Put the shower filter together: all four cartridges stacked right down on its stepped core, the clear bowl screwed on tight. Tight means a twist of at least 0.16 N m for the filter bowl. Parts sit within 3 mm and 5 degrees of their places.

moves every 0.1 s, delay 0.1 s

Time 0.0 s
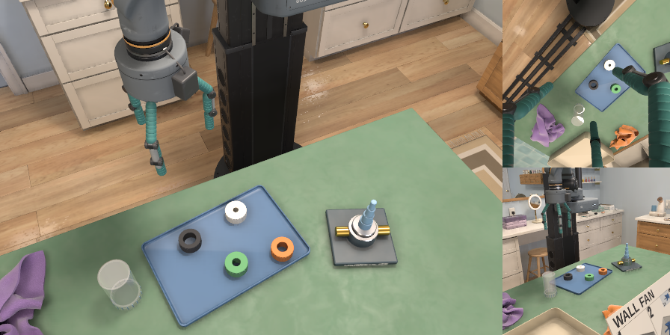C552 R468642376500600500591500542128e488530417

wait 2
R502500501 B500499500
R503500501 B500497500
R503500501 B500496500
R504500502 B500495500
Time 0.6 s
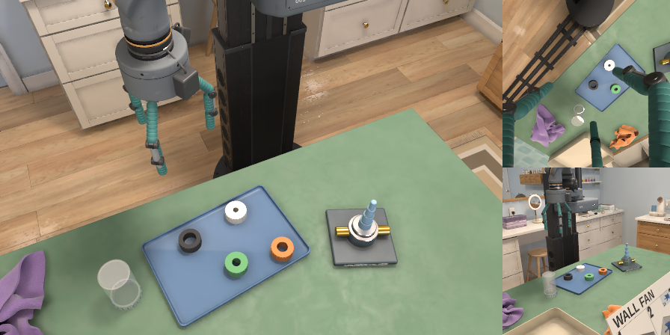C552 R468642376500600500591500542128e488530417

R506500503 B500494500
R507500503 B500493500
R507500503 B500491500
R508500503 B500490500
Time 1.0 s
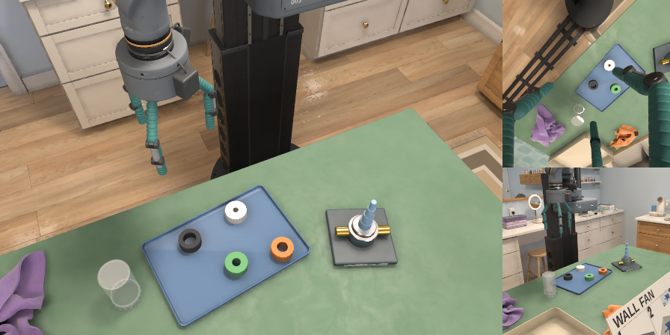C552 R468642376500600500591500542128e487529416

R509500504 B500490500
R510500505 B500489501
R512500505 B500487501
R512500505 B500487500
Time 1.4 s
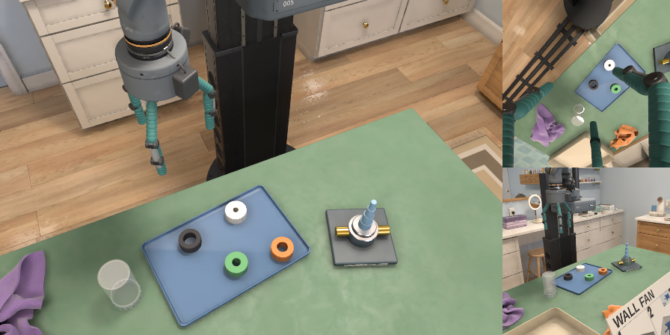C552 R468642376500600500591500542128e485528416

R511501505 B500486500
R513500506 B500486500
R514500506 B500485500
R514500506 B500484500
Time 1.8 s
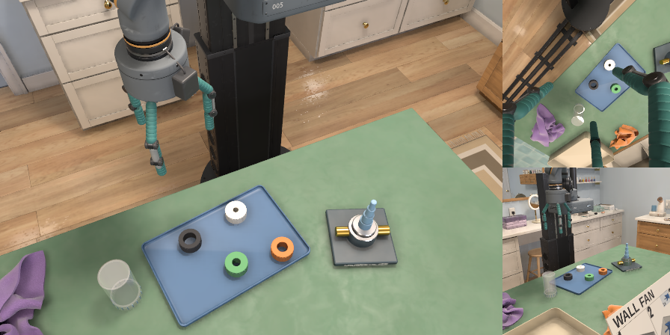C552 R468642376500600500591500542128e483526415

R514500506 B500484501
R514500506 B500484501
R515500507 B500484500
R515500507 B500483500
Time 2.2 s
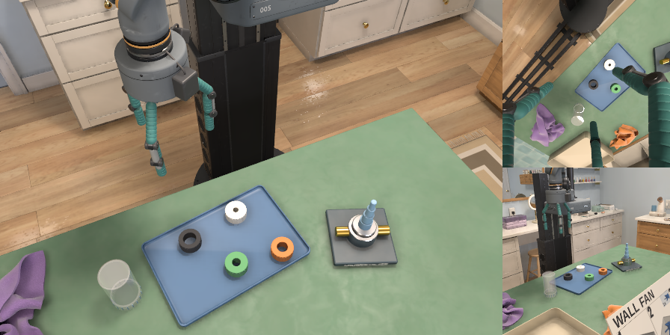C552 R468642376500600500591500542128e481525414

R514500506 B500483500
R514500506 B500483500
R514500507 B500484500
R515500507 B500484501
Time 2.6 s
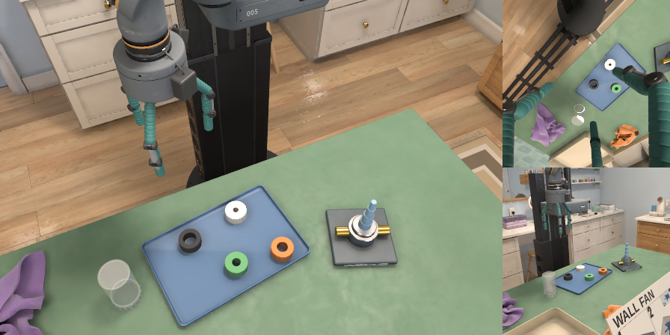C552 R467642376500600500591500542128e478523413

R515500507 B500484501
R513500506 B500485500
R512500505 B500486500
R512500505 B500486500
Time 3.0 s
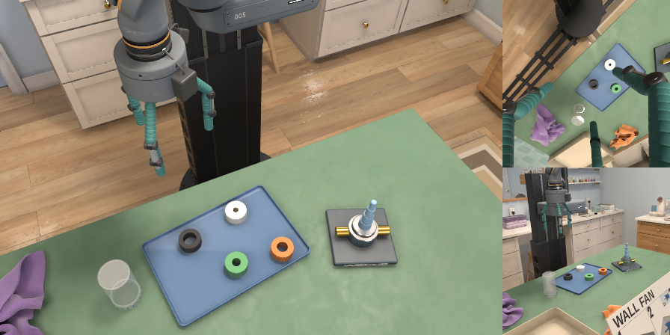C552 R467642376500600500591500542128e476522412

R513500506 B500486500
R511500505 B500487500
R510500505 B500489500
R510500504 B500490500
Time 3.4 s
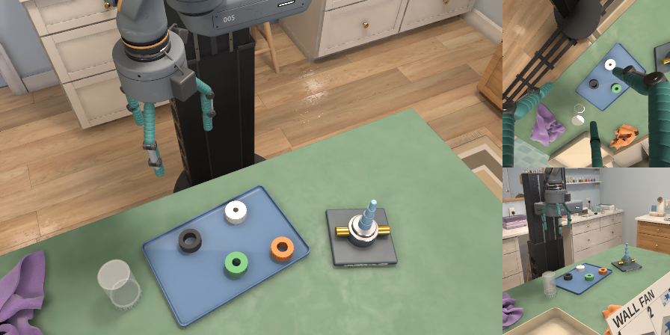C552 R467642376500600500591500542128e474522411

R510500504 B500490501
R508500504 B500491501
R506500503 B500492500
R505500503 B500493500
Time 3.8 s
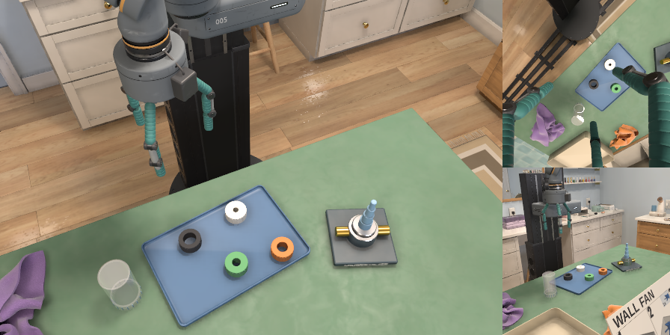C552 R467642376500600500591500542128e472521411

R505500502 B500495500
R504500501 B500496500
R503500501 B500497500
R501500501
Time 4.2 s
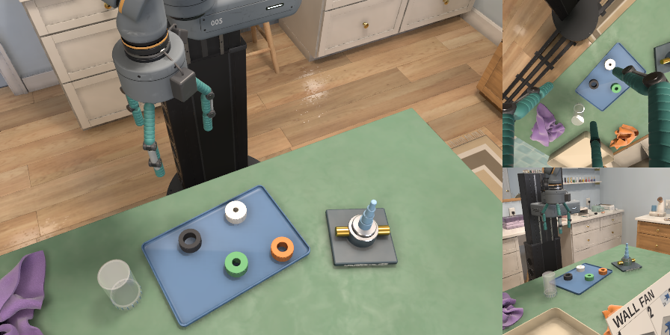C552 R467642376500600500591500542128e471521410

hold
hold
R501500500
hold
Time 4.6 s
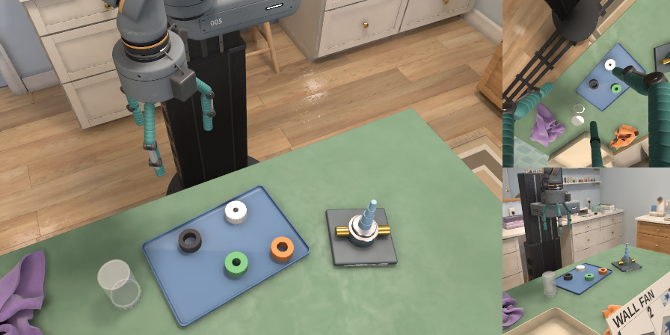C552 R467642376500600500591500542128e471521410

hold
R501500497500498500460
R502502492500495500460
R502516487500492500460
R502533482500490500460
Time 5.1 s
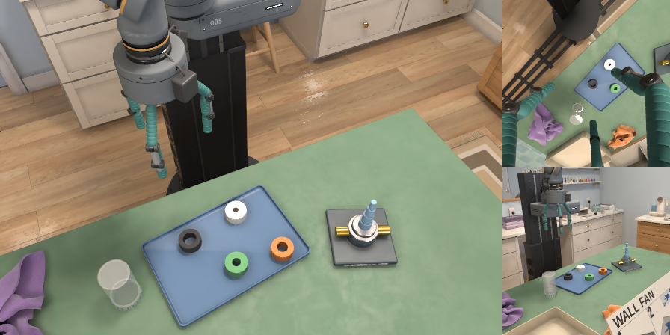C552 R468643374500600500589500545121e471521409

R503543478500490500460
R504548477500489500463
R504549479499489500500
R504549482498489500500
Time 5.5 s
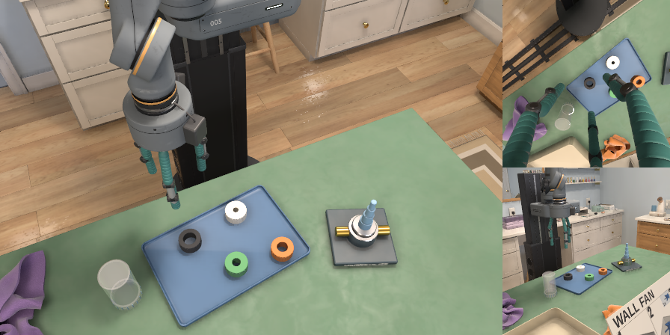C552 R469661365500600501581499559085e471532386

R503549485498489500500
R502546488499489500500
R501538492499491500500
R500529495499494500500
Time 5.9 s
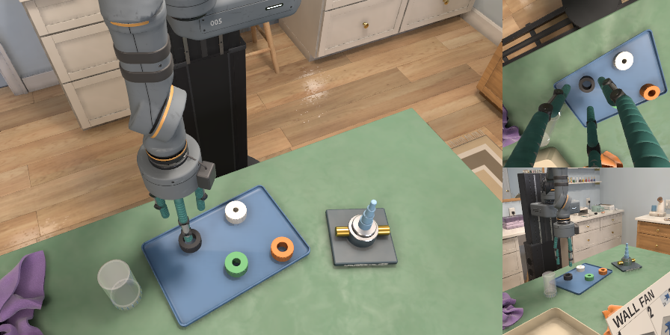C552 R471682359500600501570499572067e471550368

R499519498
R500511499499499500500
hold
R501501500
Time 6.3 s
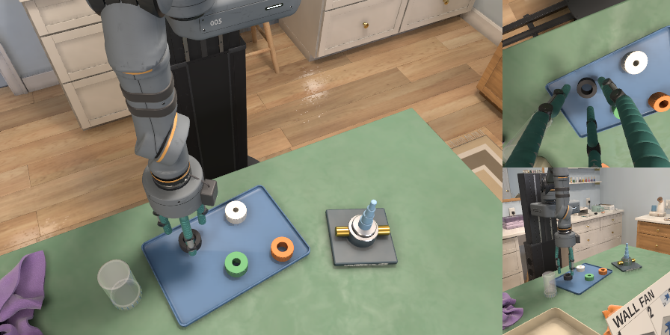C552 R471692357500600501565500576067e471559363

hold
hold
R500506500
R500512501
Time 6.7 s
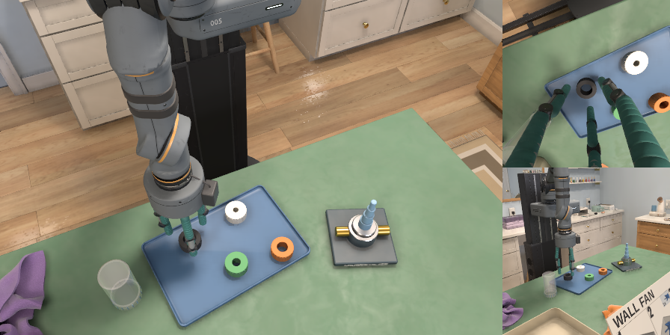C552 R471692357500600500565500576067e471559363

R500515501
R500514500500500500471
R500510500
R500505500
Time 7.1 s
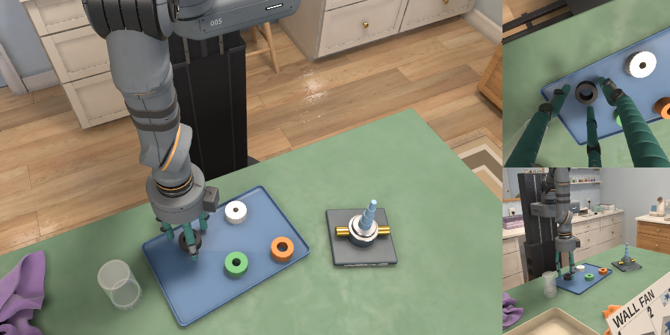C552 R471698358500600501565500576067e471565360

hold
R500500500
hold
hold
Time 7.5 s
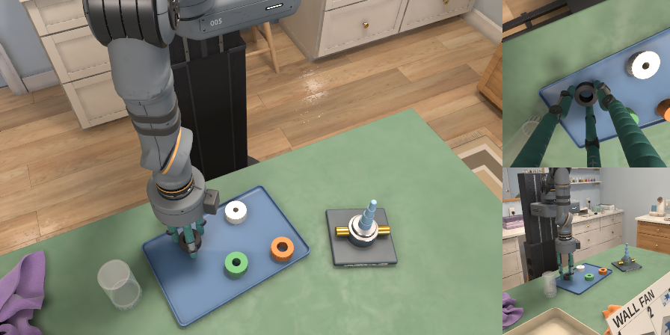C552 R471699358500600500565500576045e471566360

hold
R500500500500500500492
hold
hold
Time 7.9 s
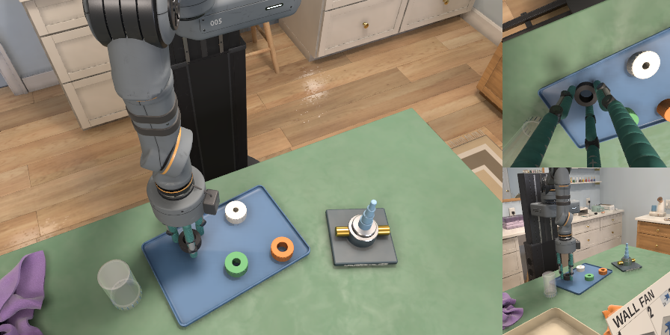C552 R471699357500600500565500576044e471566360

R500492501
R502482501
R510472500
R518467500
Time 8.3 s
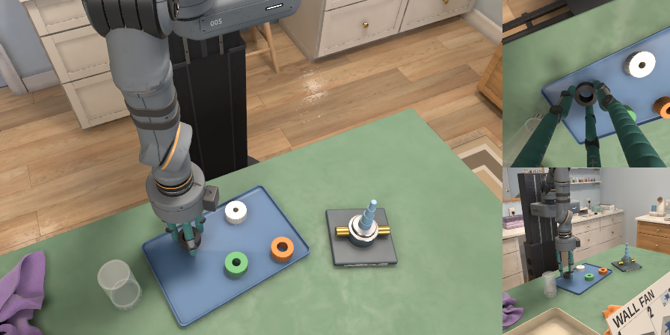C552 R471695358500600500565500576044e471563361

R521471500
R519480501
R511490501
R504498500500500500500
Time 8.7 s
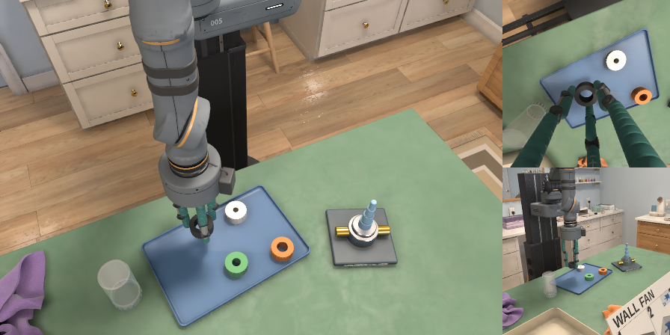C552 R479683358500600500565500576044e479551367

hold
R500500500
R501499500
R510494501
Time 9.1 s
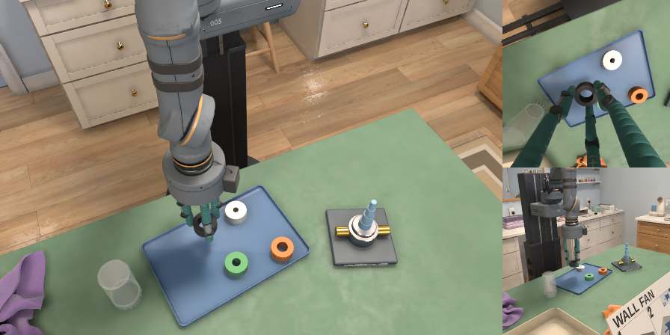C552 R480683358500600500565500576044e480550368

R521489502
R532484502
R540480500
R545477501
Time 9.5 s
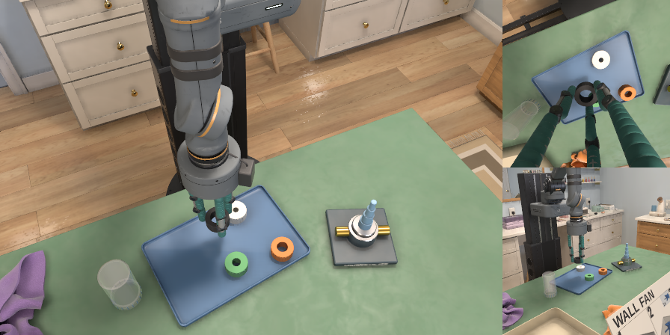C552 R489678359500600500565500576044e487546371

R547475503
R547474503
R547474501
R546474501
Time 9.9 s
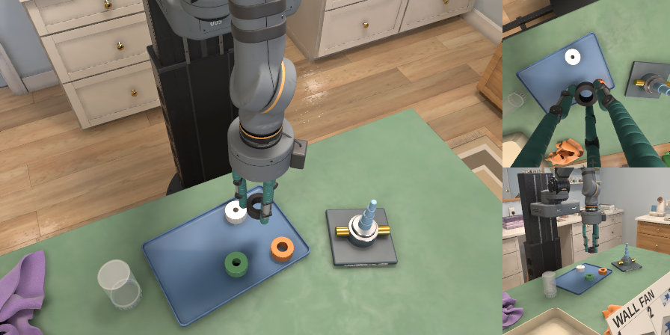C552 R509667360499600500565501576044e502538381

R547472501
R547472501
R548473501
R547476502
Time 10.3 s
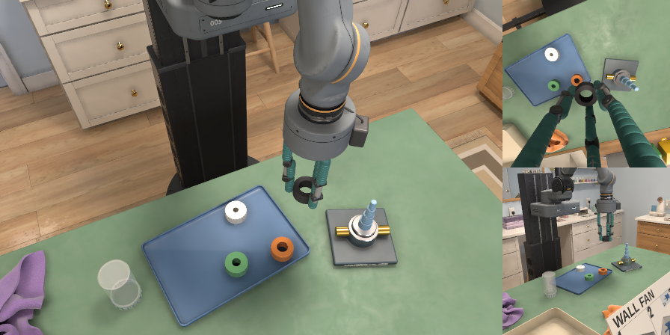C552 R530654361500600500565500576044e513533391

R546480502
R547494501
R545512500
R533531498
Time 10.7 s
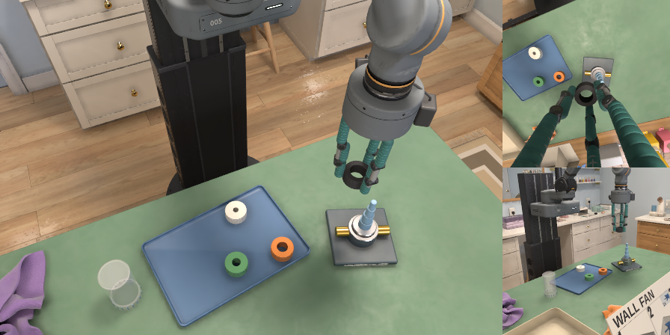C552 R551647362499600500565500576044e524534396

R518544498
R506546498
R500543499
R498537500
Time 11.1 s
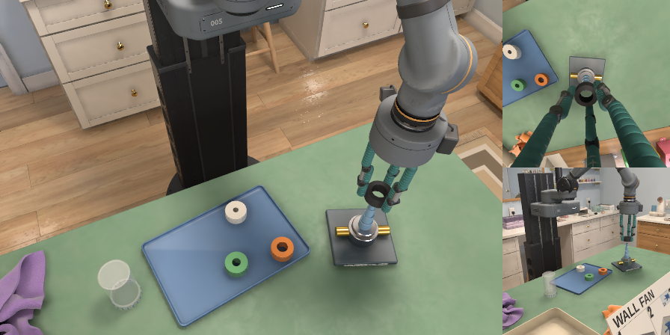C552 R561663362499600501565500576044e535545390

R497531501
R498522500
R499515500
R500509500
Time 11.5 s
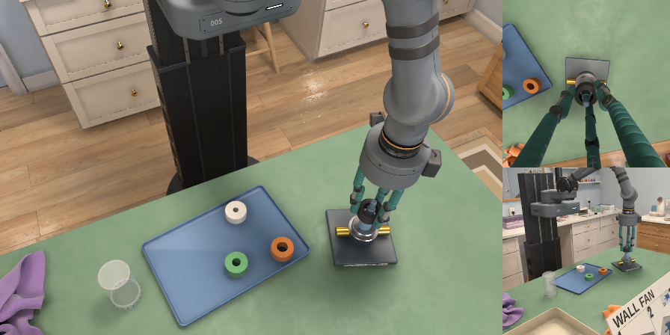C552 R560677362500600500565500576044e539554386

R500505500
R499502500
hold
hold
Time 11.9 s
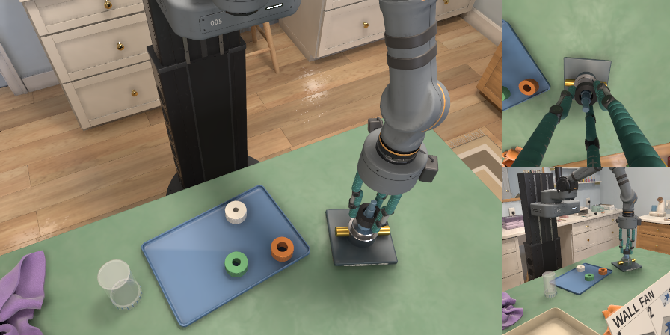C552 R560680362500600500565500576044e540556385

hold
R500501500
R500502500
R501505500
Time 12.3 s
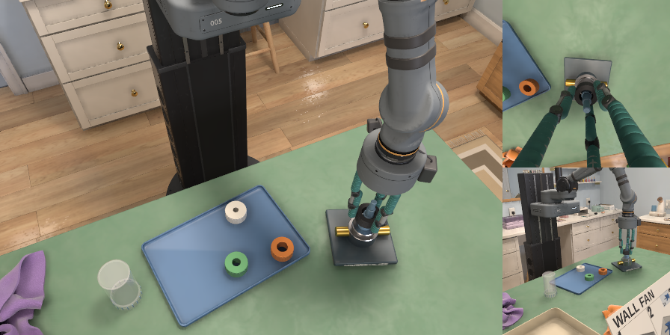C552 R560680362500600500565500576044e540556385

R501507500
R501510500
R501511500
R500509500
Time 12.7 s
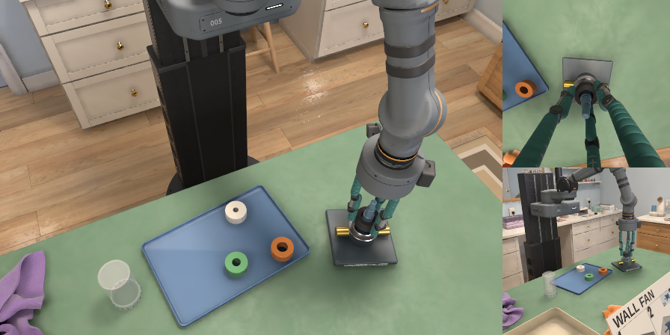C552 R560684362500600500565500576044e541558384

R500506500
R500503500
R500502500500500500522
hold
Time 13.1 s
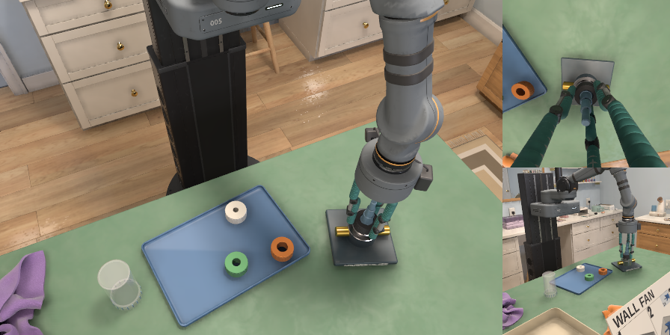C552 R560686362500600500565500576044e542560383

hold
hold
hold
hold
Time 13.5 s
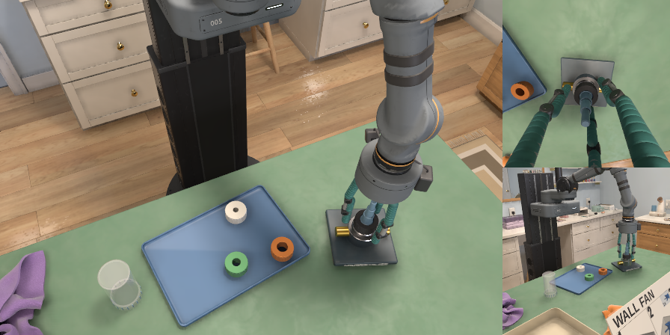C552 R560687362500600500565500576066e542561383

hold
hold
R500492500500503500500
R499482500500506500500
R498472500500509500500
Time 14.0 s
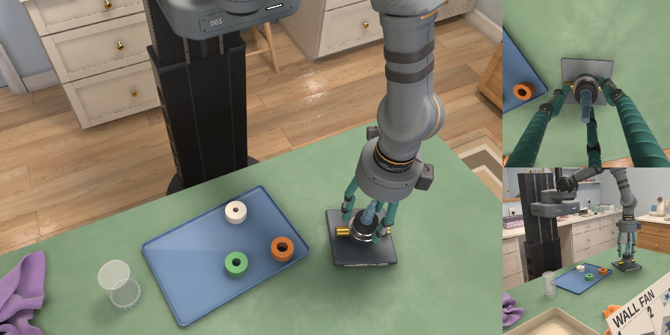C552 R560684362500600500568500574066e541560383

R497464500500511500500
R495457498500512500500
R490454498500513500492
R481460497501513501500
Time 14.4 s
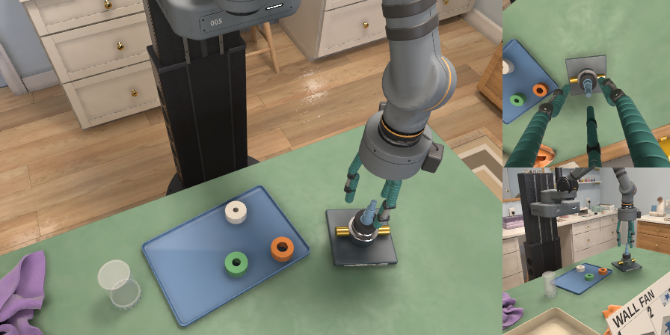C552 R559667361501600499579500561066e536548388

R471471495501513501500
R464496492501514500500
R461518490501514500500
R463531490500513501500
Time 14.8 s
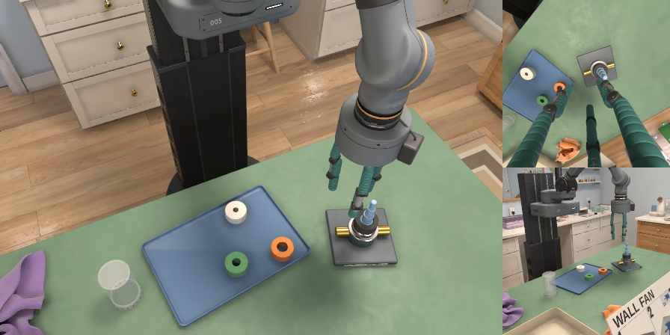C552 R545659359501600500590499543058e525539390

R466533492500513501500
R467533493500513500500
R466534493500513500500
R469534495500513500500
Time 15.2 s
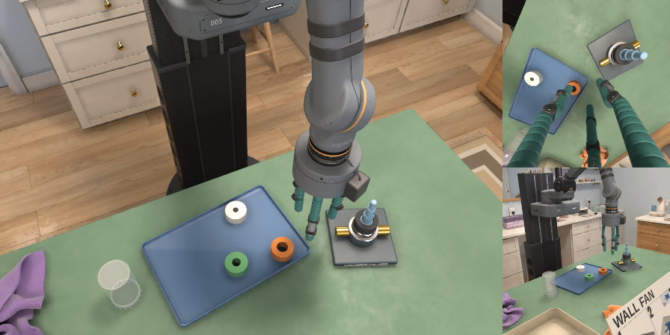C552 R530674355500600501597500524058e519546379

R474532496499512500500
R482528498499510500500
R488522500499507500500
R494515499
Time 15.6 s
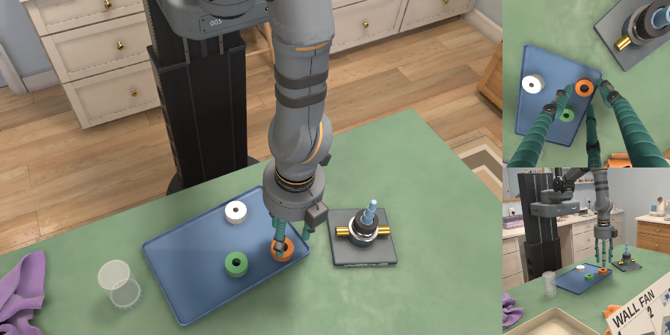C552 R520688353500600500600500507058e514556370

R498510499500501500500
R500505499
hold
hold
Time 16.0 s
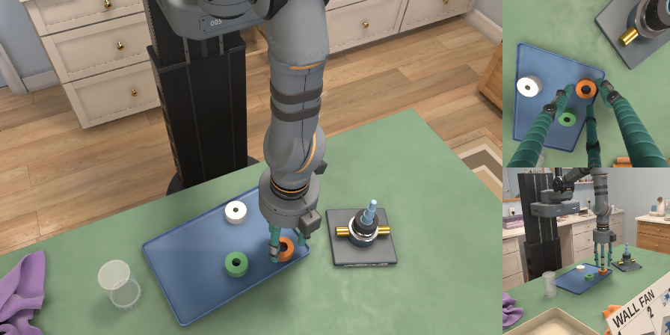C552 R519692353500600500600500505058e513561367

R500506501
R500512501500501500500
R500515500500502500500
R500515500500501500479
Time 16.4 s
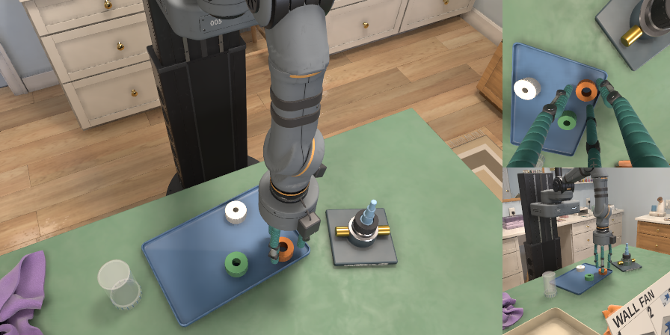C552 R519695353500600500600500504058e514563366

R499511500
R499505500
hold
hold
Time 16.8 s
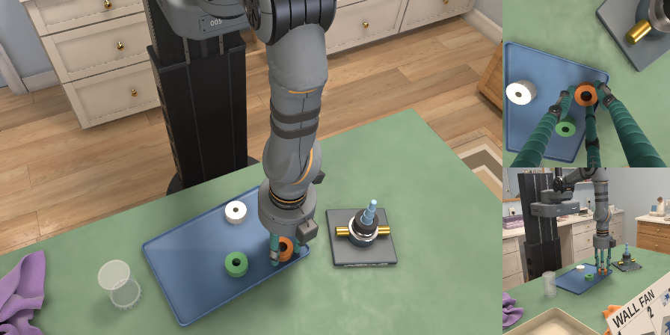C552 R519699353500600500600500504046e514567365

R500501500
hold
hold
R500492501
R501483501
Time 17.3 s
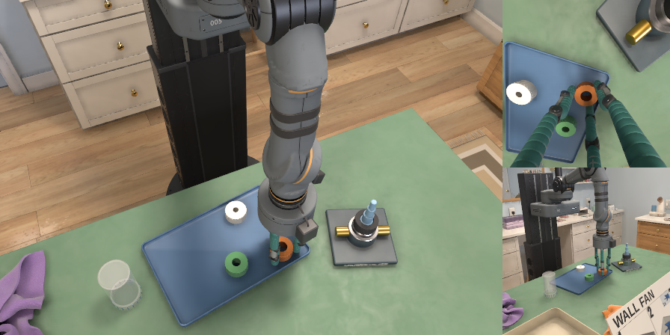C552 R518699353500600501600500504045e514567364

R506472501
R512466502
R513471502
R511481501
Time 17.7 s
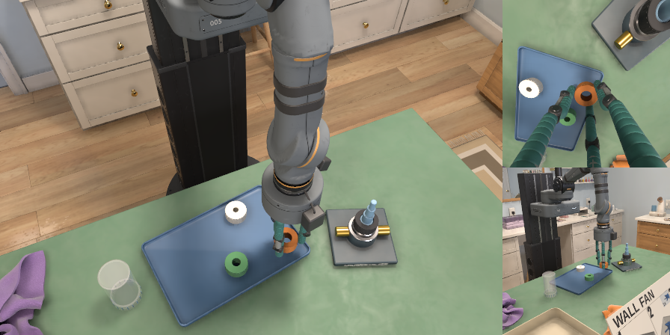C552 R521688354501600500600499504046e515557369

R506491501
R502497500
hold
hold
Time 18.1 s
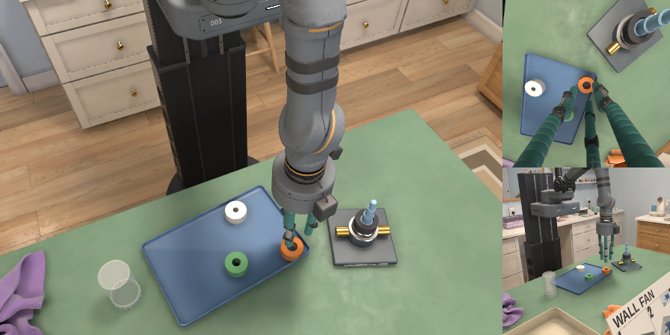C552 R524682354500600500600500504037e516553373

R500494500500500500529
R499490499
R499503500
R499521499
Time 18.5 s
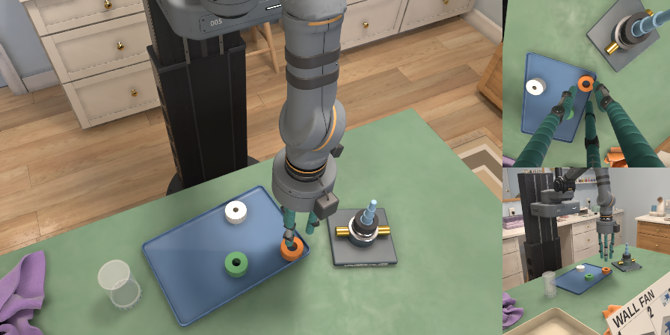C552 R524680354500600500600500504043e516551374

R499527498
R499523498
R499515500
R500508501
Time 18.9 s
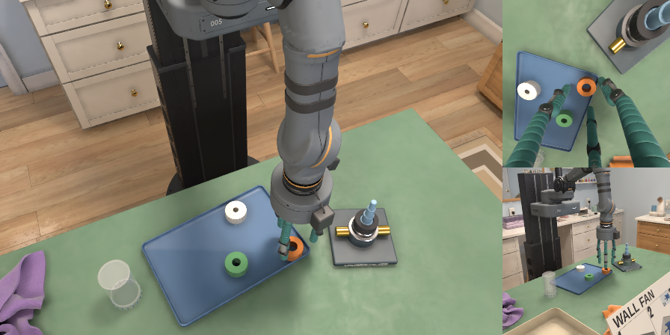C552 R524690353500600501600500504066e517559369

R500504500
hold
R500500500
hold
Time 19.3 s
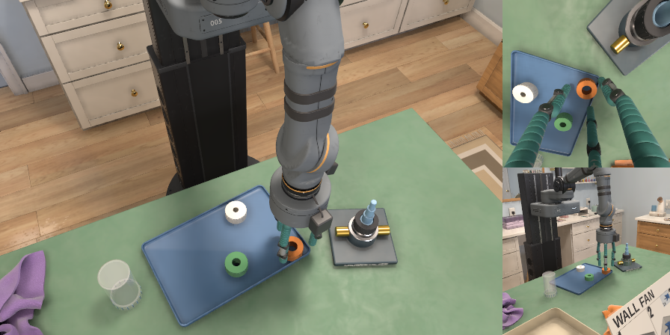C552 R523692354500600500600500504066e517562368

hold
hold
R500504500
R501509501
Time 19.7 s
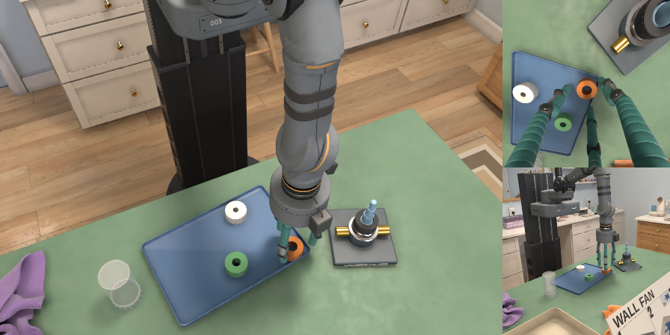C552 R523692354500600500600500504066e517561368

R502511500
R502511499500500500471
R500508499
R499504500
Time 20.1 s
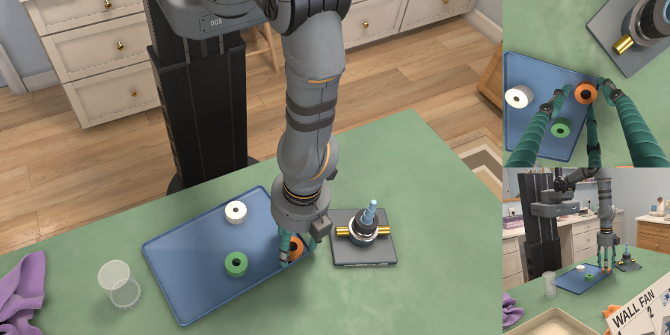C552 R524697354500600501600500504063e518566367

hold
R500501500
hold
hold
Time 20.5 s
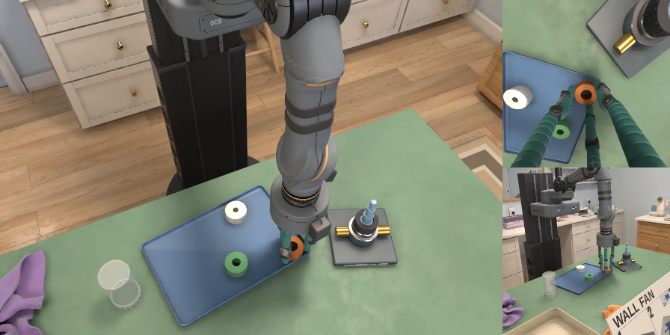C552 R524698354500600500600500504044e518566366

R500501500500500500492
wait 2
R501492500
R502482500
R504470501
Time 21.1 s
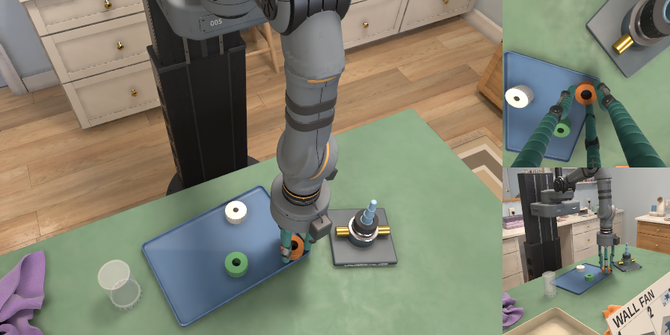C552 R524695353500600500600500504044e518565367

R507464501
R509470502
R509481502
R506492501
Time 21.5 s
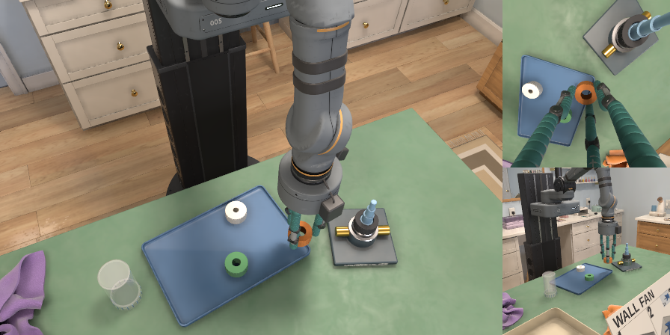C552 R527682354500600500600500504044e518554373

R502498500
hold
hold
R507492502
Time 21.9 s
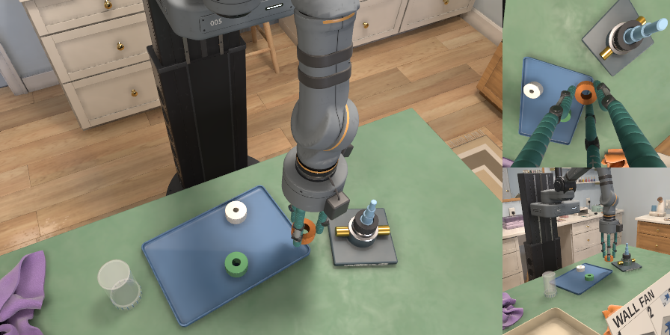C552 R528681354500600500600500504044e519552374

R516483504
R524475505
R529470505
R529467506
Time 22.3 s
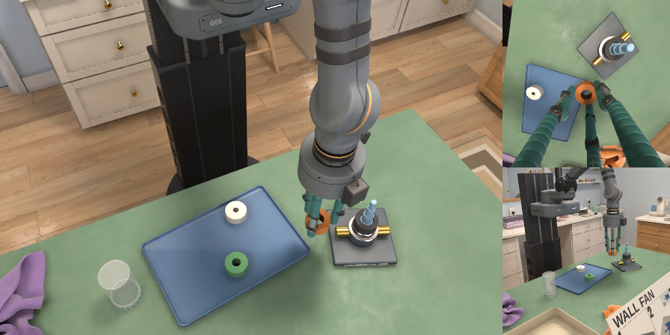C552 R536672356500600500600500504044e522547379

R529465508
R530466509
R531470509
R534484508
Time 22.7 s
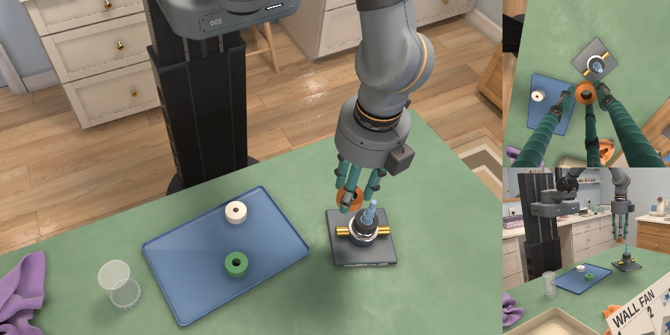C552 R549657360500600500600500504044e526539390

R532501507
R520520504
R507533501
R500532499
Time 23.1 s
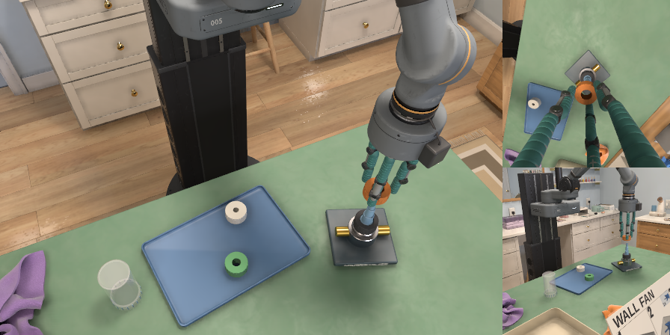C552 R560660363499600501600501504044e534541393

R499526499
R500519500
R500514500
R500509500
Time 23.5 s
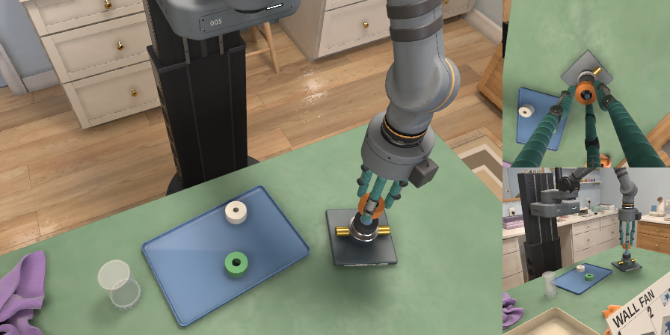C552 R560671362500600501600500504044e538548388

R499505499
R499502500
hold
hold
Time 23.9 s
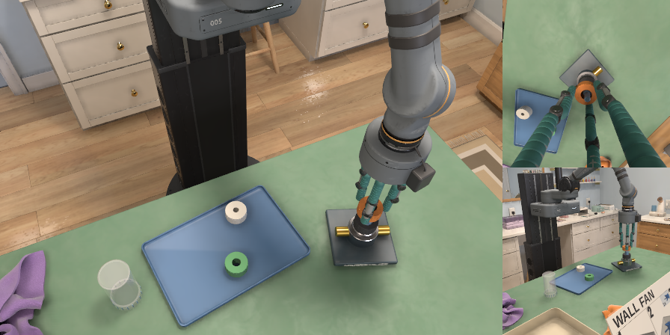C552 R560673362500600500600500504044e539550387

hold
R501500499
R502501498
R501505499
R500508500
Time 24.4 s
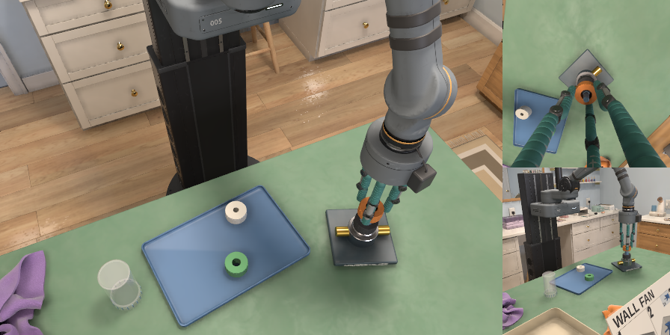C552 R560673362500600500600500504044e539550387

R500510500
R501510500
R501508500
R500505500499500500500
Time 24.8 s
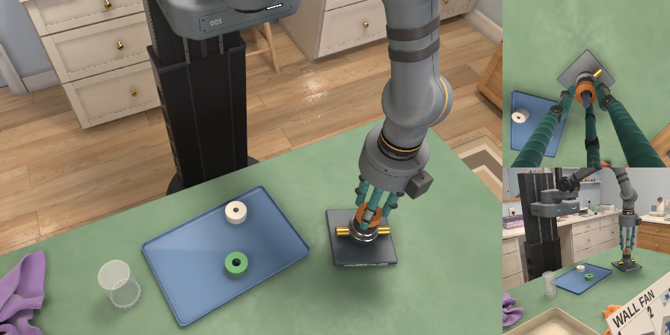C552 R560678362500600501600500504044e540553386

R500503501
R500502501500500500522
R501502500
hold
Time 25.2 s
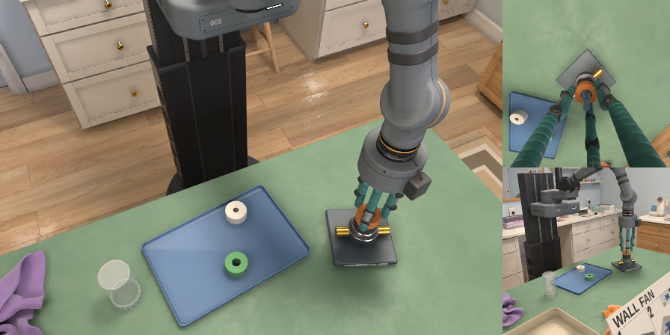C552 R560679362500600500600500504048e541554386

R500500500
hold
hold
hold
hold
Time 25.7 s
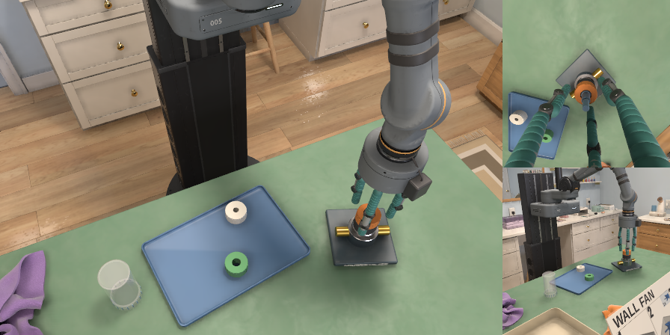C552 R561679362500600500600500504066e541555385

R500492500500499500500
R500483499500498500500
R497473498500497500500
R493466498500496500500
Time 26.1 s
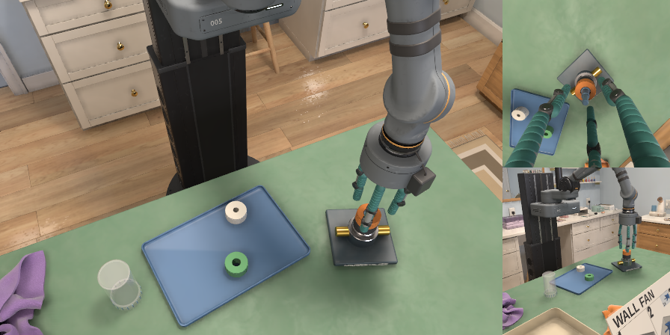C552 R560674362500600500600500506066e540552387

R484463498500495500500
R473465497501495501500
R462479494501495501500
R455495490501495500500
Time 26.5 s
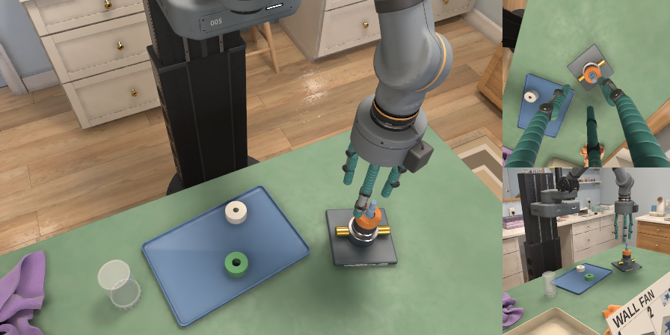C552 R552659360500600499599500514066e531541391

R454509487501495500500
R455516486500495501500
R456518487500495501500
R455519488500495500500
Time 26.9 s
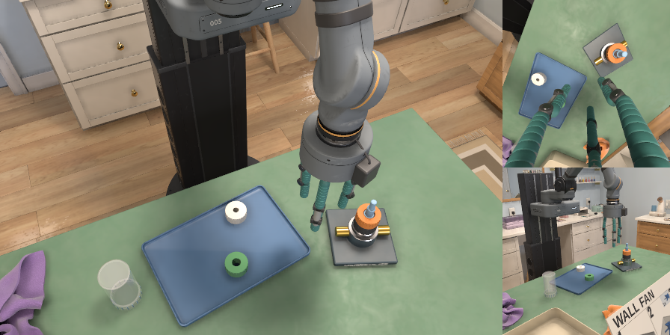C552 R532663355500600500598500522066e518540385

R454519488500495500500
R454520488500496500500
R457522489500496500500
R458525491500495501500
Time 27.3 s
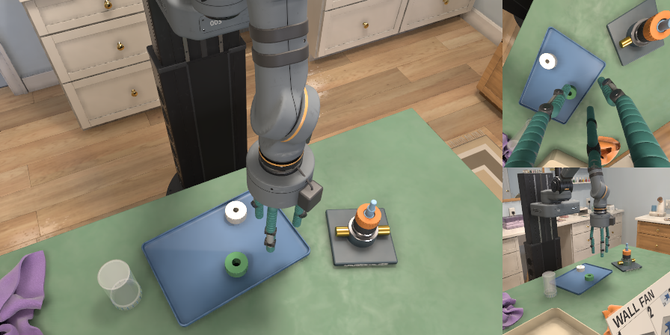C552 R512672349500600501596499528066e506544375

R465530492499495501500
R474534494499495500500
R484530496499496500500
R491523497500497500500
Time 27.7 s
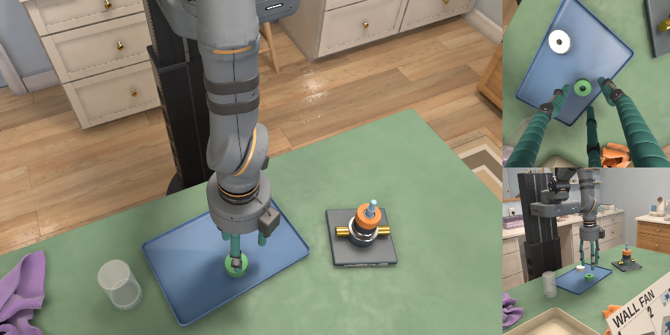C552 R498686346500600501593500536066e495555366

R496515498
R499509499
R500504500
R500501500
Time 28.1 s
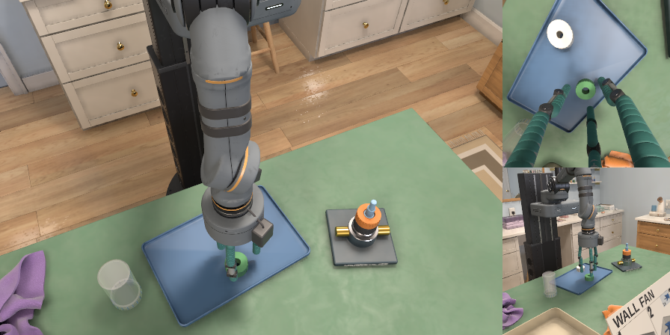C552 R496692345500600501593500538066e493561362

hold
hold
R499505500
R499511500
R499515499
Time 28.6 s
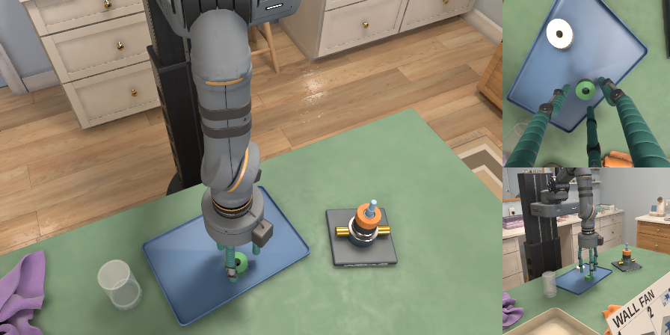C552 R496693345500600500593500538066e493562362

R499515498499500500471
R499510500
R500505500
hold
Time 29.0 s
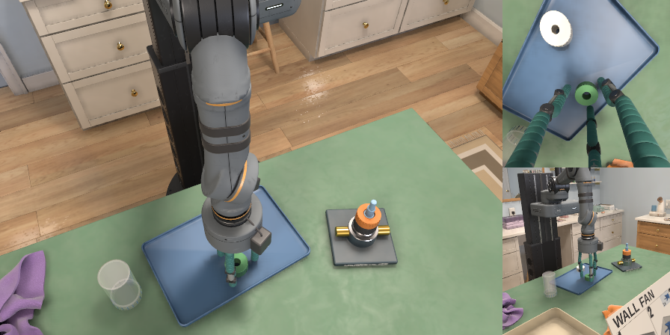C552 R495699345500600500593500538061e493568360

hold
R500500500
hold
R500500500500500500492
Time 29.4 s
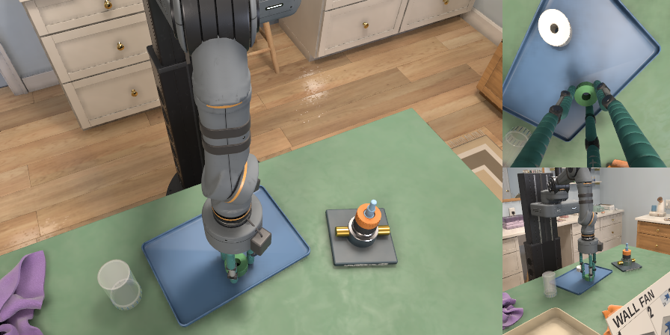C552 R495699344500600500593500538044e493568359

hold
hold
R500491501
R501481501
R508471503
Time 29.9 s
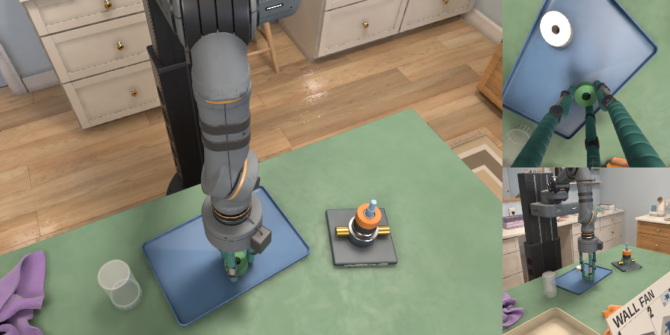C552 R496696345500600499593500538044e493567360

R516465505
R519470505
R516481504
R509491502
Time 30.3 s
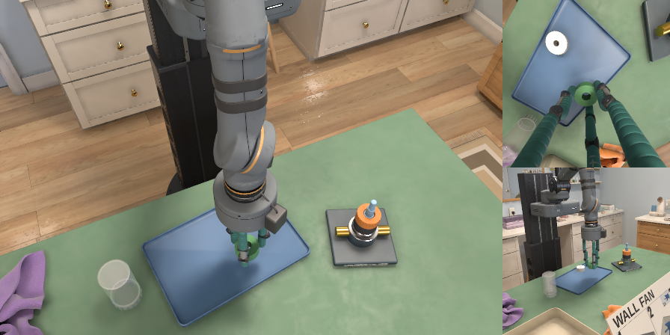C552 R502683346500600499593500538044e497555366

hold
hold
hold
R510494503
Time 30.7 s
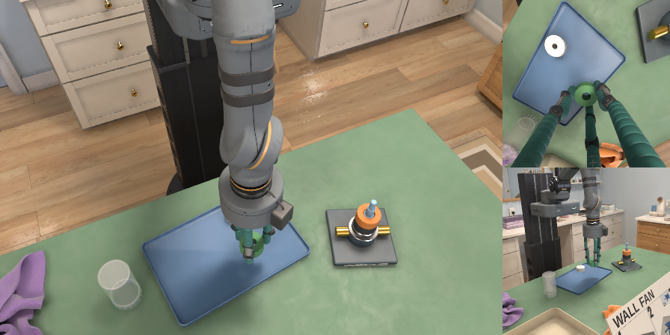C552 R503682347500600500593500538044e499553368

R520488506
R529483508
R535480508
R539478508
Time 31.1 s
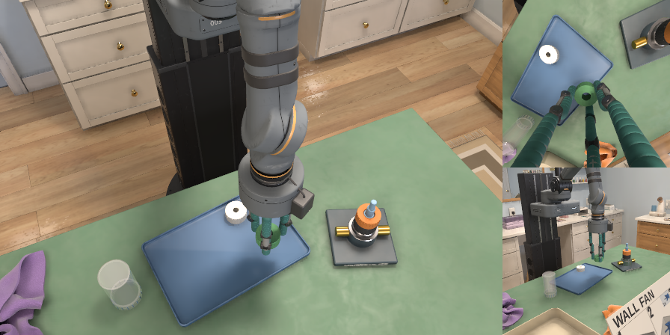C552 R513676350500600500593500538044e504549371

R540478508
R541477509
R541477510
R541477510
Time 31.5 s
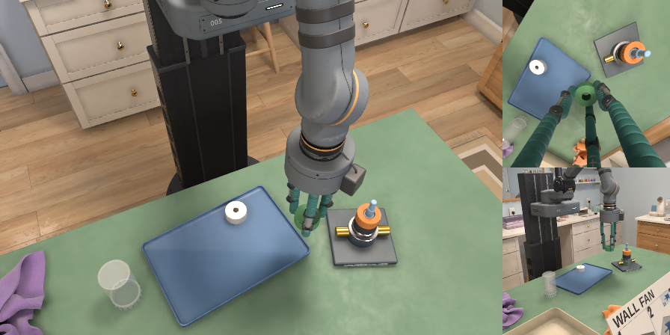C552 R531666354500600500593500538044e516543381

R541477510
R542479509
R542485509
R537500508
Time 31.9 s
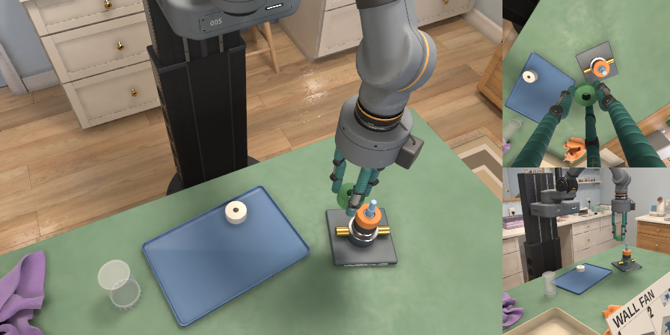C552 R549656358500600500593500538044e525539390

R530514507
R517522505
R505523503
R500519502
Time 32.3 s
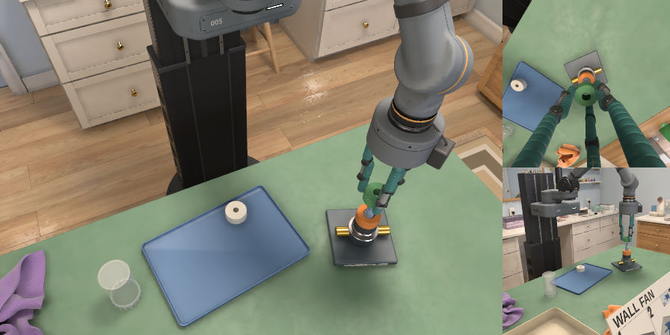C552 R560663361499600500593501538044e535543391

R500514500
R501509500500500500500
R501505500
hold
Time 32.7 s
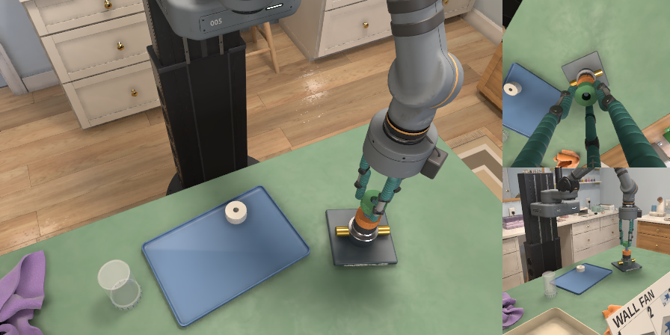C552 R560668362500600500593500538044e537547389

hold
hold
R500501500
R500502501
R500505501
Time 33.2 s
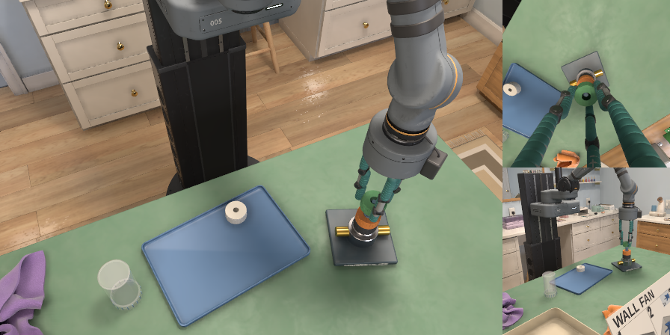C552 R560669362500600500593500538044e537547389

R500508500
R500511500
R500512500
R500510500
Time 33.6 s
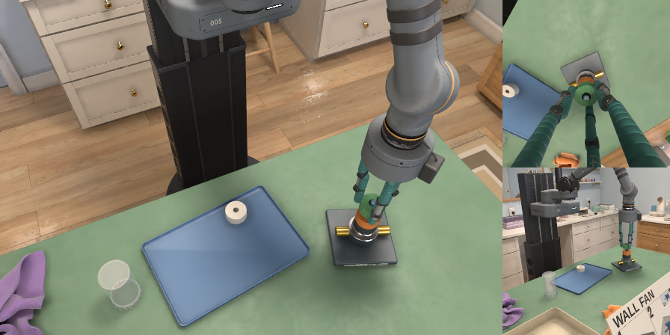C552 R560672362500600500593500538044e539550388

R500507501
R500504501
R500502501500500500522
hold
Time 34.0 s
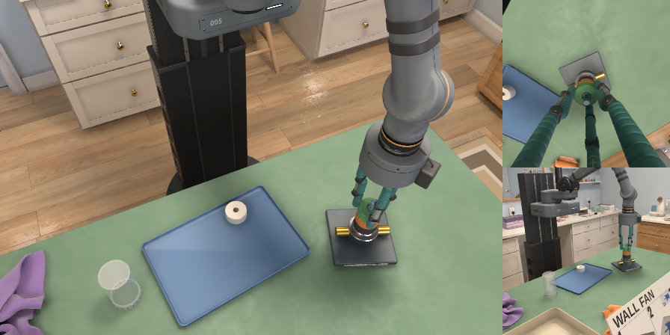C552 R560675362500600500593500538044e539552387

hold
hold
hold
hold
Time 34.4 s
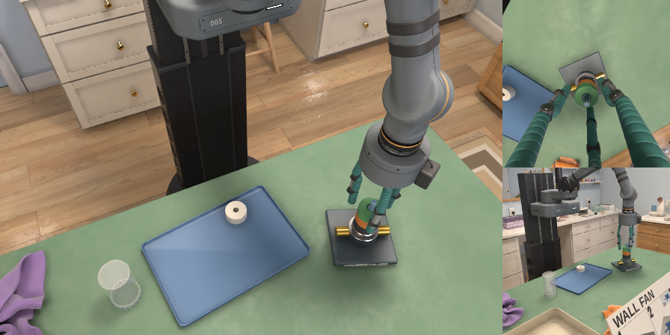C552 R560676362500600500593500538066e540552386

hold
hold
R500493500500498500500
R499484500500495500500
R492475502500492500500
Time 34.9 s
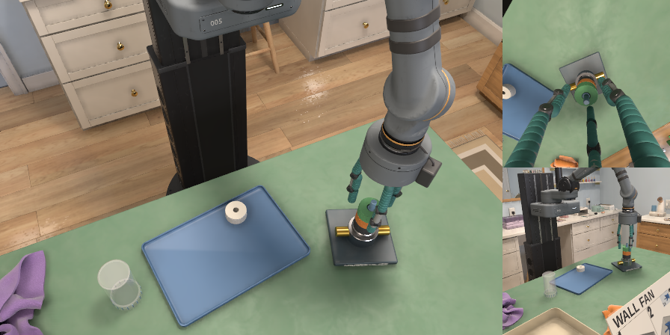C552 R560674362500600500592500540066e539551387

R484472504500490500500
R470481507500489500500
R459493509501488500500
R454505509501488501500
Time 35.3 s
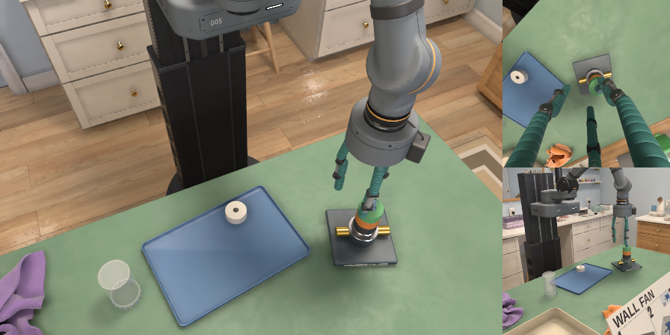C552 R550664364500600499584500554066e532542391

R454513507501489501500
R454517508501489500500
R454517509500489500500
R453518511500489501500
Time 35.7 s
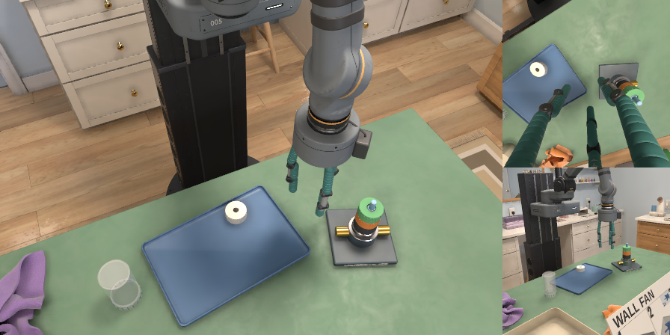C552 R530670368500600500573500568066e520540386

R455520512500489501500
R456521512500488500500
R457519509501488500500
R459520507500489501500
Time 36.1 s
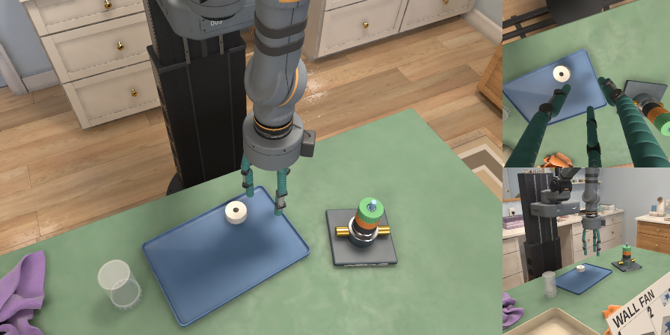C552 R510679372501600500560500580066e510545377

R464523509500490501500e477524482
R473523507500491501500e482524487
R482519504500494500500e487521488
R491513502500497500500
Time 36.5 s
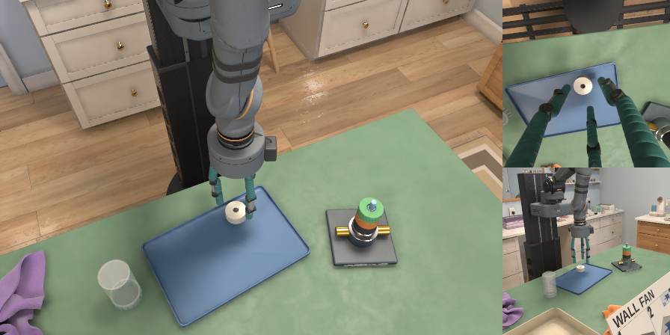C552 R495689375500600500547500588066e499555368

R498508501
R501504500
R501501500
hold
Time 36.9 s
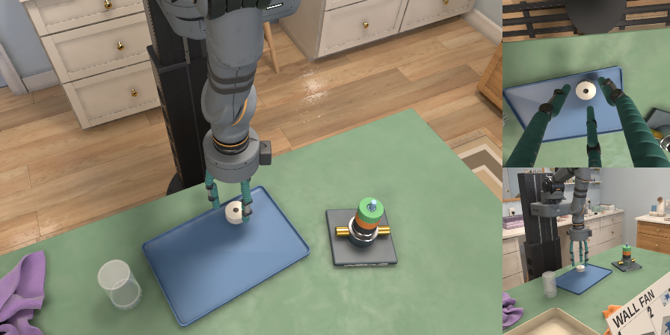C552 R494692376500600500546500589066e497560366

hold
R500506499
R500512498500501500500
R500514497
R500514497500501500471
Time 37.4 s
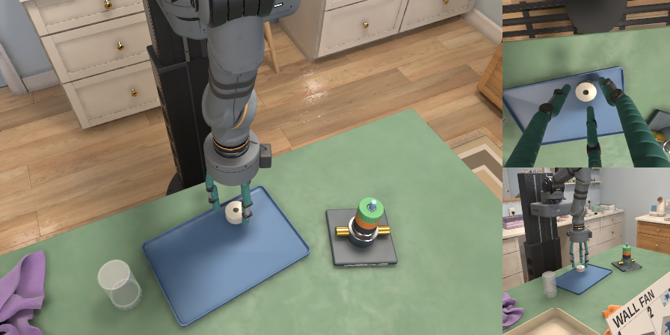C552 R494694375500600500546500589066e498563364

R500510499
R500505500
hold
hold
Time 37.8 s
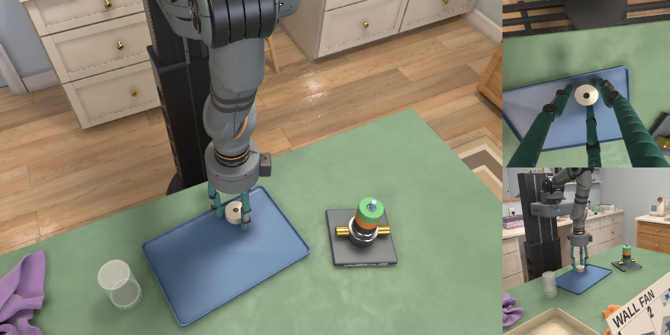C552 R494699375500600500547500588055e498567363

hold
hold
hold
hold
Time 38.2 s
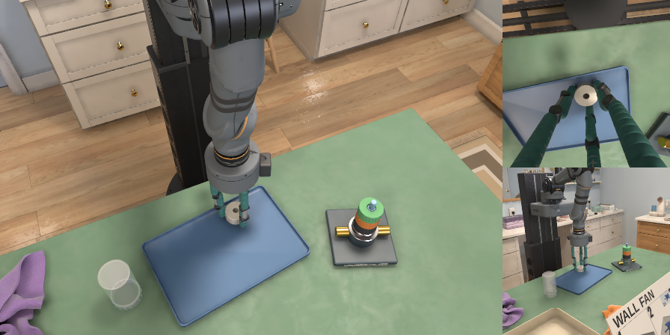C552 R494699375500600500547500588045e498567363

R500492500500500500490
R502483500
R509472499
R517465497
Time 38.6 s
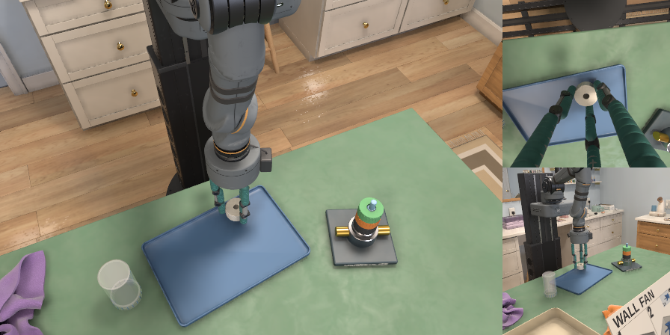C552 R495694375500600500547500588044e498563364

R519470497
R516481497
R509491497
hold
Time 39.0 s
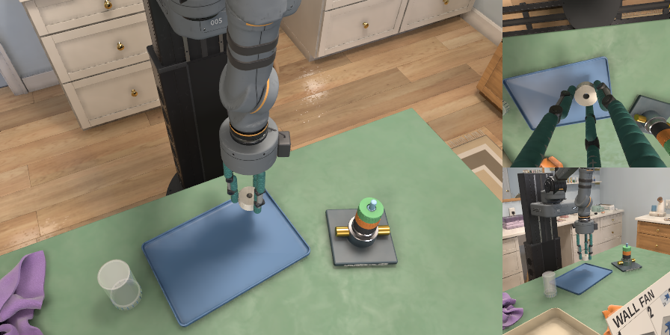C552 R502682373500600500547500588044e502550372

hold
hold
R510494499
R521488497
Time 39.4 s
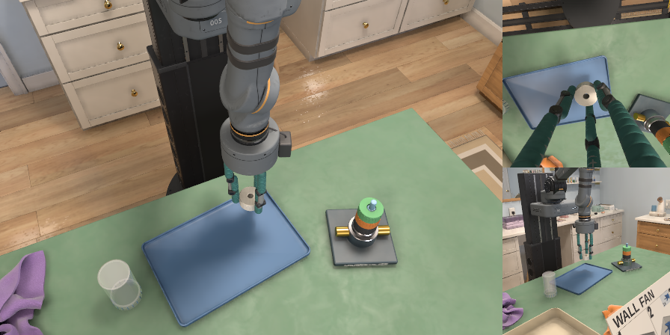C552 R503682373500600500547500588044e502549373

R531485495
R537484492
R541482491
R544480491
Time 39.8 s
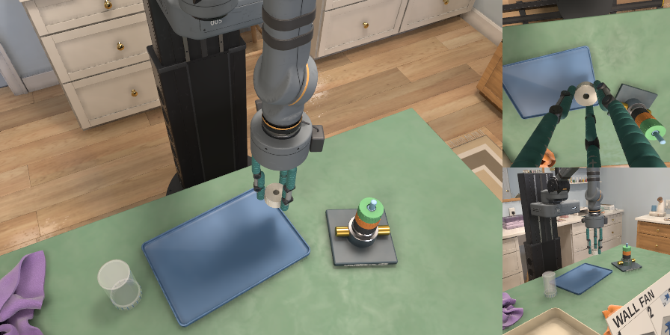C552 R517675370500600500547500588044e510544379

R545479491
R545479491
R544480490
R543481489
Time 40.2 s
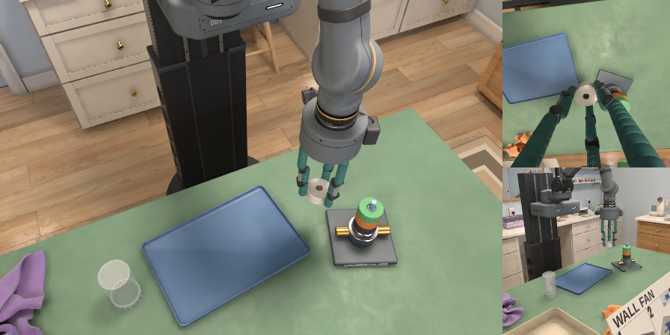C552 R537665367500600500547500588044e520539387

R540483491
R536487493
R530496493
R525504493
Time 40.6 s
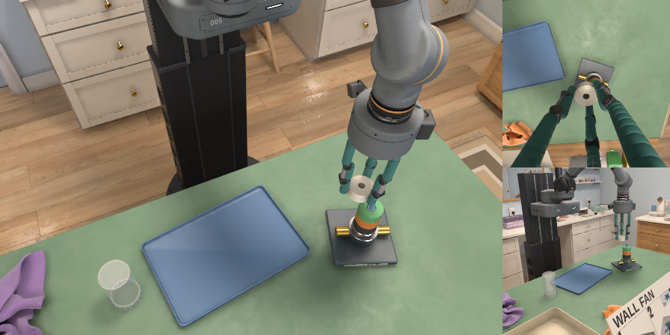C552 R554659363500600500547500588044e528540391

R516509495
R506510498
R501508500
R499505501
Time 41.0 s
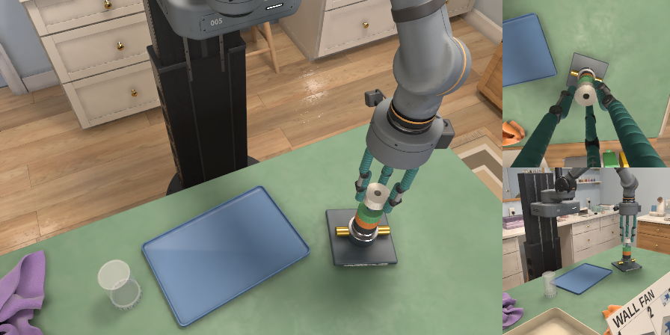C552 R560663362500600500547500588044e533544390

hold
R500501500
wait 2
R501500500
hold
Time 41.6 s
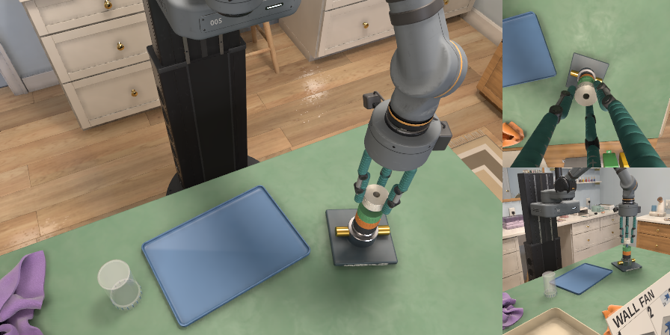C552 R560664362500600500547500588044e533545390

R501503500
R500507500
R500510501
R500511501
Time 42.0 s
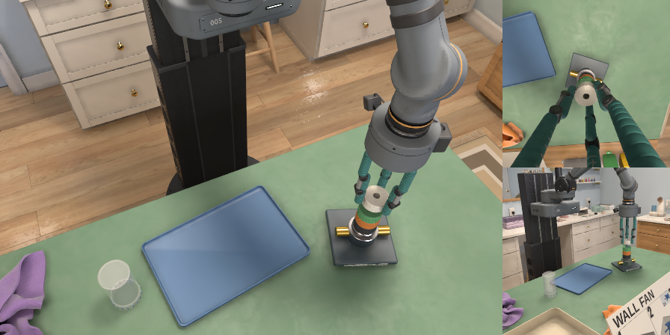C552 R560665362500600500547500588044e534546389

R500509501
R500506501
R500504500
R500502500500500500532
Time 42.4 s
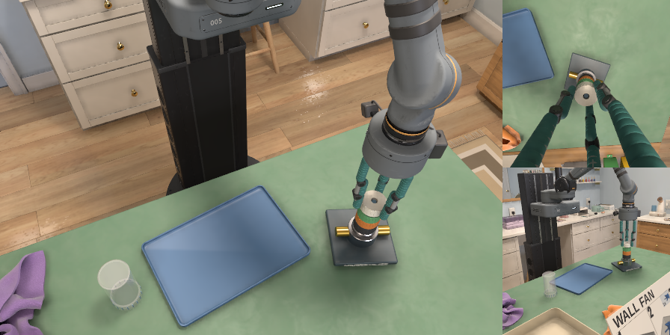C552 R560669362500600500547500588044e535548388

hold
hold
hold
R500500500
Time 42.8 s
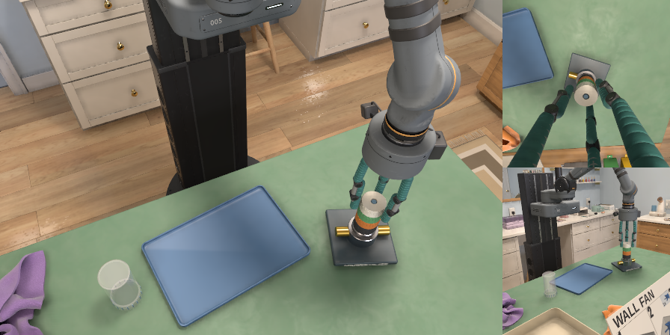C552 R560670362500600500547500588058e536549388

hold
hold
hold
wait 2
R499493500500499500500
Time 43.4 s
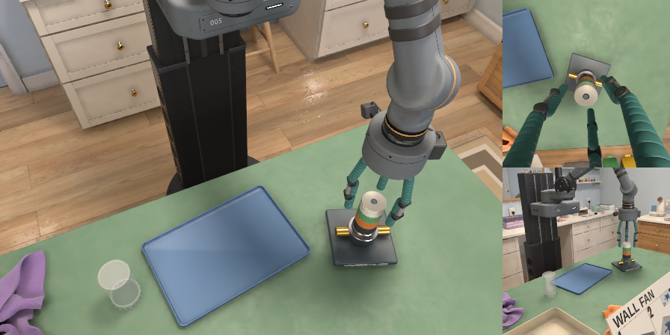C552 R560670362500600500547500588077e536549388

R497484499500497500500
R490476496500494500500
R480472492500492500500
R467477489500492500500
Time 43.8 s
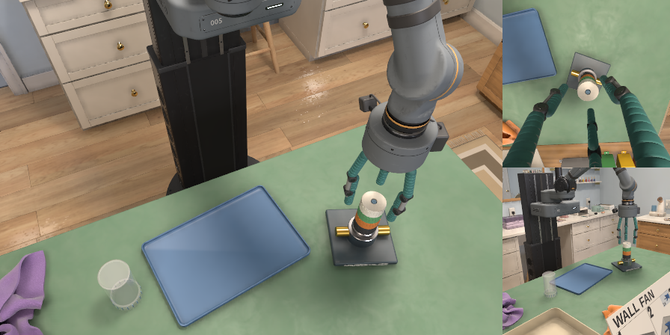C552 R558663361500600500542500591077e532544389

R456485488501492500500
R450496488501492501500
R449504488500492501500
R450505489500492501500
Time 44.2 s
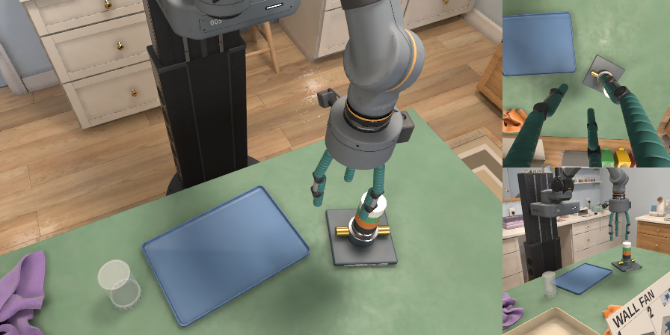C552 R540656356500600500530500595077e518538388

R450502490500492500500
R449502489500492500500
R448504488500492501500
R450504487500492501500
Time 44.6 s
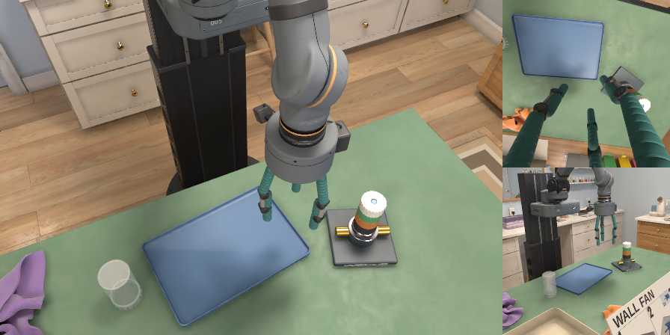C552 R518658351501600500518500598077e503537383

R450504487500491501500
R450504486500491500500
R450505485500492500500
R451506485500492501500
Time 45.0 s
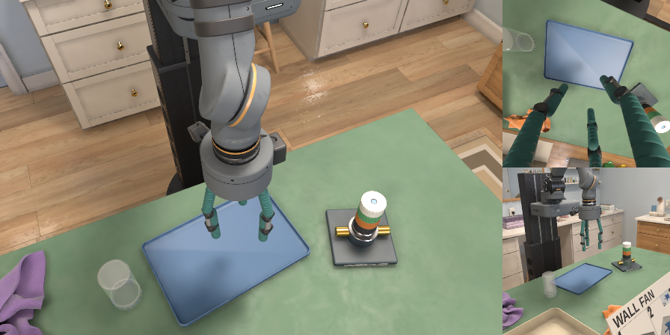C552 R496660344500600500504500600077e487538379

R451505484500492501500
R451504487500492500500
R449504490499492500500
R450505489499492500500
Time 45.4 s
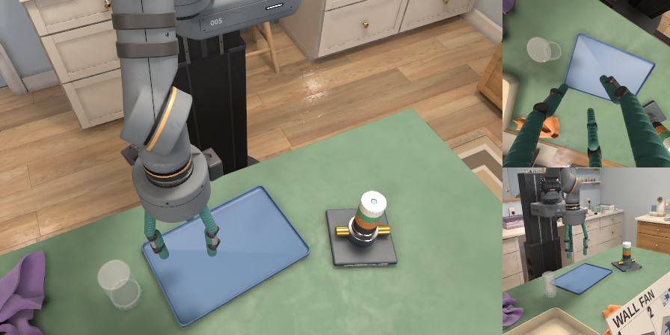C552 R474662338500600501491500600077e472542375

R452506485500492501500
R454508485500492501500
R458511488499492500500
R468514493499493500500
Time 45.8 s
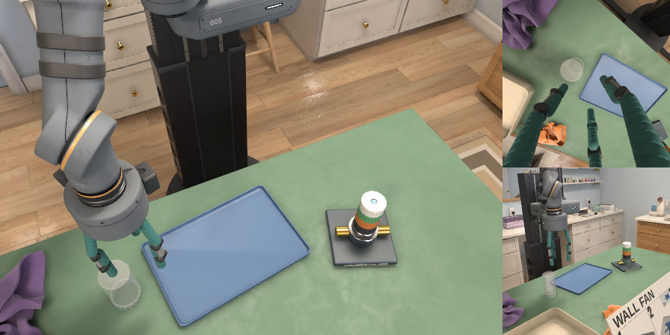C552 R452665332500600501479499598077e458548372

R478516496499496501500
R490513498499498501500
R498509499
R500504500
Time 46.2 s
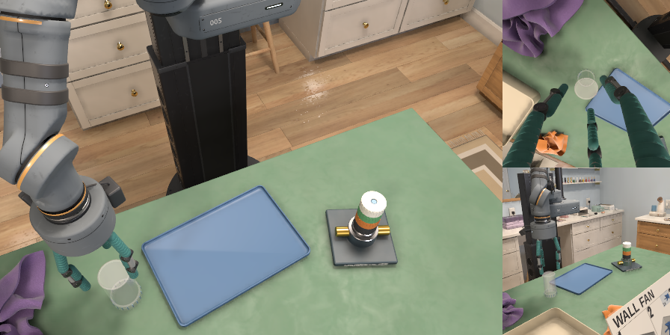C552 R442671329500600500472500596077e450555369

hold
hold
hold
R502508500
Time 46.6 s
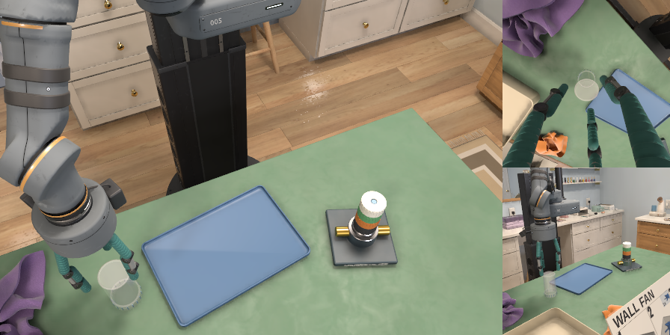C552 R442672329500600500472500596077e450555369

R503516500
R502520499
R501520498
R500516500
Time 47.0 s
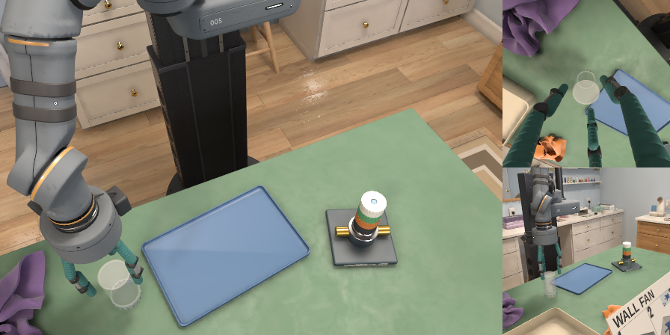C552 R442678329500600500471500596077e451559367

R500510501500500500471
R500505501
hold
hold
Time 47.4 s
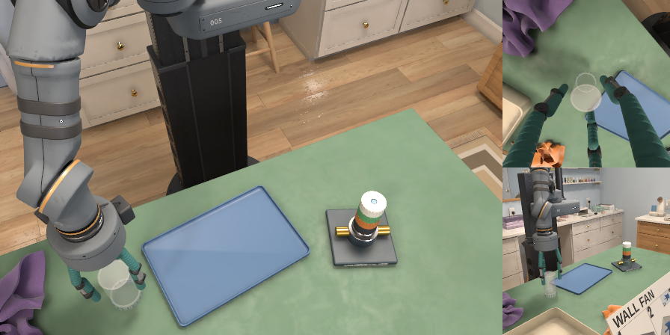C552 R443683329500600500472500596073e450563365

hold
hold
hold
hold
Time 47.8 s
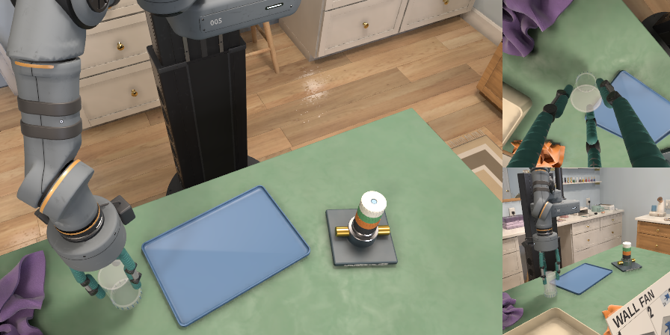C552 R443683329500600500472500596057e450563365

hold
R500492500500497500500
R502483500500494500500
R509472503500489500500
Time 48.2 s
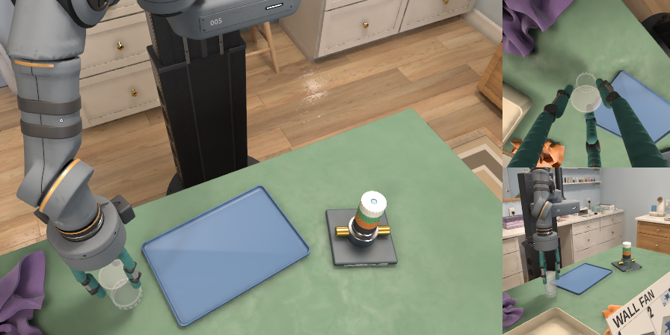C552 R443682329500600500470500595056e450562366

R516465505500484500500
R518470506501483500500
R516480505501484500500
R509491503501490500500
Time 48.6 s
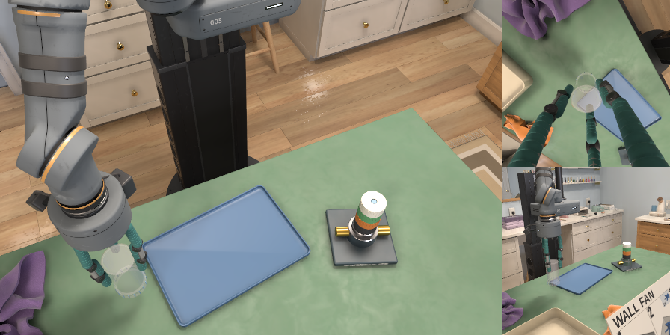C552 R448669331500600499450500587056e455551371

R503497501
R500500500500500499500
hold
hold
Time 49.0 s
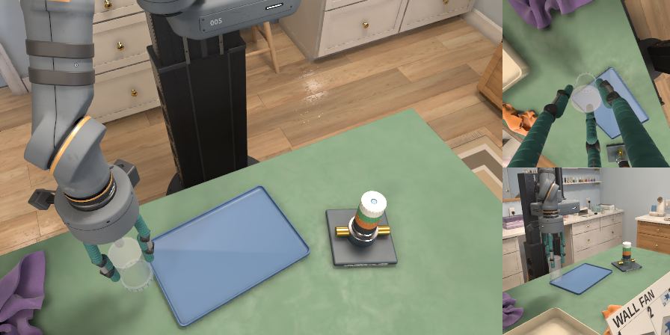C552 R451666332500600500443500582056e456549372

R511497503500497500500
R524493505500493500500
R537489507500488501500
R545487509501485500500
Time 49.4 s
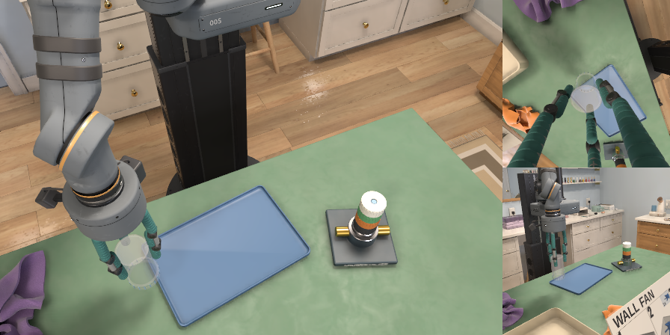C552 R455665333500600500439501579056e459547373

R550487512501484500500
R551486514500484500500
R550487513500484500500
R550488513501484499500
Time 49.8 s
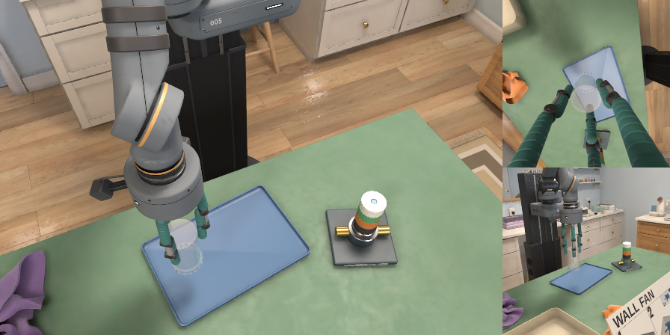C552 R477659338499600499422500562056e473541377

R550487512501484499500e526493512
R550486512501483500500
R548486513501483500500
R548488515500484499500
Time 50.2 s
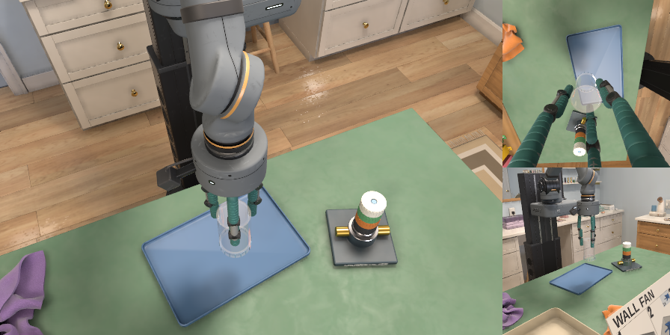C552 R499653344499600500408500540056e486537383

R549489514500484499500
R551489514501484500500
R551489513500484500500
R550488512500484499500
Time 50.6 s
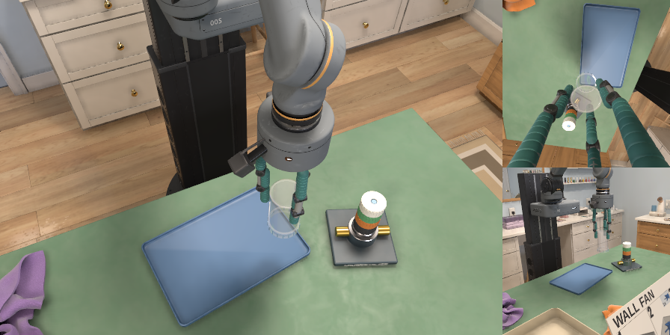C552 R520648351500600500401500516056e499535388

R550487512500483499500
R550487512500484500500
R548489512500487500500
R543493512500491499500
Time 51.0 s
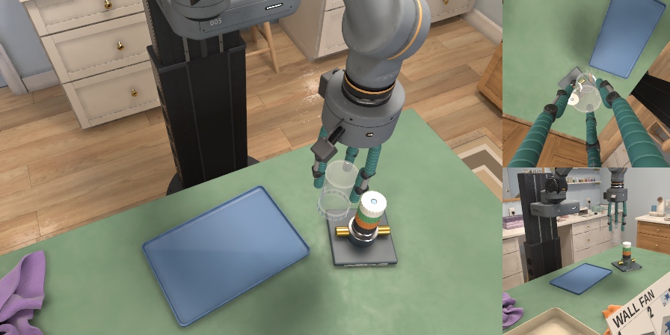C552 R543642357500600500400500491056e511535393

R533500510500495499500
R524507507
R515511504
R507511502
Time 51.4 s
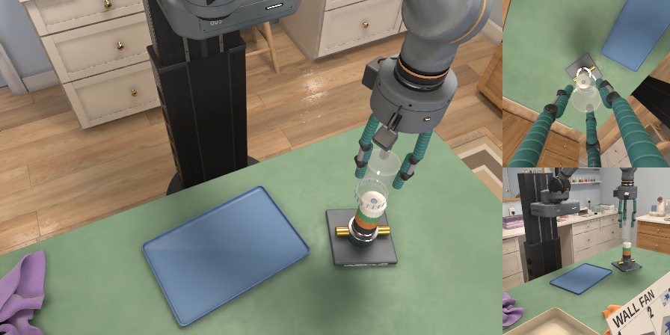C552 R558642361500600500402500482056e521537395

R502508502
R500505501
hold
hold
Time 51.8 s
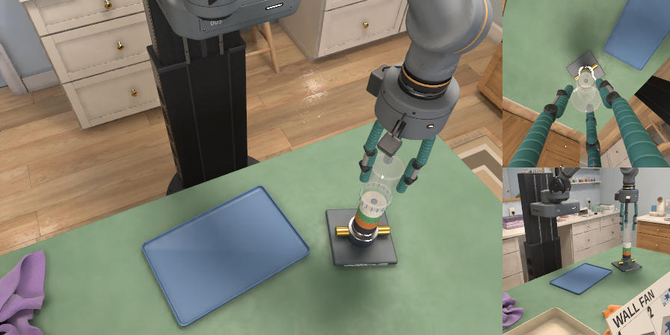C552 R560646362500600500402500482056e523539394

hold
R500500499
R501501499
R500504500
R500507500
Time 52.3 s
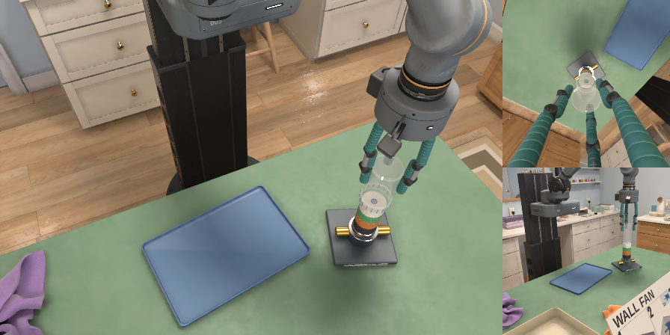C552 R560647362500600500402500482056e524539394

R500513500
R500518500
R500523500
R499527500
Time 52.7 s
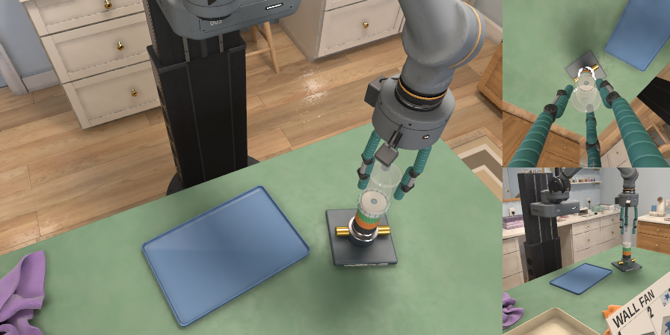C552 R560652362500600500402500482056e525542392

R500529500
R500527499
R500521499
R500515500
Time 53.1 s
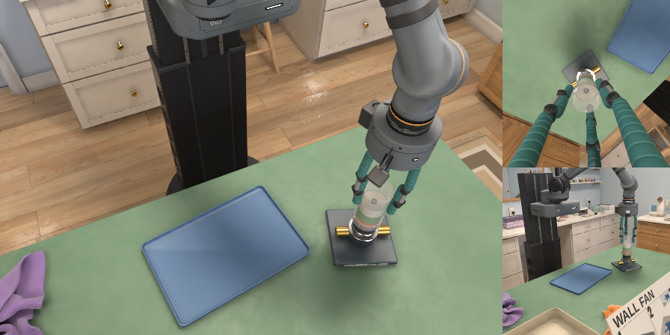C552 R560665362500600500402500482056e529549389

R500509500
R500506500
R500503500
R500502501
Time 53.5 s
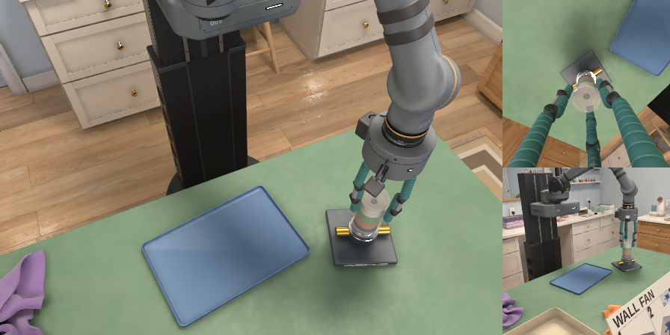C552 R560670362500600500402500482056e531552387

hold
hold
R500501500500517500500
R500501500500535500500
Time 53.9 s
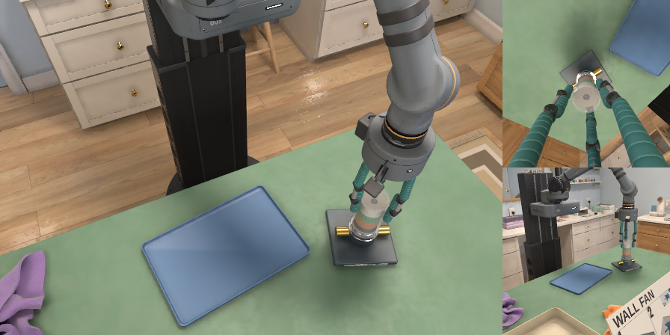C552 R560670362500600500401500486056e531552387

R500501500500545500500
R500501500500550500500
R500501500500553500500
R500501500500554500500
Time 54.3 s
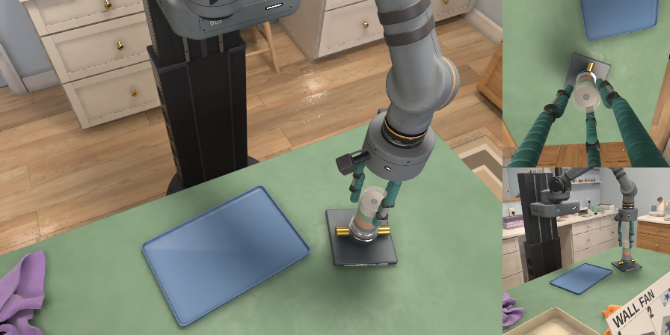C552 R560670362500600500416500554056e532551387

R500501500500553500500
R500501500500553500500
R500501500500553500500
R500501500500553500500
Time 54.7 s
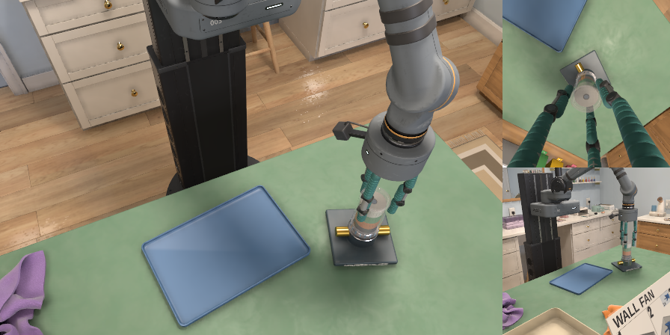C552 R560670362500600500482500598056e533551387

R500501500500553500500
R500501500500553500500
R500501500500553500500
R500501500500553500500
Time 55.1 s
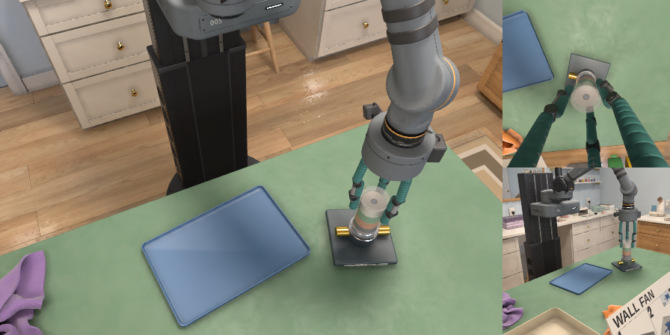C552 R560670362500600500560500580055e534550387

R500501500500553500500
R500501500500552500500
R500501500500553500500
R500501500500553500500
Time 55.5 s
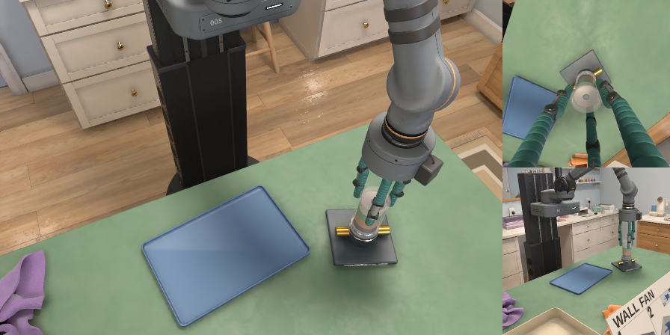C552 R560670362500600500599500512055e536549387

R500501500500553500500
R500501500500553500500
R500501500500552500500e499502499
R500501500500553500500
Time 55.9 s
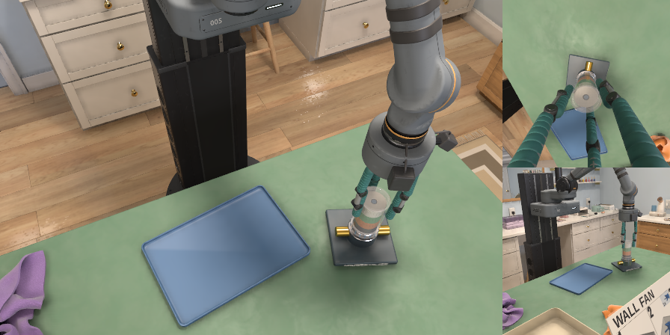C552 R560670362500600500576500435055e537549388

R499501500500553500500
R499501500500552500500
R499501500500553500500
R499501500500552500500
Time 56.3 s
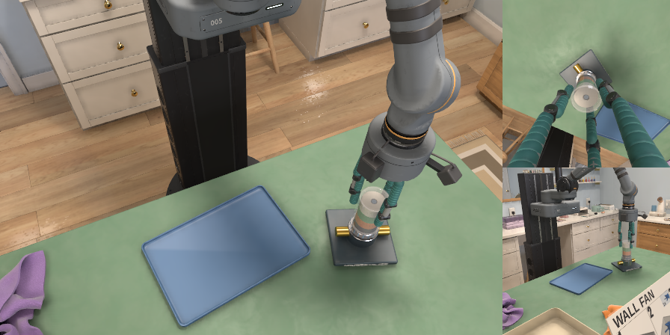C552 R560671362500600500505500400055e537549388

R499501500500544500500
R499501500500534500500
R499501500500520500500
R499501500500508500515
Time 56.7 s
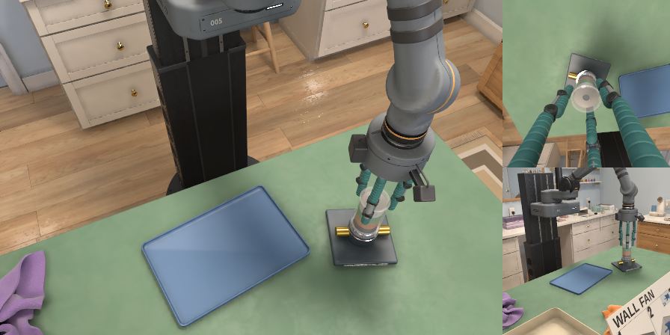C552 R560671362500600500448500415055e538549388

R499501499500502500509
hold
hold
R501500500500496500500
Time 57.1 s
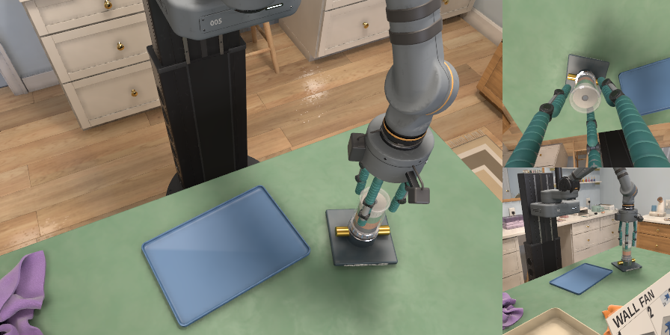C552 R560671362500600500444500417065e538549388

R501500500500483500500
R500500500500468500500
R500499500500458500500
R501499500500452500500
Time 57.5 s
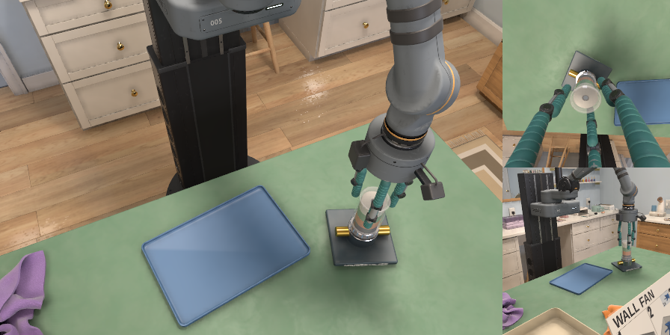C552 R560671362500600500476500403065e538549388

R500500500500450500500
R500501501500449500500
R500500500500450499500
R500499500500450499500
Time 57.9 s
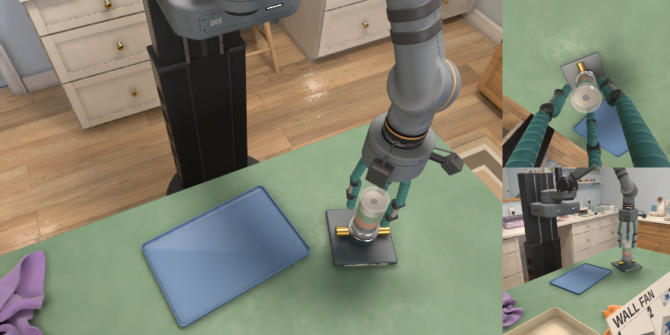C552 R560671362500600500550500414065e537549388

R500500500500449500500
R500500499500449500500
R500500499501449500500
R500500500501450500500
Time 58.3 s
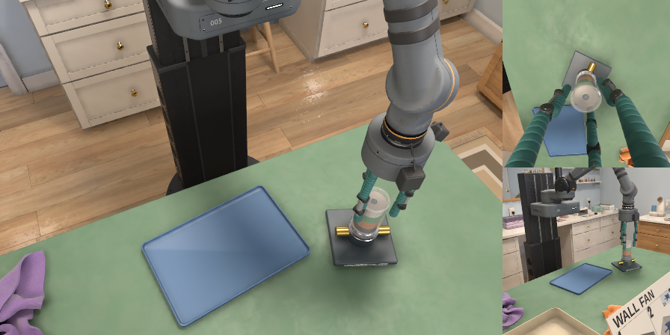C552 R560671362500600500597500474065e536549387

R500500500500449500500
R500500501500449500500
R500500500500450500500
R500500500500450500500
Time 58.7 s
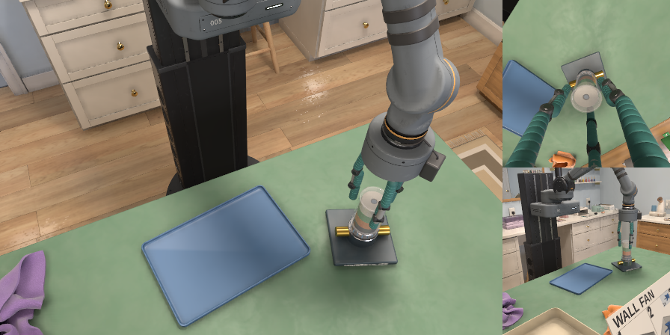C552 R560671362500600500586500551065e535550387

R500500500500450500500
R500500500500449500500
R500500500501449500500
R500501500501449500500
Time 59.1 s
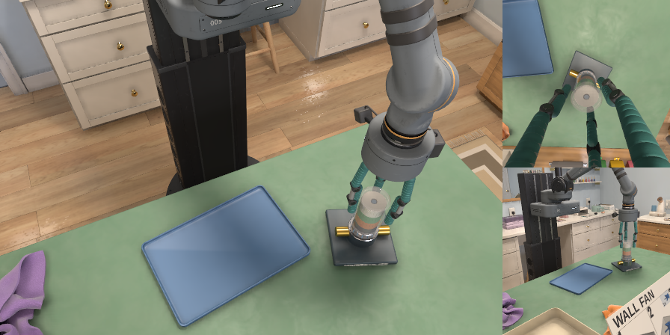C552 R560671362500600500525500597065e533550387

R500501500500450500500
R500500500500451500500
R500499500500458500500
R499500500500468500500
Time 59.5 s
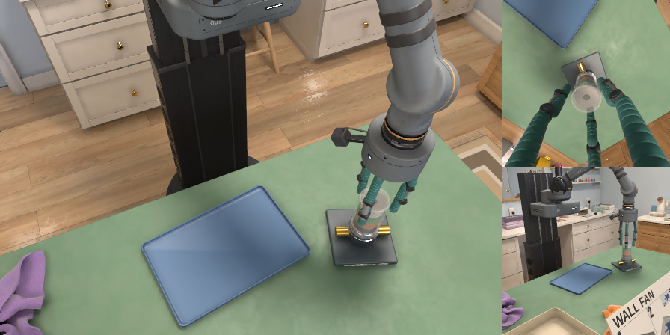C552 R560671362500600500453500588065e532551387

R500500500500481500500
R500500500500492500481
hold
R500499499
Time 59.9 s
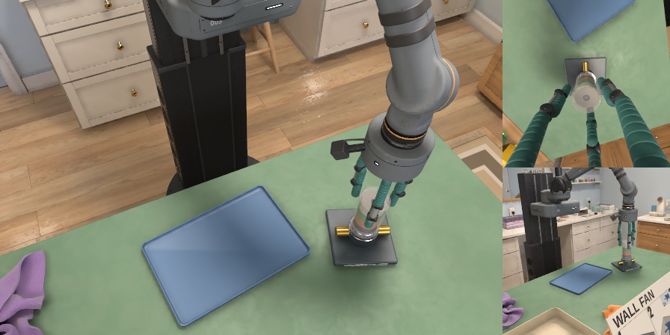C552 R560671362500600500432500573062e532552387

hold
hold
hold
hold
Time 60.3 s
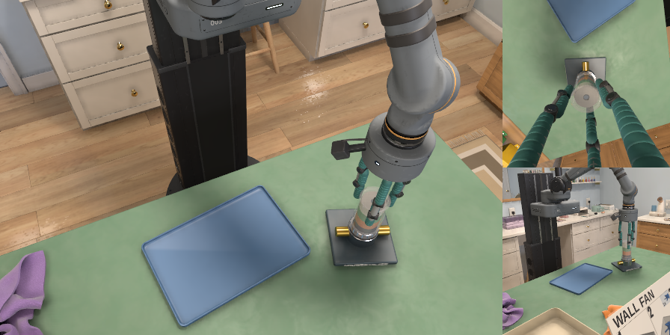C552 R560671362500600500432500574055e532552387

R500499499500516500500
R500499499500534500500
R500499499500544500500
R500499499500548500500
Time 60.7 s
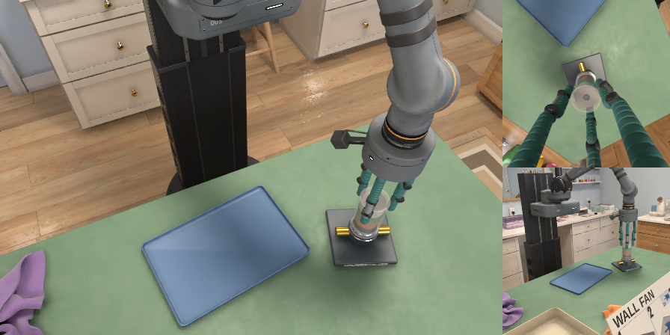C552 R560671362500600500461500592054e532551387

R500499499500550500500
R500500499500551500500
R500500499499551500500
R500500499500551500500
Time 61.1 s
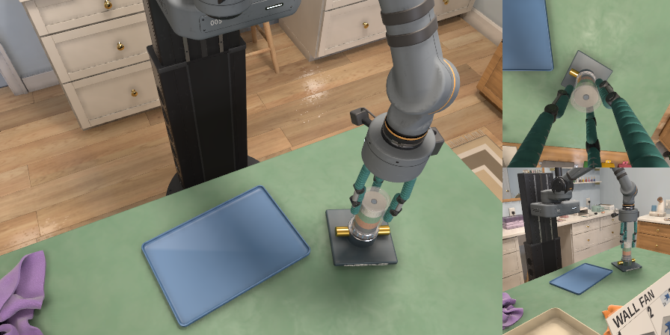C552 R560671362500600500536500593055e534551387

R500500499500551500500
R500500500500550500500
R500500500500551500500
R500500500500551500500
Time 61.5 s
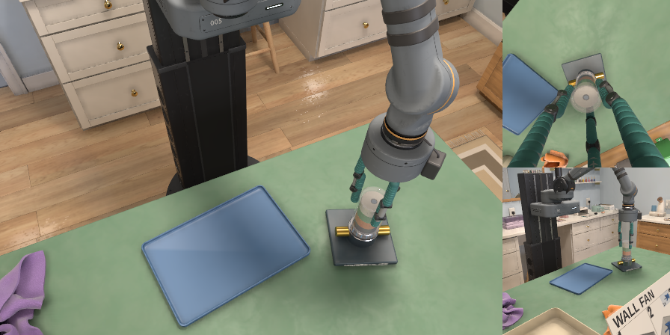C552 R560671362500600500591500541055e535550387

R500500500500551500500
R500500500500551500500
R500500500500550500500
R500500500500550500500
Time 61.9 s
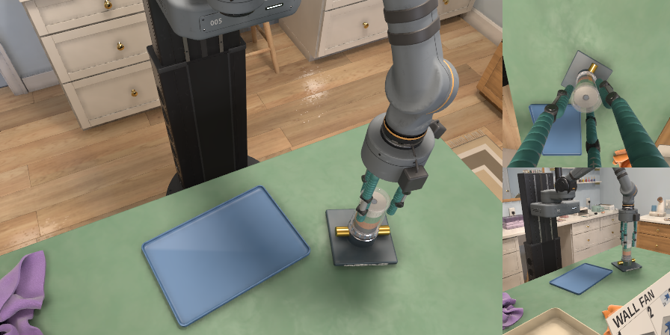C552 R560671362500600500593500464055e536549387

R500499500500551500500
R500499500500551500500e500500500
R500500500500551500500
R500500499500551500500
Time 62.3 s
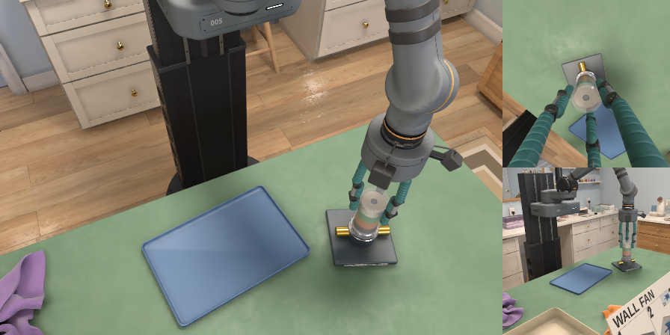C552 R560671362500600500540500409055e537549388

R500500500500550500500
R500500500500549500500
R500500500500542500500
R500500500500532500500
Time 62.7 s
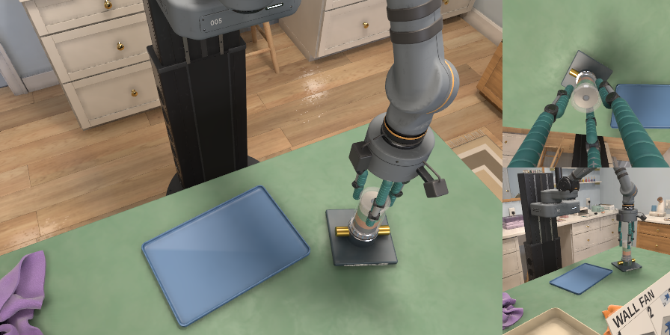C552 R560671362500600500467500406055e538549388

R500499500500519500500
R500499500500508500515
R501499500500502500510
hold
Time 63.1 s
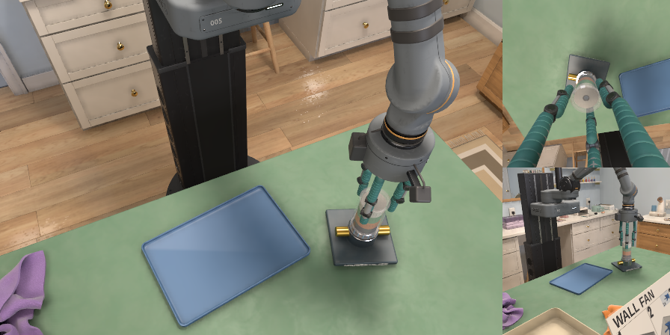C552 R560671362500600500444500417058e539549388

R500500500
R500501500501497500500
R500501500500483500500
R500500500500468500500
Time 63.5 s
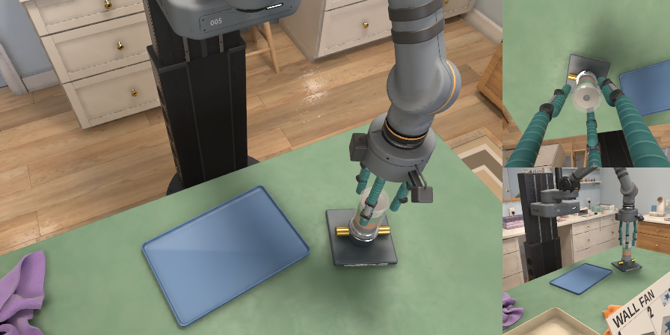C552 R560671362500600500449500414065e539549388

R500499500500458500500
R499500500500452500500
R499501500500450500500
R499501500500450500500
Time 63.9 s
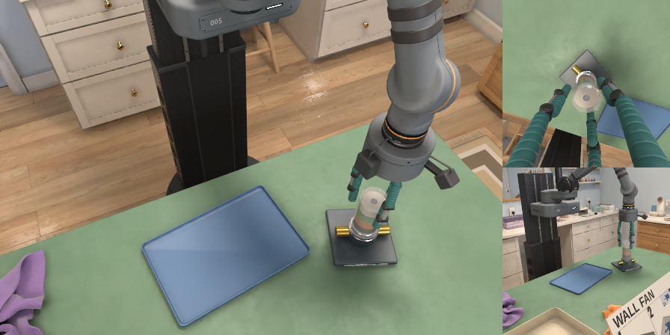C552 R560671362500600500514500401065e538549388

R500500500501449500500
R500500500501449500500
R499500500500450500500
R500500500500450499500
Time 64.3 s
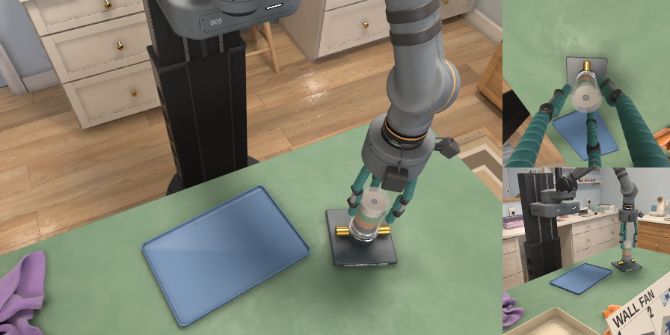C552 R560671362499600500580500440065e537550387

R500500500501449499500
R500500500500449500500
R500500500500450500500
R500500500500449500500
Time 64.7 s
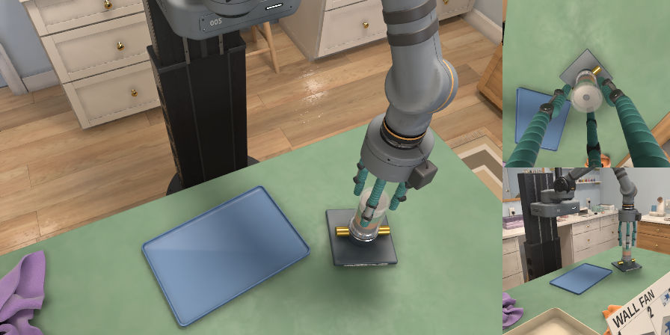C552 R560671362500600500599500514065e535550387

R500500500500450500500
R500500500500450500500
R500500500500450500500
R501500500500449500500
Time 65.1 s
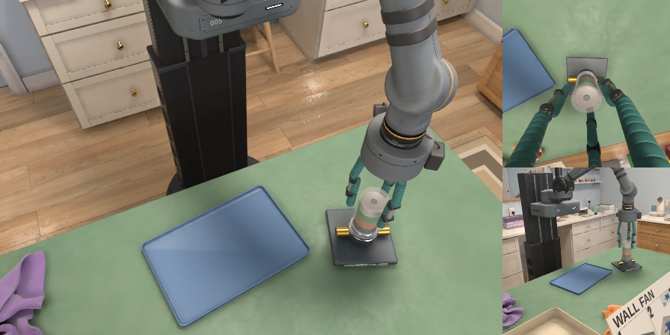C552 R560671362500600500561500579065e534550387

R500499500500450500500
R500499501501450501500
R500500500500449501500
R501501500500450500500
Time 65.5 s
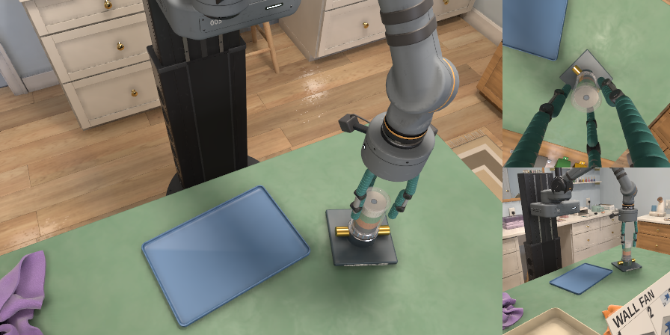C552 R560671362500600500487500599065e533551387

R500500500500458500500
R499500500500468500500
R500500500500481500500
R500500500500493500481
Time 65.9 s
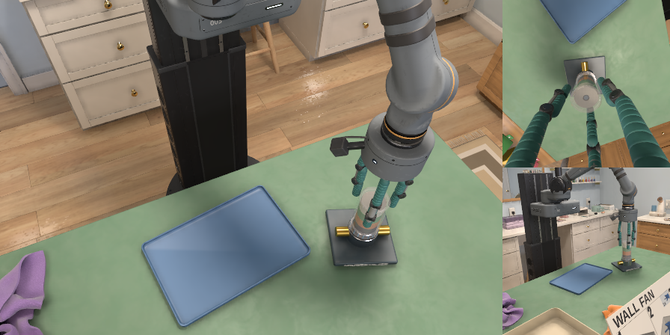C552 R560671362500600500435500576065e532551387

R500499500
R500498500
hold
hold
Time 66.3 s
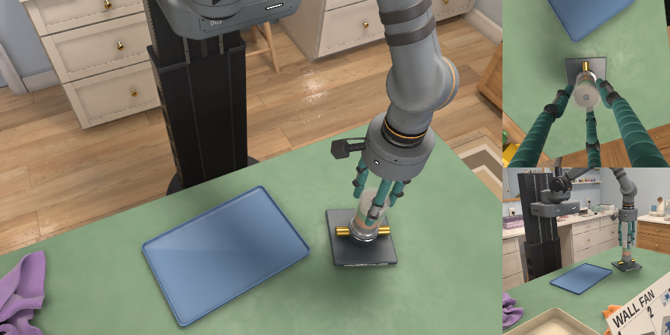C552 R560671362500600500433500574056e532551387

hold
hold
R500500500500516500500
R500500500500533500500
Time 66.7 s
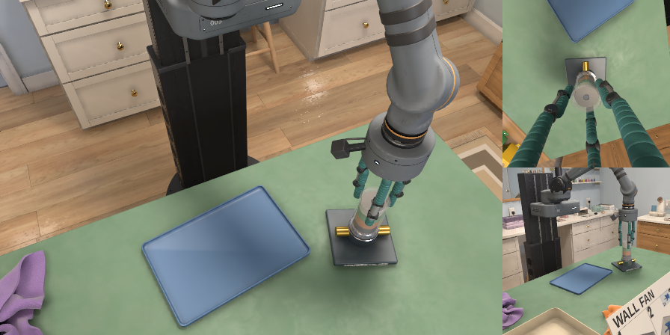C552 R560671362500600500435500576055e532551387

R500501500500543500500
R501501500500548500500
R500502500500550500500
R500502500500551500500
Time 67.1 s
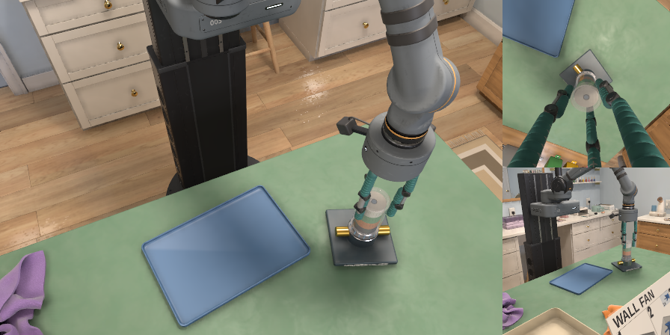C552 R560671362500600500498500600055e533551387

R500502500500550500500
R500502500500551500500
R499501500500551500500
R499501500500550500500e499500500
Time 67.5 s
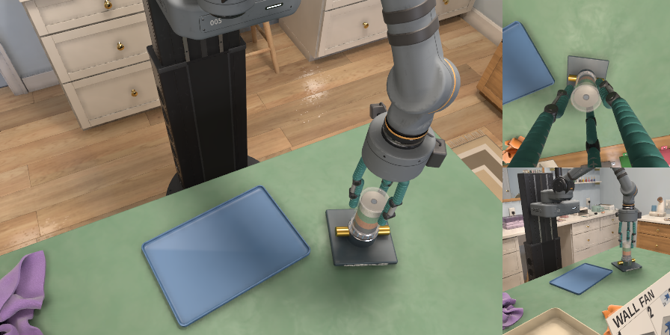C552 R560671362500600500569500572055e534550387

R500501500500551500500
R500501499500551500500
R500501499500551500500
R500501500500551500500
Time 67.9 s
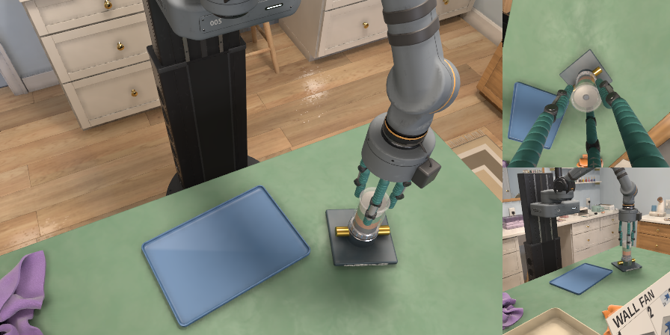C552 R560671362500600500600500502055e535550387

R500501500500550500500
R500501500500551500500
R500501500500551500500
R500501500500551500500
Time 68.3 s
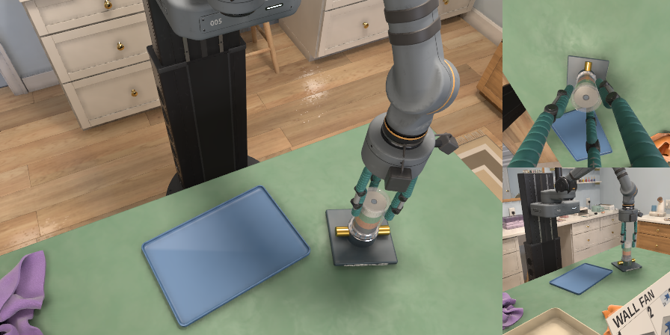C552 R560671362500600500572500431055e536549387

R500501500500550500500
R500501500500550500500
R499501500500550500500
R499501500500549500500
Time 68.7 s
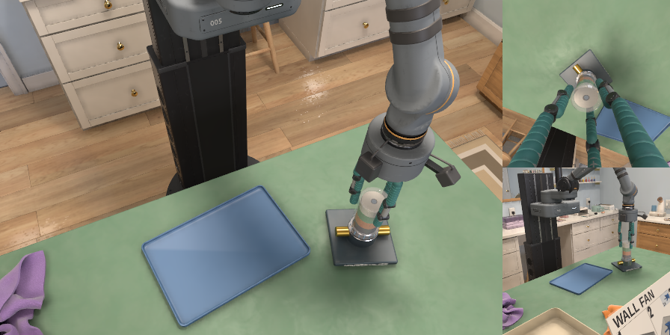C552 R560671362500600500502500400055e538549388

R499501500500542500500
R500501500500532500500
R500501500500519500500
R500501500500508500515
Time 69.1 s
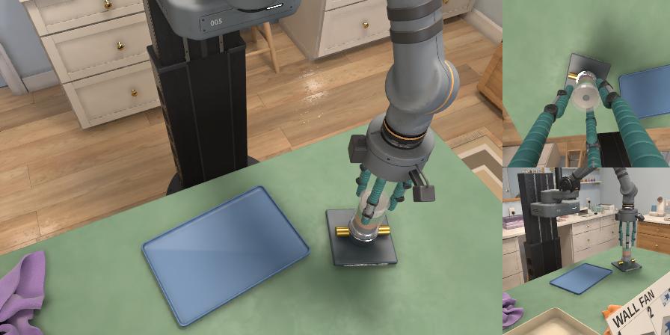C552 R560671362500600500448500415055e539549388

R500501500500502500509
hold
hold
R500500500500497500500
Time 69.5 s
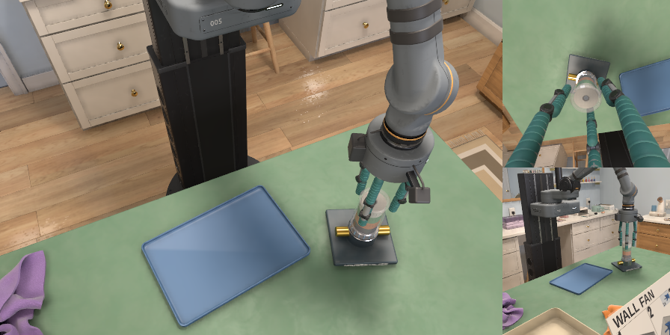C552 R560671362500600500445500417064e539549388

R500500500500483500500
R500500500500467500500
R500500500500456500500
R500500500500450500500
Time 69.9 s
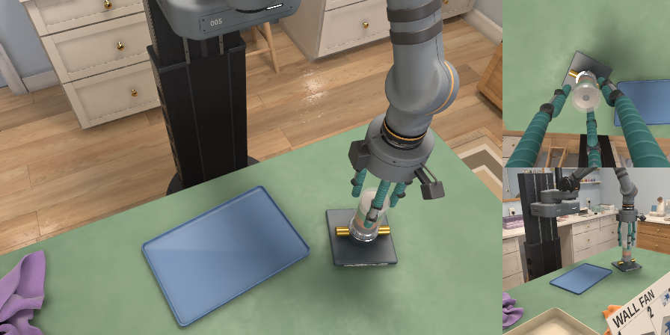C552 R560671362500600500477500403064e539549388

R500500500500448500500
R500500500500447500500
R500500499500448500500
R500500499500449500500
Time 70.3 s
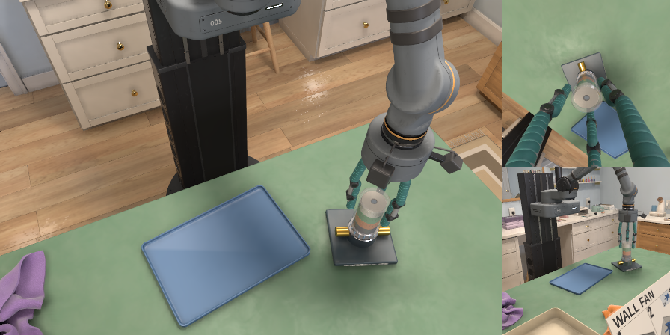C552 R560671362500600500554500416064e538549388

R500500500500448500500
R500500500501447500500
R500500500501447500500
R500500500500448499500
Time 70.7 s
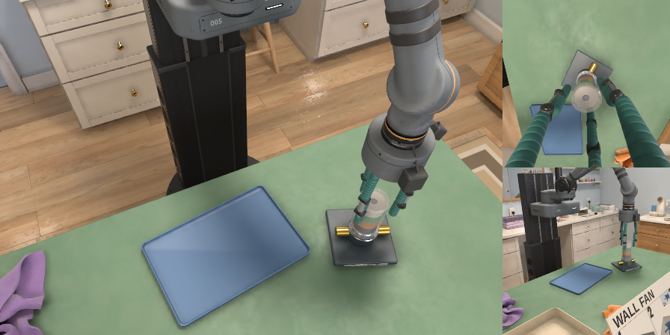C552 R560671362499600500598501481064e536550387

R500500500500448499500
R500500501500448500500
R500500501500448500500
R500500500500448500500
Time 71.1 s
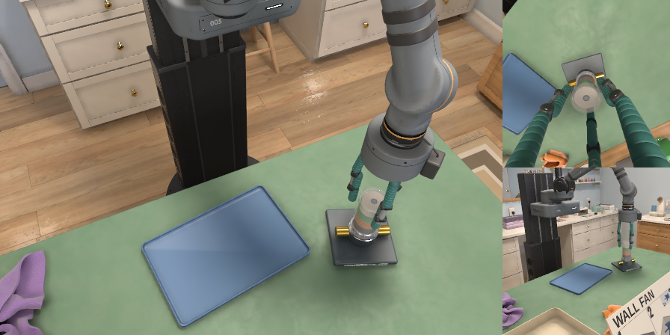C552 R560671362500600499582500558064e535550387

R500500499500448500500
R500500499500448501500
R500500500500447501500
R500500501501448500500
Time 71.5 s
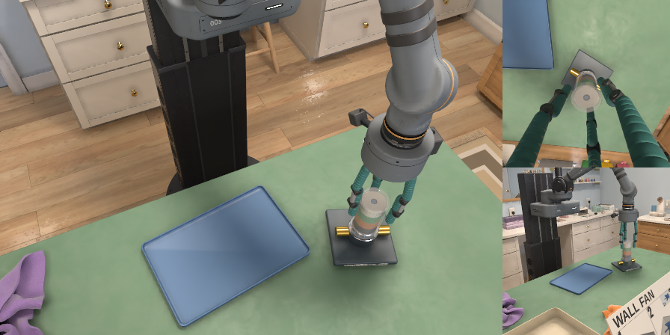C552 R560671362500600499514501599064e534551387

R500500500501448500500
R500500500500449500500
R500501500500457500500
R500501500500467500500
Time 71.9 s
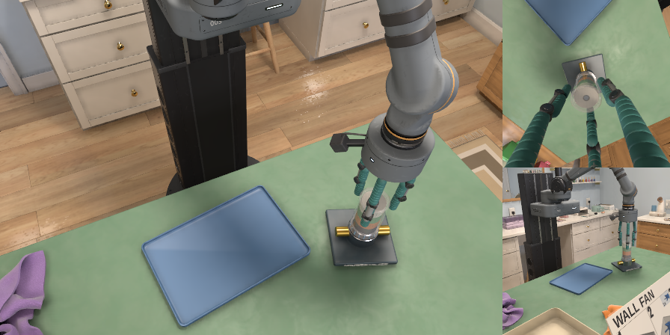C552 R560671362500600500440500580064e533551387

R500500500500481500500
R500499500500493500481
R500499500500498500500
R500498500
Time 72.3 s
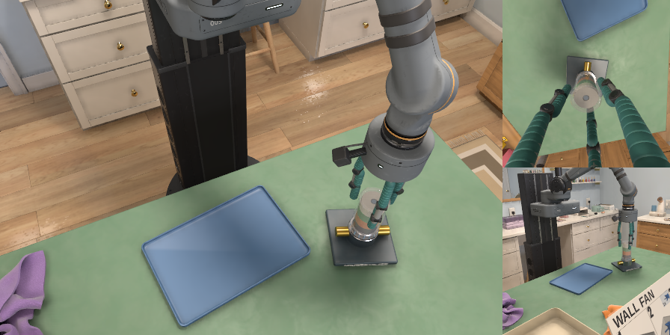C552 R560671362500600500422500563062e532552387

hold
hold
hold
hold
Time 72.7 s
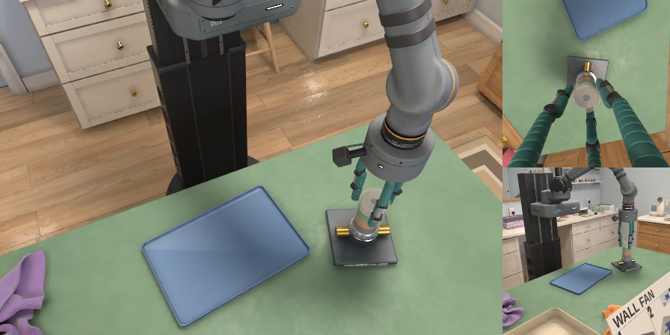C552 R560671362500600500422500563056e532552387

hold
hold
R500498501
R500497501
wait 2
R500498501500517500500
R500498501500535500500
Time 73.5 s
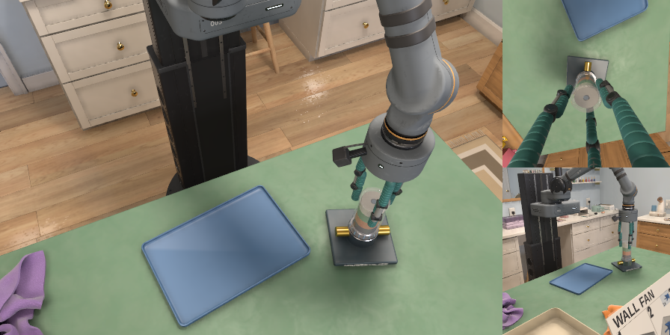C552 R560671362500600500422500563056e532552387

R500498501500545500500e498499501
R500498501500550500500
R500499501500552500500
R499499501500553500500
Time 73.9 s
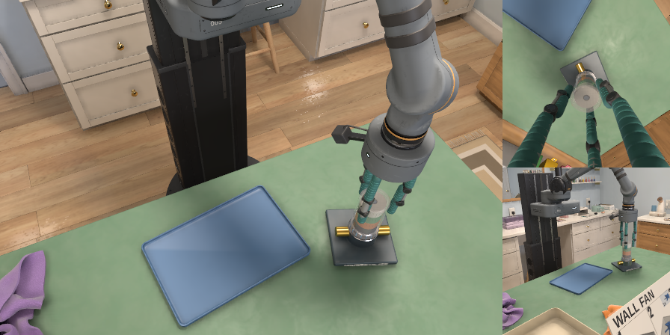C552 R560671362500600500476500597056e532552387

R499499500500553500500
R499499500500553500500
R499499500500553500500
R499499500500553500500
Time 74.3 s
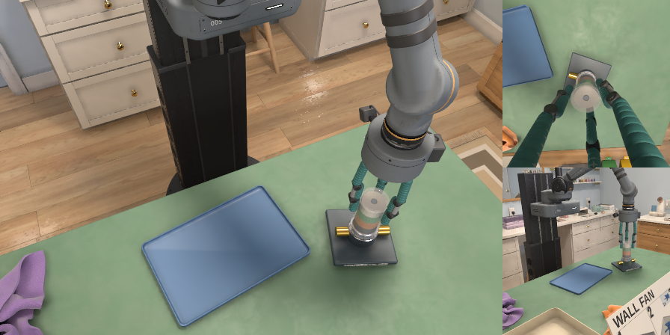C552 R560671362500600500554500584056e534551387

R499499501500553500500
R499499501500553500500
R500499501500553500500
R500499500500553500500
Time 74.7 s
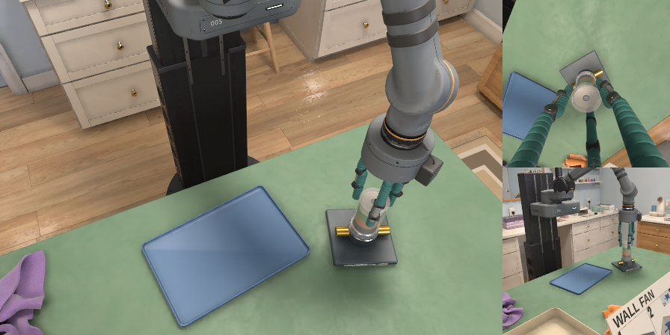C552 R560671362500600500598500518056e535550387

R500499500500553500500
R500499500500553500500
R500499500500553500500
R500499500500553500500
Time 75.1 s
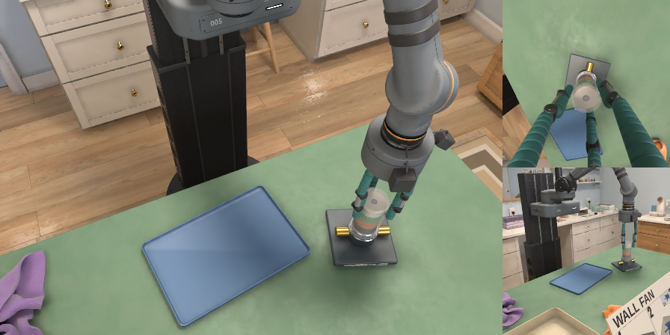C552 R560671362500600500580500440056e536550387

R500499500500553500500
R500499500500551500500
R500499500500546500500
R500499500500539500500
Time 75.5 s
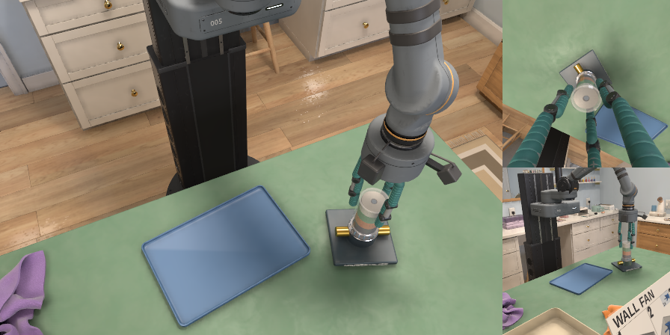C552 R560671362500600500512500401056e538549388

R500499500500529500500
R500499500500521500500
R500499501500515500500
R500499501500509500500
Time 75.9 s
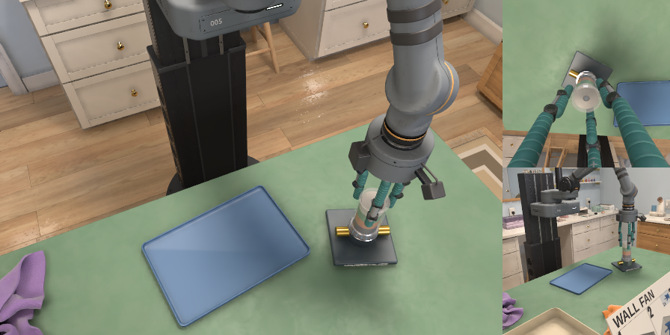C552 R560671362500600500466500406056e539549388

R500499501500506500500
hold
hold
R500499500500503500515
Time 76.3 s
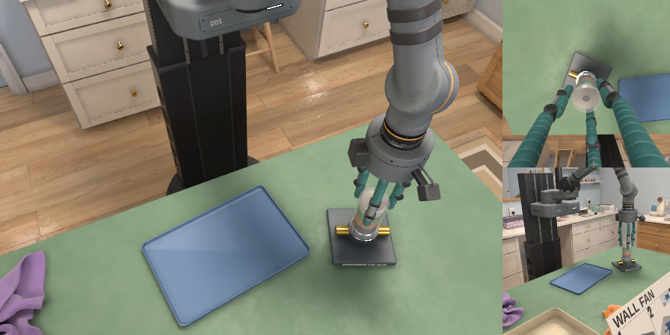C552 R560671362500600500460500408056e539549388

R500499500500503500512
hold
hold
hold
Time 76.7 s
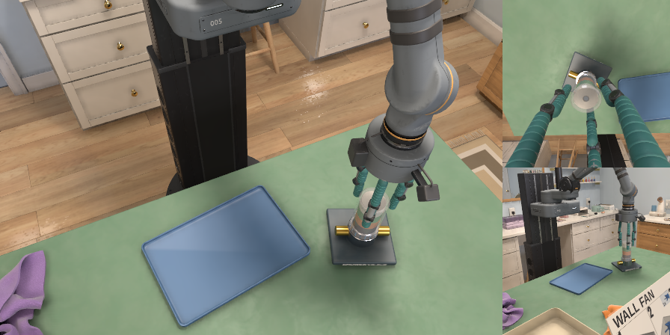C552 R560671362500600500459500409067e539549388

hold
R500499500500500500522
R500490501
R500479501
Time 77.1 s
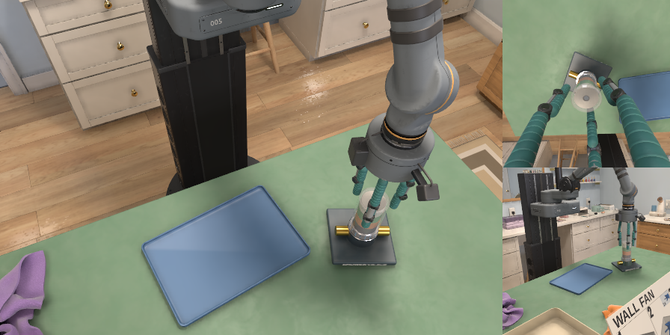C552 R560671362500600500458500409068e539549388

R501466500
R501457499
R500455500
R499458501
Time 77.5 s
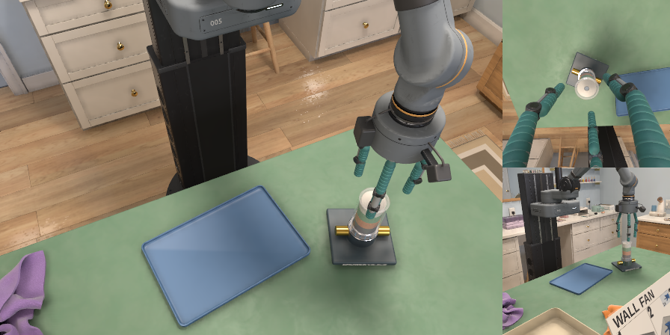C552 R561657362501600499458500409090e534540394

R500467501
R501477500e492493505
R501486500
R500492499
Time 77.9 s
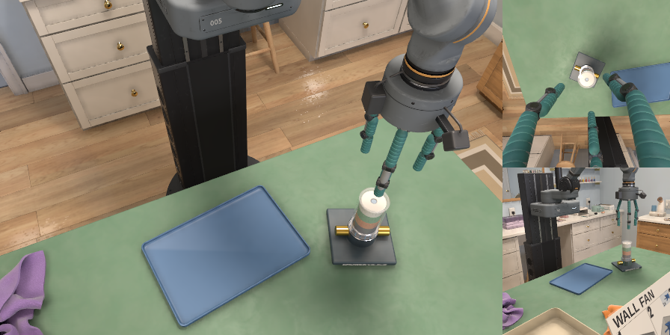C552 R561642362500600499458500409090e529534399

hold
hold
R500500500
hold
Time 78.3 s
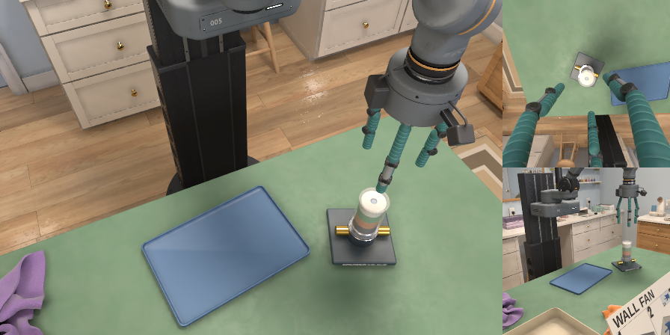C552 R561640362500600500458500409090e529533400

hold
hold
hold
R500501499
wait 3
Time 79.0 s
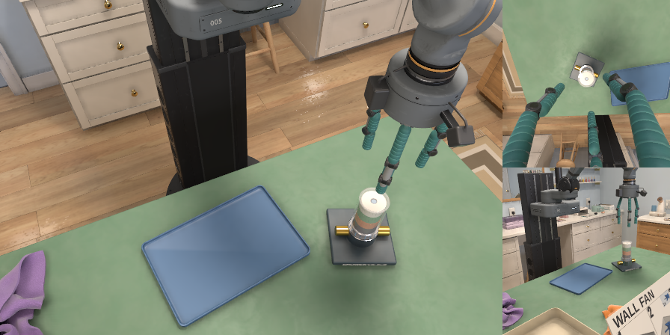C552 R561640362500600500458500409090e529533400

hold
hold
hold
hold
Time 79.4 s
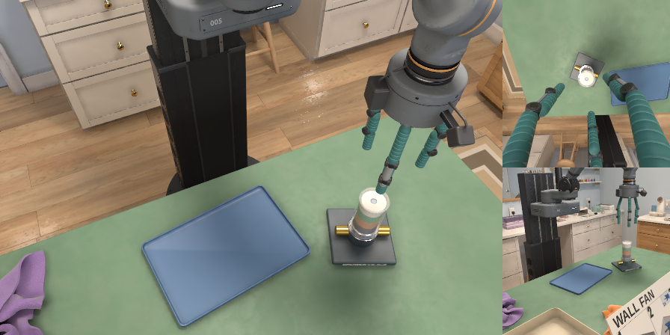C552 R560640362500600500458500409090e529533400

hold
hold
hold
hold
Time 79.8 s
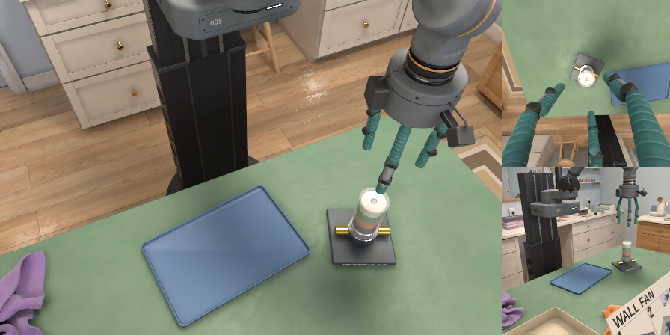C552 R560640362500600500458500409090e529533400

done
